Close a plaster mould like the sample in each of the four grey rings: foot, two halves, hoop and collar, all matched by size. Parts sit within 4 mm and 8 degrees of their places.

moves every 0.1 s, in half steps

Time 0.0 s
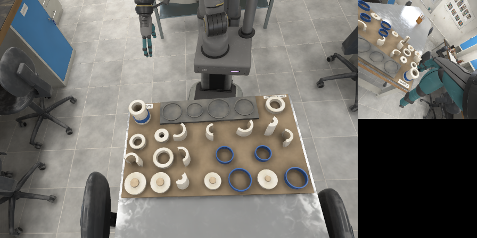C562 R453664420500600500483500401081t513490603i518589604m503590605e510632499

R499500497
Rt500499500i500502500
Rt500493497i500508496m500505498
Rt500486493i500516491m500512493
Rt499483489i500521487m500514491
Rt500486488i500515489m500513490
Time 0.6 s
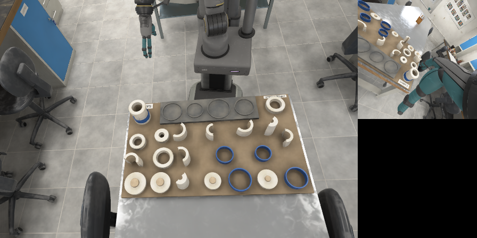C562 R453664420500600500483500401081t512477597i518601599m503599600e510632499

Ri500510491m500510492
Rt500496495i500506494m500507494
Rt501498498i500505494
Ri500501498
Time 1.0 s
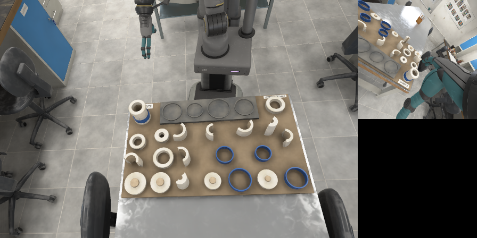C562 R453664420500600500483500401081t512469589i518611590m503610591e510632499

B501497501
B504489504
B509478507
B514467511
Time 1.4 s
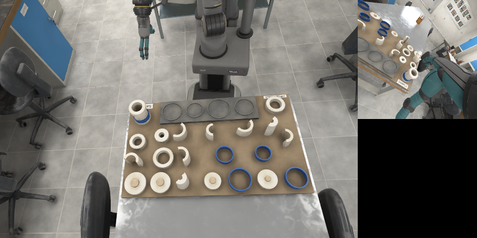C562 R451664419500600500484500401081t513469589i518610590m503610591e505632497

B518458514
B521450517
B523444519
B525439521
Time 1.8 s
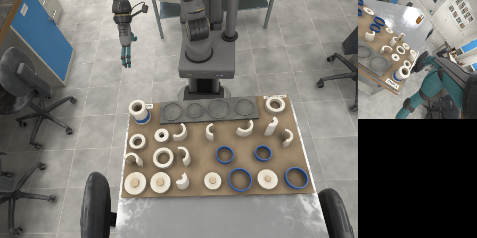C562 R434664411500600500488500401081t513469589i518610590m503610591e484632491

B526438522
B526438521
B525440520
B523444519
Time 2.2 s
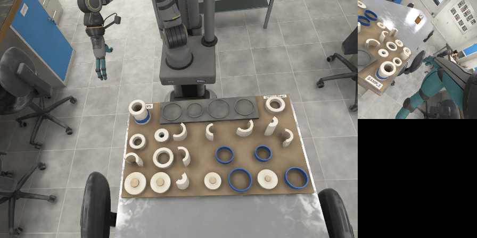C562 R409664397500600500495500400081t513469589i518610590m503610591e457632483

B520451517
B517460514
B513469511
B508480507
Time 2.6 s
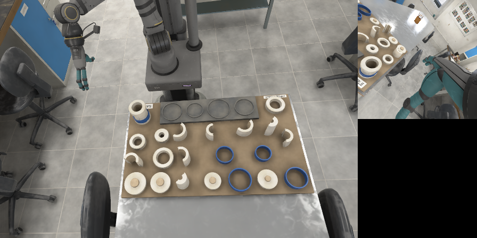C562 R394664388500600500500500400081t513469589i518610590m503610591e439632475

B504491503
hold
hold
hold
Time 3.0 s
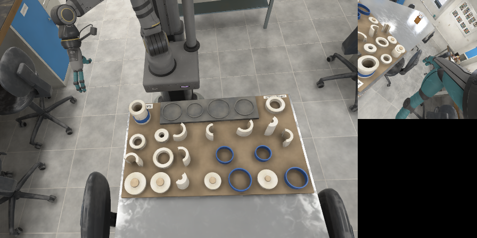C562 R393664387500600500500500400081t513469589i518610590m503610591e436632474

R498500499
hold
hold
R503500488t500504504i500495504m500496504
R508500474t500504503i500495503m500498501
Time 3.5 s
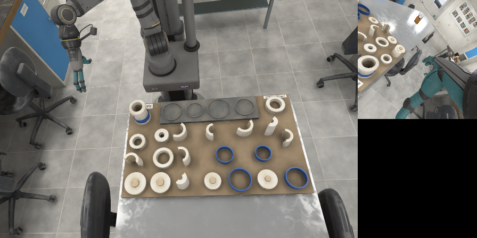C562 R393664387500600500500500400081t513470591i518608592m503609593e436632474

R518502452t500501501i500497502m500499501
R525504430t500505504i500494504m500495504
R535506408t499509507i500490507m500489508
R542510386t499510507m500489508
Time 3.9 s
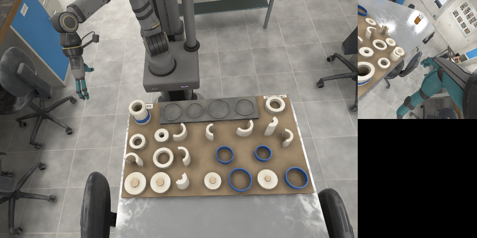C562 R397665376500600501500501400081t513477596i518600597m503601598e437630468

R550516372t500507505i500496503m500495504
R553522360t500502502m500500499
R555530356t500504501i500494502m500497500
R555536354t500496497i500499501m500498501
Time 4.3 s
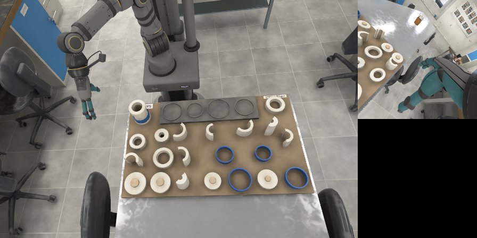C562 R406668355500600501500501400081t513483600i517595600m503597600e443628449

R554544355t500500499
R552552357t500507503i500497502m500499501
R552562361t500499500i500501500m500500501
R551572363t500502501i500497501m500499501
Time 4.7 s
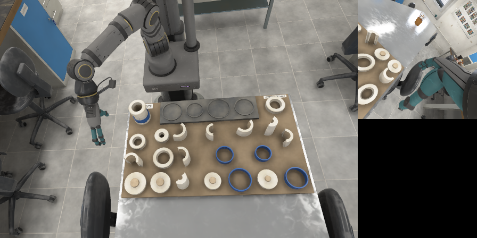C562 R414676334499600501500501400081t513484600i517595601m503596601e452633428

R549580369t500497499i500502499m500501500
R546590374
R543600382
R541610392
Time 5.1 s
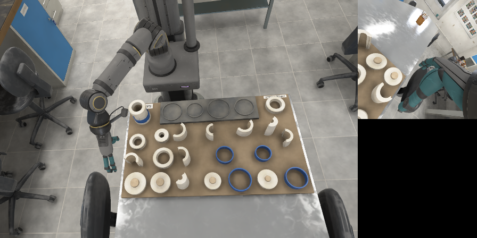C562 R422689314499600501500501400081t513482600i517596600m503597601e454643411

R535622405e504576426
R529630421e503576435
R521630440e503566449
R513622458e501554462
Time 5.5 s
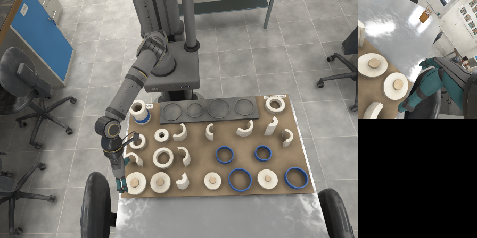C562 R426707303500600501500501400081t513482600i517596600m503597601e455654400

R508604477e501540474
R502584489
R501560496
R498540499
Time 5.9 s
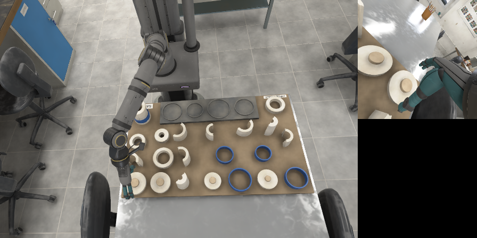C562 R427722300500600501500501400081t513482600i517596600m503597601e455660397

R498524499
R499514502
hold
hold
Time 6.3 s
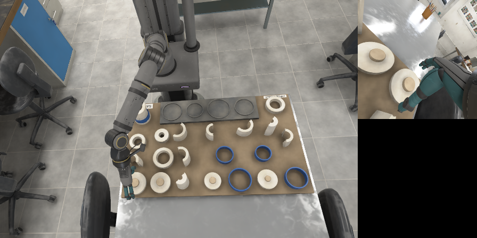C562 R427724300500600500500500400081t513482600i517596600m503597601e455661396

R500500500
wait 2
R499502502
R498504503
R497510505
R497516505
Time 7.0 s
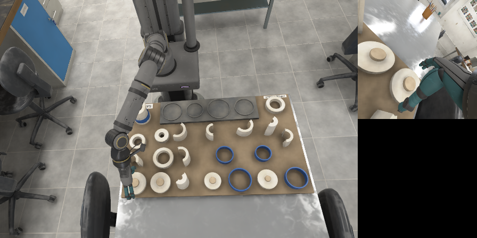C562 R427725301500600500500500400081t513482600i517596600m503597601e455660397

R498526503
R499532502t500503502i500497502m500497502
R499532502t500505503i500495503m500495503
R499528502t500506503i500494503m500495503
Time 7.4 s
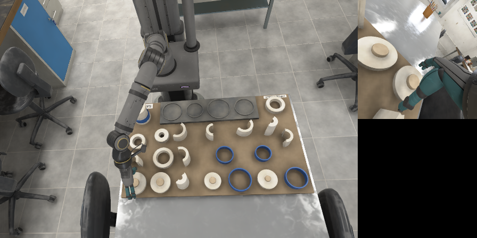C562 R427729301500600500500500400081t513484601i517594602m503595603e455661396

R499520502t500507503i500493503m500494502
R498514499t500507502m500494501
Rt500505502m500495501
Rt501500500i500502499m500496500
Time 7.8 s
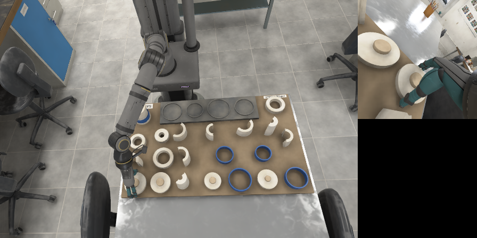C562 R427732301500600500500500400081t513489603i517589604m503588605e454662396

Rt500499500m500494500
Rt500508502i500497501m500497501
Rt500518504i500490503m500495501
R499500502t500527504i500485503m500493501
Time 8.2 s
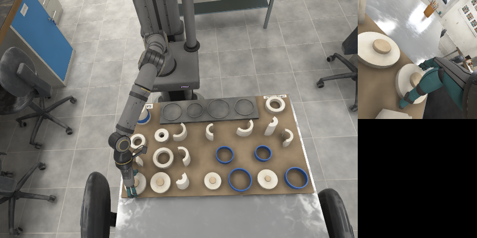C562 R427732301500600500500500400081t513488602i518588604m503587605e454662395

Rt500525505i500488503
Rt500527504i499485503m500489500
hold
Rm500488500
hold
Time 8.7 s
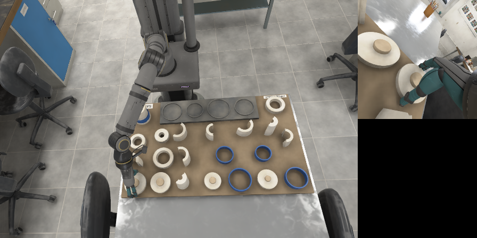C562 R427732301500600500500500400081t513491604i517587605m503586605e454662396

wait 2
Re481490504
Re467484507
Re457480510
Re454482510
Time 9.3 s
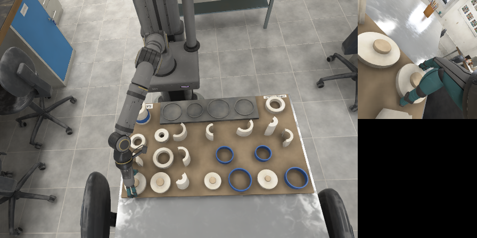C562 R427732301500600500500500400081t513491604i517587605m503587605e451660396

Re454484510
R498492499
R498478499t499525504m501488501
R498454499
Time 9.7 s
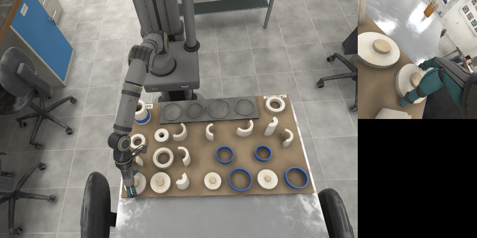C562 R427732301500600501500501400081t513490604i517587605m503586605e445658398

R500428500
R500400500
R502380501
R521378519
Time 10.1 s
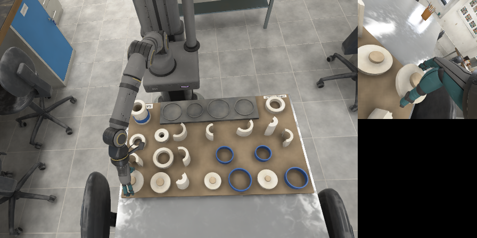C562 R427719301500600500500500400081t512490603i518587605m503586605e446654400

R546392543
R579426572
R600456591
R616482604
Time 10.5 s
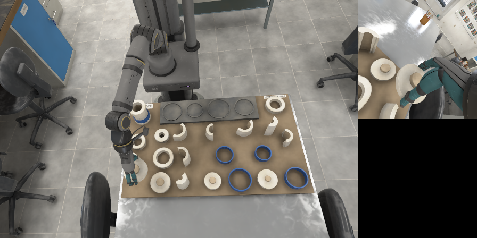C562 R434706307500600500500500400081t512490603i518587605m503586605e452643410

R622494608
R626500611
R626500611
R625502612
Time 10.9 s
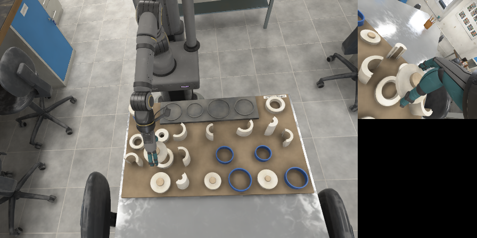C562 R455704326499600500500500400081t512490603i518587605m503586605e458633427

R625502612
R625502612
R626502611
R626504611
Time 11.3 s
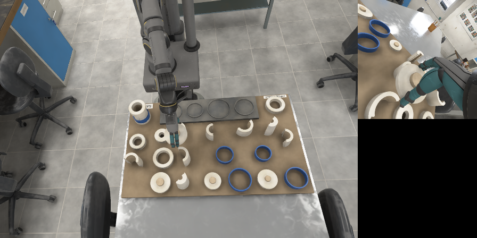C562 R474704343499600500500500400081t512490603i518587605m503586605e456629441

R626508611
R624514610
R622520608501500498500
R621530607
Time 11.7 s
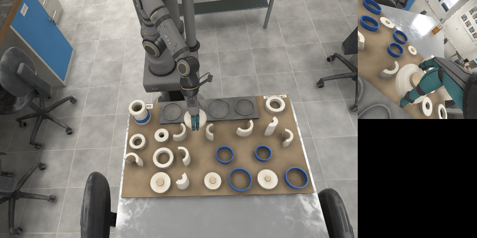C562 R494706360499600500500500400081t512490603i518587605m503586605e452628447

R618540603
R607550596
R593558584
R569562563t501526504i499486503
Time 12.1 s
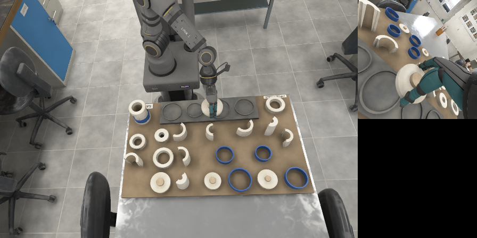C562 R511713376500600500500500400081t512490603i518587605m503586605e457628447

R546560543
R525550524
R514538512
R504526505
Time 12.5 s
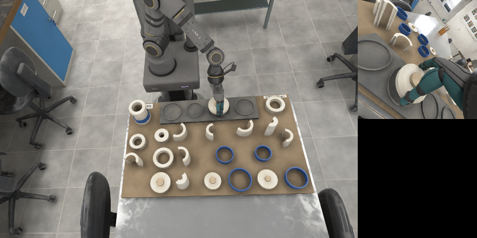C562 R517722381500600500500500400081t513491604i518587605m503587605e463629446

R500516500
hold
hold
hold
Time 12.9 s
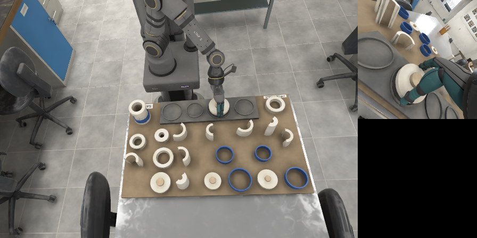C562 R517724381500600500500500400081t513491604i518587605m503587605e464629445

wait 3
R497498498
hold
hold
R497500498
R498504499501500503500
R498510499
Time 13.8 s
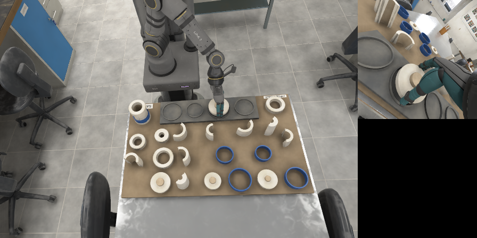C562 R517724381499600500500500400081t513491604i518587605m503587605e464629445

R498512499
R498512499
R498510499
R498508499
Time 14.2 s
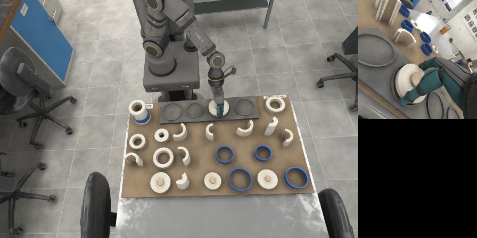C562 R517726381499600500500500400081t513491604i518587605m503587605e466630445

hold
hold
hold
R498502499t500519504i499489503m501491501
Rt500506502i500496501m500497500
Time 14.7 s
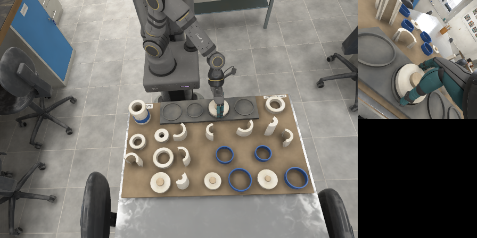C562 R517727381499600500500500400081t513491604i518588605m503587605e466630444

Rt500499500i500501500m500501500
Rm500502500
R497500498t500499500i500502499m500503500
R497496498i500503499m500504500
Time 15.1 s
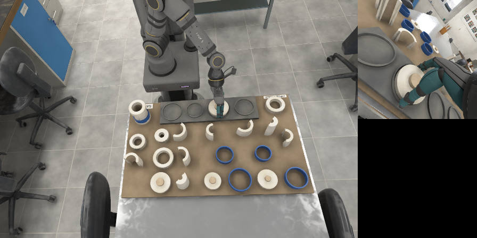C562 R517727381499600500500500400081t513488603i518588605m503588605e467630444

R497486498t500495497i500509496m500506498
R497472501t500495497i500508496
R498452499t500497498i500505497m500504498
R497434491t500503502i500496502m500497502
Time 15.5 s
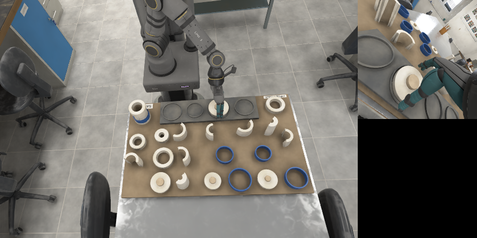C562 R517724381499600500500500400081t513483600i518593603m503594603e464629445

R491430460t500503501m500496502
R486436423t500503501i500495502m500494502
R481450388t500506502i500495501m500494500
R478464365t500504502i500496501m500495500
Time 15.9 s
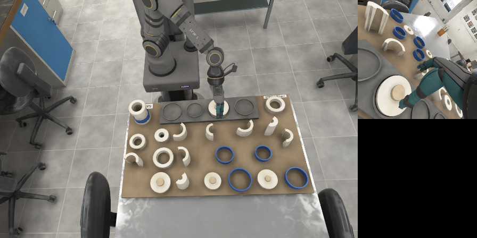C562 R516714372499600501500501400081t513488602i517587605m503588605e462629445

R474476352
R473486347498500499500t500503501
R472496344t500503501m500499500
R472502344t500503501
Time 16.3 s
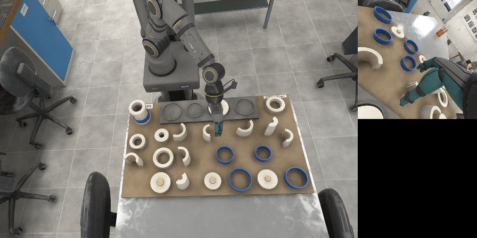C562 R512711350499600501500501400081t513492604i518585605m503585605e469633435

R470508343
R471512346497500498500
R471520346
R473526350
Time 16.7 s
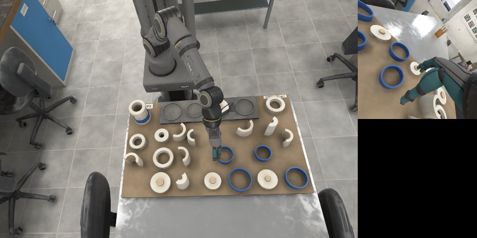C562 R509712326499600501500501400079t513494605i518585605m503585605e474642419

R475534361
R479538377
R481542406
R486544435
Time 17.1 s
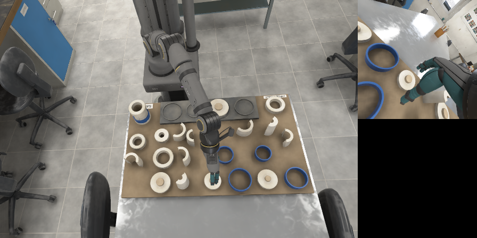C562 R505718306499600501500501400079t513494605i518585605m503585605e474657404

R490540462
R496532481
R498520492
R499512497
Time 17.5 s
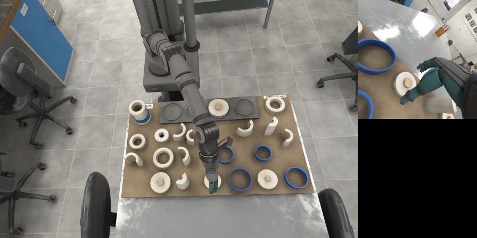C562 R505723301499600500500500400079t513494605i518585605m503585605e474663400

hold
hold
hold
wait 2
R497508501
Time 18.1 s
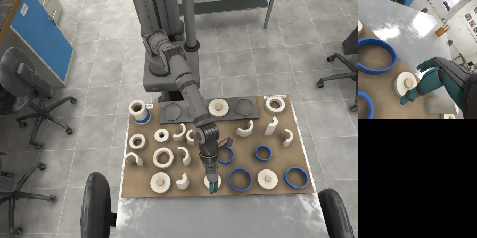C562 R505724301500600500500500400079t513494605i518585605m503585605e474664400

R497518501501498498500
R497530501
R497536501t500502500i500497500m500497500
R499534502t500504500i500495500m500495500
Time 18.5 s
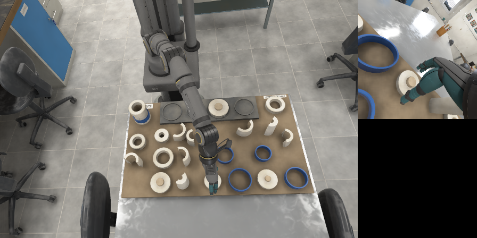C562 R504728301500600500501500400077t513494605i517584605m503584605e474665399

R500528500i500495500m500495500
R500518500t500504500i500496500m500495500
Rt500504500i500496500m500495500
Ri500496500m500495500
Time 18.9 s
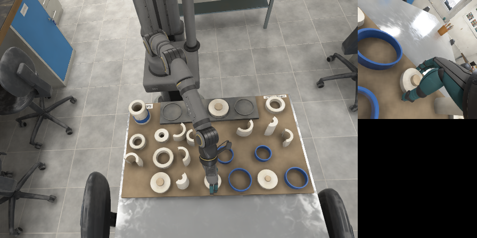C562 R505731301500600501501501400067t513499605i517578605m503579605e474666399

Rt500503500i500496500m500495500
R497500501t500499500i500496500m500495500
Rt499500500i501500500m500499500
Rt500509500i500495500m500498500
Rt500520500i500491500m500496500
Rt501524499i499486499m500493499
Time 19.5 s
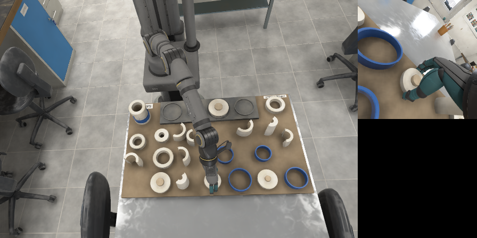C562 R505732301500600500501500400060t513502605i518574605m503574605e474666399

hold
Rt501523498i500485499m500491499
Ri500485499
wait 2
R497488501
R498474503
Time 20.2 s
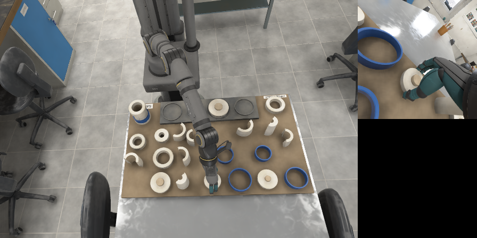C562 R505732301500600501501501400059t513503605i518574605m503574605e474666399

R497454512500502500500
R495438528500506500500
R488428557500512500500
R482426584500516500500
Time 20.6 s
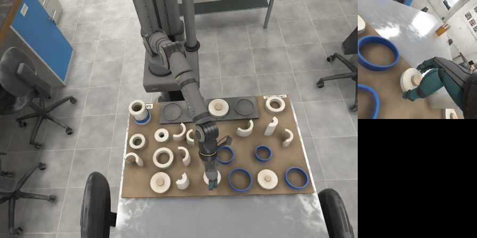C562 R504724304500600500498500400059t513503605i518574605m503574605e474659402

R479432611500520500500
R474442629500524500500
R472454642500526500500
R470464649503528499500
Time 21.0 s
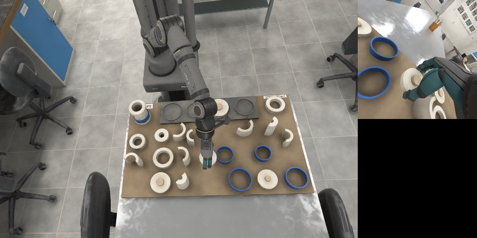C562 R501714322500600499487499401059t513503605i518574605m503574605e474643419

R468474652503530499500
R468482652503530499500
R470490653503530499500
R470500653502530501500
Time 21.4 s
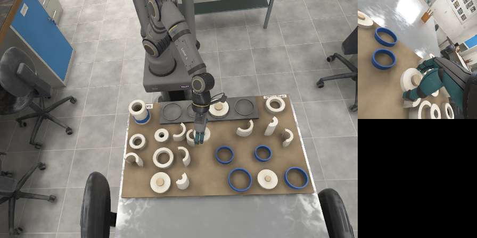C562 R496711346501600499472500404059t513503605i518574605m503574605e468632436

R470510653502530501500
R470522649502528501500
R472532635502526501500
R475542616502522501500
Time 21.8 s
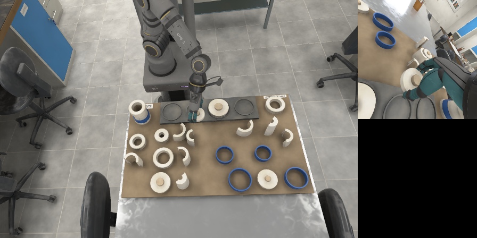C562 R492713369501600499458500409059t513503605i518574605m503574605e456628446

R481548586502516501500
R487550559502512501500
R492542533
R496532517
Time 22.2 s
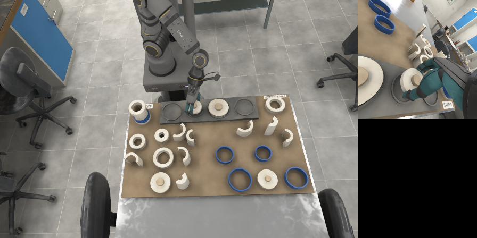C562 R490720380501600500451500413059t513503605i518574605m503574605e453627448

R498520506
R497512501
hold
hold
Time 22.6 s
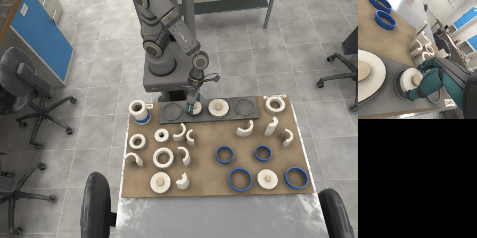C562 R490723381501600500451500413059t513503605i518574605m503574605e455628448

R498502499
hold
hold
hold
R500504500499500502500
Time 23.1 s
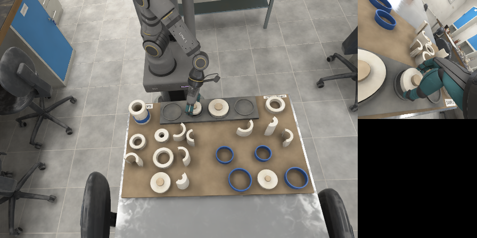C562 R490723381501600500451500413059t513503605i518574605m503574605e455628448

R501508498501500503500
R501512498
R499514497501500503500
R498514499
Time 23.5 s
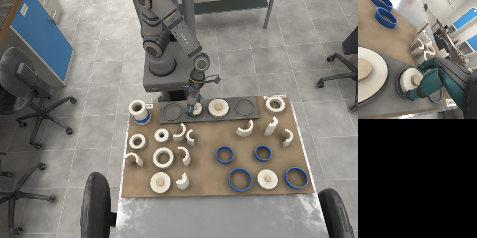C562 R490725381499600500451499413059t513503605i518574605m503574605e457628447

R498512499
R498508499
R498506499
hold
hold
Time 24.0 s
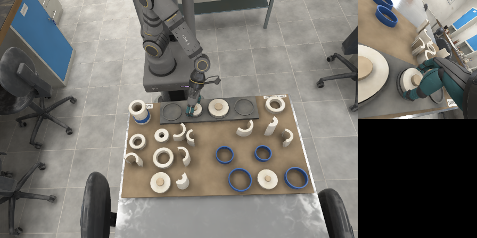C562 R490727381499600500451499413059t513503605i518574605m503574605e458628446

hold
Rt500511500i499492500m501496500
R498504499t500501500i500500501m500499500
Rt500499500i500501500m500501500
Rt500499500i500502500m500502500
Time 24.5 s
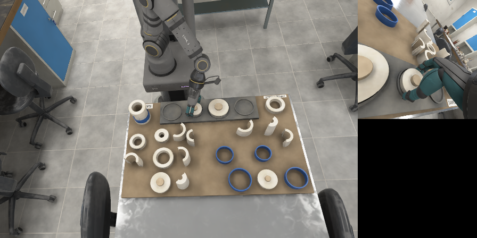C562 R490727381498600499450499413062t513501604i518575606m503574605e459628446

R498502499t500499500i500502499m500503500
R498498499t500501501i500501500m500502501
R498486499t500495500i500507500m500509501
R497472498t500497500i500503500m500507501
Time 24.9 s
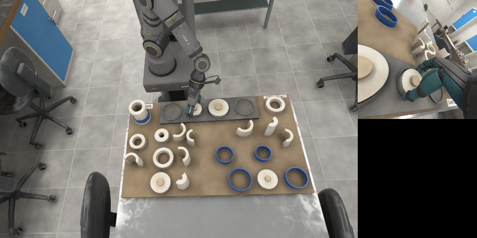C562 R490726381498600500450499413066t513499605i518578605m503577605e458628446

R498448496t500492499i500507500m500510500
R493428488t500490497i500510498m500510499
R481418461t500490497i500511497m500510498
R464420425t500494497
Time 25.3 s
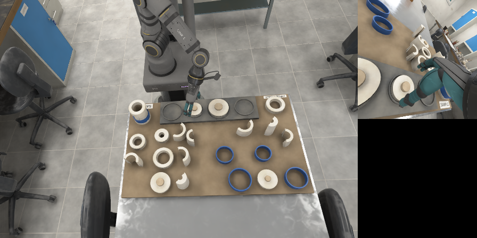C562 R489716378499600500451499413081t513488602i518590603m503591604e452627449

R446432389t500497499
R436448366
R428464353498500499500
R423478345
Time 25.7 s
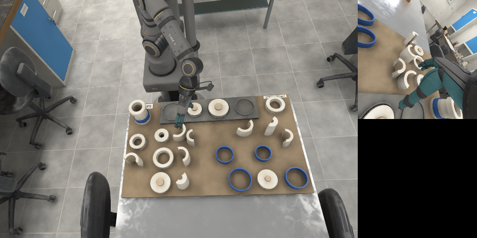C562 R480708358499600501450500413081t513486602i518592602m503593604e455628446

R421490341
R422498339
R422508339
R424516341
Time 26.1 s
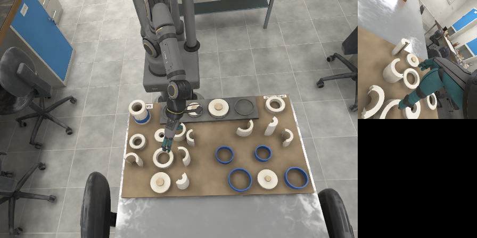C562 R468707334499600501450500413081t513486602i518592602m503593604e464632433

R423528342
R424540348
R431550362
R440558381
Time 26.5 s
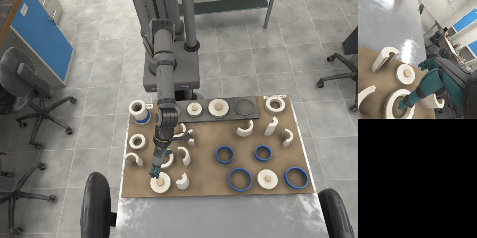C562 R458713311499600501450500413081t513486602i518592602m503593604e466644413

R456562411498500496500
R469562438
R483552464
R491540482
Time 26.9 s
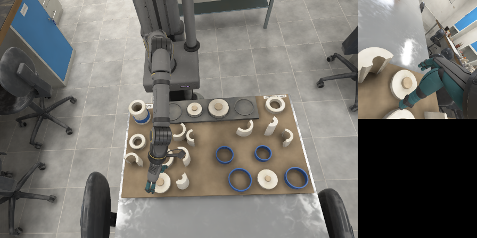C562 R453722301500600501450501413081t513486602i518592602m503593604e464654402

R496526492
R498516499
hold
hold
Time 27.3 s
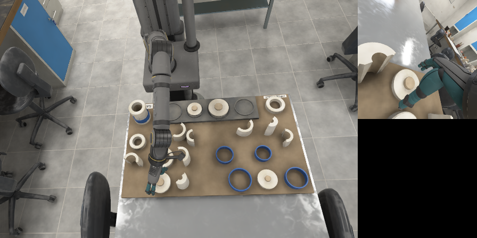C562 R453724301501600500450500413081t513486602i518592602m503593604e464656401

hold
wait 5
R499508502
R499518502501500503500
R498530499
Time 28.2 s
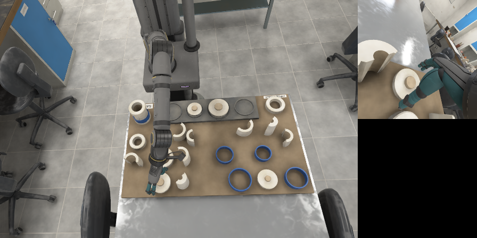C562 R453726301500600500450500413081t513486602i518592602m503593604e464656401

R498536499t500504501i500498501m500497501
R498534499t500506502i500496502m500495501
R497528501
R499518502i500497502m500496501
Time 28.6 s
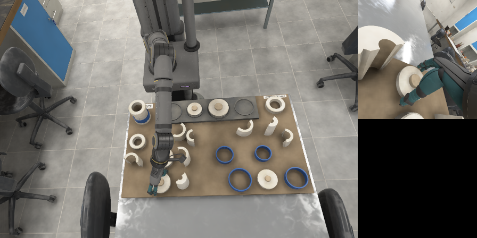C562 R453731301499600500450500413081t513491603i518589604m503588605e465658399

R499512502i500497501m500495501
Ri500497501m500494501
Rt500496499i500495501m500495500
Ri500502500m500495500
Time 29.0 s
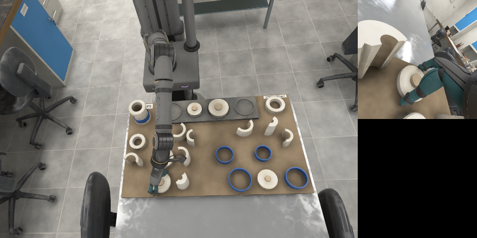C562 R453732301499600500450500413081t513489603i518584606m503582605e465659399

Rm500495500
Rm500495500
Rt500506502i499500500m500499500
Rt500515504i500494502m500497500
Rt500523504i500488502m500494500
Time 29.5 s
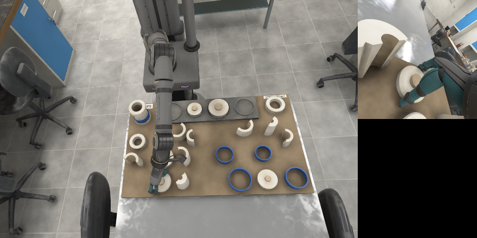C562 R453732301499600500450500413080t513490603i517584606m503581605e465659399

Rt500523504i500488502m501491500
Rt500523503i500488501m501489499
Rm501488499
R498500499
R498498499i499489502
R498488499
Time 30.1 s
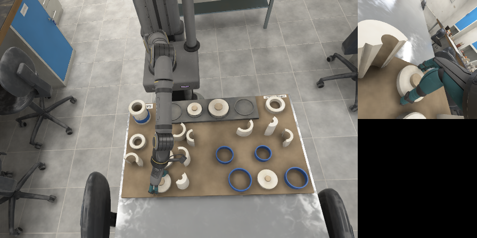C562 R453732301499600500450500413076t513492604i518581606m503580605e465659399

R498472499
R499448502
R499426509500502500500
R503410536500510500500
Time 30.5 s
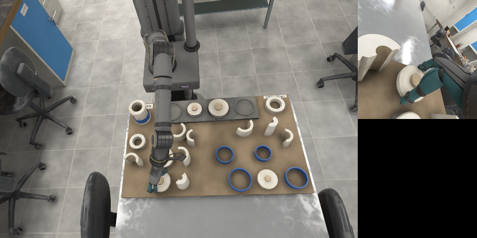C562 R453726301499600500450500413076t513492604i518581607m503580605e464656401

R508406568500520500500
R514414605500530500500
R517428632501538498500
R518446652501542498500
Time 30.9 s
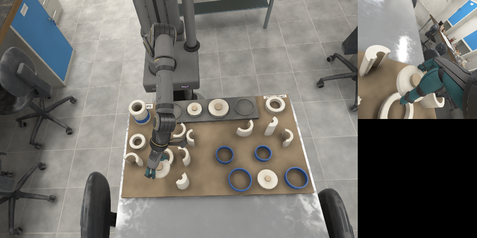C562 R455713314499600500440499420076t513492604i518581607m503580605e468645413

R519462662501546498500t501521503m500489500
R518476666503548499500
R520486668503548499500
R520496668503548499500
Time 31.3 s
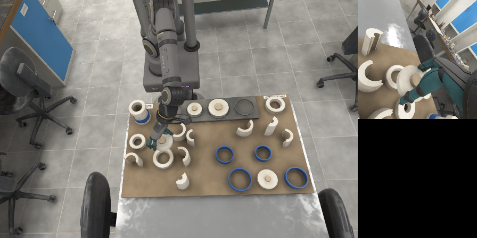C562 R457708336500600499424500435076t514492604i518581607m503580605e467634431

R519504669502548501500
R518516666503548502500
R517528661503546502500
R516544645503542502500
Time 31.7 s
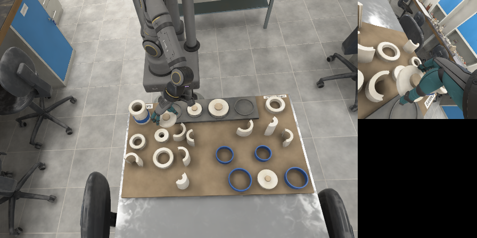C562 R461709364500600500409500458076t514492604i518581607m503580605e457628444

R512556622502534501500t499520503
R509562583502524501500
R504564548
R502554523
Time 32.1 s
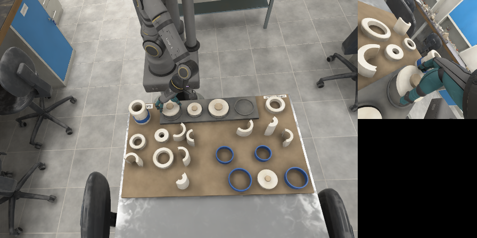C562 R463718380500600500404499472076t514492604i518581607m503580605e454628446

R499540509
R499524502501502498500
R497514501
hold
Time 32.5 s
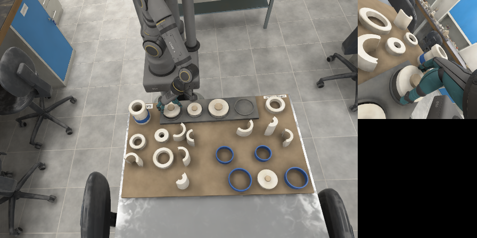C562 R463723381500600500404500474076t513492604i518581607m503580605e457628445

hold
hold
hold
R499504497503500502500
R499508497505500503500
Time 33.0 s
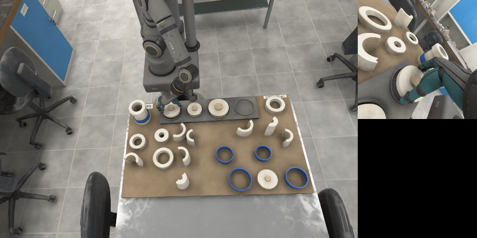C562 R463724381500600501403500474076t513492604i518581607m503580605e458628444

R499512497
R498514499
R498514499
R498512499
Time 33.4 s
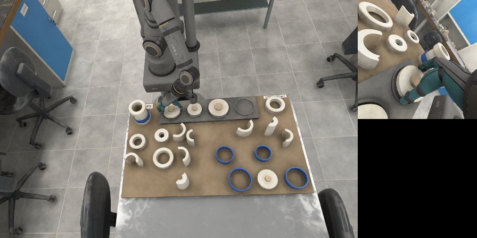C562 R463726381498600503403499474076t513492604i518581607m503580605e461629443

hold
R498504499
R498504499
Rt498520503
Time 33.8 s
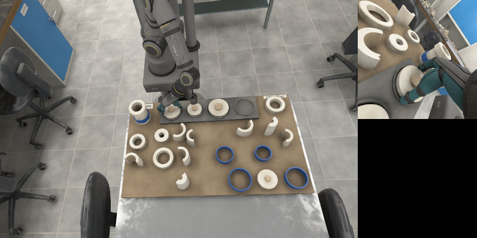C562 R463727381498600502403499474076t513492604i518581607m503580605e461629443

hold
hold
R498504499t500510502i500494501m501495500
R498506499t501500500i500500501m500499500
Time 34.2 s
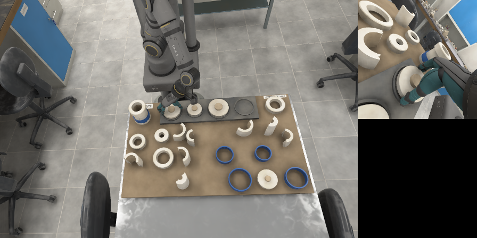C562 R463727381498600502403498474077t512491604i518581607m503580605e462629443

Rt501499500i500501500m500501500
Rt501499500i500502500m500502501
R498502499i500502500m500503501
R498500499t500499500i500503499m500504501
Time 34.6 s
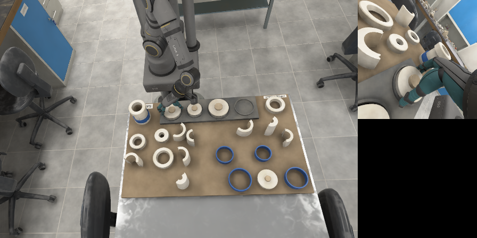C562 R463727381497600502403498474080t513489603i518582606m503580605e462629443

R498496499t500497499i500509497m500512500
R498490499t499498499i500510495m501514499
R499480497t499500500i500506498
R501468496i500501500m500502499
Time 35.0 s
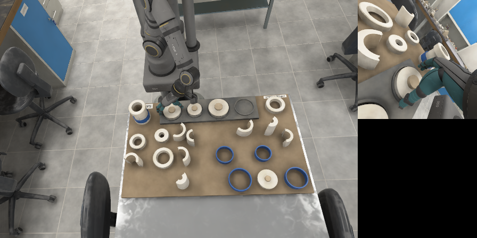C562 R463725381498600503403499474081t513487602i518592603m504594604e460629443

R506460487m500498500
R511456476t500504502i500496502m500494501
R518458466t500506502i500494502m500494501
R525460456498498499500m500492501
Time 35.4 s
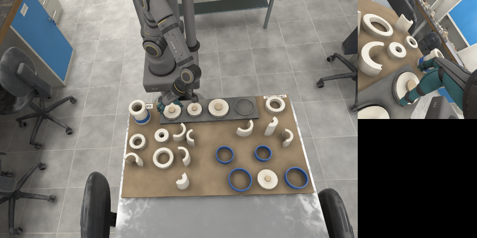C562 R465719377499600503403499474081t513492604i518587605m503588605e459629444

R529466450t500505501i500493501m500495500
R532472445t500507500i500492500m500493500e544512484
R533480443498500499500t500510500i500490500m500490500e554516481
R536484442t500504501i500499500m500498500
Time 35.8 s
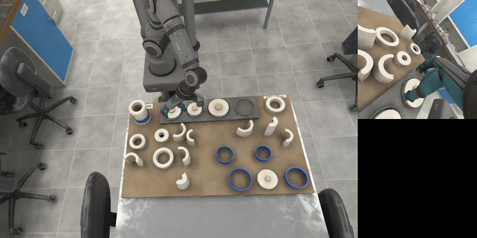C562 R470714369499600502404500473064t513501605i517576606m503578605e465630441

R536490440497498498500t499500500i500500499m500499500
R535496441t500503500i500495500m500496500
R531506446t500508499i500489500m500489500
R526516455t500509499i500487500m500488500
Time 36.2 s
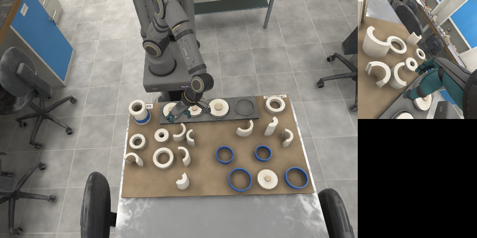C562 R476714361500600501404500473053t513506605i517570606m504572605e473634437

R518522466498500499500t500509500i500489500m500488500
R509524479t500511500m500489500
R505520489t500511500i500495500m500495500
R501516496t500502500i500498500m500499500
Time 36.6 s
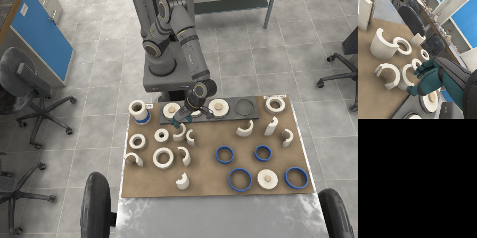C562 R478718357500600501404500473031t513517605i517561605m504561606e477637434

Rt500505499i500493499m500496499
Rt500501500i500498500m500498500
R497502501t500505499i500497499m500498499
Rt501512498i500493499m500496499
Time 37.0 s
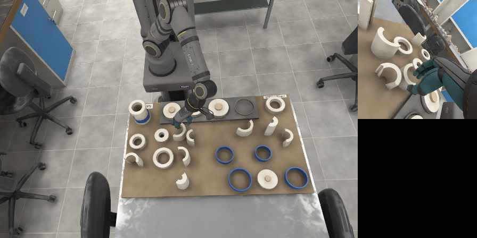C562 R478719357500600500404500473025t513520604i517557605m504559605e478637433

Rt500501500i500501500m500500501
R498500499m500501501
hold
hold
hold
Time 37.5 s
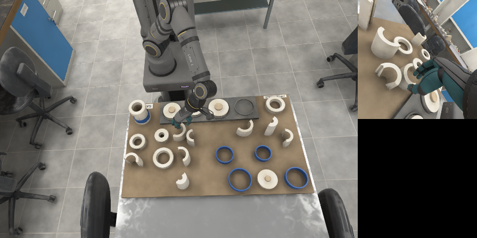C562 R478719357500600500404500473025t513521604i517558605m504559606e478637433

R498508499500498500500
R497518501
R497528501497498501500
R497534501
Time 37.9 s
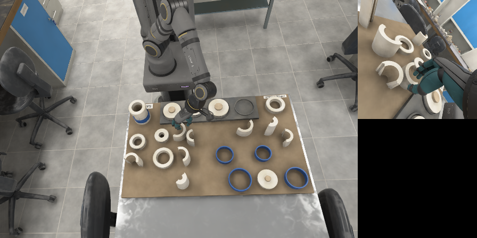C562 R478721357500600500404500472026t513520604i517558605m504559606e479638433

R498532499
R498526499t500502500i500498500m500496499
R498518499t500505500i500496500m500494499
R498512499
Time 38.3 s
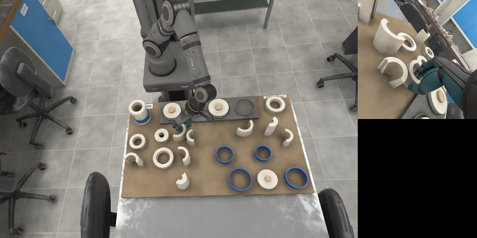C562 R478726357500600499404499472020t513523604i517556605m504555605e480639432

Rt500504500i500496500m500496500
Rt500503500i500496500m500496500
Rt500503500i500496500m500496500
Rt500504500i500496500m500501500
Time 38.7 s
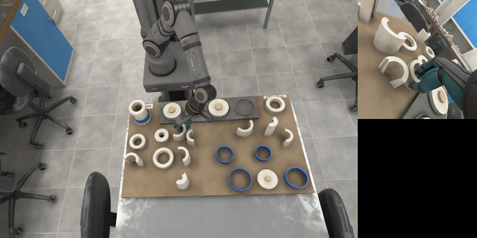C562 R478726357500600499404499472013t513526604i517552605m504551605e481639432

Rt500504500i500496500
Rt499500500i500499500m500500501
Rt500504499i500498499m500497500
Rt501508497i500495498m500496499
Rt501511496i500494497m500496498
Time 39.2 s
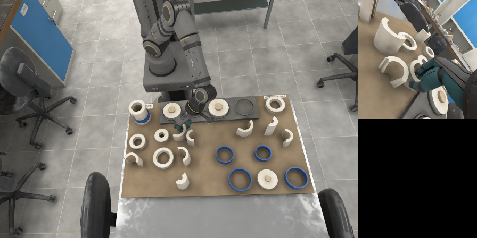C562 R478726357500600499404499472010t513528604i518550605m504551605e481639432

Ri500494498
Rt500507498i500496499m500497499
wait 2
R497488501
R497474501
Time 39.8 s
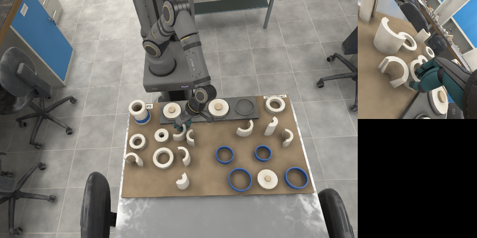C562 R478726357500600499404499472010t513528604i518550605m503551605e480639432

R497448501
R498426499500498500500
R500400500500496500500
R504388505502492501500i500494498
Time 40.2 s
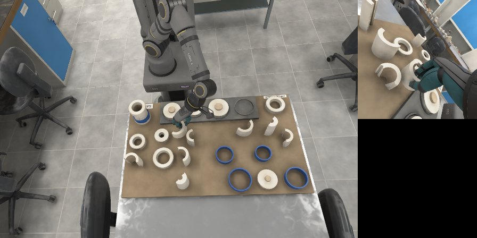C562 R478716357500600499404499471009t513529604i518550605m503551605e476636434

R514408514502472501500t501509498
R525440527502450501500t501510497i499493498m500496499
R535472533500434500500
R539490538500426500500m500496498
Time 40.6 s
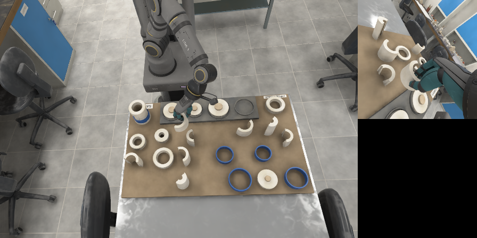C562 R481705360499600500412499452009t513529604i517550605m503551606e467631441

R542496538500422500500
R543498541500420500500
R543498541500420500500
R543500541501420498500
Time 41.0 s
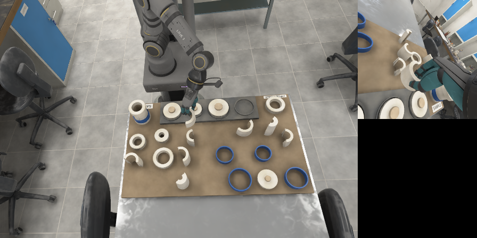C562 R488704367500600499439499420009t513529604i517550605m503550605e456628446

R543500541501422498500
R544500539501420498500
R544498539500422500500
R543498541500420500500e433506510
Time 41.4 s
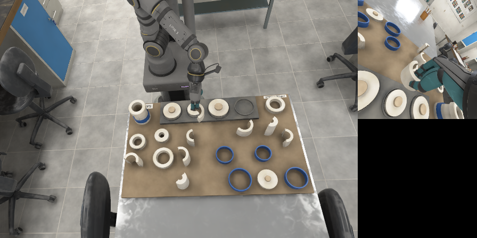C562 R494704372500600500472500404009t513529604i517550605m503550605e445628450

R543498541498422499500e436508505
R543500541499420497500e438510499
R541500539501422498500e445512497
R544500539501420498500e449514490
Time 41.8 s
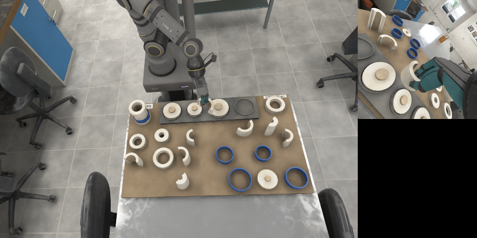C562 R501704379500600499515499401009t513529604i517550605m503550605e436629450

R542498538500422500500e452514482
R542500538500422500500
R539510536500428500500
R534524532501436498500
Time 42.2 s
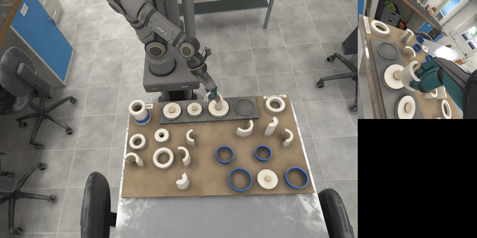C562 R507704385500600500554500416009t513529604i517550605m503550605e429631447

R523540523501452498500
R514550514501470498500
R506546506
R503536502
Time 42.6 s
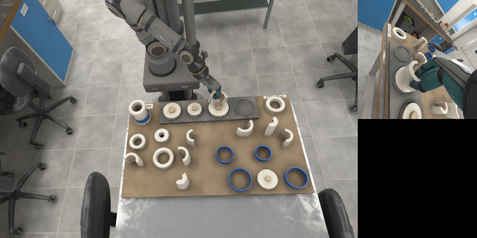C562 R511711389500600500574500432009t513529604i517550605m503550605e430631443

R500524500
R498514499498498499500
R498506499
hold
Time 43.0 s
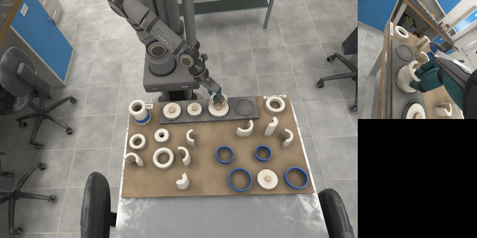C562 R511714389501600500574500433009t513529604i517550605m503550605e432631443

hold
hold
R497500498500498493500
R497500498502496487500t500509497i500492497m500497499
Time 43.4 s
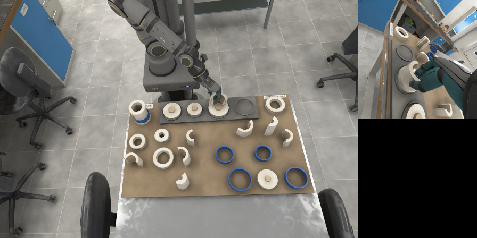C562 R511715389502600500575498434009t513529604i517550605m503550605e432631443

R495500497502494479500
R496502499503492478500
R496504499501494481500
R497508501
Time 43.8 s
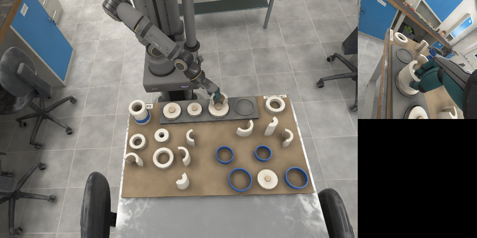C562 R511715389513599501576491436009t512529604i517549605m503551605e426633441

R498514499
R499516497
R500516493
R498514492
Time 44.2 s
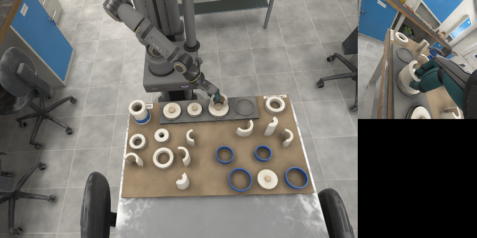C562 R511717388514599501577490437009t512529604i517549605m503551605e427633440

R498510489
R499506490
R500504493
hold
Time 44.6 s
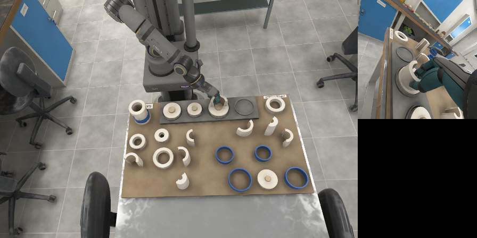C562 R511719387514599501577490436009t512529604i517549605m503551605e429633438

R499502497
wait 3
R498502499t500507498i500495498m500498499
R498504499t500502500i500498500m500499500
Rt500499500i500501500m500501500
Rt500499500i500501500m500502500
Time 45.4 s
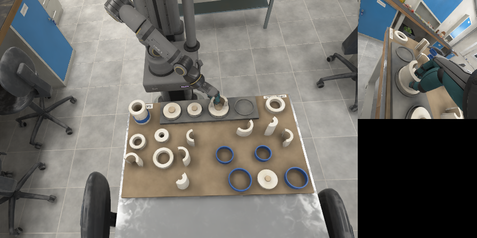C562 R511719387514599501576490436011t512527605i517550605m503551605e429633438

R498500499t500498500i500502500m500502500
R498496499t500501500i500499500m500499500
R498484499t500498500i500503500m500502500
R498470496t500492500i500509500m500508500
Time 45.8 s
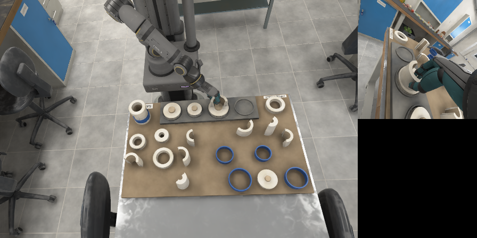C562 R511718387514599501577490436015t512526605i517552605m503553605e429633438

R494450487499500502500t500490500i500510500m500509500
R489436473498498503500t500493500i500508500e449524490
R476432443496496507500
R464436411493494510500
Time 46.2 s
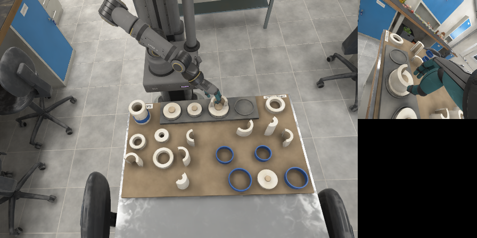C562 R509709382512599499577490438031t512518605i517561605m503561606e422636437

R453450380490494515500
R447464361486492517500
R442478350485492519500e494538426
R439488346485490519500
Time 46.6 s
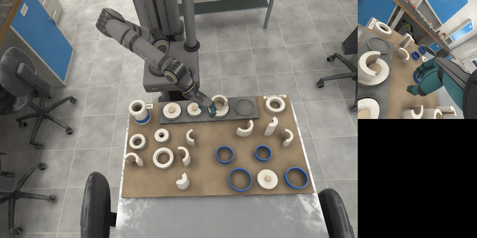C562 R503703364505600494580493441032t512518605i517562605m503561606e418641428

R439496343483492518500
R439500343483492518500
R439502343482492519500
R439502343482492519500
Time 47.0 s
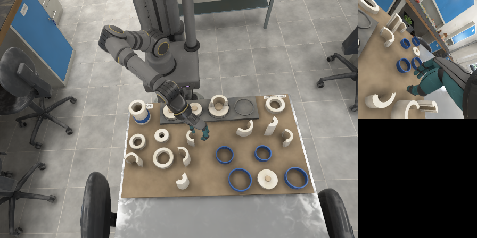C562 R492703336495599485584496446032t512518605i517562605m503561606e419649415

R439504343481492518500
R439504343482492517500
R443506356483492515500
R450508370484494513500
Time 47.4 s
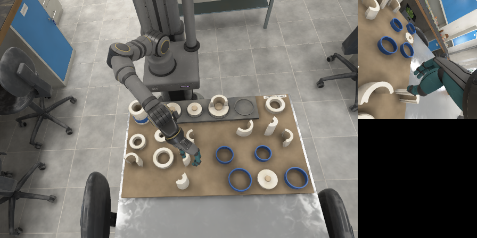C562 R483703313488596477587499450032t512518605i517562605m503561606e424659403

R459514396485496512500
R469520421487498508500
R480524451
R489522473
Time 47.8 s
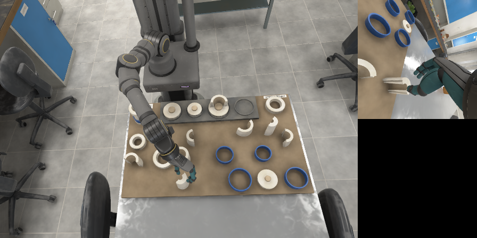C562 R479706301484595471588500452032t512518605i517562605m503561606e430667396

R495516489
R498510496
R498506499
hold
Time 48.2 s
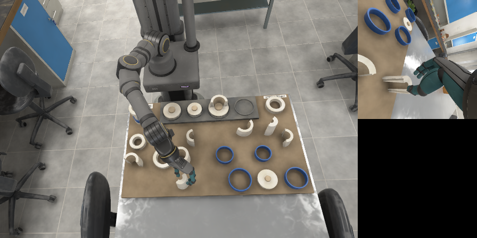C562 R478708300484594470588500452032t512518605i517562605m503561606e430668395

hold
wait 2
R500506500
R498516499
R498526499
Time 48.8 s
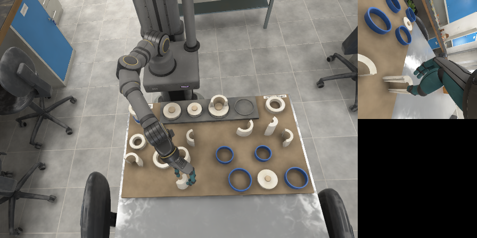C562 R478709300484594470587500452032t512518605i517562605m503561606e430669395

R497532501
R497532501
R499528502t501504500i500497500m500497500
R500518500t501506500i500495500m500494500
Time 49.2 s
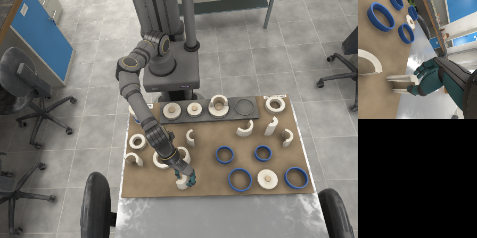C562 R478713299484594470587500451032t512518605i517562605m503561606e429670395

R500510500i500495500
Rt500505500i500495500m500494500
Rt500504500i500495500m500494500
Rt500504500i500495500m500494500
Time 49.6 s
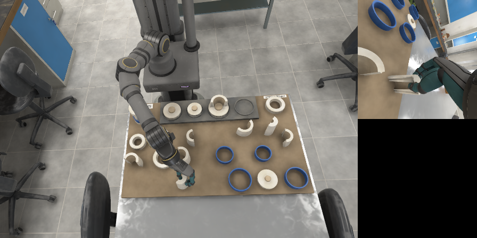C562 R478715299484594470587500452019t513524605i517555605m503554606e429671395

Rt500504500i500495500m500494500
Rt500504500i500495500m500494500
Rt499500500i500494500m500499499
Rt500504499i500498499m500498499
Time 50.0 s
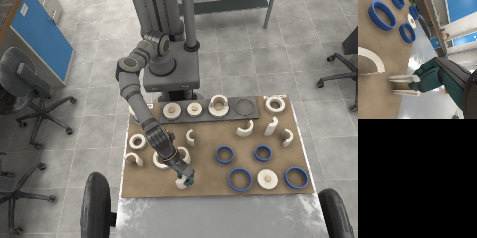C562 R478715299484594470587500452011t513526605i518551606m503549606e429671395

Rt500509497i500496498m501497498
Rt501513496i500494497m501496498
hold
Rt500509497
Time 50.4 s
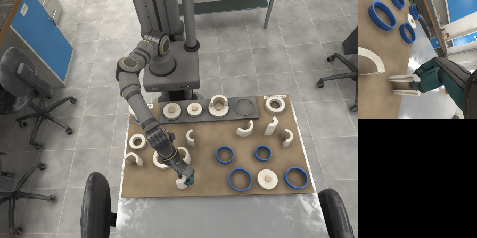C562 R478715299484594470587500452010t513528604i518550605m504549606e429671395

Rt500508498i499495499
hold
Rm500496499
Ri500495498
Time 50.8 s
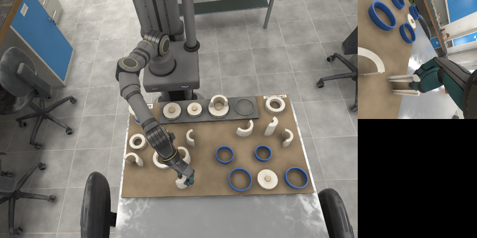C562 R478715299484594470587500452010t513527604i517550606m504549605e429671395

R499488502
R499474502
R499448502
R501424503
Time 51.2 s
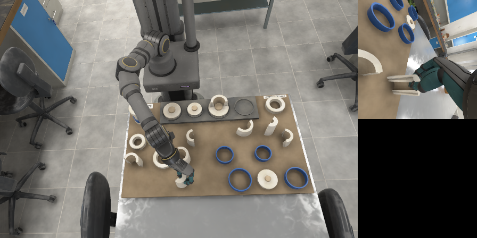C562 R478712300484594470587500452010t513527605i518550605m504549606e429670395

R503400517499506502500
R508386539499512502500t500510497i500494498m500496498
R514394577500524500500t501511497i500493498m500495498
R519416612500536500500
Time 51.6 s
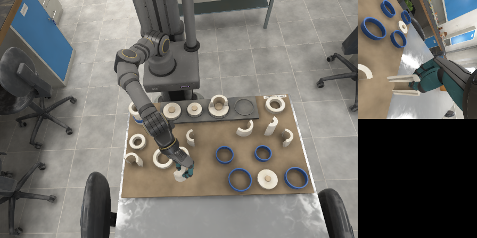C562 R479697304482594471585500447010t513528604i518550605m503549606e430661399

R526450640500544500500
R528478656503550499500
R530496664503552499500
R527502665503554499500
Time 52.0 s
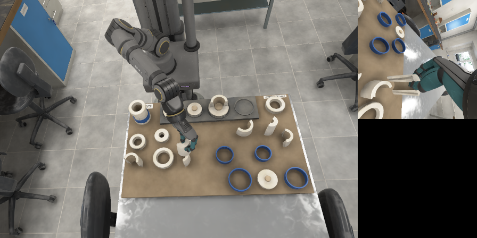C562 R483689326476594475570499428009t514528605i518550606m503549606e429641419

R527506660503552499500e578414653
R527512653504552501500e553446625
R527514650504550501500e521472591
R527512653504552501500e490490561
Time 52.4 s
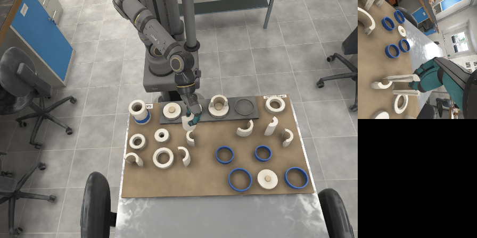C562 R487690351471594483548499412009t514528605i518550606m503549606e437630440

R522518643502548501500e482496541
R520534624500542500500
R514550591499530502500
R509558559500520500500
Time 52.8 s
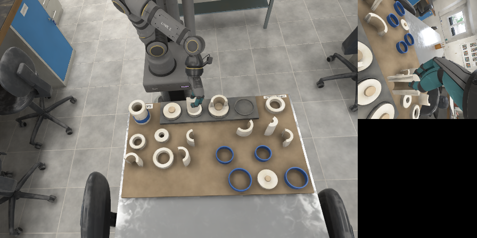C562 R491695371467594491526500403009t514528605i518550606m503549606e435629445

R503552531
R501542513
R499528504
R500516500
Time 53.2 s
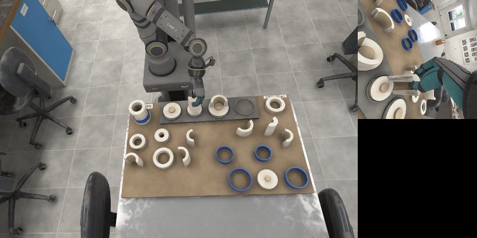C562 R491703375467594492522500402009t514528605i518550606m503549606e439629446

R498508499
hold
hold
hold
hold
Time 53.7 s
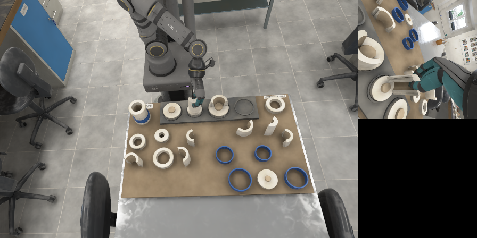C562 R491704375467594492522500402009t514528605i518550606m503549606e439629446

R497502501496492499500
R496504502494484498500
R496508502494484498500
R497510501
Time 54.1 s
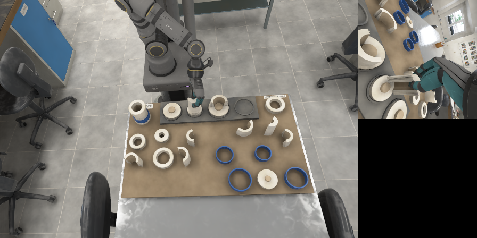C562 R491705376468594488527497404009t514528605i518550606m503549606e437629446

R499514502
R499516502
R499516504
R498512506
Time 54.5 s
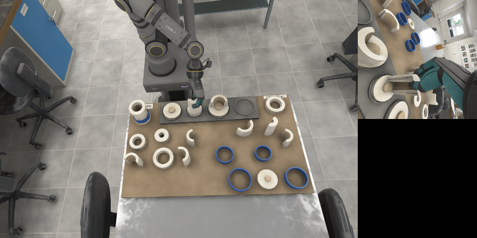C562 R491707376468594487529497404009t514528605i518550606m503549606e437629447

R499510509
hold
R499504504
R499504502
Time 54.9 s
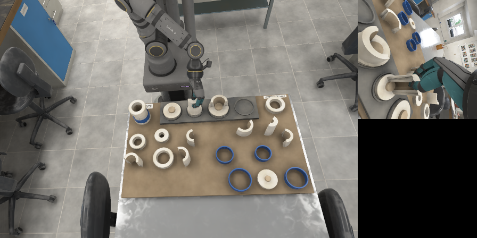C562 R491708377468594487529497404009t514528605i518550606m503549606e437629447

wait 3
R498502499t500505499i499496499m500498499
Rt500499500i500499500m500499500
Ri500501500m500501500
Rt500498500i500502500m500502500
R498500499t500498500i500503500m500503500
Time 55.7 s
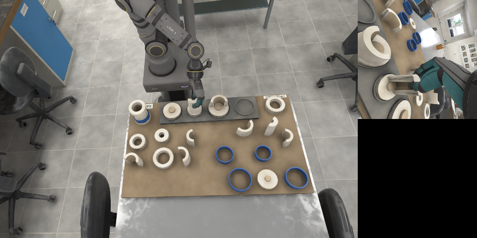C562 R491709377468594487529497404013t514526605i518552606m503550606e437629447

R498496499t500497500i500503500m500503500
R498484499t500493500i500507500m500510500e482504495
R501474498t500492499i500508499m500510499
R511460491501500496500
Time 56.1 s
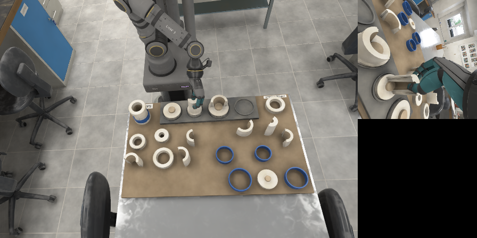C562 R491707377469594487529497404026t513520605i518558606m503558606e436629446

R528452483502498494500t499497500
R557458469505498489500
R584472453507496486500t499504500i500498500m500497500
R611488439509496482500t500505500i500496500m500495500
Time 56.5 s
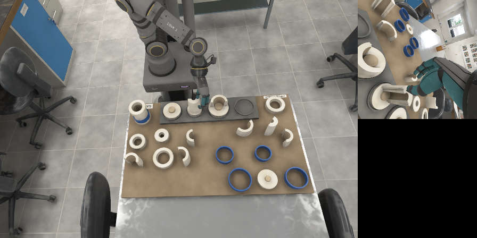C562 R498701374473596489530498405031t513518604i518561605m503561605e440629446

R625498432510496478500
R632504425507494476500t500501500i499501500m501500500
R636512423505494474500t500505499i499498500m500499500
R634526422505494474500t500499500i500501500
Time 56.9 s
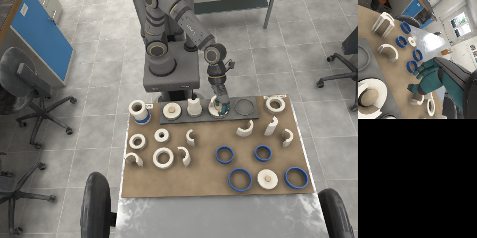C562 R518701364483598494532500405024t513522604i518559605m504558605e467630448

R631540424508494474500t500503500i500498500m500498500
R615556433508494477500t501507498i500496499m500497499
R598562443509494479500t500499500i500501500m500499500
R571564459506496484500i500500501m500501500
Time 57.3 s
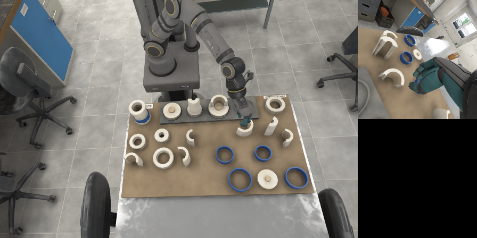C562 R538708354495600498534500406017t513526603i518556604m504555605e484639439

R546560471503498488500
R524550485
R510536492i500499500
R502524497
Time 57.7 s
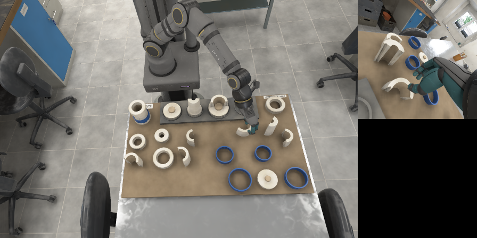C562 R544717350499600500535500406023t513522604i518557606m504557605e489644434

hold
hold
hold
hold
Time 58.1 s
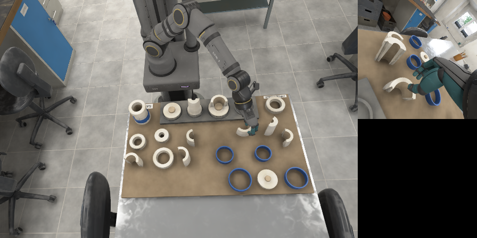C562 R544719350500600500535500406023t513522604i518557606m504557605e489644434

R498500499
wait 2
R498508499
R498518499500498500500
R498528499
R498534499
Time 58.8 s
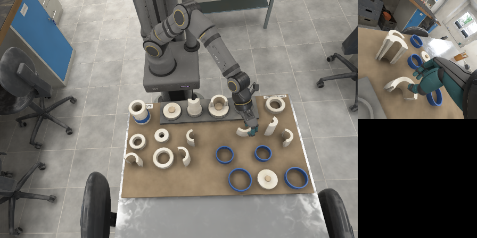C562 R544720350500600500536500407023t513522604i518557606m504557605e490645433

R498532499
R498528499t500502500i500496500m500498500
R498518499501500498500t500504500i500494500m500495500
R498510499i500494499
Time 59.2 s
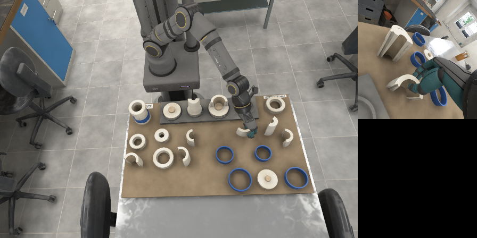C562 R544725350500600500536500407019t513523604i518554606m504555605e491646432

Rt500504500i500494499m500495500
R498502499t500503500i500495500m500495500
Rt500503500m500495500
Rt500501500i500501500m500495500
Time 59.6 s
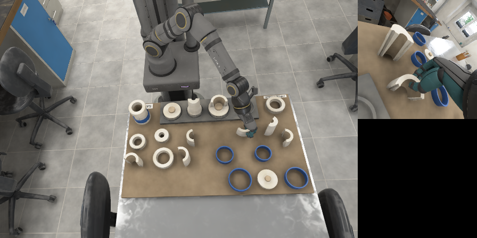C562 R544726350500600500536500407010t513527604i518549606m504549605e491647432

Rt500499500m500495500
Rt500503499i500495499m500499499
Rt501508498i500492498m500499498
Rt501512497i500491498m500498498
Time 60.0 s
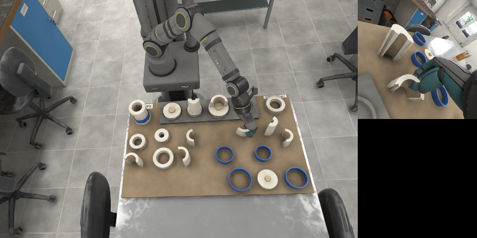C562 R544726350500600500536500407009t513527604i518548606m503548605e491647432

hold
Ri499492497m500497499
hold
hold
R498488499
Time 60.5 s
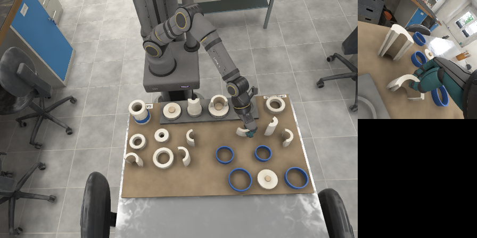C562 R544726350500600500536500407008t513527604i518547606m503547605e491647432

R497474501
R496450499
R489430505500504500500
R467422524500518500500
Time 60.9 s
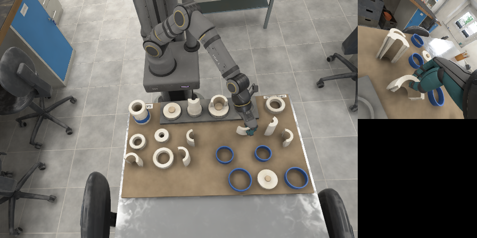C562 R544722350500600500536500407008t513527604i518547605m503548605e489645433

R438426545500534500500
R408442569500550500500
R389460582503560499500e453454599
R386482585503562499500e453462591
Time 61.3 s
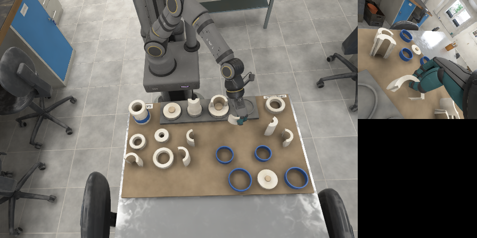C562 R533710359501600500515500401008t512527604i518547605m503548605e483637445

R393498580503560499500e456470576
R413512565502550501500e465480556
R432520548501538503500e478490540
R456524530501524503500
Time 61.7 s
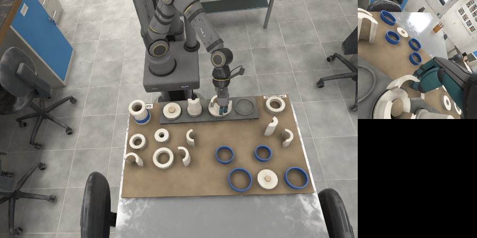C562 R519711370501600500487500401008t512527604i518547605m503548605e477633455

R474524517
R488518507
R494512501
hold
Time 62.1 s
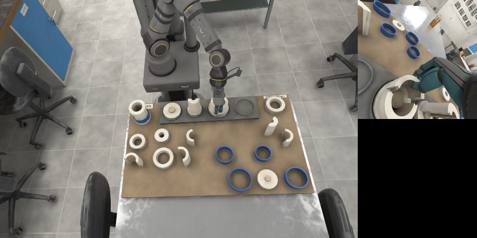C562 R516714372500600500482500402008t512527604i518547605m503548605e478634457

hold
hold
R498500499
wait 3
R498500499504504498500
R497500501505508496500
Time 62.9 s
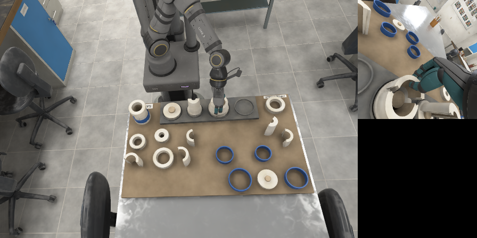C562 R516715372500600500482500402008t512527604i518547605m503548605e478634457

R497504501505508496500
R497508501
R497512501
R496516502
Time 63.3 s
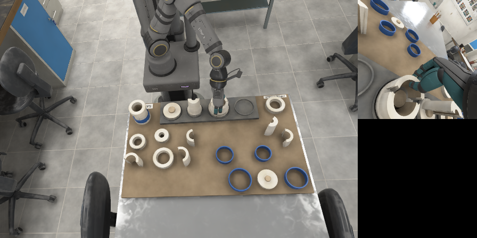C562 R516715372502600502479503402008t512527604i518547605m503548605e479634456

R497516505
R497512508
R499508509
R499504509
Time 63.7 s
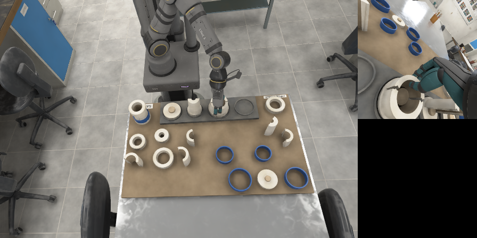C562 R516718373502600502478503402008t512527604i518547605m503548605e479635457

R498504506
R498504503
hold
hold
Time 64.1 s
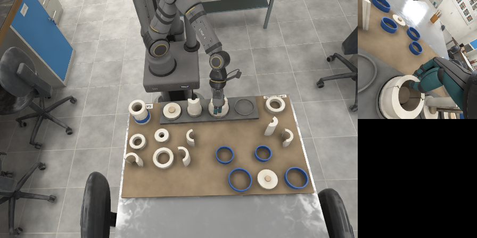C562 R516719374502600502478503402008t512527604i518547605m503548605e479635457

hold
R497502501t501505499i500496499m500499500
R498504499t500499500i500499500m500499500
Ri500501500m500501500
Rt500498500i500502500m500502500
R497500501t500498500i500502500m500503500
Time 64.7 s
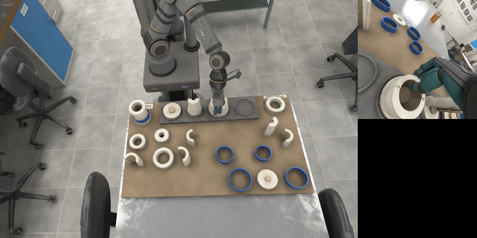C562 R516719374502600502478503402012t512525605i518549606m503550605e480635457

R497494501t500497500i500503500m500503500
R498484499t500496500i500507500m500506500
R499474497t500498500
R509456494500496500500
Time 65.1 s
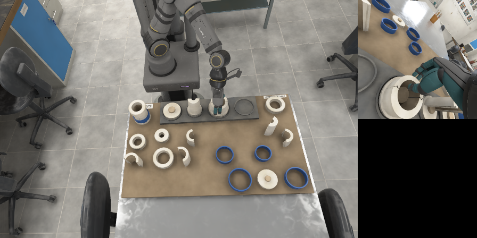C562 R516717374502600502478503402020t512522605i518555606m503555605e478634457

R519440489500490500500m500502500
R543430478500476500500t501495500i500506500m500506500
R568428466500462500500i500505499
R595438455497448501500
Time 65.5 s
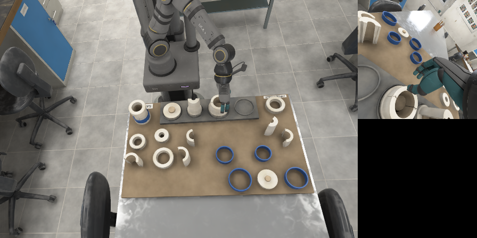C562 R521708372501600503488503401029t513519605i518560606m503560605e476633455

R613452446497438501500t500498500
R626470442497432501500
R629484440498430499500
R632494439497428498500
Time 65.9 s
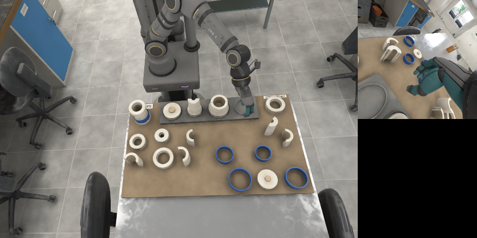C562 R543702363499600502526502404032t513517605i518561605m503561605e483637446

R631498438498428496500
R623500443498432496500
R609504448498440496500
R586514459498452496500
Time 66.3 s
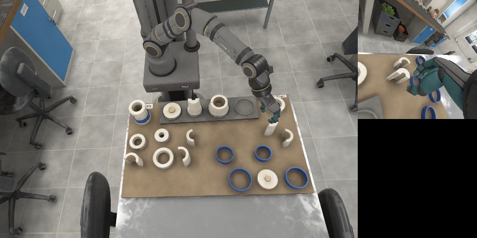C562 R562702354499600501558501418032t513517605i518561605m503561605e490646432

R562522469498466496500
R537528481499480497500
R518526491
R505520496
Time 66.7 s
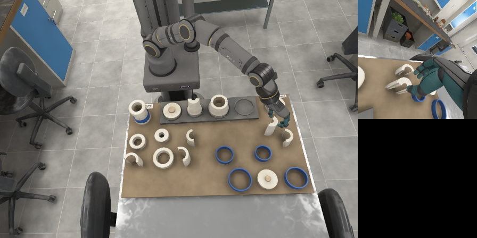C562 R568706351499600500567501426032t513517605i518561605m503561605e493653425

R501510498
R498506499
hold
hold
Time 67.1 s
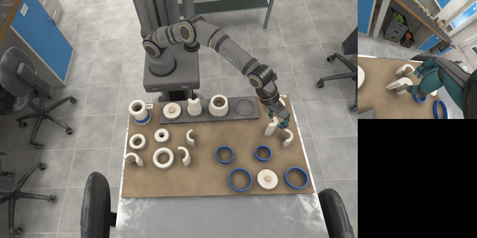C562 R568707351500600500567500426032t513517605i518561605m503561605e494653425

hold
hold
R497508501
R497516501
R497528501
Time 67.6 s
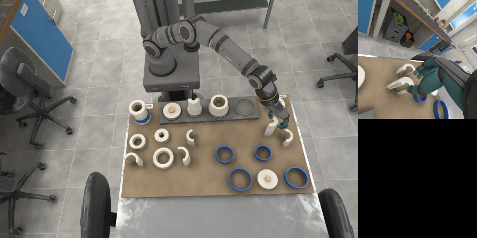C562 R568709351500600500567500426032t513517605i518561605m503561605e494653425

R500534500
R500532500
R500526500t500503500i500498500m500497500
R497518501t500506500i500496500m500495500
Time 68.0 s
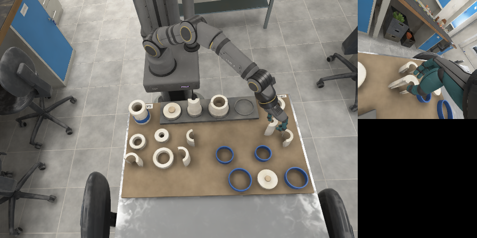C562 R568714351500600500567501426030t513519605i518560605m503560605e494654424

Rm500495500
R498504499t500505500i500496501m500495500
Rt500504500i500496500m500494500
R498500499t500504500i500495500m500494500
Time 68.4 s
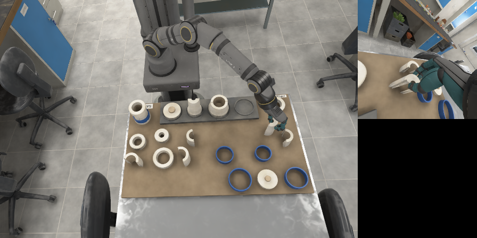C562 R568715351500600500567500426018t513525605i518555605m503553606e494655424

Rt500504500i500494500m500494500
Rt500504500m500494500
Rt500501500i500495500m500499500
Rm500498499
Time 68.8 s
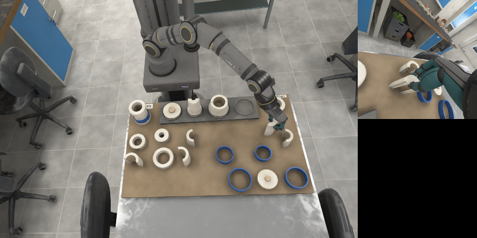C562 R568715351500600500567500426012t513526605i518551606m503550606e494655424

Rt500506498m501497498
Rt501511497i499495498m501496498
Rt501510497i499496498
hold
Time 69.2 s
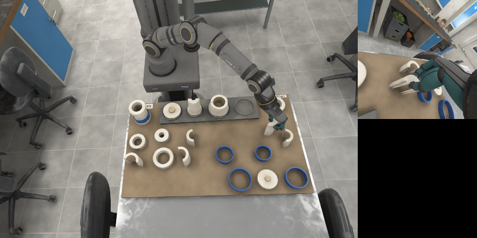C562 R568715351500600500567500426011t513527605i518550606m504549605e494655424

Ri500495498
Rt500508498
hold
R497496501
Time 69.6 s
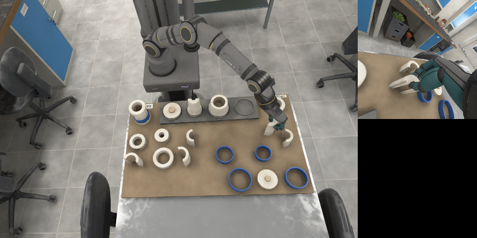C562 R568715351500600500567500426011t513527605i518550605m504549605e494655424

R497486501
R497472501499498497500
R492448502499494497500
R484426506500488500500
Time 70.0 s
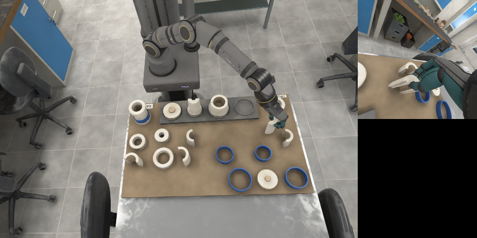C562 R568710352501600500568500427011t513527605i518550605m504549605e493653425

R466404515500474500500
R447388525500458500500t500510497
R426386535500442500500t501511496i499494498m500496498e424434509
R412392542500430500500t501512496i499493498
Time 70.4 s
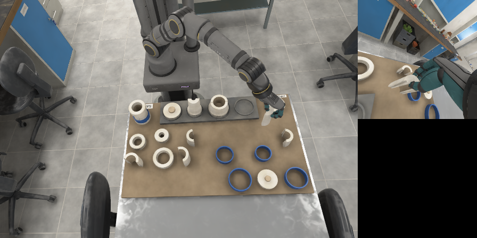C562 R560694355500600500582500443010t513528604i518550605m504550605e485645425

R404406546500422500500
R400418549500418500500
R397432549500416500500m500495499
R396440551502414501500
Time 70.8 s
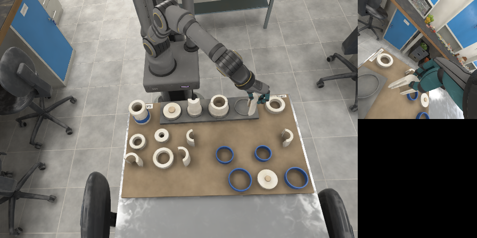C562 R545682362500600500598500482010t513528604i518550605m504550606e473638427

R396450551502414501500
R396456551502414501500
R397462549502416501500
R396468548502416501500
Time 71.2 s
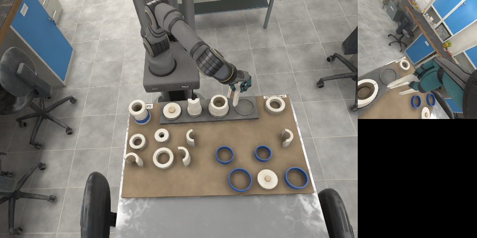C562 R531676369500600500598500522010t513528604i518550605m503549606e466635427

R396472548502416501500
R396476548502416501500
R397482549502416501500
R397486549502416501500
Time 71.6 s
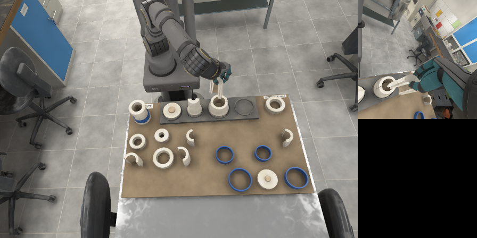C562 R514672377500600499575501566010t513528604i518550605m503549606e462634428

R397488549502416501500
R398492547502418501500
R412498542502428501500
R427506533502442501500
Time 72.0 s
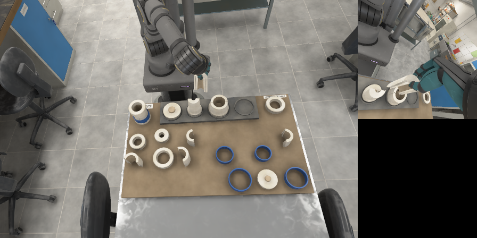C562 R499671384501600499543501591010t513528604i518550605m503549606e459632430

R441512528503452502500t500511497e471494507
R448516523502458504500e455496499
R459546518501468503500e450498495
R473590511e463500494
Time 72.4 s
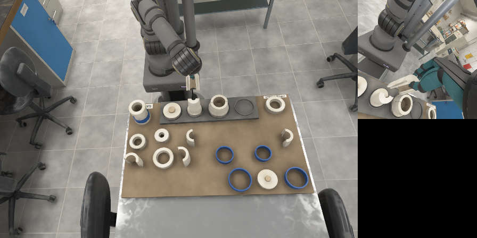C562 R492675388500600500523500597010t513528604i518550605m503549606e454631431

R486620507500490500500
R493630503
R496616502
R497596501
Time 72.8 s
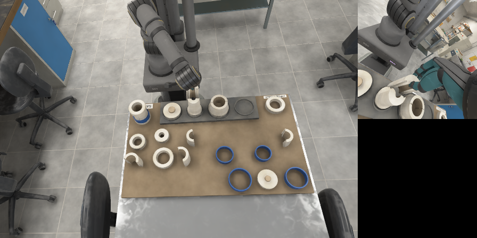C562 R491694388500600500520500598010t513528604i518550605m503549606e451632429

R497570501
R498548499
R498530499
hold
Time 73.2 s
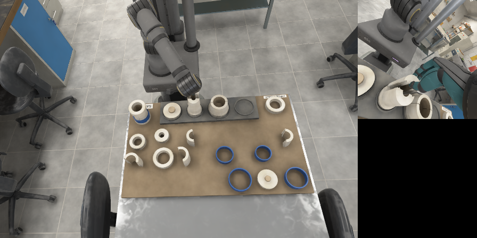C562 R491702388500600500520500598010t513528604i518550605m503549606e450633427

R498508499
hold
hold
hold
R499500502501498496500
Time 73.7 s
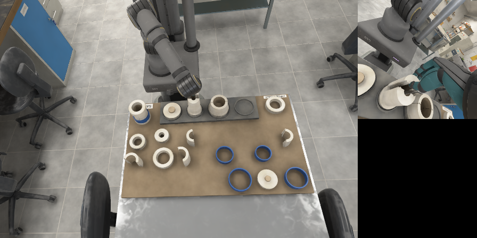C562 R491703388500600500520500598010t513528604i518550605m503549606e450633426

R498502503500498493500
R498504499
R499508494
R498514492499500497500
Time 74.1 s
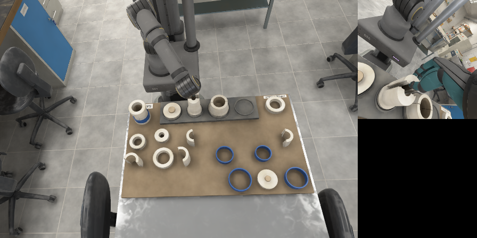C562 R491704388503600500519499598010t513528604i518550605m503549606e450633426

R498516492
R498516492
R497512491
R498508489
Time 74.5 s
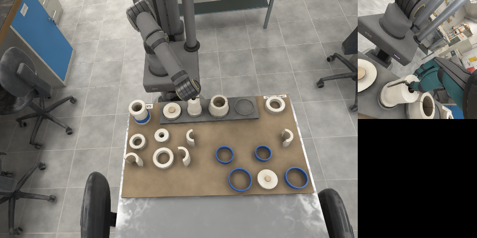C562 R491707387503600500519499598010t513528604i518550605m503549606e450634425

R498506489
hold
R499504494
hold
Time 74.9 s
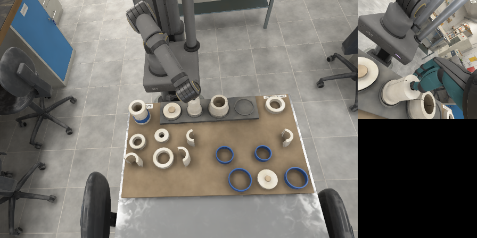C562 R491707386504600500519499598010t513528604i518550605m503549606e450635423

R498502499
Rt500510497m500495497
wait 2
R498502499t500505499i500497499m500497499
R498504499t501500500i500500501m500500501
Rt500499500i500501500m500501500
Rt500498500i500502500m500502500
R498500499t500498500i500502499m500502500
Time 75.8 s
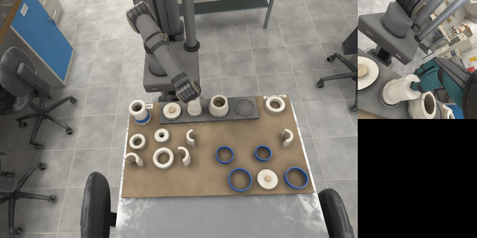C562 R491708386503600500519500598013t513526605i518552606m503551606e450635423

R498494499t500501500i500499500m500499500
R498484499t500495500i500504500m500505500
R498472499m501506500
R498452499t500496500
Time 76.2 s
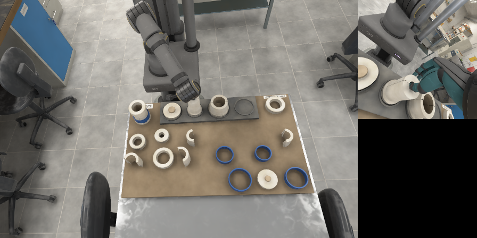C562 R491706386503600500519500598020t513523605i518555606m503555606e450634424

R497436491500506500500
R492436461500522500500t500501500
R487448429502542501500m500500499
R481470398502560501500
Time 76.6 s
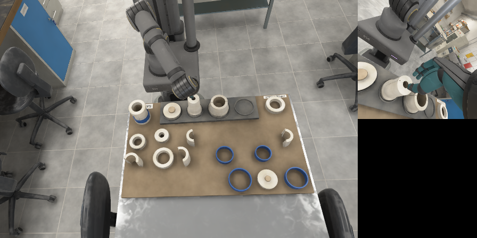C562 R490697381503600499528500596023t513522605i518557606m504557606e449634424

R478486382502570501500
R476500373501574503500
R476508371501576503500
R477514369501576503500
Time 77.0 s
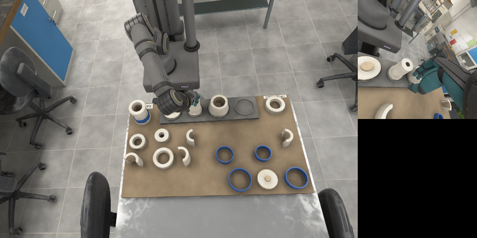C562 R487696363501600500561500579022t513522605i518557606m504557605e447641414

R475520368500578500500
R475528368500578500500
R477536369500578500500
R480546378500572500500
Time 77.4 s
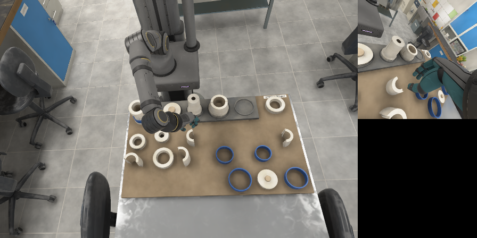C562 R483699343501600500588499548022t513522605i518557606m504557605e446650404

R480552393500564500500
R484556420499548502500
R489554445499534502500
R493546467
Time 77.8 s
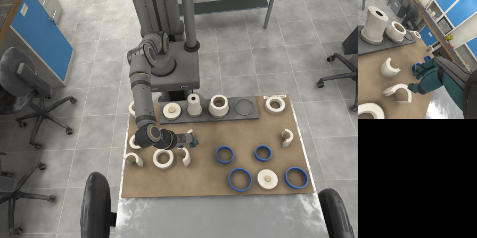C562 R481708329500600501598500521022t513522605i518557606m504557605e446659397

R497536483
R498522492498504499500
R499514497
hold
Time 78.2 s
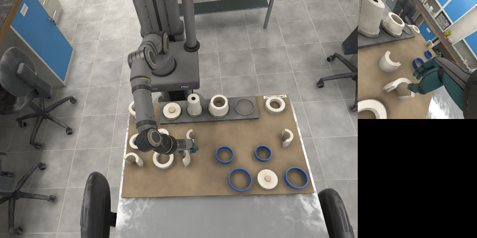C562 R481712326500600500599500516022t513522605i518557606m504557605e445661396

hold
hold
hold
R499508502
R499518502
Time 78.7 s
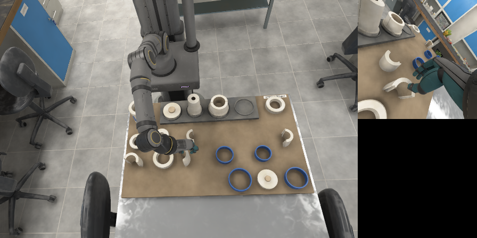C562 R481713326500600500599500516022t513522605i518557606m504557605e445660396

R497528501500502500500
R498534499
R498532499
R500528500t500503500i500496500m500498500
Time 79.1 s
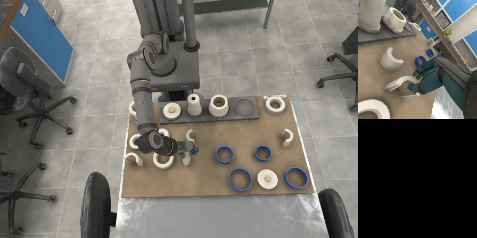C562 R481718326500600500599500516022t513522605i518557606m504557605e445661396

R499518502t500505500i500494500m500495500
R499510502t500505500i500494500
Rt500505500i500493500m500495500
Rt499505500i500493500m500495500
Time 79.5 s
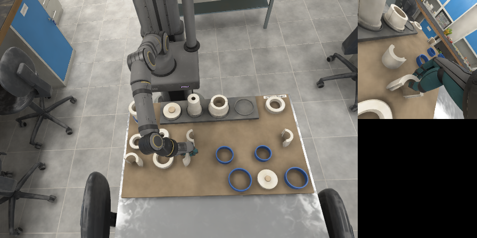C562 R481720327500600500599500516012t513527605i518550606m504552605e445661396

R498500499t499505500m500495500
Rt500500499i500499499m500495500
Rt500500499m500497500
Rt500507498i499492498m500499499
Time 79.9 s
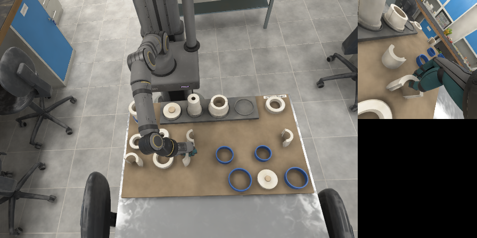C562 R481720326500600500599500515009t513527605i518549606m504548606e445661396

Rt501512497i499490498m500499499
Rt501515496i499488497m500498499
Rm500497498
Ri499489496
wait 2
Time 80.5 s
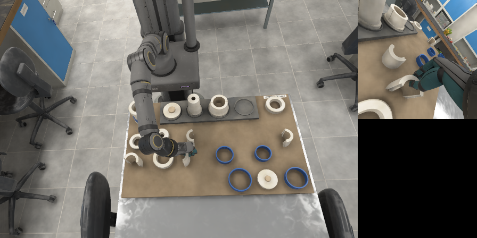C562 R481720326500600500599500515006t513529605i518547607m504548605e445662396

R499490502
R496476502500502500500
R487456508500508500500
R476440515500518500500
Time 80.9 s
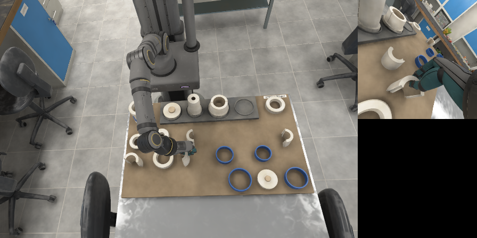C562 R480717327500600500599500513006t512529605i517547607m504548605e444660397

R455434528500534500500
R436434541500548500500
R419442552500560500500
R409452560500568500500
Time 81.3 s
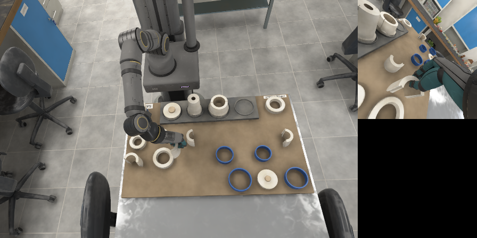C562 R471707333500600500599500488006t512529605i517547607m504548605e440647407

R406462562500572500500
R403470562501574498500
R407478560503570499500
R412486556503566499500
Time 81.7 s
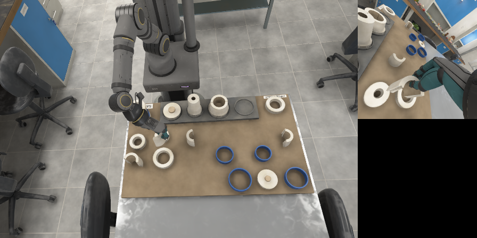C562 R458703341500600500590499456006t512529605i517547607m504548605e439635425

R424490548502558501500
R436494541500550500500
R451496530500536500500
R467498521500526500500
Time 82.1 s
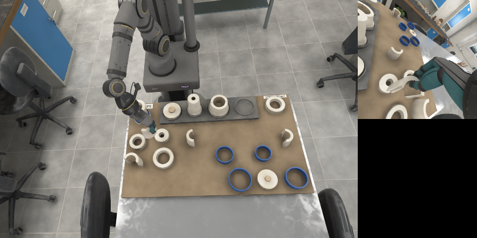C562 R447701348501600500572499431006t512529605i517547607m504548605e442630436

R479498513
R489500505502508501500
hold
hold
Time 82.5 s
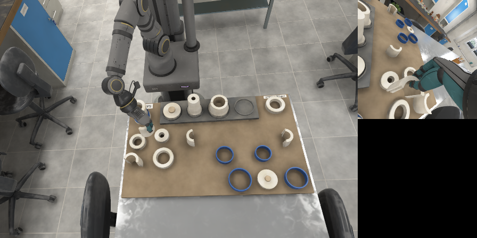C562 R445701349500600500569500427006t512529605i517547607m504548605e443630438

R500498500
R500498500
hold
B500507500
B500520500
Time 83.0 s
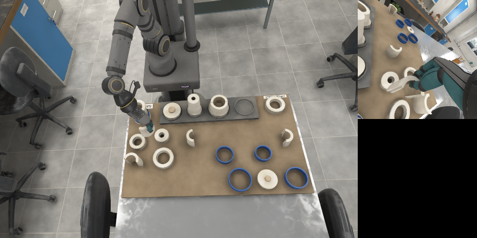C562 R446701349500600500569500427006t512529605i517547607m504548605e444630438

B500534501
B499546501
B499555501
B499561501
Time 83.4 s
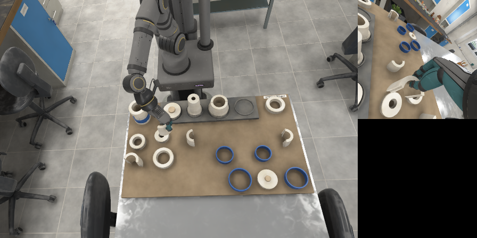C562 R463701350500600500569500428006t512529605i517547607m504548605e462630438

B500563501
B500562500
B500556500
B499547501
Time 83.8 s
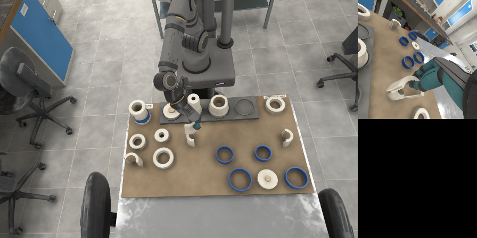C562 R490701350500600500569500428006t512529605i517547607m504548605e488630438

B499536501
B500523500
hold
hold
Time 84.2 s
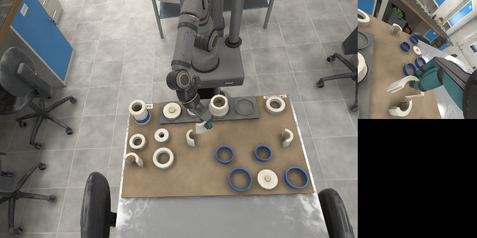C562 R500701350500600500569500428006t512529605i517547607m504548605e498630439

hold
hold
Rt503514496m500497499
hold
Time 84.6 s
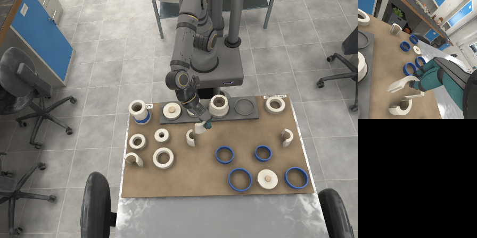C562 R500701350500600500569500428007t512529605i517547607m504549605e498630439

hold
R492500504500506500500
R483500510500512500500
R468498519500522500500
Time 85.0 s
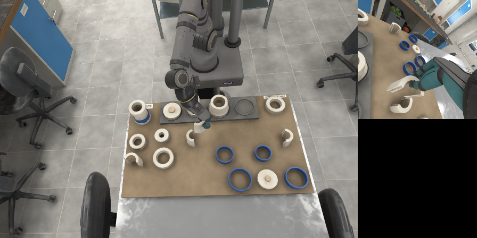C562 R499701351500600500567500425007t512529605i517547607m504549605e498629439

R455498528500534500500
R438498535500546500500
R424500545500556500500
R414500553500564500500
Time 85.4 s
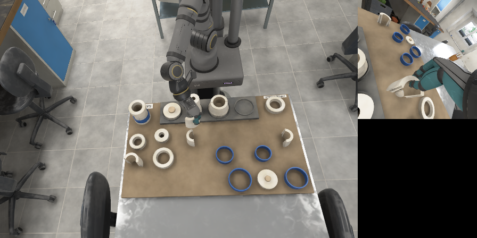C562 R489701356500600500547500412007t512529605i517547607m504549605e501628445

R406502557500570500500
R402504560500572500500
R402508560500572500500
R407512556500568500500
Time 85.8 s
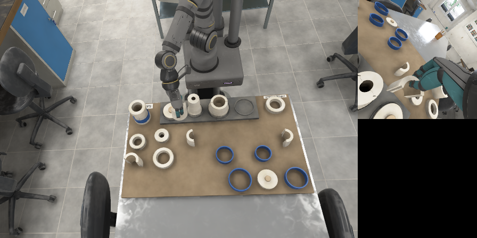C562 R474702365500600500510500401007t512529605i517547607m504549605e505627453

R418516551502562501500
R432522541502552501500
R448526530502540501500
R466526518
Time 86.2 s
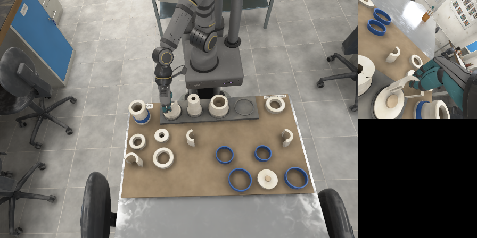C562 R464706372500600500483500401007t512529605i517547607m504549605e508628456

R482524509
R492516504500506500500
R497510501
R500506500
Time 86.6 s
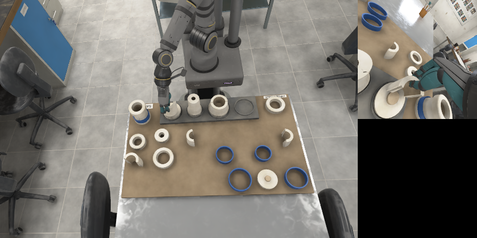C562 R463708373500600500479500402007t512529605i517547607m504549605e507628456

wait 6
R499500497
hold
hold
hold
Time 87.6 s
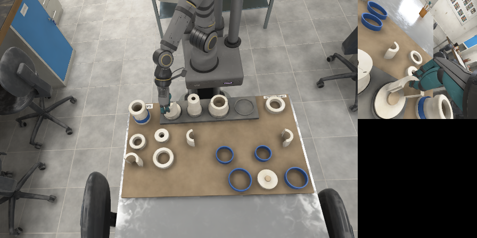C562 R463709373500600500479500402007t512529605i517547607m504549605e507628455

R501500498501510498500
R501502498502518497500
R501504498502518497500
R500508500
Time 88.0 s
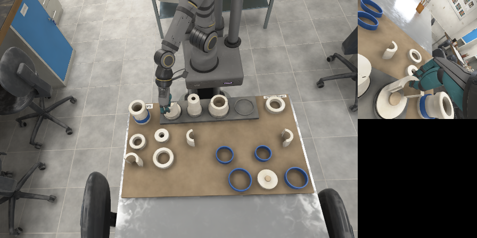C562 R463709373502600501472501404007t512529605i517547607m504549605e507628455

R500512500
R499516502
R499516504
R500514507
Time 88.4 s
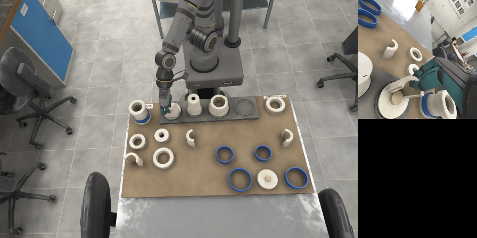C562 R463711373502600501471501404007t512529605i517547607m504549605e507628455

R500510507
R500508507
hold
R499504502
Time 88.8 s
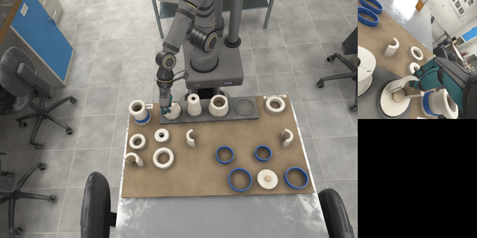C562 R463713374502600501471501404007t512529605i517547607m504549605e507628455

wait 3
R500502500t502507498i500495498m500499499
R500504500t499500500i500499500m500499500
Rt500499500i500501500m500501500
Rt500498500i500501500m500502500
R498502499t500498500i500502500m500503500
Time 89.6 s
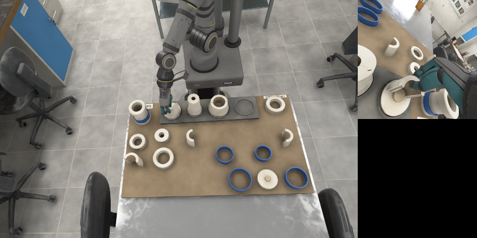C562 R463713374502600501471501404010t512527605i518549607m504550605e507628455

R498496499t500501500i500499500m500499500
R498484499t500496500i499506499m500504500
R497472498t501493499i499509498m500508500
R492456490t501494499i500508498m500507500
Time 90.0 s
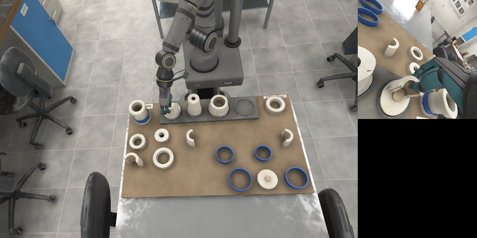C562 R463712374502600501471502404017t512524605i517553606m503554605e508628456

R482446476500498500500m500503500
R461444450500494500500t500499500
R439452426500490500500
R420466403499486502500
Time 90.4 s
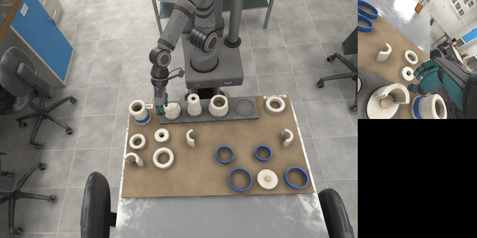C562 R458703368502600501473502404025t513521605i518558605m503557605e505627453

R409480391499484502500t500501500i500499500
R405492383499484502500
R403502379499484502500
R401512378498484503500
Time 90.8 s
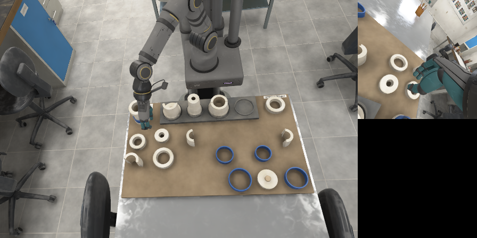C562 R444701351502600502481502402023t513522605i517557605m503557605e490631437

R402522381498484503500
R409532391496486502500
R422538404496486502500
R441544427
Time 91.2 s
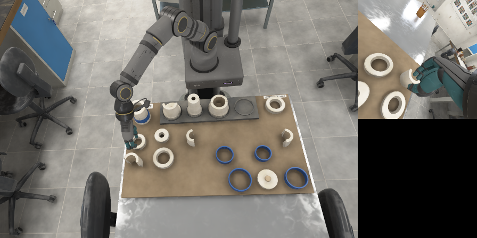C562 R430705334501600501489501401023t513522605i517557605m503557605e476643422

R459544446496492502500
R476540467
R490532483
R494522494
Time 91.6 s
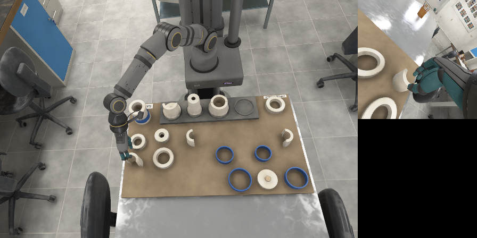C562 R425711327500600500493500400023t513522605i517557605m503557605e470652416

hold
R500506500
hold
hold
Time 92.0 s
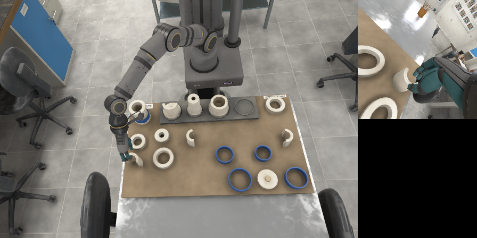C562 R425713327500600500493500400023t513522605i517557605m503557605e470652416

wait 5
R502508501
R502518501
R500528500
R500534500
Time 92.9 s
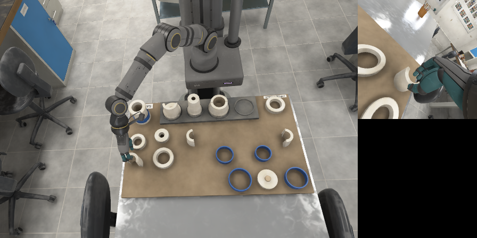C562 R425714327500600499493499400023t513522605i517557605m503557605e470652416

R500534500
R500528500t500503500i500499500m500497500
R500518500t500505500i500496500m500495500
R500512500t500505500m500495500
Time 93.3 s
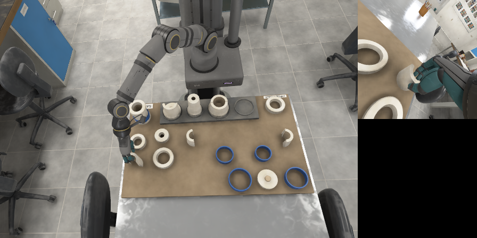C562 R425720327500600500493500400019t513524605i517556605m503555605e469653415

Rt500505500i500496500m500495500
Rt500505500i500496500m500495500
Rt500505500i500496500m500495500
Rt500500499i500496501m500499500
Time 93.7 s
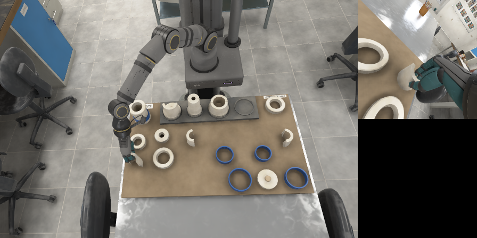C562 R425720327500600499493499400010t513528605i517551605m503550606e469654415

Rt500502499i500499500m500499499
R500500500503500499500t500507498i500498499m500497499
Rt501511497i500496497m500496498
hold
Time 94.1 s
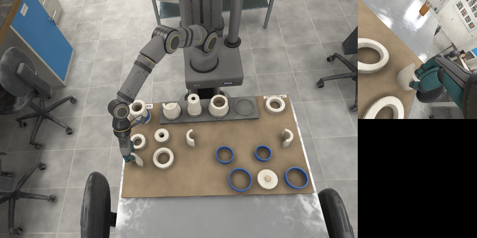C562 R425720327500600500493500400009t513529604i518550605m503550606e469654415

R500500500500500500500t501509498i500496499
hold
Rt500508498
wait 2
R500488500
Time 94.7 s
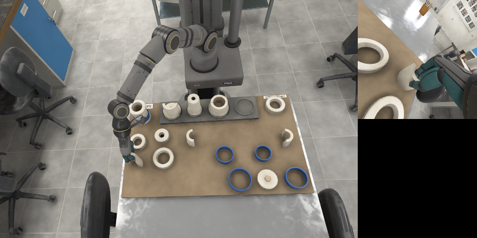C562 R425720327500600500493500400009t513529605i518551605m503550605e469654415

R502474501
R504450505500498500500
R510430514
R519410529500496500500
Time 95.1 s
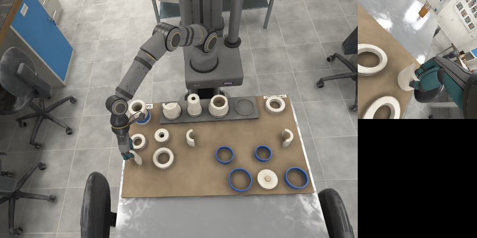C562 R426713328500600500494500400009t513529605i518551605m503549605e470652416

R530400549500494500500t500509497i500494498
R545398573500490500500t500510497
R557402591500488500500t500511496i500493497m500496498
R566414607500486500500
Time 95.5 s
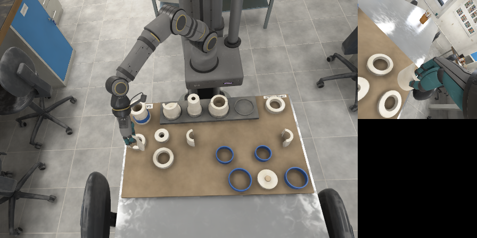C562 R432698339500600500498500400008t513530605i518550605m503550605e476641425

R572426616501484498500t501511496
R576440623503484499500
R578450627503484499500
R581462631503484499500
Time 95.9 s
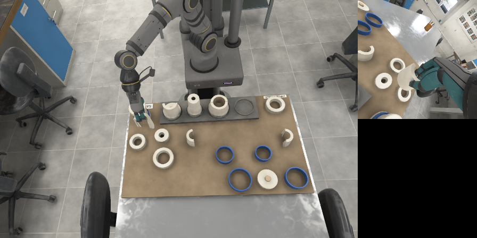C562 R442689356499600500506500400008t513530604i518550605m503550605e489631440

R582472632501482498500
R582484632501482498500
R581498631501482498500
R576526621501484498500e600506560
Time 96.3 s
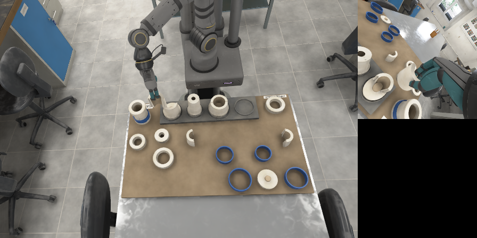C562 R456686379499600499516500401008t513530604i518550605m503550605e506627453

R565556604501486498500
R546586572
R525600538503494499500
R509596516
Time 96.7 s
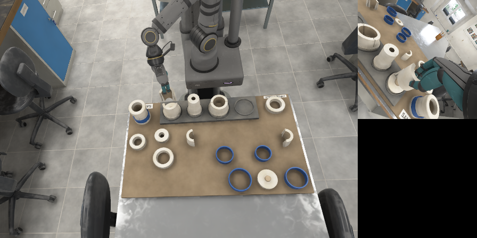C562 R463698390499600500521500402008t513530604i518550605m503550605e515629459

R501582506503498499500
R502560501
R500540500
R500524500
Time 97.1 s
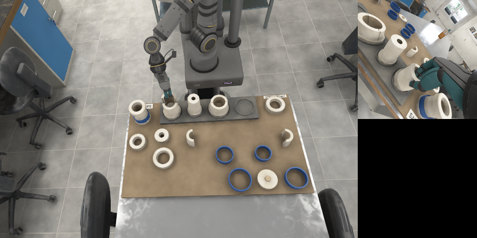C562 R463707390500600500521500402008t513530604i518550605m503550605e512628457

hold
R498506499
hold
hold
hold
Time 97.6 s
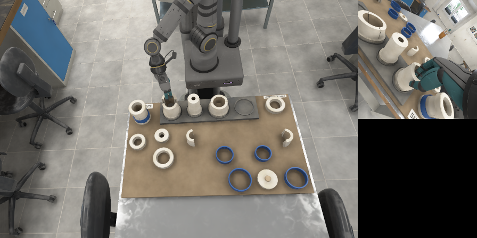C562 R463709390500600500521500402008t513530604i518550605m503550605e511628457

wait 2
R501500498497498501500
R501502498496494499500
R501506496
R500510493
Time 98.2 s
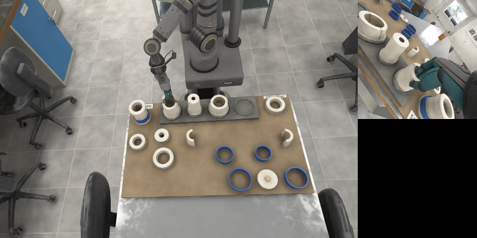C562 R463709390500600499523499403008t513530604i518550605m503550605e511628457

R500514493
R500516493
R500516493
R499514490
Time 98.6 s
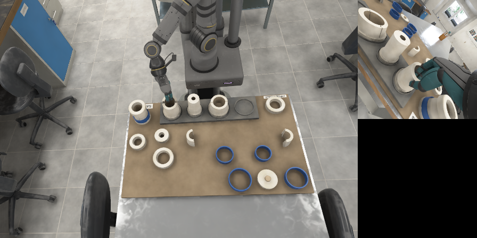C562 R463711389500600498524499403008t513530604i518550605m503550605e509628456

R501510488
R499506487
R498504492
hold
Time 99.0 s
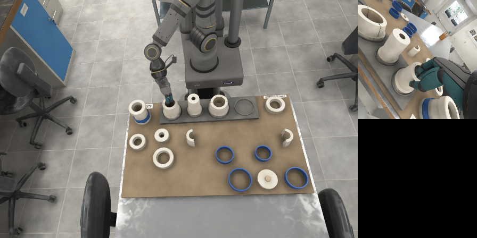C562 R463713388500600498524499403008t513530604i518550605m503550605e507628455

R499502497
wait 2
R499504497t500508497i499495498m500497499
Rt500503500i500498500m500499500
Rt500499500i500501500m500501500
Rt500499500i501502500m500502500
R498500499t500499500i500502500m500503500
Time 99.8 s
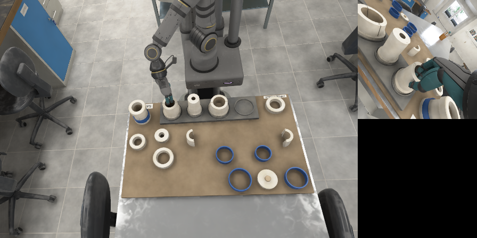C562 R463713387500600498524498403012t513527605i518551605m503551605e507628455

R498496499t500498500i500503500m500503500
R500486500t500495499i500505500m500505500
R501472498
R502452497t500496500
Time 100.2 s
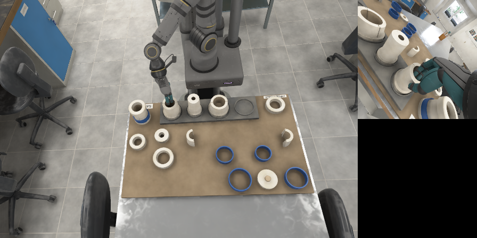C562 R463711387500600498524498403021t513523604i518556605m503556605e508628455

R508436488501500498500t500498500
R527438460502504489500
R549450427505506482500
R571470398507508471500
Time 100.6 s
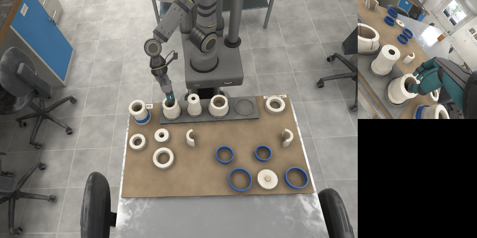C562 R467703383504600499522499403022t513522604i518557605m503556605e510628457

R585486381508508467500
R592496374507510464500
R596502372506510463500
R595506369506510463500
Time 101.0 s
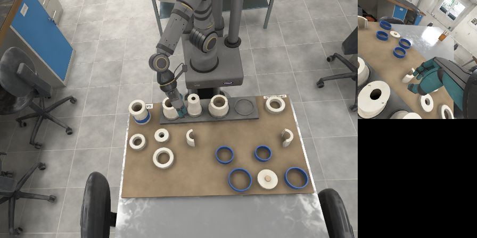C562 R482701363524597504517500401023t512522604i518557605m503556605e503628449

R595510369504510462500t500497500i500504500m500504500
R595514369503510463500t500493500i500508500m500508500
R597518370503510463500t500497500i500503500m500503500
R596520372503510463500t500493500i500506500m500506500e443540406
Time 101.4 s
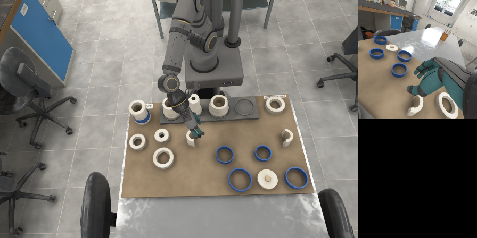C562 R496702345540592505513500401033t512517604i518562605m503562605e494631437

R596524372501510462500t500497500i500502500m500503500
R594528370501512462500t500492500i500508500m500508500
R593532372501512462500t500498500i499502500m500502500
R595540373501512462500t500493500i499506500m500506500
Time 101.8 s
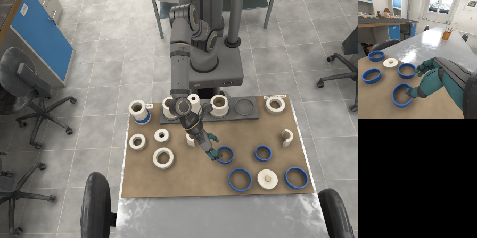C562 R513707323559580505507501400044t512512604i518567605m503567605e487639421

R591548378500510464500t500498500i500502500m500502500
R582556389500510468500t500493500i500507500m500507500
R570560403499510473500t501489500i500511500m500511500
R553562427500508478500t501485500i500515500m500515500
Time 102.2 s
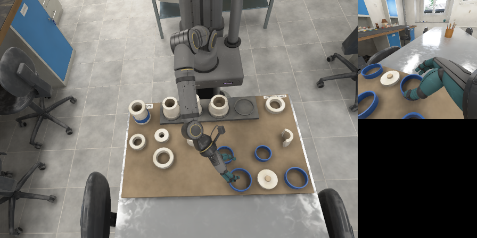C562 R525713308571571503503501400057t512505604i518575605m503574605e486652406

R536558450498506484500t500482498i500514499m500517499
R520550470t500485496i500515496m500516497
R510536485t500490496
R503524492t500494497
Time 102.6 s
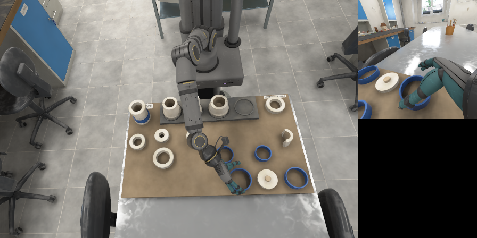C562 R530721301575566501501500400081t513486601i518594602m503594603e486661399

R501514498
Rt500499499
hold
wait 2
R497508501
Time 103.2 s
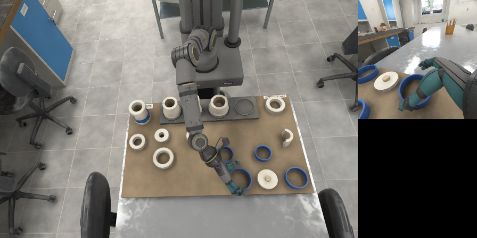C562 R530723301575566500500500400081t513484600i518595601m503595603e486662399

R497518501
R497530501
R500534500t500501501i500495502m501496501
R500534500t500503503i500493504m501494503
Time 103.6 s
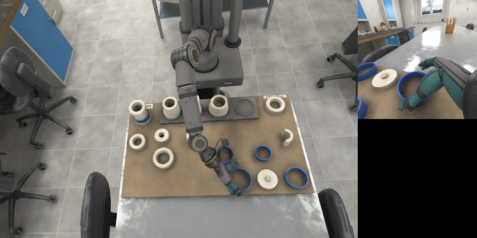C562 R530727301575566500500500400081t513484600i518594602m503595603e485664398

R500526500i500494503
R499520502t500505503i500496502m500496502
Rt500507502i500497501m500495500
Rt500506502i500501500m500495500
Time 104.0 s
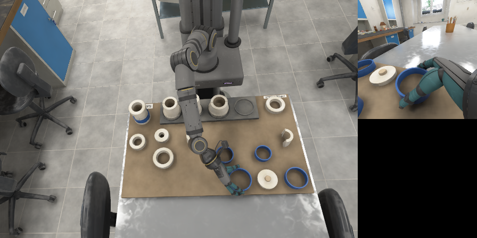C562 R530730301575566500500500400081t513488603i518589604m504589605e484667397

Rt500501501m500495500
Rt500511503i499494502m500498501
Rt500520504i499486504m500494501
R500502500t500529504i499481504m500491501
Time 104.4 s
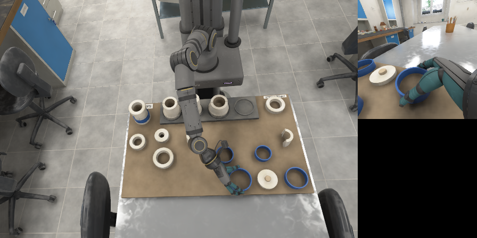C562 R530730301575566500501500400081t513491604i519589604m504588605e484667397

Rt499528504m500490501
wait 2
R501492498
R500478500
R501454503
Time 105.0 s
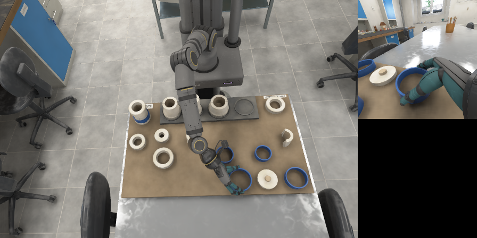C562 R530730301575566500500500400081t513492604i519588605m504587606e484666397

R498430511500496500500
R493410532500484500500
R489400555500472500500
R485404586500458500500
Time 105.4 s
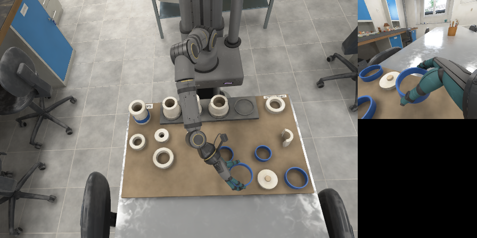C562 R530719304575566503504500400081t512492604i519588605m503587606e485659401

R481416610501446498500
R480436631501436498500t501525503
R476454643503428499500
R476470650502424501500
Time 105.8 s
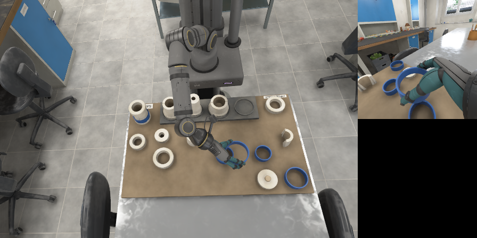C562 R526706324571566526535500406081t512493604i519588605m503587606e481651409

R475484652502424501500
R477492653501424498500
R479496654501422498500
R477498656501422498500
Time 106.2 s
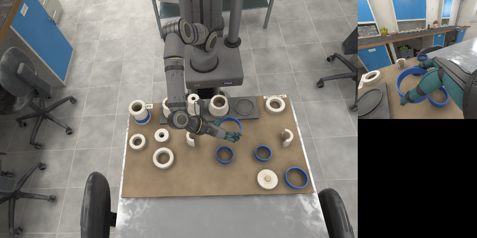C562 R522704348555566551569500427081t512493604i519588605m503587606e479647414

R479498654501422498500
R480500645503428499500
R482502630503436499500
R487512602503448499500
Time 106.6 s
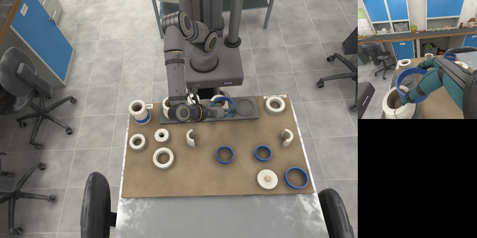C562 R518704371532566568591500458081t512493604i519588605m503587606e480643419

R490520575501462498500t501524503i498482504m501489501
R493526546501476498500
R496526524500486500500
R498520511
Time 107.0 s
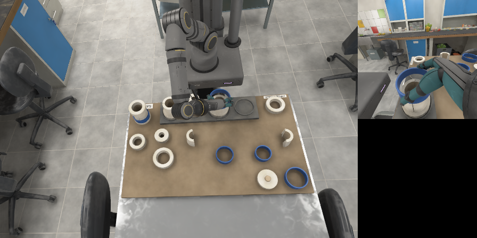C562 R517708381521566573596499473081t513492604i519588605m503587606e480642420

hold
R500506500
hold
hold
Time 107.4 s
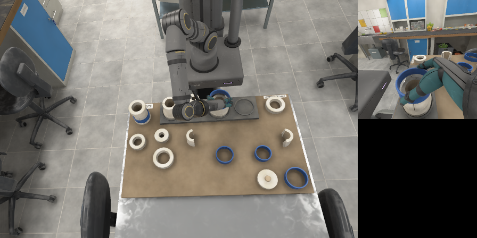C562 R517709381519566573597499475081t513492604i519587605m503587606e480642420

hold
R498504499504500498500
R498510499505500496500
R498514499505500496500
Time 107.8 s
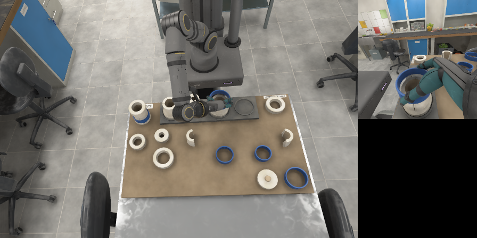C562 R517710381520564574597499475081t513492604i519587605m503587606e479643419

R498518499
R498522499
R498526499
R500532500t500523502i498491501m502484500
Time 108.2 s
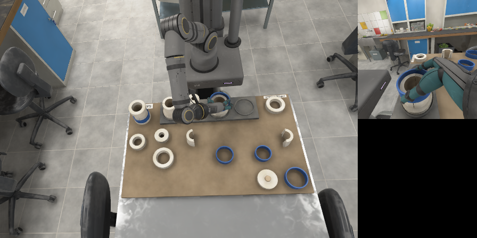C562 R517713381521564574597498475077t513495605i518580607m503588606e478645417

R500538500
R500542500
R498542499
R499534497
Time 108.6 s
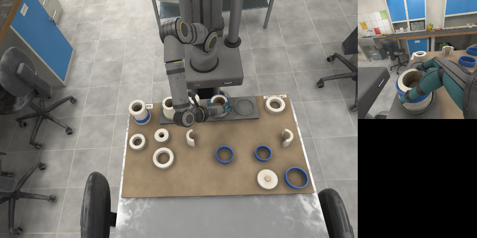C562 R517718381521563575597498475077t514494605i519579607m503587606e477647415

R499532497
R498530499t499527502i496490501m500490500
hold
hold
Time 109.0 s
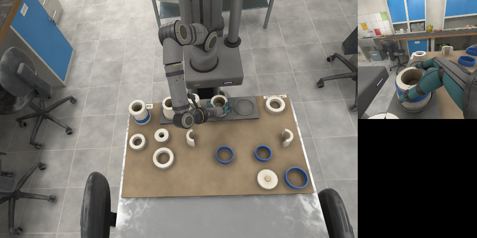C562 R516720380522563574597496475077t517495605i526581607m503588605e476649414

hold
R501522503
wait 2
R501514503
R501508503
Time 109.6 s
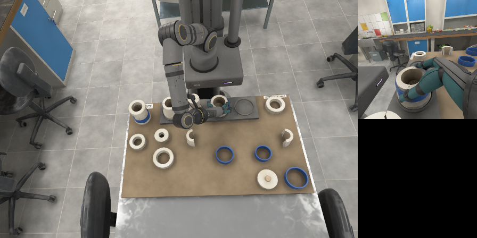C562 R516720380523563574597495475077t517495605i526581607m503588605e476649414

R501502503
R502500501t498520503i496492502m501492501
R502500501501500506500t500506501i499498500m500497500
Rt501500500i502501500m501500500
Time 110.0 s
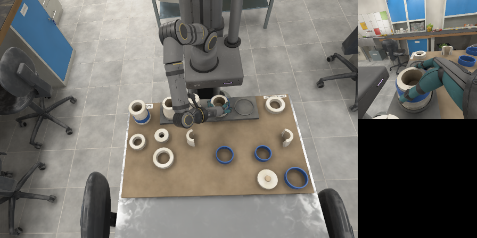C562 R516720380522563574597497474079t516494605i525581607m502589605e476649414

Rt501499500i501502499m500501500
Rt501499500i501503499m500502500
Rt501499500i500504499m500502499
Rt500496498i499509497m500505497
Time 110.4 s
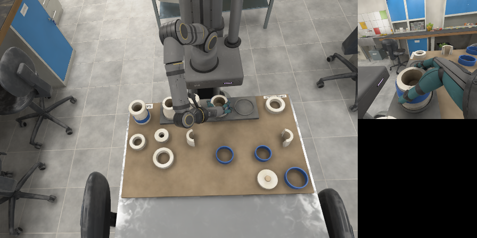C562 R517720381521563574597497474081t517491604i527582606m503590605e477648414

Rt498493496i497512495m501503498
Rt497494497i493510495
Rt497498498i494505497
Rt498500500i495503498
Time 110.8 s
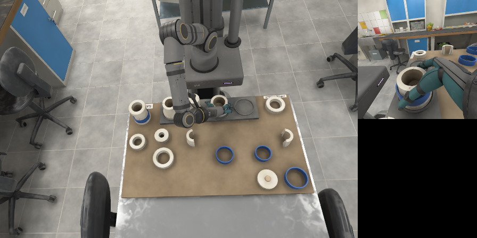C562 R517720381521563575597498475081t514485601i520591604m503593603e477648414

hold
hold
hold
hold
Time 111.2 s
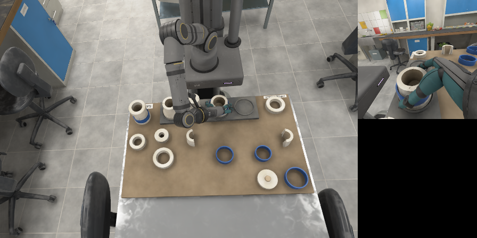C562 R517720381521563575597498475081t513486602i518590604m504593603e477648414

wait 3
R500502500
R500504500
R500506500
hold
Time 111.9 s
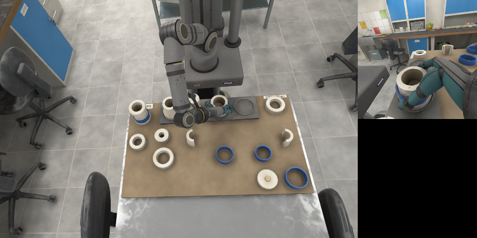C562 R517720381521563575597498475081t513486601i518590604m504593603e477648414

hold
hold
hold
R498488499
R498474499
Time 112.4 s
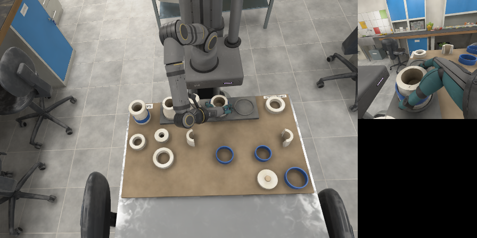C562 R517721381521563575597498475081t513486601i518590604m504593603e477648414

R500452500
R504434493500502500500t500502502i500498501m500498502
R520426470496508502500t500504502m500496502
R542430441493518503500t500505502i500496501m500495502
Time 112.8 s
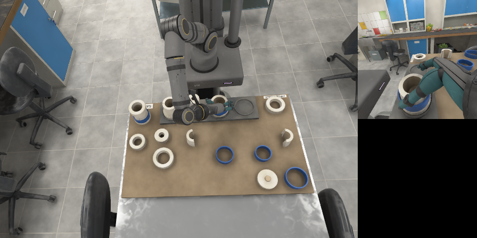C562 R517712379522564574596498473081t513487602i518588605m504592604e479645417

R563446413489526505500t500506502i500495501m500494501
R577464393487530506500
R585482381486534507500m500495500
R588496376486536507500
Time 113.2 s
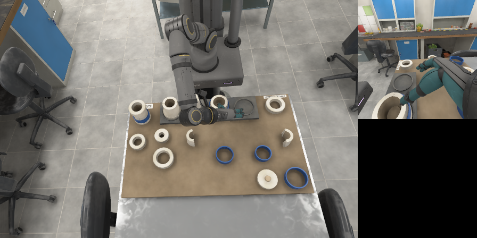C562 R528705365529569566592500460080t513492604i518583606m504586605e483646414

R591508375486536507500t500502501
R591518375484536509500t500505501i500499500
R590528377484536509500t500509502i500496501m500499501
R586538379486536510500t500501500i500499500m500499500
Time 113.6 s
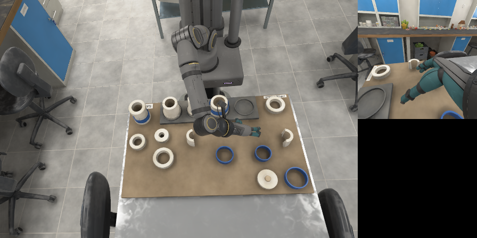C562 R541707348536574557584500446076t513495605i518583606m504584605e488651406

R578548391487534508500t500504501i500497501m500498500
R567556408489530509500t500507501i500495501m500496500
R548560431491522506500t500497499i500502499m500501500
R533558455492514504500i500504499
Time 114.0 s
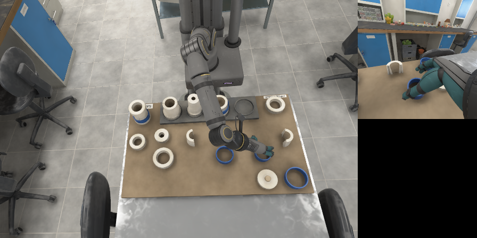C562 R554715330541579545574501432066t513502606i518578607m504581606e495659398

R518550473
R506538487
R503524495499502502500
R499514497
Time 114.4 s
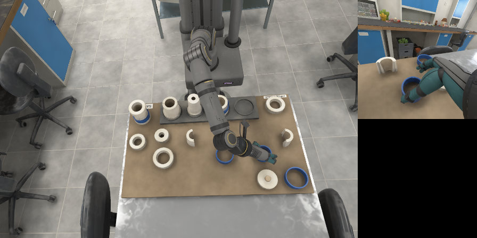C562 R556722327542581542571500430076t513495605i518583606m504583605e497663396

hold
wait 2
R499500502
hold
hold
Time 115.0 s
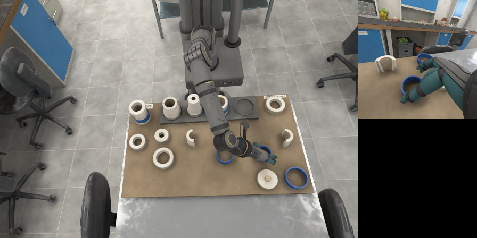C562 R556723327541581542571500430076t513495605i518583606m504583605e497663396

hold
R498508499
R498518499
R498528499
R499534502t500502500i500498500m500498500
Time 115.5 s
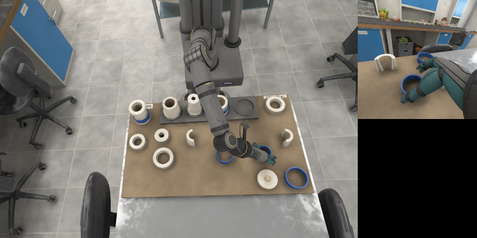C562 R556725326541581542571500430076t513495605i518583606m504583605e497664395

R499532502t500505500i500496500m500495500
R499526502i500496500
R500518500t500504500i500496500m500495500
R498510499t500504500i500496500m500495500
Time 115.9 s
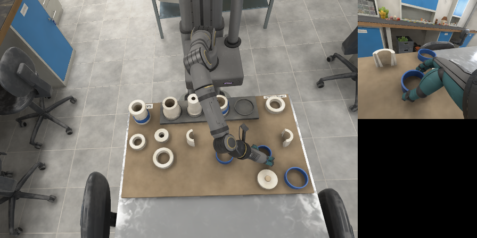C562 R556730327541581542571500430066t513500605i518579606m504578605e496666394

R498504499500502500500t500504500i500496500m500495500
Rt500504500i500496500m500495500
Rt499499500i500496500m499500500
Rt499501500i500501500
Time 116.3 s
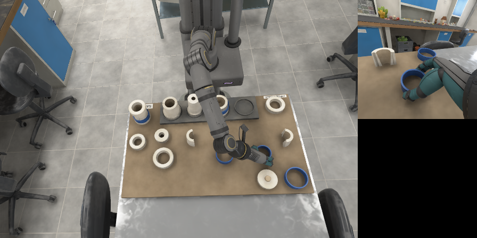C562 R556730326542581542571500429061t513502605i518574606m503575606e496666394

Rt500511500i500495500m500497499
Rt501521499i499489500m501493499
R500500500t501526497i499484499m501491499
Rm500491499
Rt501525497i500483499m500489499
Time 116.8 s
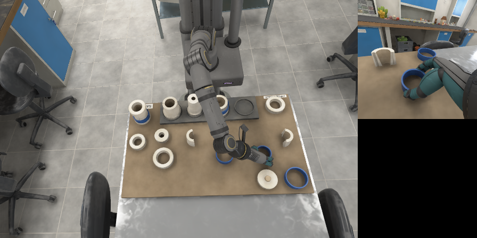C562 R556730326542581542571500429057t513505605i518574606m503575605e496666394

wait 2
R499488502
R498472503
R491448506500498500500
R481428514
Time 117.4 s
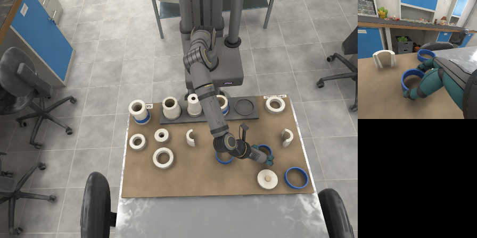C562 R556727327541581542571500429056t513505605i518573606m503574605e496664395

R464410529500496500500
R444400547501494498500
R423398564500490500500
R404406578500488500500
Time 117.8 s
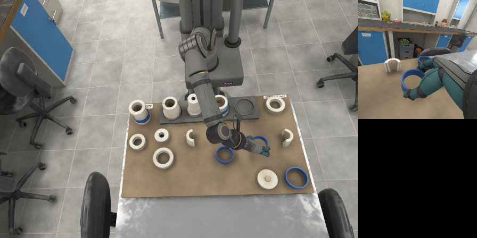C562 R550715331541581542572500431056t513505605i518573606m503574605e492654402

R392416589500486500500
R384428598503486499500
R379440602503486499500
R375450604503484499500t502525497
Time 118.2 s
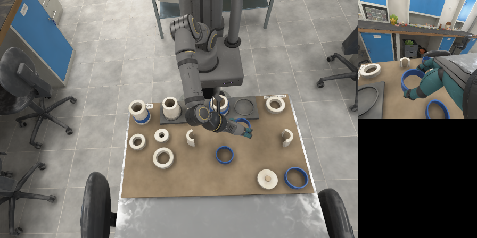C562 R532701346538581545577500436056t513505605i518573606m503574605e486643415

R374460606502484501500
R371468606502484501500
R371476606502484501500
R371482606503484499500
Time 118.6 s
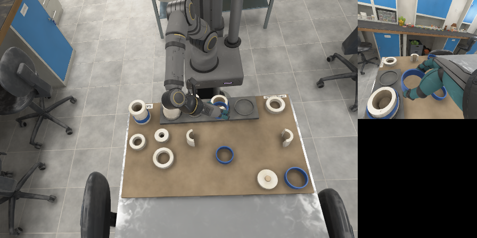C562 R512695362534581547581500442056t514505605i518573606m503574605e484636427

R380490600503484499500
R392496589503486499500
R413508572503488499500
R434518555
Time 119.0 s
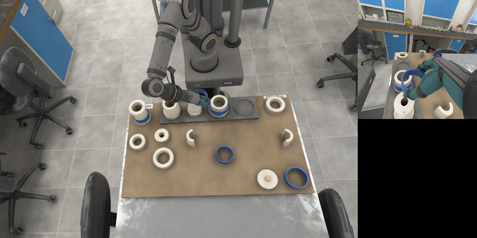C562 R496694375531581550585500447056t514505605i518573606m503574605e484634434

R458524534500494500500
R476526518
R491520506
R497514501
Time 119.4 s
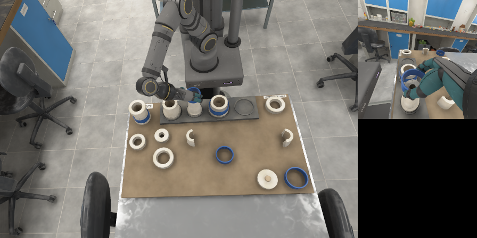C562 R490698381530581551587500450056t514505605i518573606m503574605e482634435

hold
hold
hold
hold
R498504499
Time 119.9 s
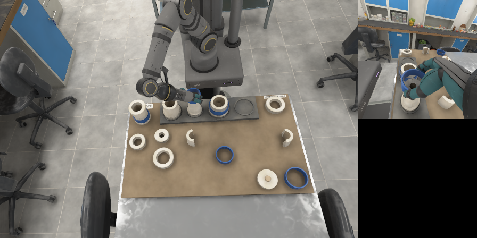C562 R489699381529581551587500450056t514505605i518573606m503574605e482634434

R499510502
R499514502
R500518500
R498522499
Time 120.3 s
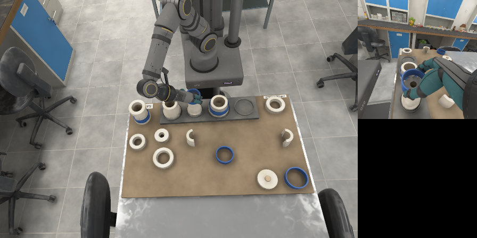C562 R489701381529581551587500450056t514505605i518573606m503574605e481635434

R498528499
R500542500
R500556500
R501568498
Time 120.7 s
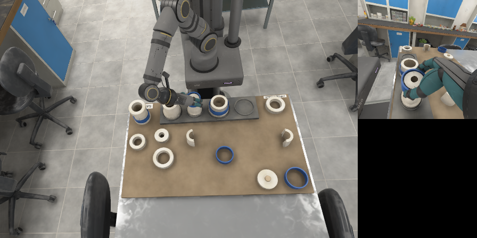C562 R489707381529581551587500450056t514505605i518573606m503574605e480636433

R498572499
R498574499
R498570499499500502500
R500556500
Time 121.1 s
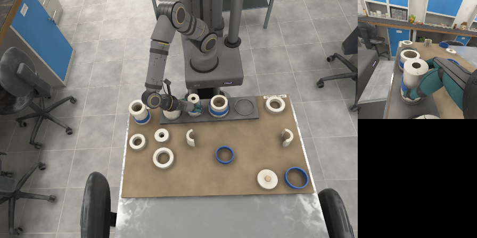C562 R489719381529581551587500450056t514505605i518573606m503574605e475639429

R500540500
R501522498
R501512498
hold
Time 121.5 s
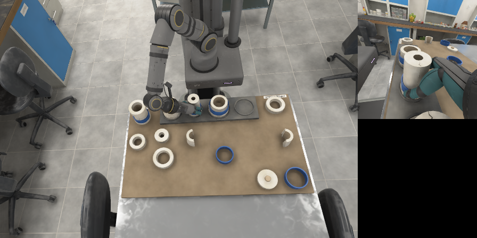C562 R489723381529581551587500450056t514505605i519573606m503574605e474641428

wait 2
R500504500t501513500i499492500m500495500
Rt499500500i499500500m499500500
Rt500499500i500501500m500501500
Rt500499500i500502500m500502500
R500500500t500499500i500502500m500502500
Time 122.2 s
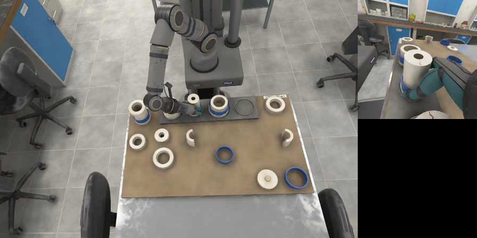C562 R489724381529581551587500450061t515502605i519576606m503576605e474641428

R500496500t499498500i500503500m500503500
R500484500t499495500i500505500m500505500
R500470500
R498448499t499497500i499503500
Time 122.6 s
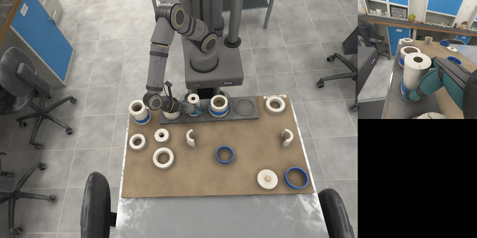C562 R489721381529581551587500450071t513498605i519580606m503581605e474640428

R499426497
R501398498
R505380496
R523382472496508502500
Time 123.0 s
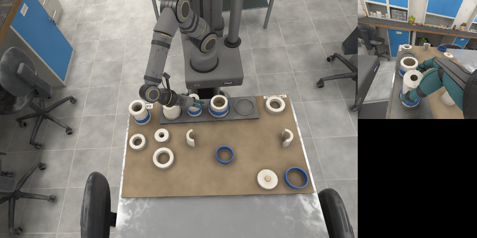C562 R490706381529582550587500450072t513497605i518581606m503581605e479636432

R547400445491516506500t500497500i500503500m500504500
R574432415486524510500t500493499i500507499m500508500
R592462395481530514500
R601486382478534514500
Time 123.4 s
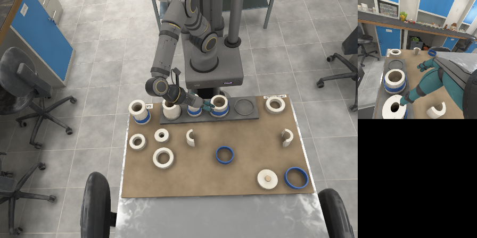C562 R500696368529587541580502440081t513491604i518588605m503588605e486633434

R606498378477536516500
R608504375478538519500
R608508375478538519500
R609514373478538522500
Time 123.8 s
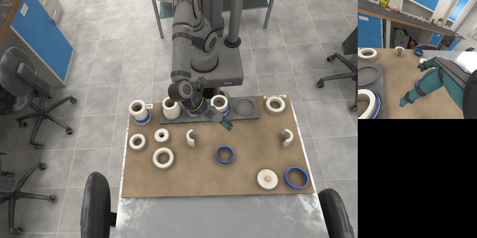C562 R517697349526593526567502426081t513491604i518588604m503589605e490633430

R608518375478536522500
R609522373480536523500
R611524374480536523500
R611530374482536524500
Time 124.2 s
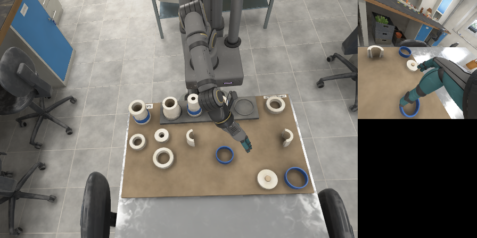C562 R533700329518597513551502414081t513491604i518588605m503589605e495637421

R610538376482536524500
R607550377484536523500
R602560383486534524500
R591574400487528523500
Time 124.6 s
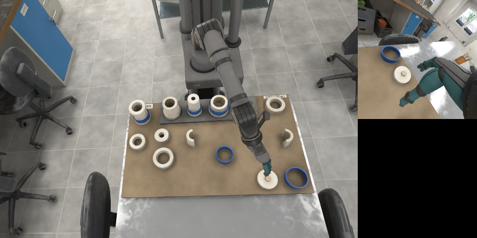C562 R547706313509599505536502407081t513491604i518588604m503589605e508646408

R573582419489522519500
R550582447491516513500
R527574470
R512558486
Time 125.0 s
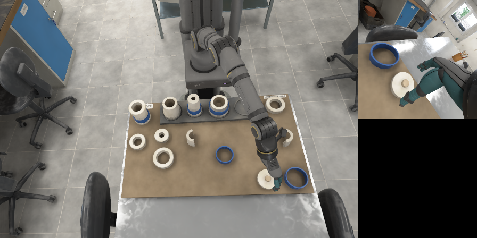C562 R557720302501600501527500404081t513491604i518588604m503589605e520659400

R503542495
R499526497
R498516499
hold
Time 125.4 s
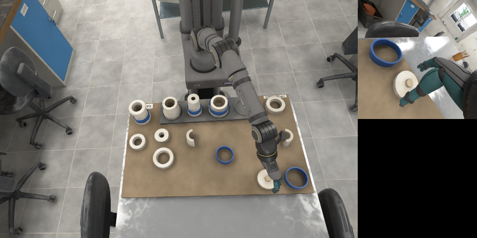C562 R557724301500600500526500403081t513491604i518588605m503589605e521661399

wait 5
R497500501
hold
hold
R497498501
hold
hold
R497508501
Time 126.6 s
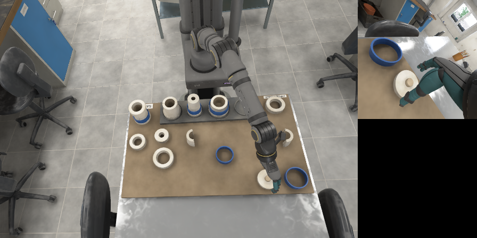C562 R557724302500600500526500403081t513491604i518588605m503589605e521661399

R497516501502500501500
R497528501
R498534499t500501500i500497501m500497500
R498532499t500503501i500495501m500495500
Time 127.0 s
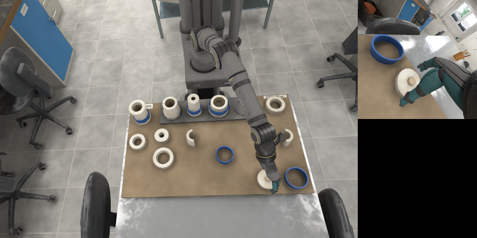C562 R556727302500600500526500403081t513491604i518588605m503589605e521663398

R497528501t500503501m500495500
R497518501t500507501i500496500m500495500
R499510502i500496500m500495500
Ri500496500m500495500
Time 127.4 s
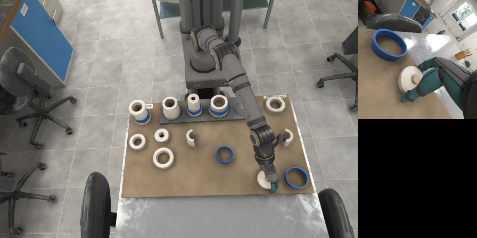C562 R556731301500600500526500403072t513497605i518582605m503582605e521664397

R500502500t499503499i500501500m500495500
Rt499500500i501500500m500499500
Rt500508501i500494501m500498500
Rt501517501i500488501m500495500
Rt501523501i499485501m500493500
Rm500493500
Rt501523500m500492500
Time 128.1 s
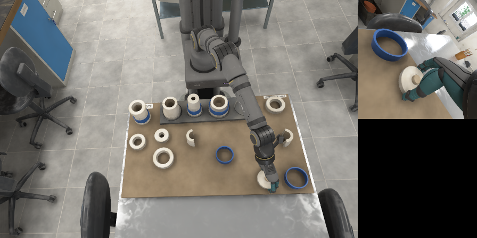C562 R557732302500600500526500403067t513500605i518579606m503579605e521664397

Ri499486500
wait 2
R497488501
R497476505
R495462526498506499500
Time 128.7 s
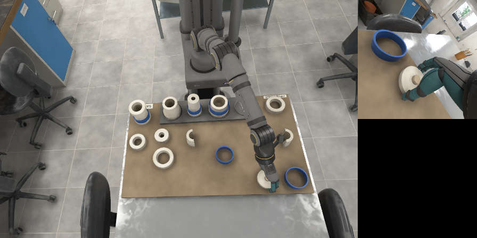C562 R556731302500600501526501403067t513500605i518579605m503579605e521664398

R493452550498514499500
R489452582500524500500
R483454609500532500500
R479462633502538501500
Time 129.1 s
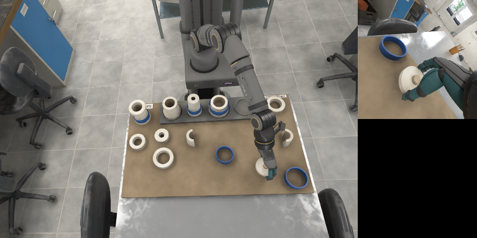C562 R555723314500600500514500401067t513500605i518579605m503579605e523651407

R476468647503542499500
R475474656503544499500
R474478661501546498500
R473484662503546499500
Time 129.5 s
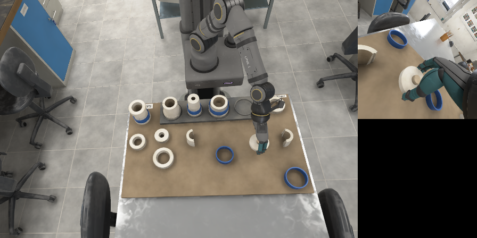C562 R552719338500600500491500400067t513500605i518579605m503579605e526637427

R473490662503546499500
R474496661503546499500
R475500659502546501500
R476504647502544501500
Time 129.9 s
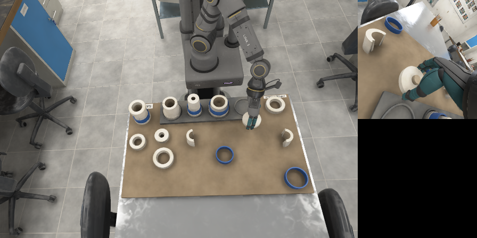C562 R548718363501600500468501405067t513500605i518579605m503579605e518630443

R477508631501538503500
R482512606501532503500
R487518580501524503500
R490520551502516501500
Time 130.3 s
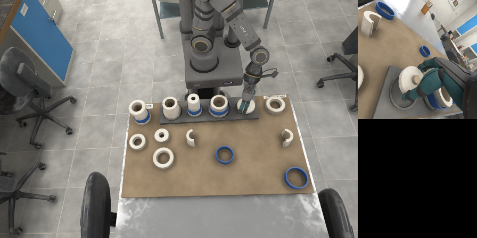C562 R545720379501600500453500412067t513500605i518579605m503579605e509628448

R494522527
R495516511
R498512503t500522500m501492500
hold
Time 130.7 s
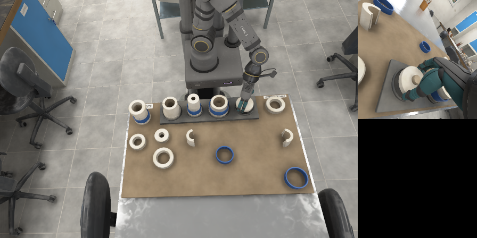C562 R545723381501600500450501413067t513500605i518579605m503579605e510628448

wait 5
R499498497
hold
hold
hold
R499500497502500504500
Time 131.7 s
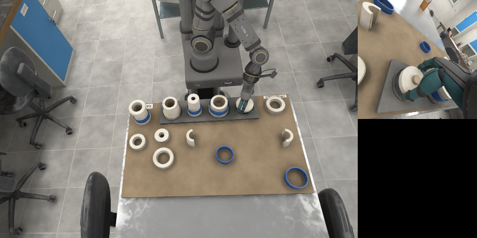C562 R545723381500600501450501413067t513500605i518579605m503579605e510628448

R501502496503500507500
R501506496503500507500
R499510497
R499512497
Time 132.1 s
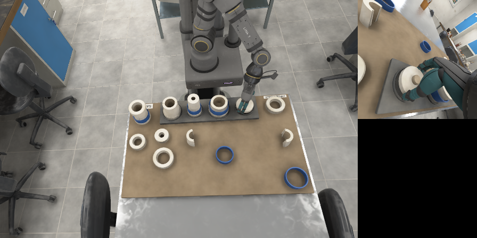C562 R545724381497600502450500413067t513500605i518579605m503579605e513628447

R498514499
R498512499
R498512499
hold
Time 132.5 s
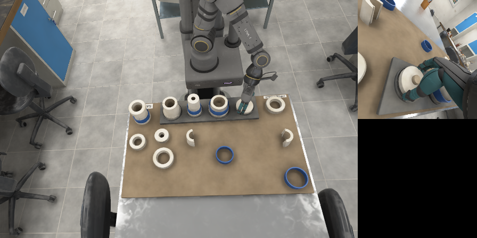C562 R545726381497600502450500413067t513500605i518579605m503579605e515629447

R498506499
hold
hold
hold
R500504500t500511501i500493501m500496500
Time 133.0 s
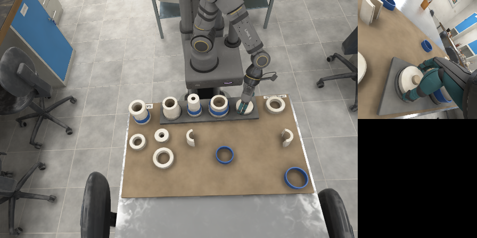C562 R545727381497600501450500413067t513500605i518579605m503579605e515629447

Rt500501500i500500501m500500501
Rt500499500i500501500m500501500
R498504499t500499500i500501500m500502500
R497502498t500498500i500502499m500503500
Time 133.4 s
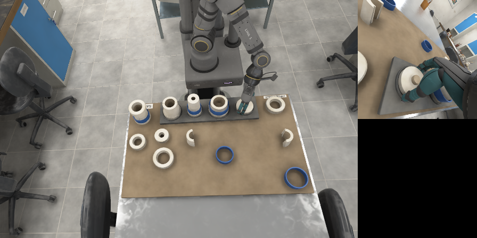C562 R545727381497600501450499413071t513497605i518580606m503580605e515629447

R497498498t500498500i500503500m500504500
R497490498t500495499i500506499m501508500
R497476498t500494499i500504500
R491458496500504500500t500496499m501503500
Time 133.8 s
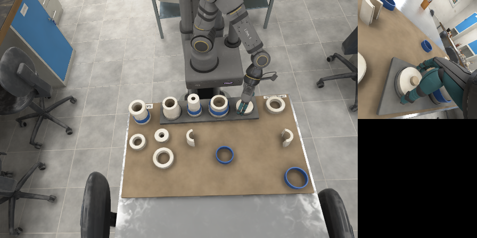C562 R545726381497600502450500413081t513493604i518586605m503587605e514628447

R482442491500508500500t500499500
R461430479500516500500
R440424467500524500500
R416432453500534500500
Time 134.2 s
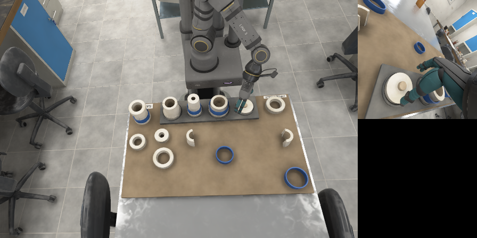C562 R542717379497600502446500416081t513492604i518586605m504587605e507628448

R398442444498542499500
R385460438498548499500
R379474436498552499500t500503500i500499500m500497500
R376488434498552499500t500505500i500496500m500494500
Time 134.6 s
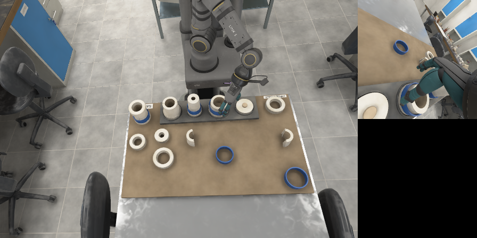C562 R527709371499600502429500430081t513492604i518586605m504587605e504628448

R375494431498552499500t500507500i500494500m500492500
R375498431497552501500t500505500i500491500
R374498433497552501500t500507500i500494500m500493500
R374500433497552501500t500511500i500491500m500489500
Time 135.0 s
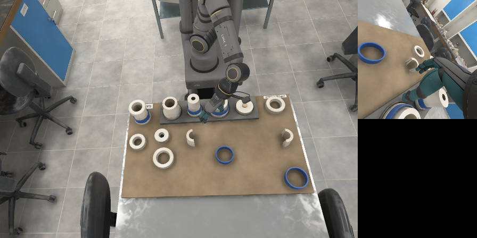C562 R506708359500600502411501455065t513500604i518577606m504578605e512629442

R374502433497552501500t500508500i500494500m500488500
R385512438497548501500t500510500i500490500m500488500
R401522446497540501500t500512500i500489500m500494500
R426534460497530501500t500511500i500489500m500492500
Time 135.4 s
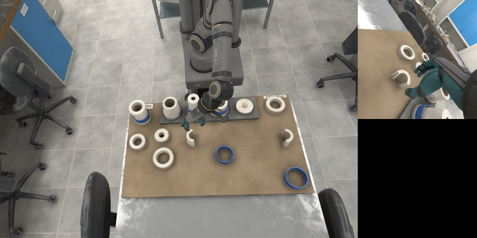C562 R488709349500600501402500480041t513512604i518566606m504565605e519634430

R450540474497520501500t500510500i500494500m500495500
R471538486t500503500i500494500m500495500
R486530493t500503500m500496500
R495520497i500496499m500499500
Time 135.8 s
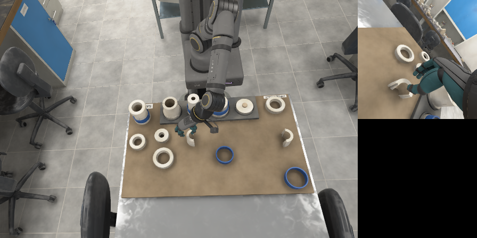C562 R482715346500600500401500489026t513520605i518557606m504559605e521638423

Rt500509498i500493498m500497499
R498506499t500501500i500499500m499500500
Rt500507498i500496499m500497499
Rt500497501i500504501m500500501
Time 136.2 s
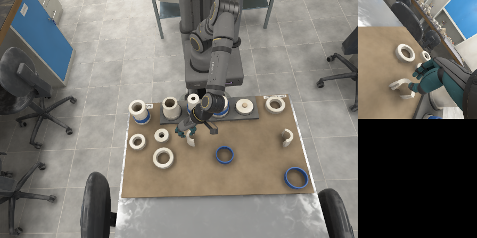C562 R482716345500600500401500489019t513525604i518554605m504557605e522638422

hold
hold
Ri500501500
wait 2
R499508502
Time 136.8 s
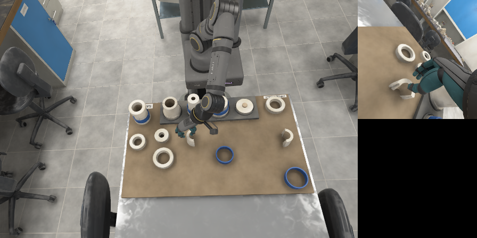C562 R482717345500600500401500489022t513522605i518556605m504557606e522638422

R499518502
R499528502500502500500
R499534502
R500532500
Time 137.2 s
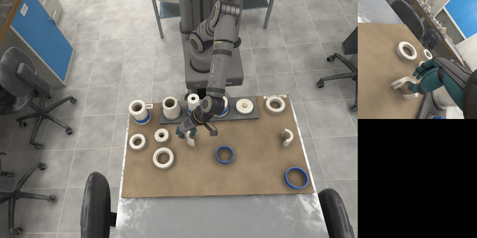C562 R482720346500600500401500489022t513522605i518556605m504557606e523639421

R500528500t500504500i500498500m500497500
R500520500t500506500i500496500m500494500
Ri500496500
Rt500505500i500495500m500494500
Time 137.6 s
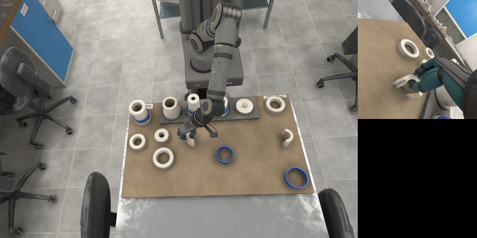C562 R482724346500600500401500490014t513527605i518553605m504552606e523641419

R498502499t500505500i500495500m500494500
Rt500505500i500495500m500494500
Rt500500499i500495500m500499499
Rt500505498i500498499m500498498
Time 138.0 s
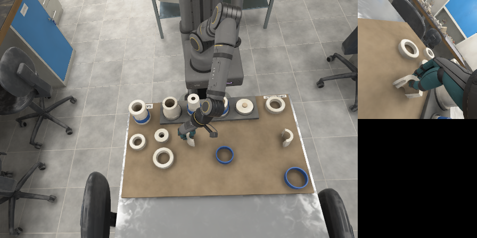C562 R482724346500600500401500490008t513528605i518549606m504549606e523641419

Rt501509497i499496498m500497498
Rt501514496i499495497m500495498
Rt501513496
Ri500494498
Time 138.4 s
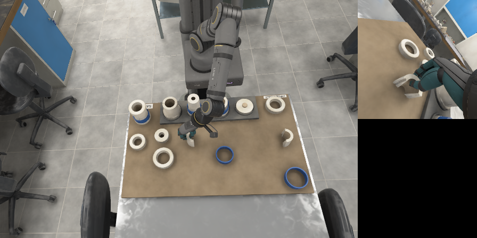C562 R482724346500600500401500490006t513530604i518549605m503548605e524641419

Rt501507498i500495499m500497499
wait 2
R500488500
R502474501500498500500
R508450503500494500500
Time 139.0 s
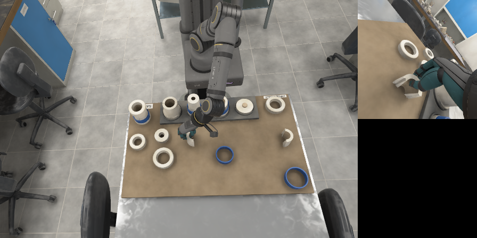C562 R482722346500600500401500489007t513530605i518549606m503548606e523640420

R519430508500486500500
R541414518500472500500t500508497
R565406529500456500500t500510497i499494498
R589410543500440500500i499493497m500496498
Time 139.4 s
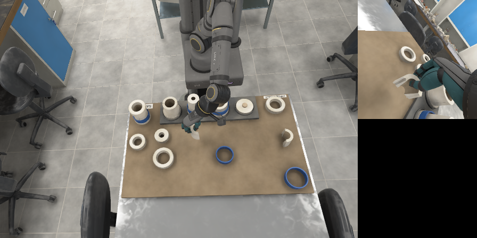C562 R489709349500600499403500474007t513530604i518549605m503549606e520634429

R605420549501428498500t500511496
R617436552503422499500
R620448551503420499500
R621462552500418500500
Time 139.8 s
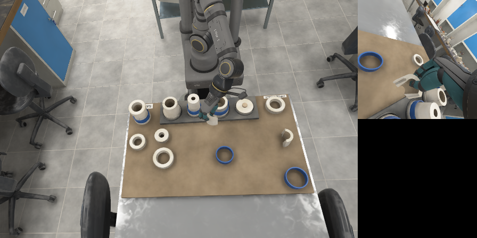C562 R507699356500600500422500438006t513530604i517549605m503548605e506628446

R623472554500418500500
R623482554500418500500e426506539
R623490554500418500500
R623506554501418498500
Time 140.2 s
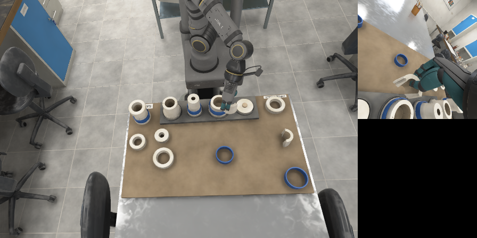C562 R526696365499600499456499410006t513530604i517549605m503548605e494628453

R620522554501420498500
R609542549501426498500
R591560540501438498500
R563570528501458498500
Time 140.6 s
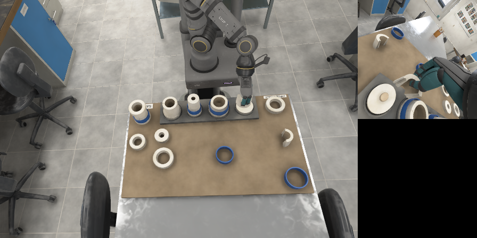C562 R541701372500600499489499401006t513530604i517549605m503548605e491629454

R536570515501476498500
R516556506
R504540501
R500526500t499509497i500494498m501497499
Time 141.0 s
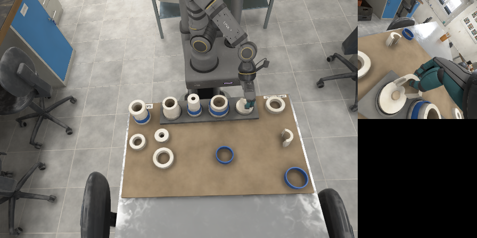C562 R545710374500600500500500400006t513530604i517549605m503548605e495628452

Rt499507498i500495499
R498508499
hold
hold
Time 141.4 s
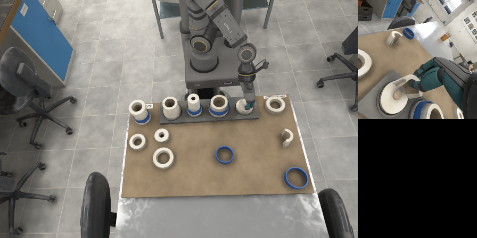C562 R545712374501600500500500400007t512530605i517549605m504549606e497628452

hold
hold
R497500501500494500500
R499502502499490502500
R499504502
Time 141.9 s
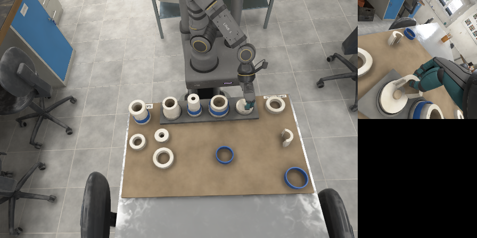C562 R545713374500600500503500400007t512529605i517549605m504549606e496628452

R498508499
R498512499
R499516502
R499516504
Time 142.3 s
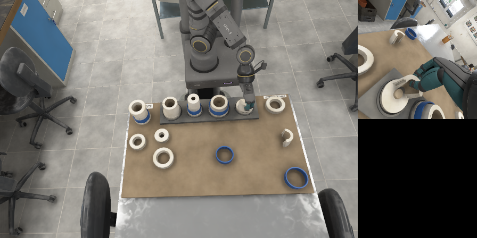C562 R545715374500600499504499400007t512529605i517549605m504549606e497628452

R500514507
R499510509
R499506509
R499504504
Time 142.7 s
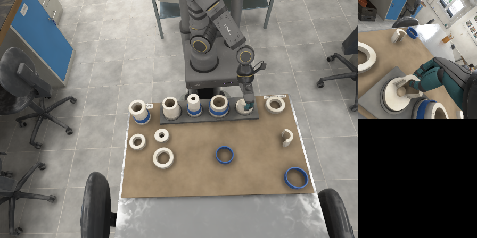C562 R545716376500600499504499400007t512529605i517549605m504549606e497628452

R499504502t501508498m500497499
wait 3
R498502499t501507498i500496498m500498499
R498504499t500502500i500499500m500499500
Rt500499500i500501500m500501500
Rt500499500i500501500
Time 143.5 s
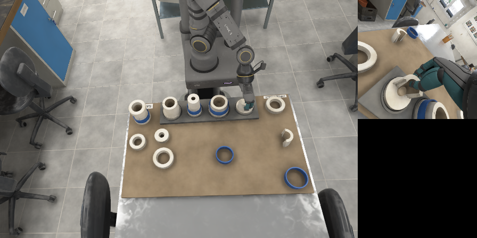C562 R545717376500600499504499400008t512529605i518550606m504549606e498628452

R498500499t500498500i500502500m500502500
R498496499t500498500i500503500m500503500
R498486499t500494500i500506500m500506500
R498474499m500506500
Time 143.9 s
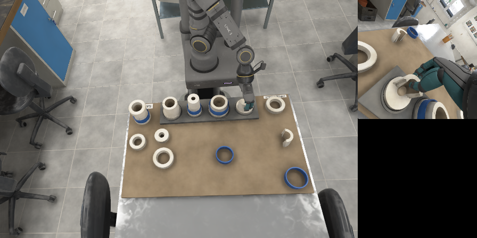C562 R545717376500600499504499400013t512527605i518552606m504552606e497628452

R503456495500496500500
R512442486500492500500e472504498
R533440465500480500500
R555448443503466499500t501500500
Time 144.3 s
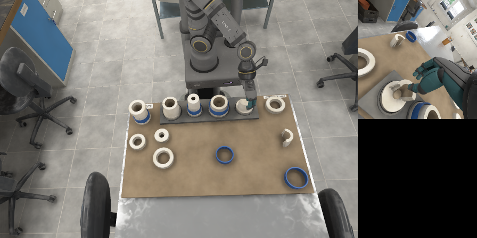C562 R547709374500600499508499400022t512522605i518556605m504557606e494628452

R572466425503454499500
R581480415500448500500
R587486406497446501500
R591490400496444499500e637522450
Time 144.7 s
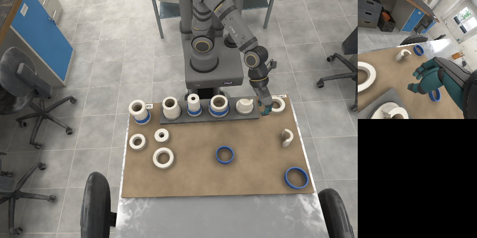C562 R559705363499600502533503405022t513522605i518557605m504557606e508628447

R596496393494442498500
R600506391497438498500
R594524399498440496500
R582538413501448496500
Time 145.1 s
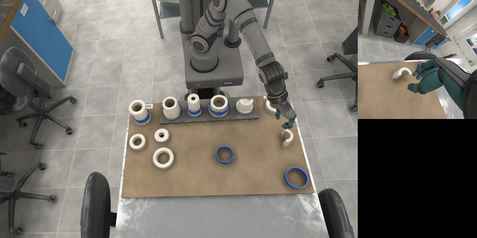C562 R574705347497600500560502420022t513522605i518557605m504557606e526634435

R563550434501460496500
R542554456501472496500
R522550474
R509540487499492497500
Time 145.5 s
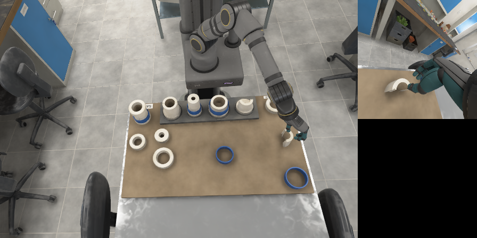C562 R583713339499600500574501432022t513522605i518557605m504557606e532642423

R502526494
R499516497
hold
hold
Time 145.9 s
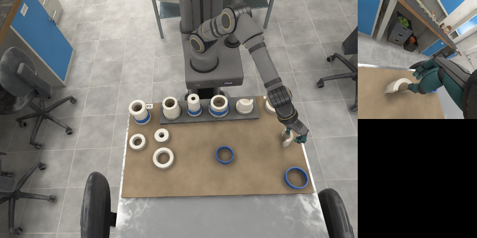C562 R583716338499600500575500434022t513522605i518557605m504557606e532643421

hold
hold
R498508499
R498518499
R500528500
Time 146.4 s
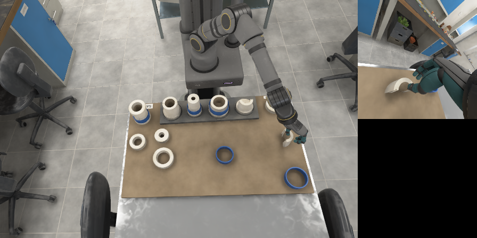C562 R583718338500600500575500433022t513522605i518557605m504557606e532644421

R499534502
R499532502
R497528501t500504500i500497500m500496500
R498518499t500507500i500494500m500493500
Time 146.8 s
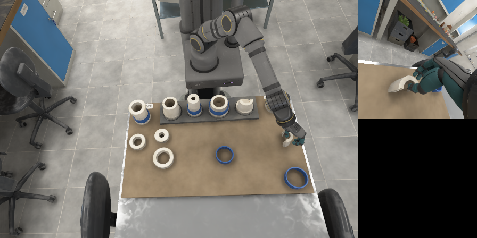C562 R583722338500600500575500433022t513522605i518556605m504557606e532645419

R498510499m500493499
R498504499t500506500i500494500m500493499
Rt500506500i500494500m500494500
Rt500501500i500494500m500497500
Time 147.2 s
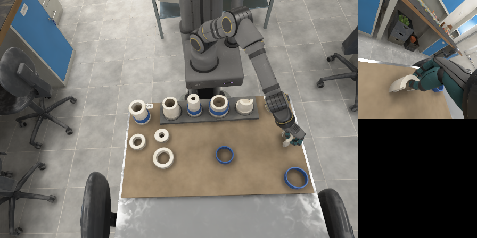C562 R583724338500600500575500434008t513529605i518550606m503549606e532645419

Rt500505498i500497499m500499499
Rt501510496i500495497m500498497
Rt501514495i499494497m500497498
hold
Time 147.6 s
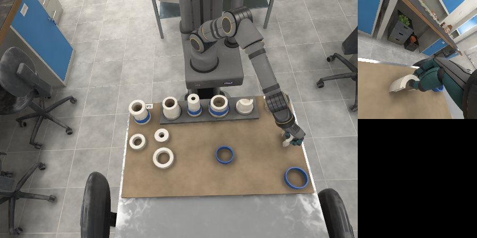C562 R583724338500600500575500434007t513530605i518549605m503549605e532645419

Rt501511496i499493497
hold
hold
R497488501
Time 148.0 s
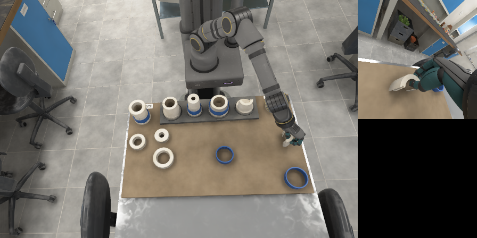C562 R583724338500600500575500433007t513530604i517549605m503549605e532645419

R496474502
R493450507501494498500
R487430515501486498500
R477414530500470500500
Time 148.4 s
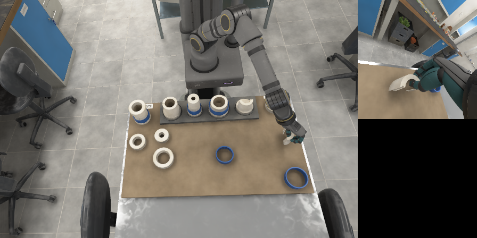C562 R583718339500600500576500435007t513530604i517549605m503549605e531643420

R465406549500454500500
R455410564500440500500
R445418574500430500500
R442432579500424500500
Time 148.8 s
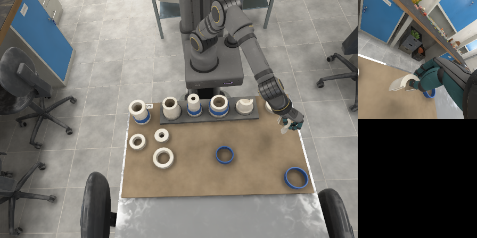C562 R577705347500600500591500458007t513530604i517549605m503549605e523637425

R443442582500420500500
R443454582502420501500
R443462582502420501500
R442468584502420501500
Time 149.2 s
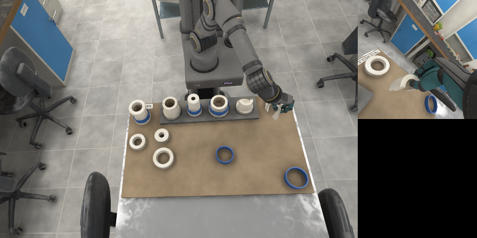C562 R569698358500600499600500493007t513530604i517549605m503549605e516633429

R440474583502420501500
R440478583502418501500
R441484581502418501500
R441488581502420501500
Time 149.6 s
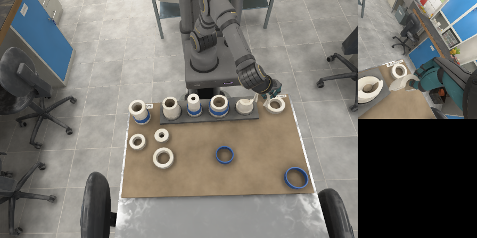C562 R559693372500600499592501540007t513530604i517549605m503549605e513632433

R443494582503420499500
R444510580503422499500
R447530575502428501500
R459562554502446501500t500510497m500496498
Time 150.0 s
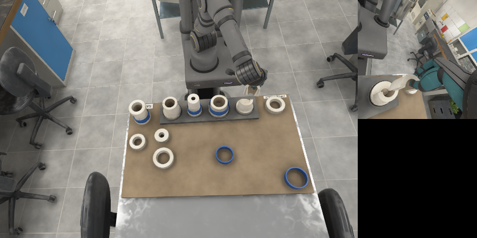C562 R551694384500600499568501573007t513530604i517549605m503549605e511630436

R476584532
R488590514e518508481
R495580504
R497560501
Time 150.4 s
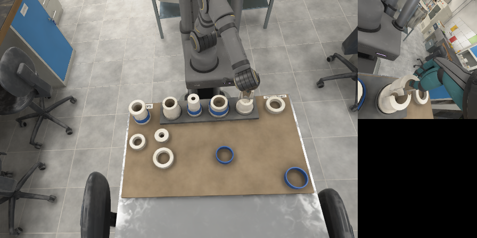C562 R548705388500600500558500582007t513530604i517549605m503548605e513631434

R498540499
R498524499
R498514499
hold
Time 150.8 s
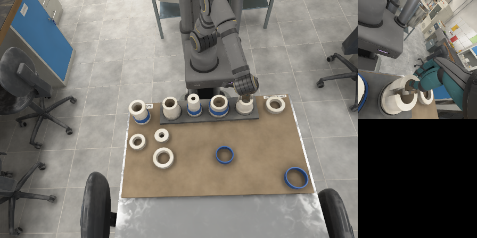C562 R548712388500600500557500582007t513530605i517549605m503548605e514632433

hold
hold
hold
R499500502498496503500
R499502502495492504500
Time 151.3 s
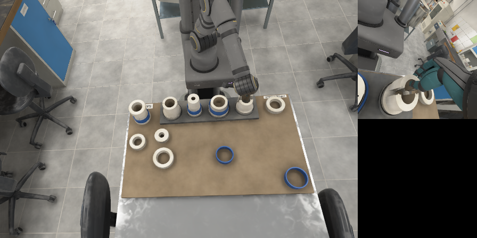C562 R548713389499600499556501583007t513530605i517549605m503548605e514632432

R499504502495492504500
R498508499
R498514496
R499518494
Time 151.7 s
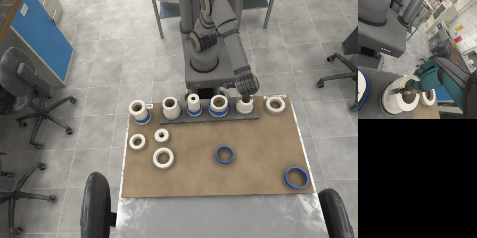C562 R548714388498600497554503584007t513530605i517549605m503548605e514632432

R498516492
R499512490
R498508489
R498506489
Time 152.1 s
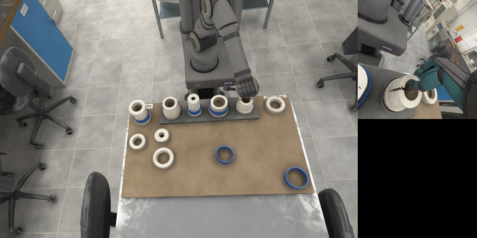C562 R548716387498600497554503584007t513530605i517549605m503548605e515633431

R498504492
R499504494
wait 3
R498502499t500506498i500497499m500498499
R498504499t499500500i500499500m500499500
Rt500499500i500501500m500501500
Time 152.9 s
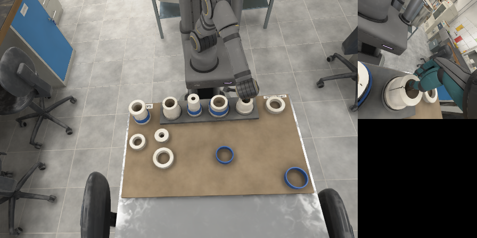C562 R548717386498600497554503584007t513529605i518550605m503548605e516633430

Rt500498500i500502500m500502500
R498500499t500498500i500502500m500503500
R498494499t500497500i500503500m500503500
R498484499t500495500i500505500m500506500
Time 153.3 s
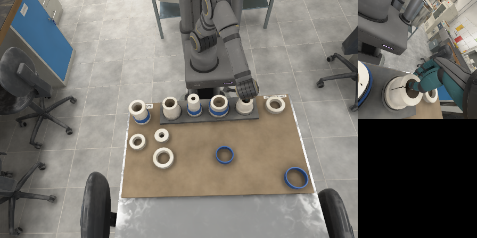C562 R548717386498600497554503584013t513527605i518552605m503551605e516633430

R498470499
R497450498500502500500
R496434492502506501500t500498500
R485436473506522506500t500493500i500506500m501507500
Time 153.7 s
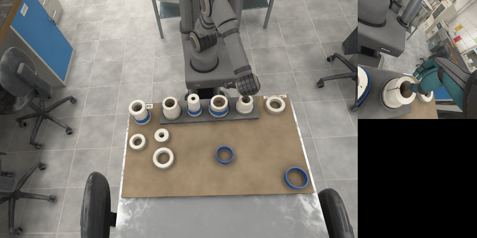C562 R548711386498600497555504584021t512523605i518556605m503556605e514632432

R476450450511540509500t500498500i500502500m501502500
R466470429515558513500t500493500i500506500m500507500
R461486418519568515500t500498500i500502500m500501500
R458496412522572514500t500493500i500507500m500507500
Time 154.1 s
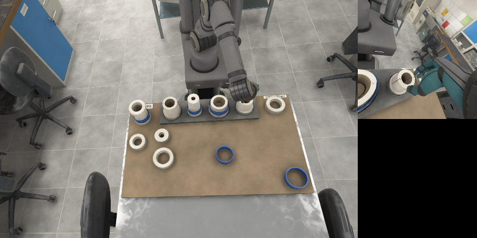C562 R543705376491599507577502564033t512517605i518562605m503562605e514634428

R455500409523574513500t500499500i500502500m500501500
R453500408524574511500t500494500i500506500m500506500
R453500408525574509500t500490500i500510500m500510500
R452500410526574505500t500484500i500515500m500515500
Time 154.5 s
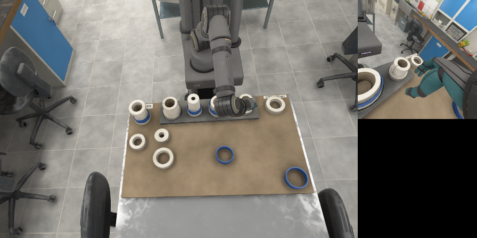C562 R537704364490597522594502534045t512511605i518568605m503568605e514639417

R452502410525574502500t501482500i500517500m500517500
R449504411524576500500t501485499i500511500m500514500
R449506411526576498500i500506500
R449510411525576495500t500497499i500503499
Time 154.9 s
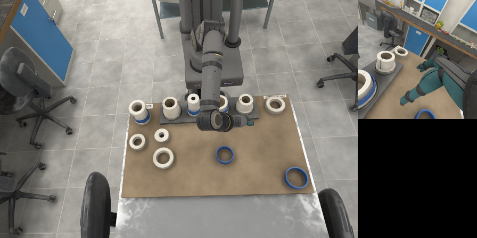C562 R530705350501593537600501494081t513492604i518585605m503586605e511646408

R449518411524576492500
R448528412524574490500
R449538415522574488500e467554459
R452550420519570486500
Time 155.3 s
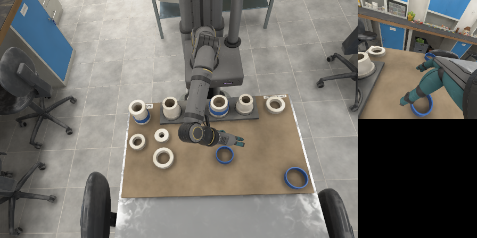C562 R522709335524586545588501452081t513492604i518584606m503587605e505655400

R459558429516562487500
R468564447512548489500
R478562464507532493500
R487552479503520495500
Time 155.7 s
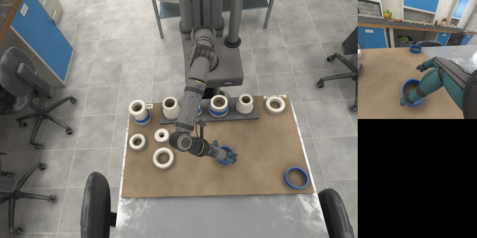C562 R518718327540581543573500432081t513492604i518584606m503587605e501662396

R494538491
R498524496
R498514499
hold
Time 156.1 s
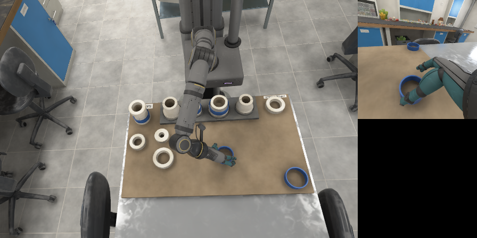C562 R518722326542581542571500429081t513492604i518584606m503587605e500664395

hold
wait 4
R501500503
hold
hold
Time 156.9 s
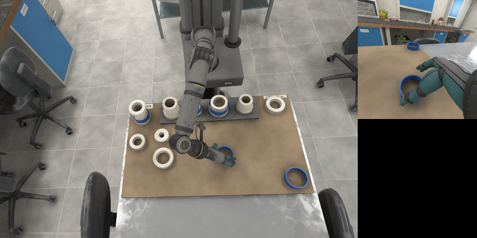C562 R518723326542581542571500429081t513492604i518584606m503587605e500664395

hold
hold
R499506502
R499516502
R499528502
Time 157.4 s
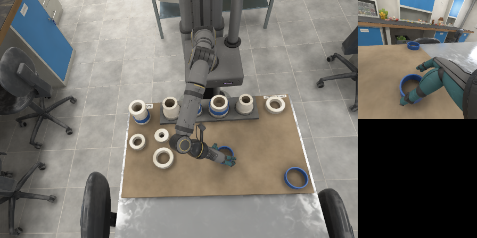C562 R518724327542581542571500429081t513492604i518584606m503587605e500664395

R500534500t500506501i500501500m500497500
R500534500t500508501i500499499m500495500
R500526500m500495500
R500518500t500504500i500498499m500495500
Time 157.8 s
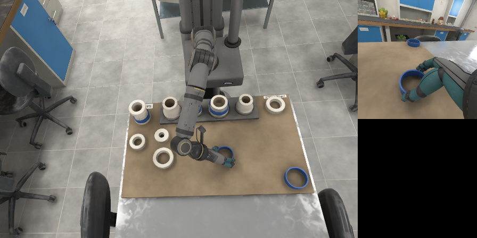C562 R518729327542581542571500429071t513499605i518582605m503582605e500666394

R499510502t500503500i500496500m500495500
Rt500504500i500495500m500495500
Rt499499500i500494500m500500501
Rt499508501i500495501m500497500
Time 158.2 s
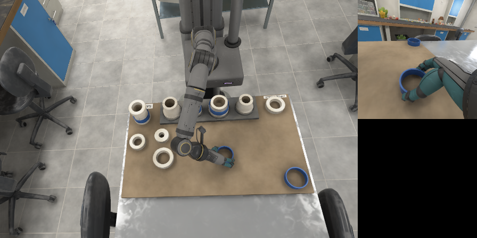C562 R518730327542581542571500429068t513499605i518579605m503580606e500666394

Rt500519500i500490501m500494500
Rt501528498i499485501m500491499
Ri499484500
Rt501526498i499483500m500490499
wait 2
R500490500
R501474503
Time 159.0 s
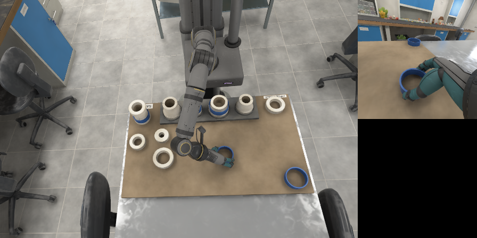C562 R518730327542581542571500429065t513502605i517578605m503579605e500666394

R503452509
R510432521
R522416543
R532408567
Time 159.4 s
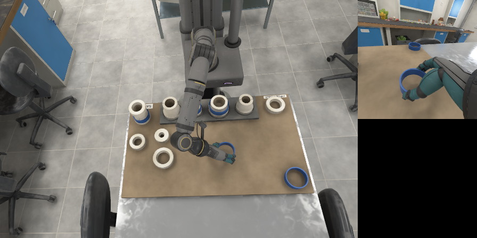C562 R519721329542581542571500429065t513502605i517578605m503579605e501660397

R546410593e539390586
R556418614e538390605
R563430629
R566444638
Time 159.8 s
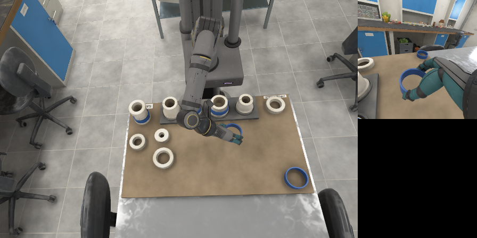C562 R526710342542581541570500429065t513502605i517578605m503579605e507642412

R569458645
R571470646
R566484638
R559494624
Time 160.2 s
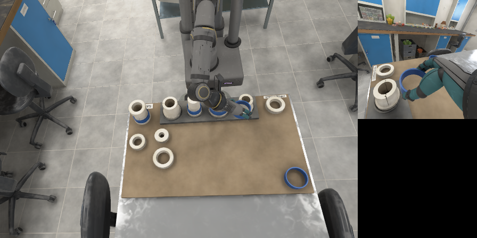C562 R538703367542581541570499429065t513502605i517578605m503579605e507631434

R547508599
R535520574
R520526545
R510526521
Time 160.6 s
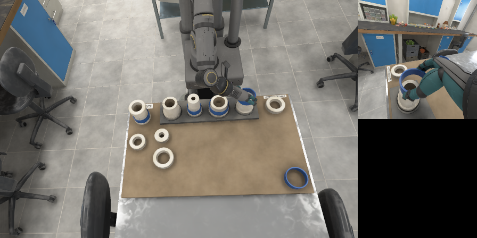C562 R544705380542581541571500429065t513502605i517578605m503579605e504628445

R504518508
R502512501
hold
R498504499
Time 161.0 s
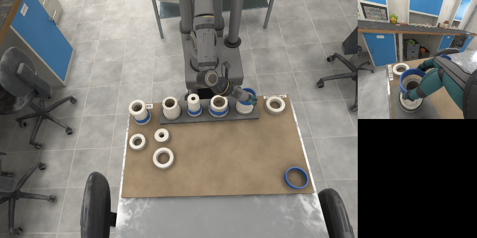C562 R545707381542581542571500429065t513502605i517578605m503579605e505628444

hold
hold
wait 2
Rt500526498m501491500
R498502499
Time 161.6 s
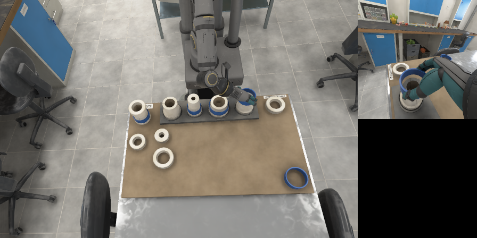C562 R545707381542581542571500429065t513502605i517578605m503579605e505628444

R497506501503500499500
R497510501506500499500
R497514501
R498518499
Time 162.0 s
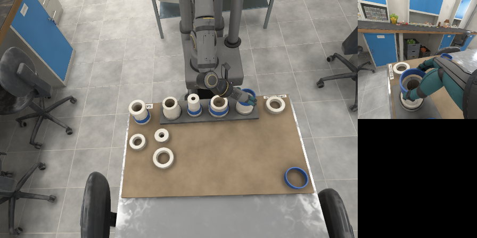C562 R545708382542580543571501429065t512502605i517578605m504579605e505629443

R498524499
R498532499
R498540499
R498548499
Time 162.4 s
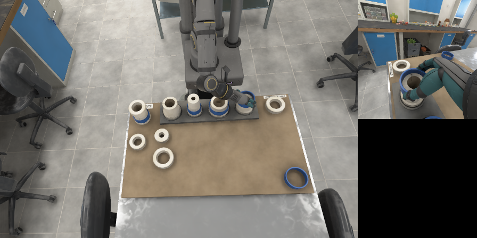C562 R544713382542580544571501430065t512502605i517578605m504579605e506629439

R500554500
R500550500
R500538500
R498524499
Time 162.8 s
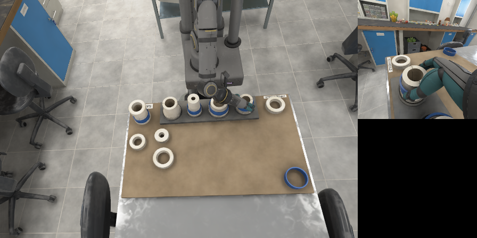C562 R545720382542580544571501429065t512502605i517578605m504579605e508631434

R498514499
hold
Rt502525498
R498502499
hold
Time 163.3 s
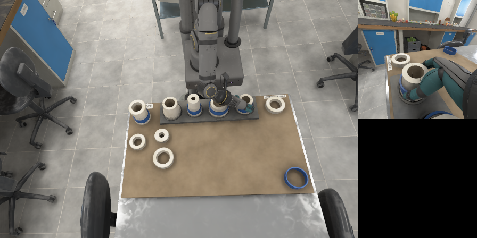C562 R545723381542580543571501429065t513502605i518578605m504579605e508631433

hold
R500502500t502519500i500488501m499493500
Rt500507500i500496500m500498500
Rt500499500i500501500m500501500
Rm500501500
Rt500499500i499502500m500502500
R498496499t500498500i500502500m500503500
R498486499t500495500i500505500m500505500
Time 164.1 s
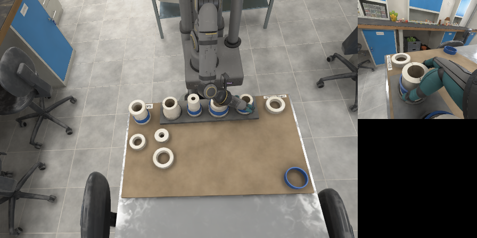C562 R545723382542580544571501429071t513499604i518581605m504582605e508631433

R498470499t500497500i500502500m500502500
R498448499t500493499i500505499m500506500
R499426497t500492498i500506498m500507499
R504404491500502500500
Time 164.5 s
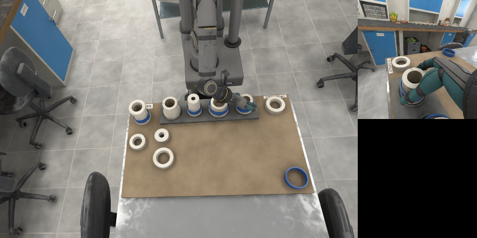C562 R545718381542580544571501429081t513493604i518586605m504587605e507630437

R508394477501506498500
R526410440502516497500
R541440402503528495500
R555470371503536495500
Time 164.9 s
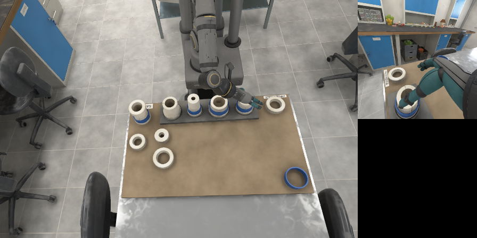C562 R547703377544579542568501426081t513488603i518590603m504591604e506629441

R562490356503540492500
R565502353503542492500
R566510352501544491500e547536416
R566516352501544491500
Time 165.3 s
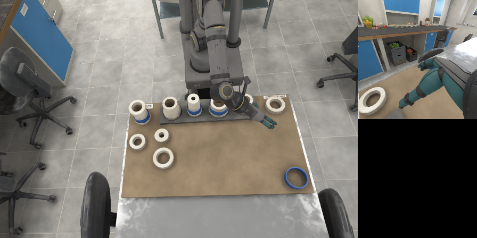C562 R558701352555577532549501413081t513488603i518591603m504591604e512633429

R566522352501544491500
R565528353500544493500
R565532353500544493500
R565540356498544492500
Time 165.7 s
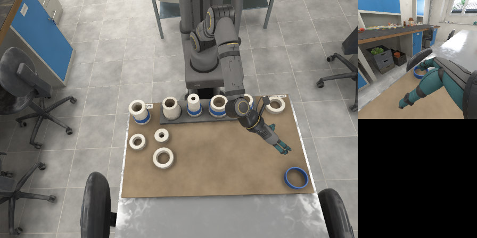C562 R569705329564574520529501404081t513488603i518591603m504591604e519641416

R562548361498542492500
R557558375498538492500
R548562393497534493500
R535564420499526494500
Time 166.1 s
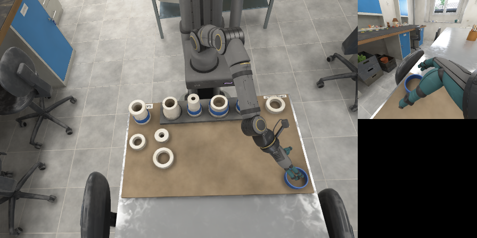C562 R578713309569572507509501400081t513488603i518591603m504591604e526656404

R522562445498518496500
R512552467
R504540483498506499500
R500524493
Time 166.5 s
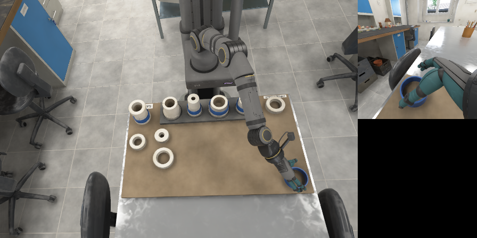C562 R582721302571571501502500400081t513488603i518591603m504591604e528665400

R499514497
R498506499
hold
hold
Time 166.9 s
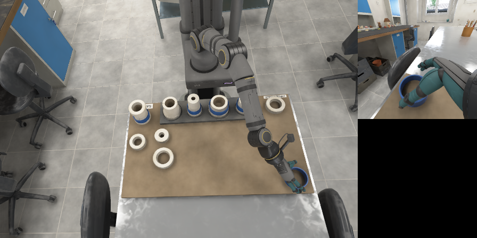C562 R582723301571571501501500400081t513488603i518591603m504591604e528666399

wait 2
R499508502
R500516500
R498528499
R498534499t500504501i500498501m500497501e504518493
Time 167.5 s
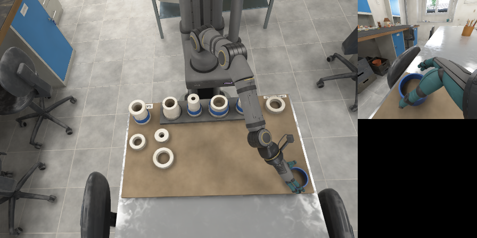C562 R582725301571571501501500400081t513488603i518591603m504591604e528667399

R498532499t500506502i500497502m500495501
R500526500
R499518502t500504501i500496501m500495500
R497510501t500506500i500495501m500495500
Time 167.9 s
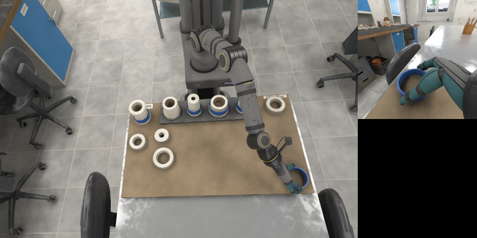C562 R582730301571571501501500400081t513493604i518586605m504586605e529669398

R497506501t500501500m500495500
Ri499502499m500495500
Rm500495500
Rt499508501i499500500m500499500
Rt500518502i499493501m500497500
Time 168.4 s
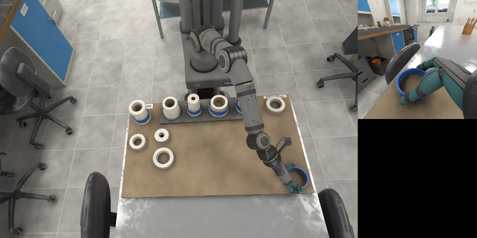C562 R582730301571571500501499400078t513493604i518585606m504582605e529669398

Rt500527501i499486502m500493500
Rt500528501i499484503m500491500
hold
hold
R499490502t501528501
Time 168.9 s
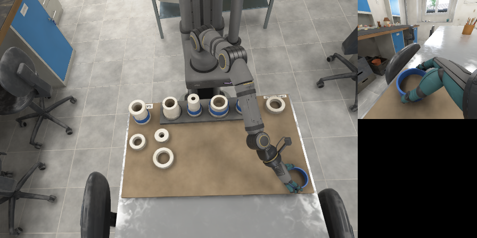C562 R582730301571571500501499400074t513495604i519583606m504581605e529669398

R498476503
R491454506
R481430514
R459414528
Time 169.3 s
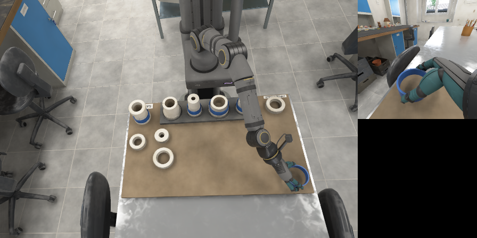C562 R580723302571571500501500400074t513496605i519583606m503581605e528665399

R439406541
R414406556
R398410569
R386420577
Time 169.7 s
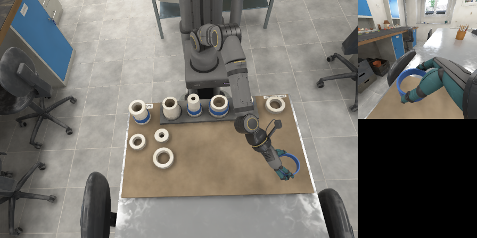C562 R570711309571571500500499400074t513496605i519583606m503581605e523651407

R378430585
R374440587
R371446589
R369454591
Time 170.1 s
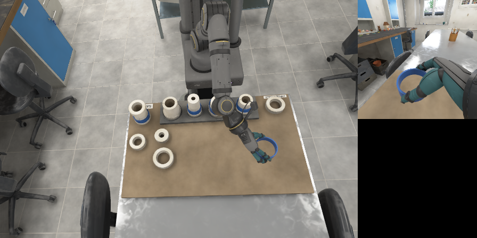C562 R551701321571571500500499400074t513496605i519583606m503581605e514638420

R367460591
R367466591
R367470591t502528501i498486502
R366474593
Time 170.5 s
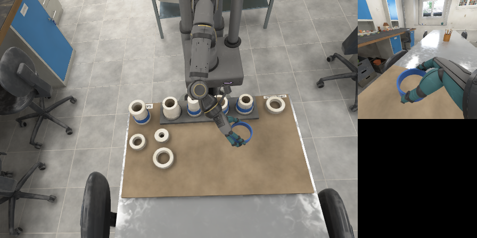C562 R528694337571571499500499400074t513496605i518583606m503581605e506631432

R366478593
R364484592
R364486592
R364490592500500500500
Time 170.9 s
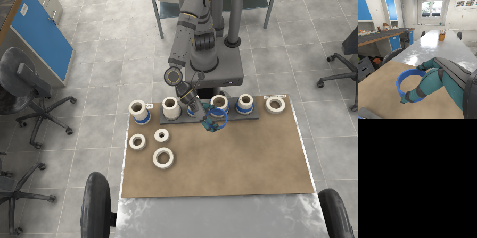C562 R510692349571571500500499400074t513495604i518582606m503581605e502628442

R364492592
R364498592
R363502593
R364512592
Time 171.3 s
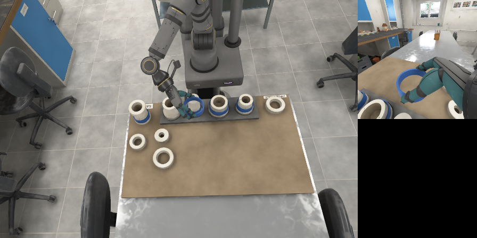C562 R487691365571571499500499400074t513495604i518582606m503581605e499628445

R367520591
R379532583e473516443
R393542573
R420548555
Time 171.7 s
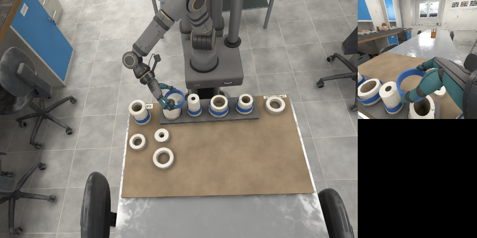C562 R469696377571570499500499400074t513495605i518582606m503581605e495630439

R441550538
R467544521
R483534510
R493522503
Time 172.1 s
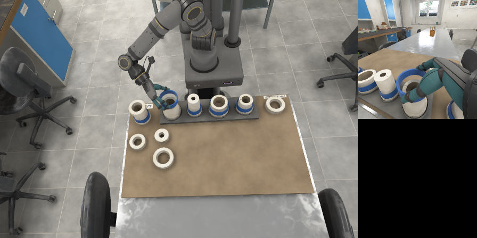C562 R463702381571570499500499400074t513495605i518582606m503581605e491633431

R497514501
hold
hold
hold
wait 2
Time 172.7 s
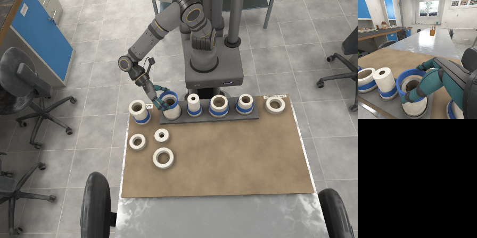C562 R463704381571571500500499400074t513495605i518582606m503581605e491633430

R499504497501500498500
R499508497501500496500
R499512497502500494500
R498516499
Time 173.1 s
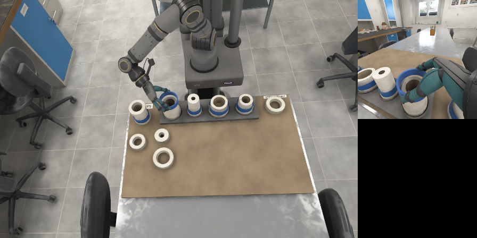C562 R463705381572569500500500400074t513495605i518582606m503581605e490634429

R498520499501500498500
R498528499
R501544498
R501560498
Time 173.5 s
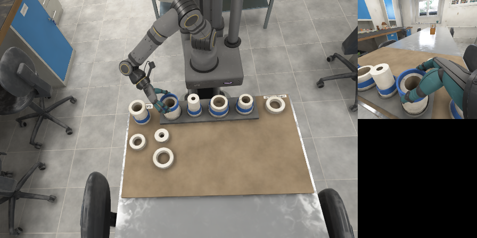C562 R463710381573569500500500400074t513495605i518582606m503581605e489635426

R500572500
R498574499
R500560500
R499542502
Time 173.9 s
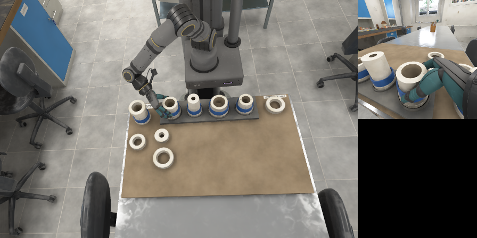C562 R463720381573569500500500400074t513495605i518582606m503581605e485640421

R500524500t500528501i499488502
R500512500
hold
hold
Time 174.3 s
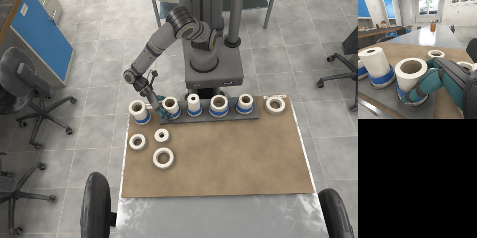C562 R463722381573569500500500400074t513495604i519583606m503581605e484641419

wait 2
R500504500t500514501i499494501m500496500
Rt500501500i500501500m499500500
Rt500499500m500501500
Rt500499500i500502499m500502500
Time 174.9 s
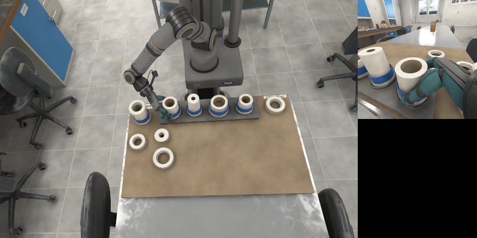C562 R463723381573569500500500400077t513493604i519584606m503581605e484641419

R498500499t500499500i500502499m500502500
R498496499t500498500i500503499m500503500
R500484500t500498499i499504498m500503500
R500470500i499505498
R500446500m500503500
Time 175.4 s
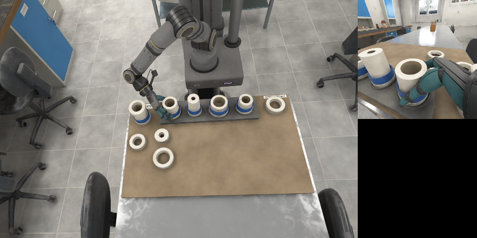C562 R463722381573569500500500400081t513490603i519585606m503585605e485640420

R499424497i500504499m500504500
R494398494501500503500i500503499
R486386486501502510500t500502501i499500500m501500500
R456406458500510529500i499499500m500499500e532474538
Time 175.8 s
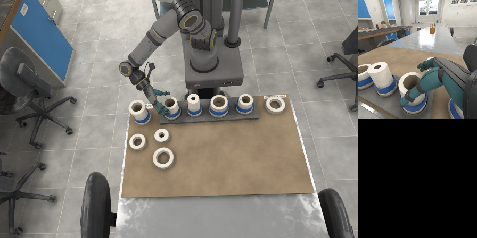C562 R462710381572569500500500400081t513490603i519588605m503589605e489635427

R426440427503516550500m500499500
R403470401504522565500
R390484388506524574500
R386490383508526578500
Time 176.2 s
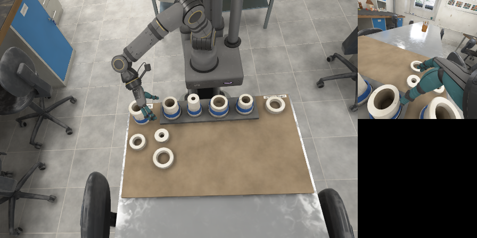C562 R451701370552585497492501400081t513492604i518587605m503588605e492634428

R385498384511526577500
R393520390511524573500
R406546403511520563500
R436578431508514546500e503546435
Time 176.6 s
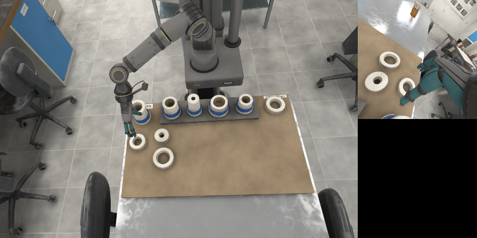C562 R431703351512599499478501402081t513492604i518587605m503588605e493639418

R463600461e497540450
R484602484e493530464
R495590497
R498568499
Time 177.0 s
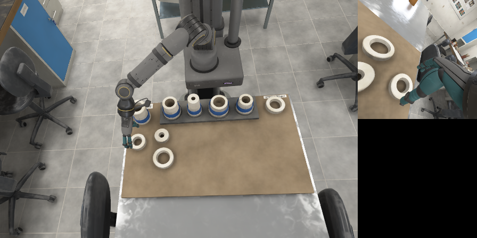C562 R426717346500600500475500403081t513492604i518587605m503588605e492644411

R499548502
R500528500
R500516500
hold
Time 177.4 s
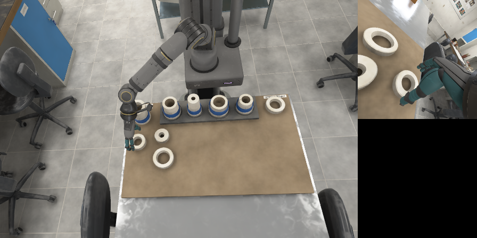C562 R426723346500600500474500403081t513492604i518587605m503588605e491646410

hold
hold
hold
R500508500
R500518500
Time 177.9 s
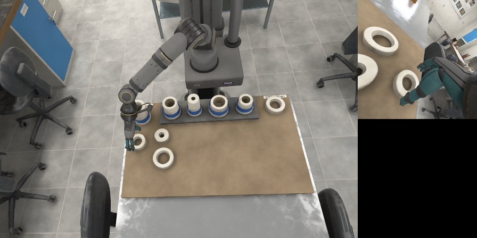C562 R426724346500600500474500403081t513492604i518587605m503588605e491646410

R500530500
R500536500t500506501i500495501m500497500
R500534500t500508501i500493501m500495500
R500528500m500495500
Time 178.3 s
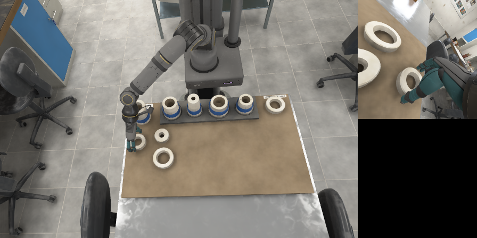C562 R426728346500600500474500403079t513495604i518584605m503586605e490647409

R500518500t500505500i500496500m500495500
R500512500t499504500i500496500m500495500
Rt499501500m500495500
Rt500498500i500501500m500495500
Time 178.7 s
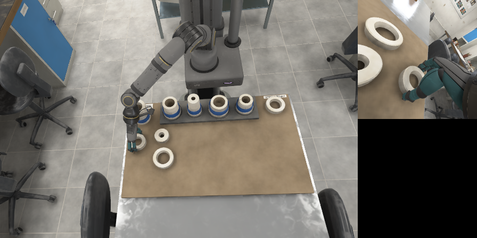C562 R426731346500600500474500403067t513500605i517579605m503580605e489648408

R500502500t500505500i500498500m500499500
Rt501518500i500490501m500496500
Rt501529498i500483500m500493500
Rt501530498i500482500m500490500
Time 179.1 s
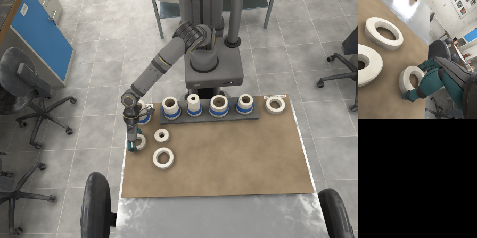C562 R426731346500600500474500403064t513502605i518578606m503579605e489648408

Rt501530497i499481499m500489499
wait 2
R500490500
R502476501
R506452502
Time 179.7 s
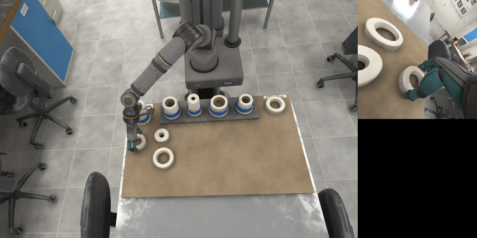C562 R426731346500600500474500403064t513502605i517577605m503579605e489648409

R514430504
R530408508
R553396514e552448552
R579392522e565440572
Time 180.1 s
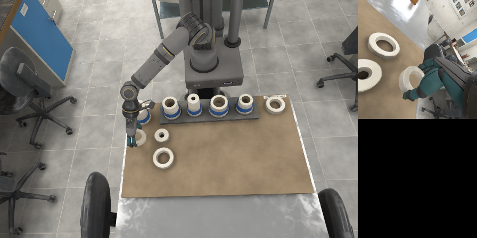C562 R429720347500600500474500403064t513502605i517577605m503578605e494642414

R601396529
R619408534
R630422539
R627442540502500497500
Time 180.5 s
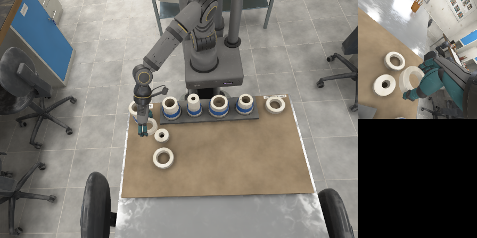C562 R446703352499600500474499403064t513502605i517577605m503578605e504632431

R622462536e449470659
R619474534501498496500
R629478534
R640478536
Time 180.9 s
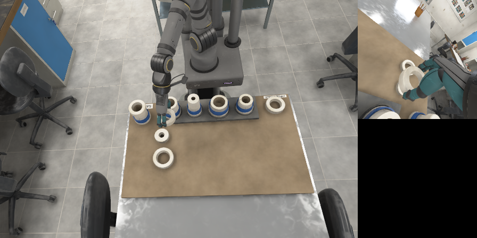C562 R466698358501600501474501403063t513502605i517577605m503578605e496628454

R648482541
R651488544
R653494545
R653498545502500501500
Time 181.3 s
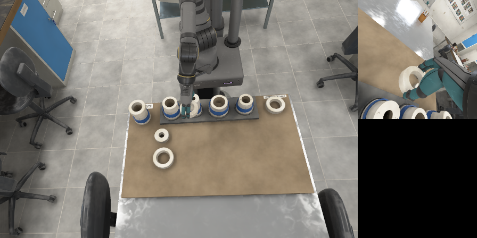C562 R489696365500600500475500403063t513502605i517577605m503578605e495629467

R653500545
R653500545e507506522
R653502545e505502511
R654504543
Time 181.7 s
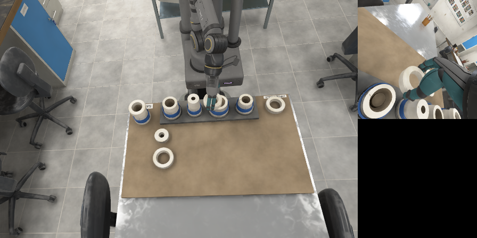C562 R512696372499600500475500403063t513502605i517577605m503578605e497630472

R654508543
R648518541
R631534537
R606548532
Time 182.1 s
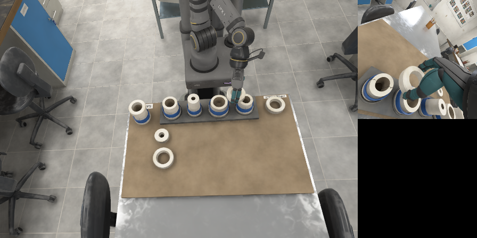C562 R535698379499600500475500403063t513502605i517577605m503578605e500629469

R574556523
R544554513
R523546506
R509534501
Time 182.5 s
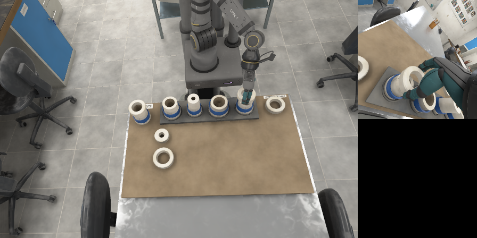C562 R545706382500600500475500403063t513502605i517577605m503578605e503628464

R503520499
hold
R498504499
hold
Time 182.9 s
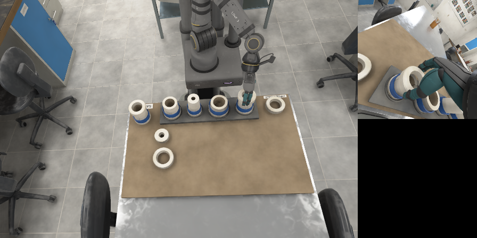C562 R546709382500600500475500403063t513502605i517577605m503578605e504628462

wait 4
R497500498
hold
R498500496
hold
hold
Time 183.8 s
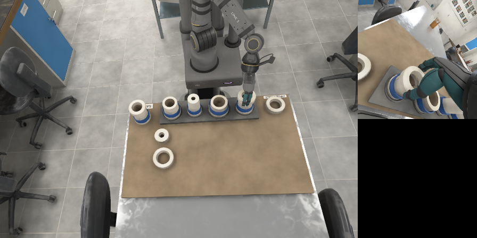C562 R545709382500600500475500403063t513502605i517577605m503578605e504628462

hold
R498504499
R498508496499500497500
R498514496
R498516496
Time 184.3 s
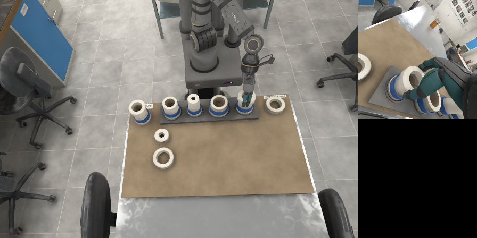C562 R545710381501600500475500403063t513502605i517577605m503578605e504628462

R499518497
R498516499
R498514499
R498510499
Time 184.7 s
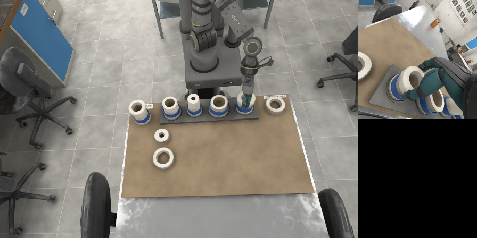C562 R545713381501600500475500403063t513502605i517577605m503578605e505628460

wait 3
R498504499t501522498i500486500m501492500
Rt500508500i500495500m500497500
Rt500499500i500501500m500501500
Rt500499500i500501500m500501500
R498502499t500499500i500502500m500502500
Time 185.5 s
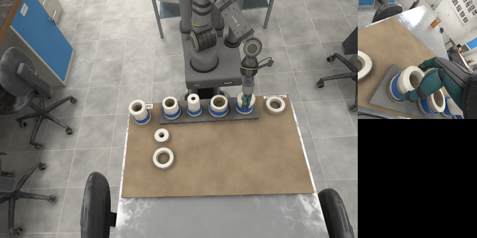C562 R545713381501600500475500403067t513500604i517579605m503580605e505628460

R498498499t500499500i500502500m500502500
R498486499t500495500i500506500m500506500
R501472498t500494500i500506500m500505500
R514456500500498500500i500503500
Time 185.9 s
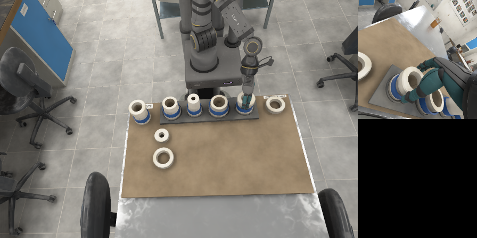C562 R545711381501600500475500403080t512494604i518586605m503585605e505628461

R532448500500494500500
R567460501500486500500
R600482502500478500500
R626512503502472501500
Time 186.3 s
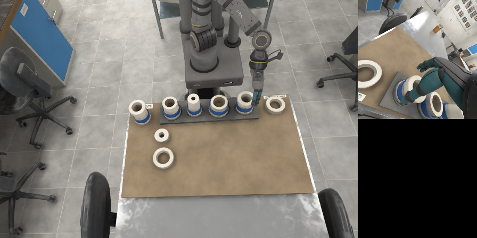C562 R553706381501600500480500402080t513493604i517585605m503586605e505628460

R638536503500468500500t500498499i500503499m500502500
R625558504500470500500t500495498i500506498m500506499
R605572505500476500500
R573574503500484500500
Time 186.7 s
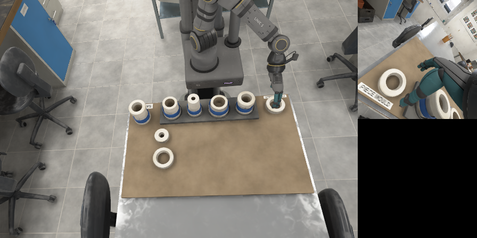C562 R573713382500600500495500400081t513489603i518590604m503590604e513628446

R545568501
R523554501499494497500
R509538501
R501524498
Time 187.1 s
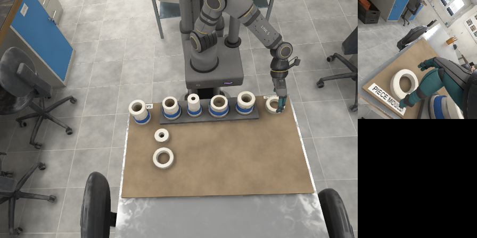C562 R579723383500600500500500400081t513488602i518591603m503591604e518631438

R498514499
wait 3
R498500499
hold
hold
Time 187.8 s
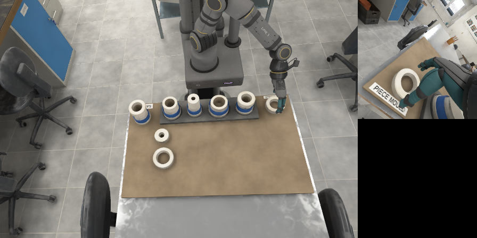C562 R579724383500600500500500400081t513488602i518591603m503591604e519631437

hold
R498508499
R498516499
R498528499
R498534499t500502501i500498501m500498501
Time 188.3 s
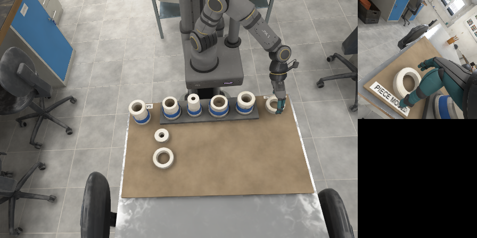C562 R579727382500600500500500400081t513488602i518591603m503591604e520632436

R498532499t500504502i500496502m500496501
R498526499500500500500m500495501
R500518500t500504501i500496501
R498512499t500503501i500496501m500495500
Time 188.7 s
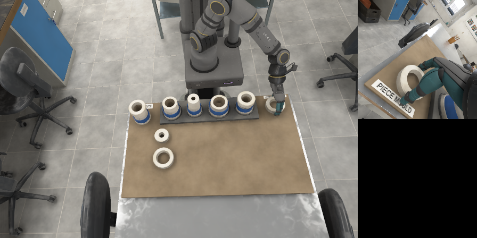C562 R579731382500600500500500400081t513493604i517586605m503587605e522633434

R498506499t500503500i500495500m500495500
Rt500506500i500495500m500495500
Rt500504500i500501500m500495500
Rt500501500i500500501m500499500
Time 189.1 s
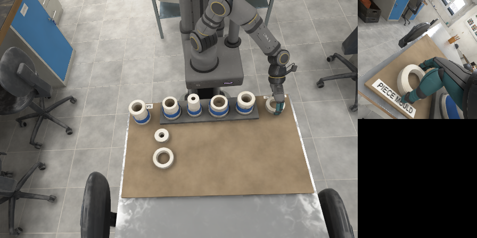C562 R579732382500600500500500400076t513495604i517584605m503582605e522633433

Rt500511502i500491501m500496500
Rt500522502i500482501m500493500
Rt501531500i500478500m501490500
Ri499481501
Rt501531500i499481501m500490500
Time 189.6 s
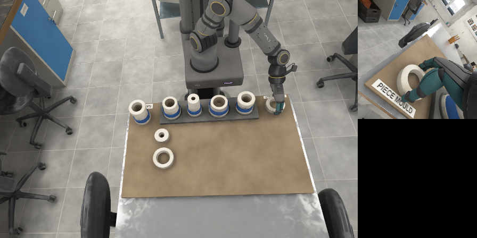C562 R579731382500600500500500400072t513497605i518581605m503581605e522633433

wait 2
R498488499
R498472499
R498446499
R498422499
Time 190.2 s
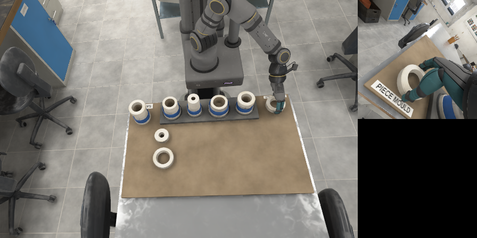C562 R579729382500600500500500400072t513497605i518581605m503581605e521632435

R488394499500498500500
R474376499
R442368500500496500500
R411374500500494500500
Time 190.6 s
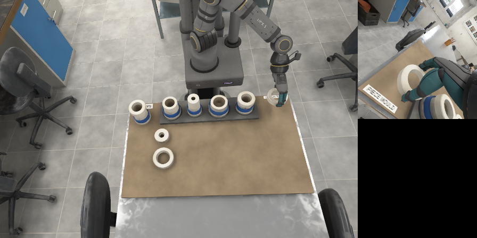C562 R576711382500600500501500400072t513498605i518581605m503581605e513629446

R380390499500492500500
R359410499500490500500
R344432499500490500500e425518611
R334452500502490501500
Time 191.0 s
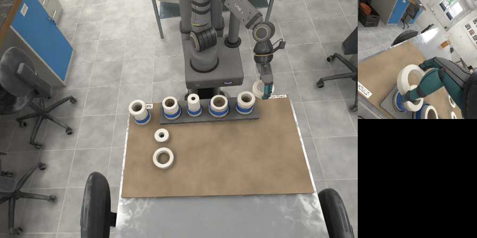C562 R557696382500600500506500400072t513498605i518581605m503581605e502628465

R330470499502490501500
R325486498502488501500
R325496498500488500500
R325500498500488500500
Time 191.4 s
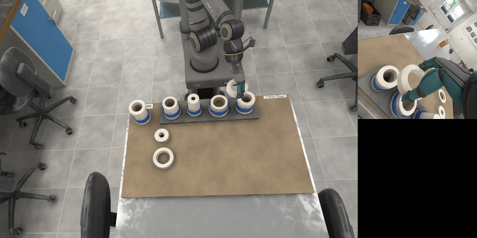C562 R534692382500600500511500401072t513498605i518581605m503581605e491633478

R324502497502490501500e441538542
R322502499502490501500e444536533
R322504499502490501500e446534524
R322506499501490503500e449530514
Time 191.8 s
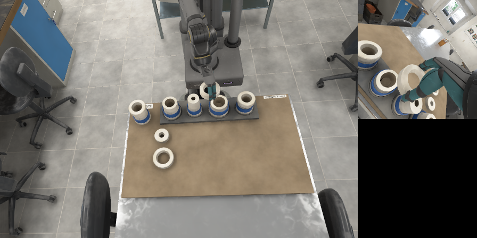C562 R507691381501600500517500401072t513498605i518581605m503581605e482639484

R322508499501490503500
R327514500501490503500
R341530500502490504500
R364546498502492504500
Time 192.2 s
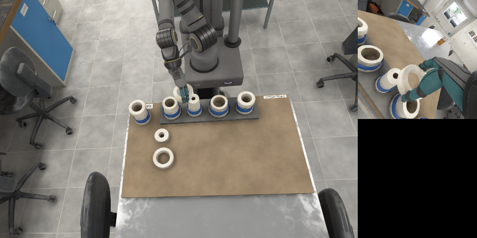C562 R481692381501600499523499403072t513498605i518581605m503581605e474643484

R400558498
R433562499502496501500
R462554499
R481540499
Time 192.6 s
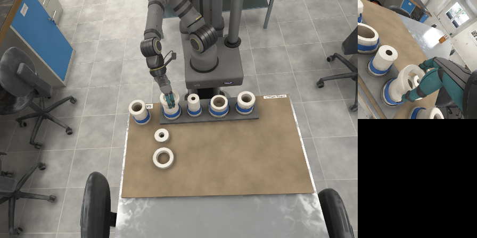C562 R465702381501600500526500404072t513498605i518581605m503581605e469645482

R491526499
hold
R498508499
hold
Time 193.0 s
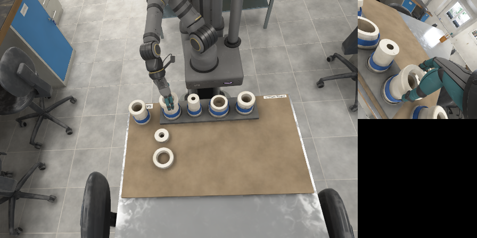C562 R464705381501600500527500404072t513498605i518581605m503581605e468646481

R501502498
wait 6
R501500498
hold
hold
R500504500
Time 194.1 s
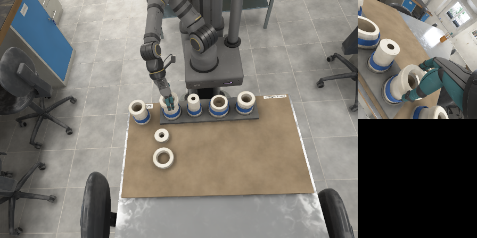C562 R464705381500600500527500404072t513498605i518581605m503581605e468646481

R500508500502500501500
R500514500
R500518500
R500518500
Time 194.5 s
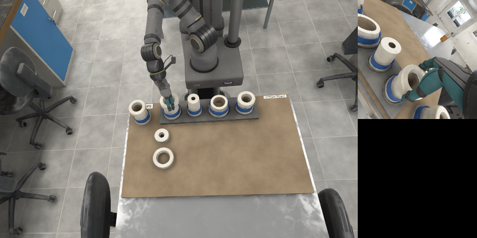C562 R464707381500600501527501404072t513498605i518581605m503581605e468645481

R498518499
R499514497
R501510498
R501506498
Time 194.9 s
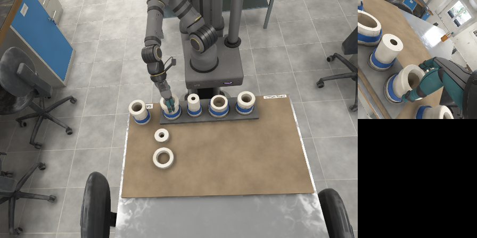C562 R464709382500600501527501404072t513498605i518581605m503581605e468645481

Rt501529499i499479500m501489500
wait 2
Rt500515501i500490501m500494500
R499504497t500501500i500501500m499500500
Rt500499500i500501500m500501500
Rt500499500i500502500m500502500
R500502500t500499500i500502500m500502500
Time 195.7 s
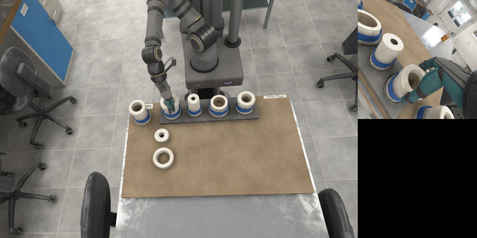C562 R464710381500600501527501404077t513494604i518584605m503583605e468645480

R500496500t500499500m500503500
R500486500t500495499i500505499m500506500
R499474497e498504506
R497456491500496500500t500497499
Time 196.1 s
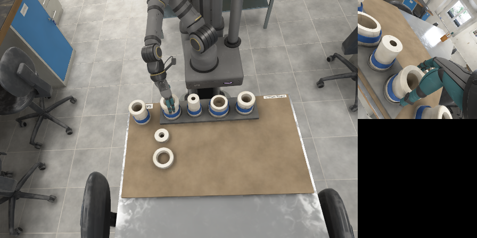C562 R464708382500600501527501404081t512490603i518589604m503589605e468645481

R493440478500490500500t500505501i500498501m501496500
R482436454500478500500m501495500
R472442426500464500500i500497501
R460474401498450499500i500497501m500499500
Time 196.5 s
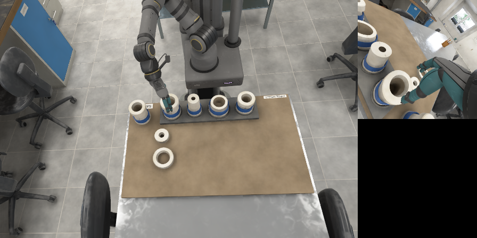C562 R461698375500600501538501408078t512495604i518586605m504584605e464646476

R456512386497444501500t500506501i500497501m500499500
R456556389497444501500t500501500i500498500
R463588401499450502500t500499500
R473606422499462502500i500501499
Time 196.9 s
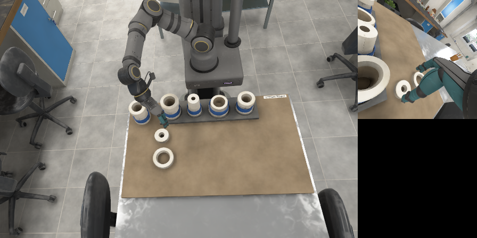C562 R455705358500600500563500423074t512496604i517581607m504584605e451655456

R482608444499472502500
R489596466499484502500i500505498
R495580482499490502500
R498558492
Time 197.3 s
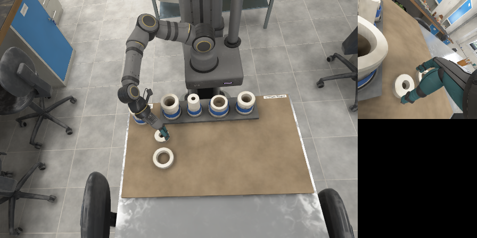C562 R453720352500600500571500429076t512495604i517582606m504584605e446664446

R499540497
R501522498
R501512498
hold
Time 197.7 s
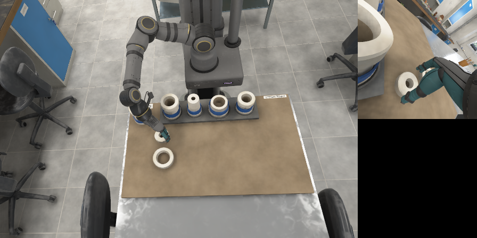C562 R453724352500600499571500430076t512495604i517582606m504584605e445667445

hold
hold
hold
R498510499
R498518499503500499500
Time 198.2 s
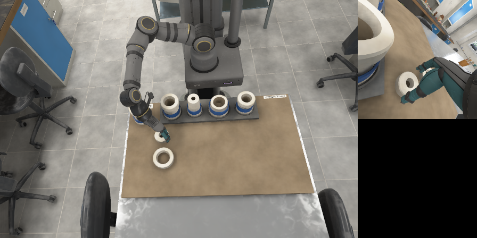C562 R453725352500600499571500430076t512495604i517582606m504584605e445667445

R498530499
R498534499t500503500i500503499m500497500
R498532499500500500500t500505500i500501499m500495500
R500528500t500505500i500501499m500495500
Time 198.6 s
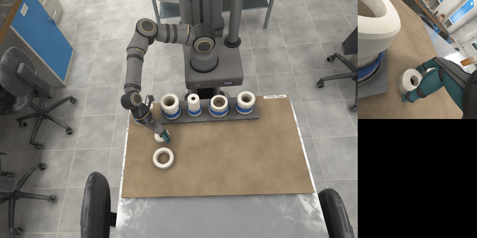C562 R452729352500600500571500430070t513498605i517581607m504580605e444669444

R500520500t500504500m500495500
Rt500505500m500495500
Rt500505500i501507498m500495500
Rt500502500m500495500
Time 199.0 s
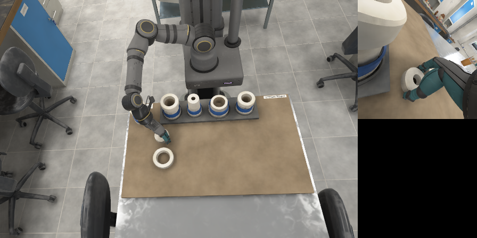C562 R452731352500600500571500430064t513502604i518582606m504575605e444670444

Rt500499500m500495500
Rt500510500i500498500m500497500
Rt501522499i499490502m500494499
Rt502531496i499484502m500492499
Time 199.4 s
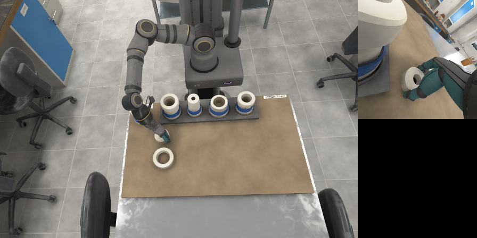C562 R452731352500600500571500430060t513505605i518579607m503574605e444670444

Rt502528496i499488501m500490498
R501502498t502529496i500489501m500489499
hold
Rm501490499
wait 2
R500492500
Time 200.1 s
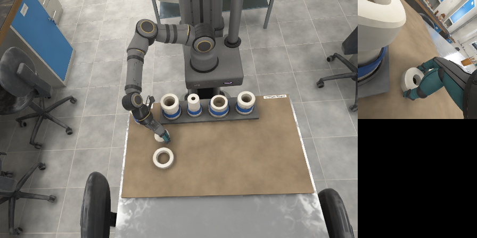C562 R453731352500600500571500430058t513505605i518577608m503573605e444670444

R500476500
R500450500
R501422498
R503396502
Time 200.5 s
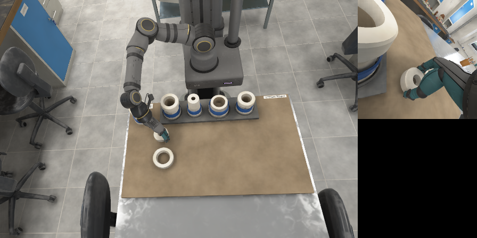C562 R452725352500600500571500429058t513505605i518577608m503573605e445667445

R512374508
R530362523
R553362540
R580386561
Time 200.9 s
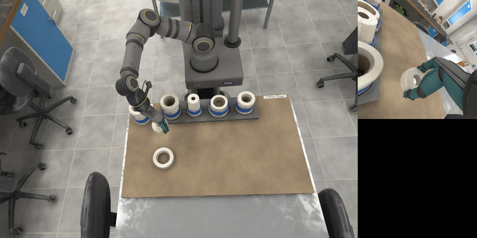C562 R455708354500600500571500429058t513505605i518577608m503573605e449659448

R604416579
R621452593e541456597
R629476599e540468602
R624494595e537482595
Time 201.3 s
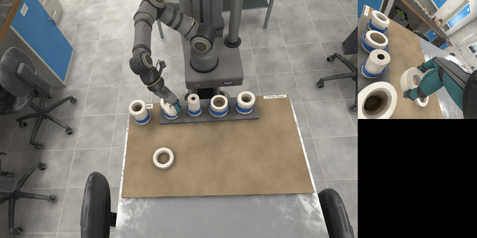C562 R472695368499600500571500429058t513505605i518577608m503573605e455651463

R611502586e534490583
R587514568e525498563
R563524550e516504544
R539528528e508504524
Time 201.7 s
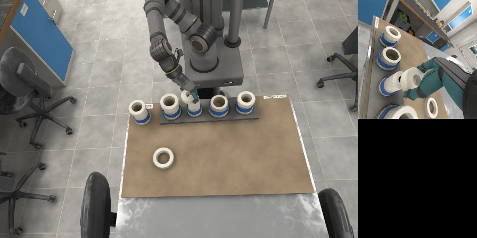C562 R487696380499600500571500429058t513505605i518577608m503573605e459649474

R520528513e502504511
R508520506e501502503
R502514501e498502499
Rt501529496i498491501e498502499
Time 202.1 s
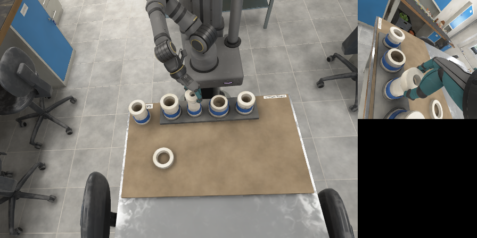C562 R490699382500600500571500430058t513505605i518577608m503573605e460650476

hold
hold
hold
R501506498501500503500
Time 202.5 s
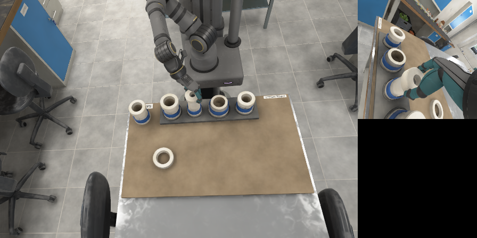C562 R490700382500600500571500430057t513505605i517577608m503573605e460650475

R503512499500500507500
R503518499
R502518501
R500518500
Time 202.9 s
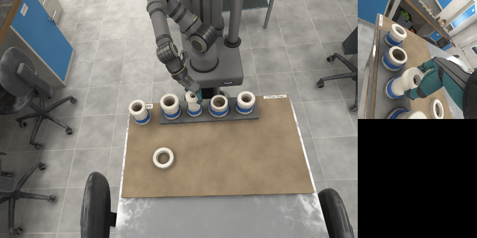C562 R490702382497600500571502430057t513505605i517577608m503573605e460649475

R498516499
R499514497
R499510497t500529496m501490499
R501506498
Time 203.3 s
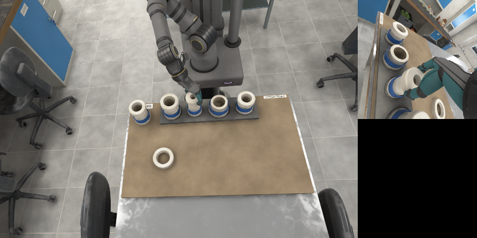C562 R490704382497600500571502430058t513505605i517577608m503573605e460649475

hold
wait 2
R499504497t500515499i500496500m501495499
Rt501500500i500501500m500499500
Rt500499500m500501500
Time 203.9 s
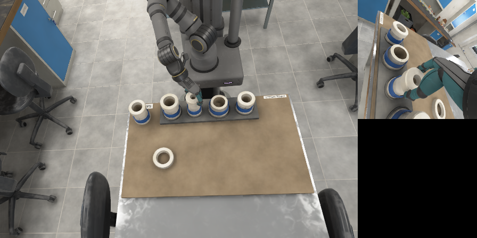C562 R490705382497600500571502430060t512504605i518577607m504574605e460649475

Rt500499500i500501500m500502500
R498500499t500499500i500502499m500502500
R498496499t500501500i500501500m500501500
R498486499t500493500i500511496m500508500
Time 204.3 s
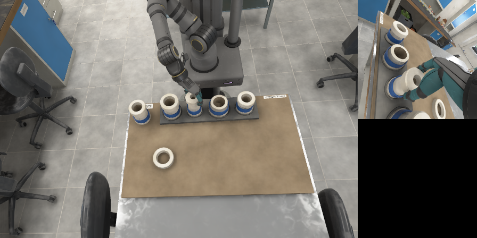C562 R490705382497600500571503430064t512502605i518579607m503576605e460649475

R499474497i500511496m500507500
R493460488t501489499i500516493m500511500
R485450473t501488496i500517491m500513497
R465458445t501489495i500516490m500512496
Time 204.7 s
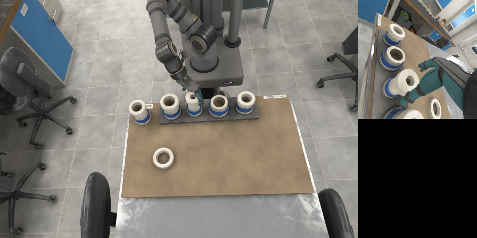C562 R489700381497600500571502429081t513490603i517592603m503588605e461649474

R448474417501500498500i500508494m500508497e480492422
R433492392i500503496e473500397
R423506378i501500500m500501500
R419516373498500499500i500499501
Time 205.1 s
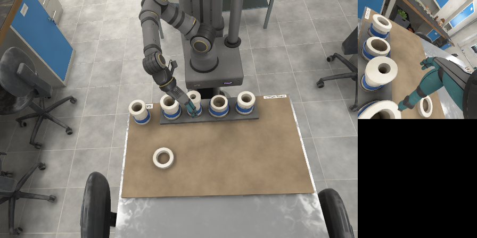C562 R480697367498600501571502430081t513484601i518600597m503596602e457648460

R417526372i500497502
R417538372498500499500i500496503
R419548373i500496503
R423562378500502500500
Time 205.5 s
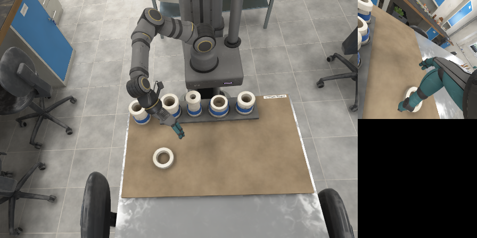C562 R466702345500600500571501430081t513483600i518596600m503596602e453655441

R428574384
R440586402
R453590423
R468586447499500502500
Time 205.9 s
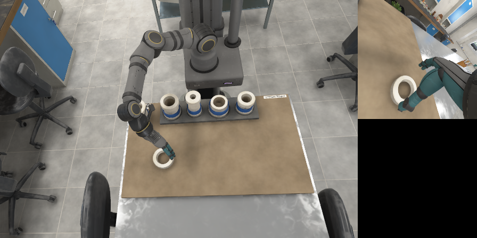C562 R457714330500600501571501429081t513483600i518595601m503596602e452667424

R479574467
R490556483
R496540492
R498524496
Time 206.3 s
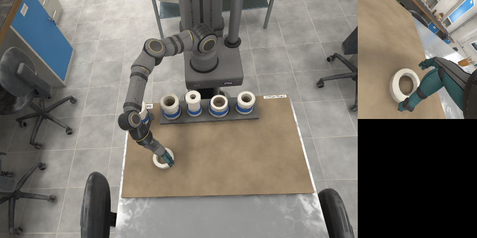C562 R455722327500600501571501430081t513483600i518595601m503596602e452673419

R498514499
hold
hold
hold
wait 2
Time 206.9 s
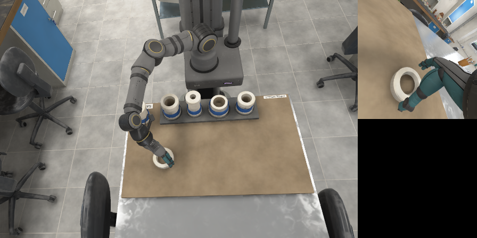C562 R455724327499600500571501430081t513483600i518595601m503596602e452674419

hold
hold
R502500501
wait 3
R500508500
R500516500
R500528500
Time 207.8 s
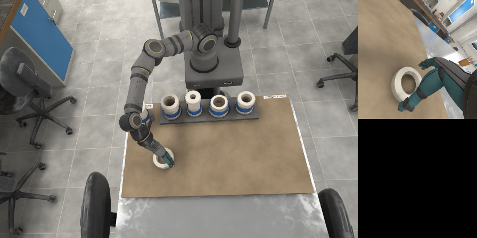C562 R455725327499600500571501430081t513483600i518595601m503596602e452674419

R500532500t500502501i500496502m500497501
R500532500t500504503i500494504m500495503
R500526500i500494503
R501518498t500504502i500494502m500496502
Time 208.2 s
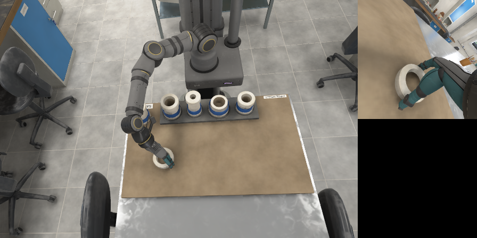C562 R455730327499600500571501430081t513486602i518591604m503592604e451676419

R501512498t500507503i500494502m500495501
Ri500501500m500495500
R497506501500500500500t500501500m500495500
Ri500501500m500495500
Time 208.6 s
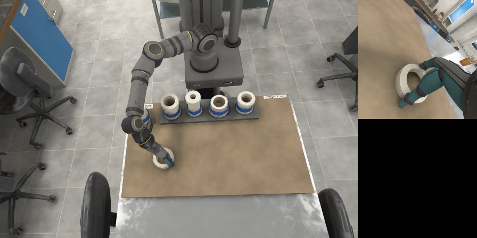C562 R455731327500600500571500430081t513488603i518589604m503587605e451677419

Rt500506502i500495502m500498501
R500502500t500517504i500487503m500495501
Rt500528504i499481504m500491501
Rt500531504i499481504m500489501
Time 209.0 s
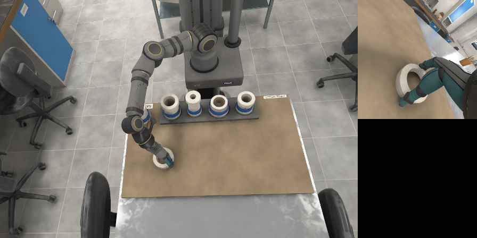C562 R455731327500600500571500429081t514490603i518586605m503586605e451677419

Rt499530503i499481503m500489500
Rt499529503
Rm501489500
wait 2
R498490499
R500476500
R502448501
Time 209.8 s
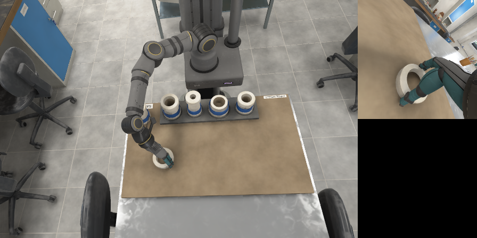C562 R455730327500600500571500429081t513491604i518585605m503585605e451676419

R510422507500498500500
R524400521500494500500
R544388539500490500500
R566384559500484500500
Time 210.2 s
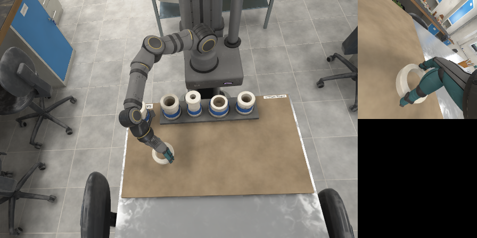C562 R458717329500600500573500431081t513491604i518585605m503585605e452670422

R587390575500480500500
R603402591501474498500
R613416600501472498500
R619430606503470499500
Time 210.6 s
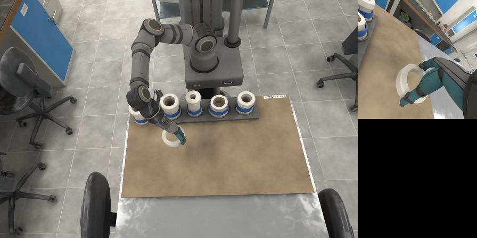C562 R472701342500600499580500440081t513491604i518585605m503585605e452658433

R624442610503470499500
R627454612503470499500
R629464613501468498500
R631472614501468498500
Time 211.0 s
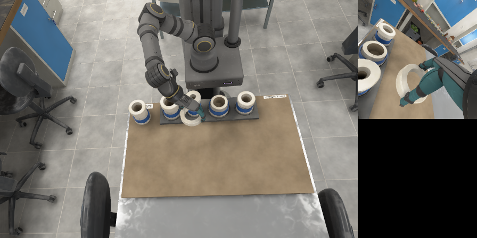C562 R491693359499600499588500453081t513491604i518585605m503585605e455651446

R631482614501468498500
R629498613501468498500
R621518607503470499500
R588552581503478499500
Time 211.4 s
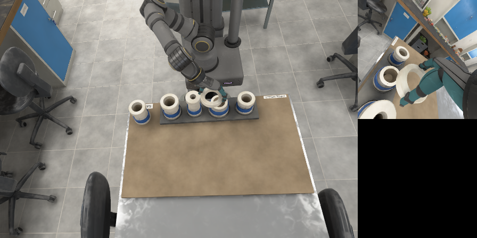C562 R509691374499600499594500467081t513491604i518585605m503585605e456649454

R553582547
R523592520501494498500
R507584507
R503564502
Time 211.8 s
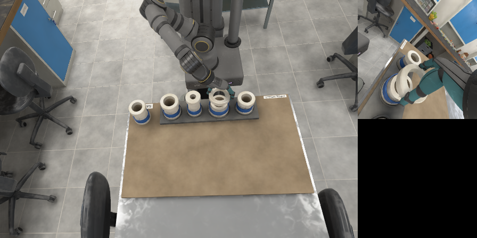C562 R517704382499600500597501474081t513491604i518585605m503585605e455650455

R502544501
R500526500
R498514499
hold
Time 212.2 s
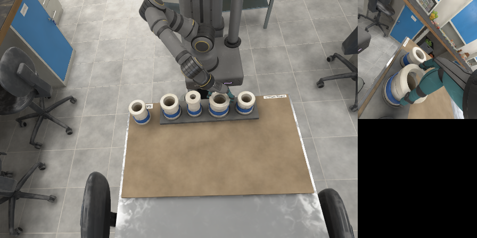C562 R517710382500600500597500474081t513491604i518585605m503585605e455650454

R500504500
hold
hold
Rt502529504i498482503
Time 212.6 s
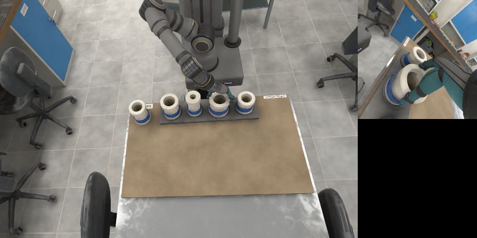C562 R517710382500600500597500474081t513491604i518585605m503585605e455650454

hold
R499498497
hold
hold
R498506499498500499500t500529504
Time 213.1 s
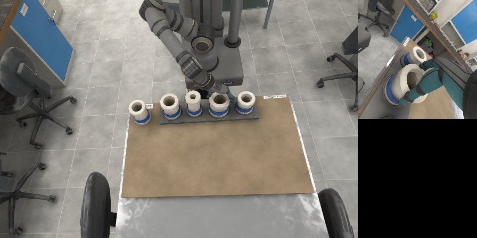C562 R517710382500600500597500474081t514490604i517586605m503585605e455650454

R497512501
R497518501
R497520501498500499500
R498518499
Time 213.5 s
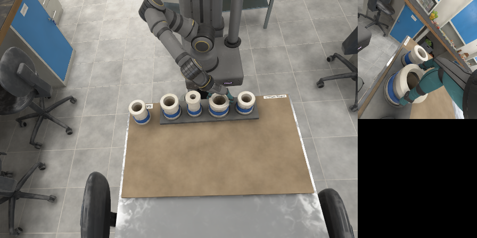C562 R517713382500600499597500474081t514490604i517586605m503585605e454651454

R500516500t499529504i499482503m502489501
R500514500
R500510500
Re495506497
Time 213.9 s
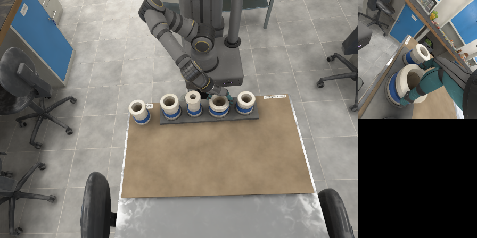C562 R517715383501600499597499474081t513490603i518586605m504586606e454651454

hold
hold
hold
hold
R498504499t500522504i499487503m501491501
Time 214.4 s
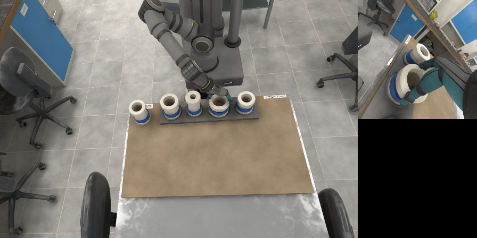C562 R517715383500600499597500474081t513490603i518586605m504586606e453652453

Rt500507502i499496501m500497500
Rt500499500i499500500m500501500
Rt500499500i499500500
Rt500499500i500501500m500502500
R501498498t500499500i500501500m500503500
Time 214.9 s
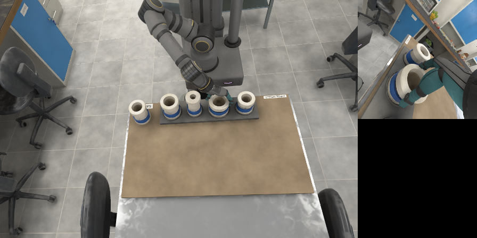C562 R517715383500600499597499474081t512487602i518588604m503587606e453652453

R501488498t500497498i500505497m500506498
R500472500i500505497
R499450502
R497428508t500501500i500502499
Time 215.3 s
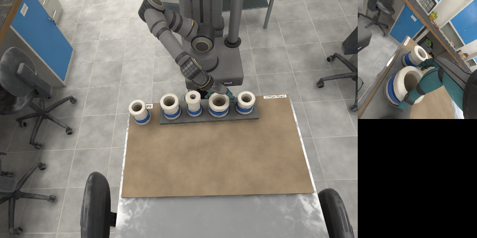C562 R517711383500600499597499474081t512484600i518593602m503593604e453652454

R495406518
R494392534
R492400548
R489420555e497516555
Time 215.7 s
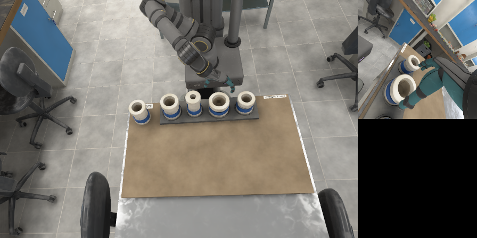C562 R516697387500600498597499474081t513486601i518593602m503593604e454651461

R492448552
R491470542
R494486527
hold
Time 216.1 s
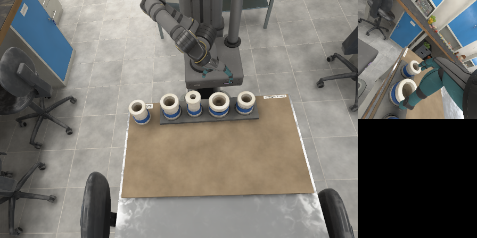C562 R515690394500600499597499474081t512485601i518593602m503593604e454654468

R499498504
hold
hold
hold
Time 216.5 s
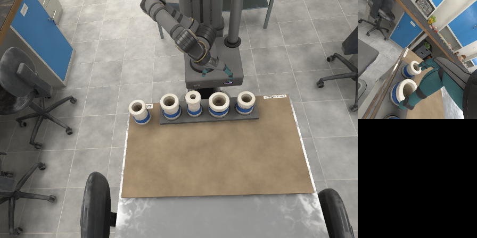C562 R515690395500600499597499474081t512485601i518593602m503593604e454654468

hold
hold
hold
hold
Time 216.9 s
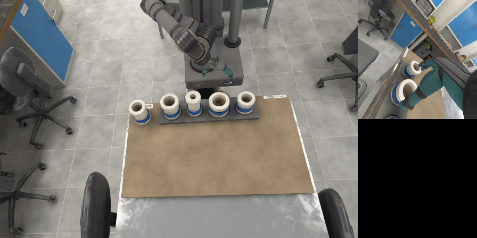C562 R515690395500600499597499474081t512485601i518593602m503593604e454654468

done
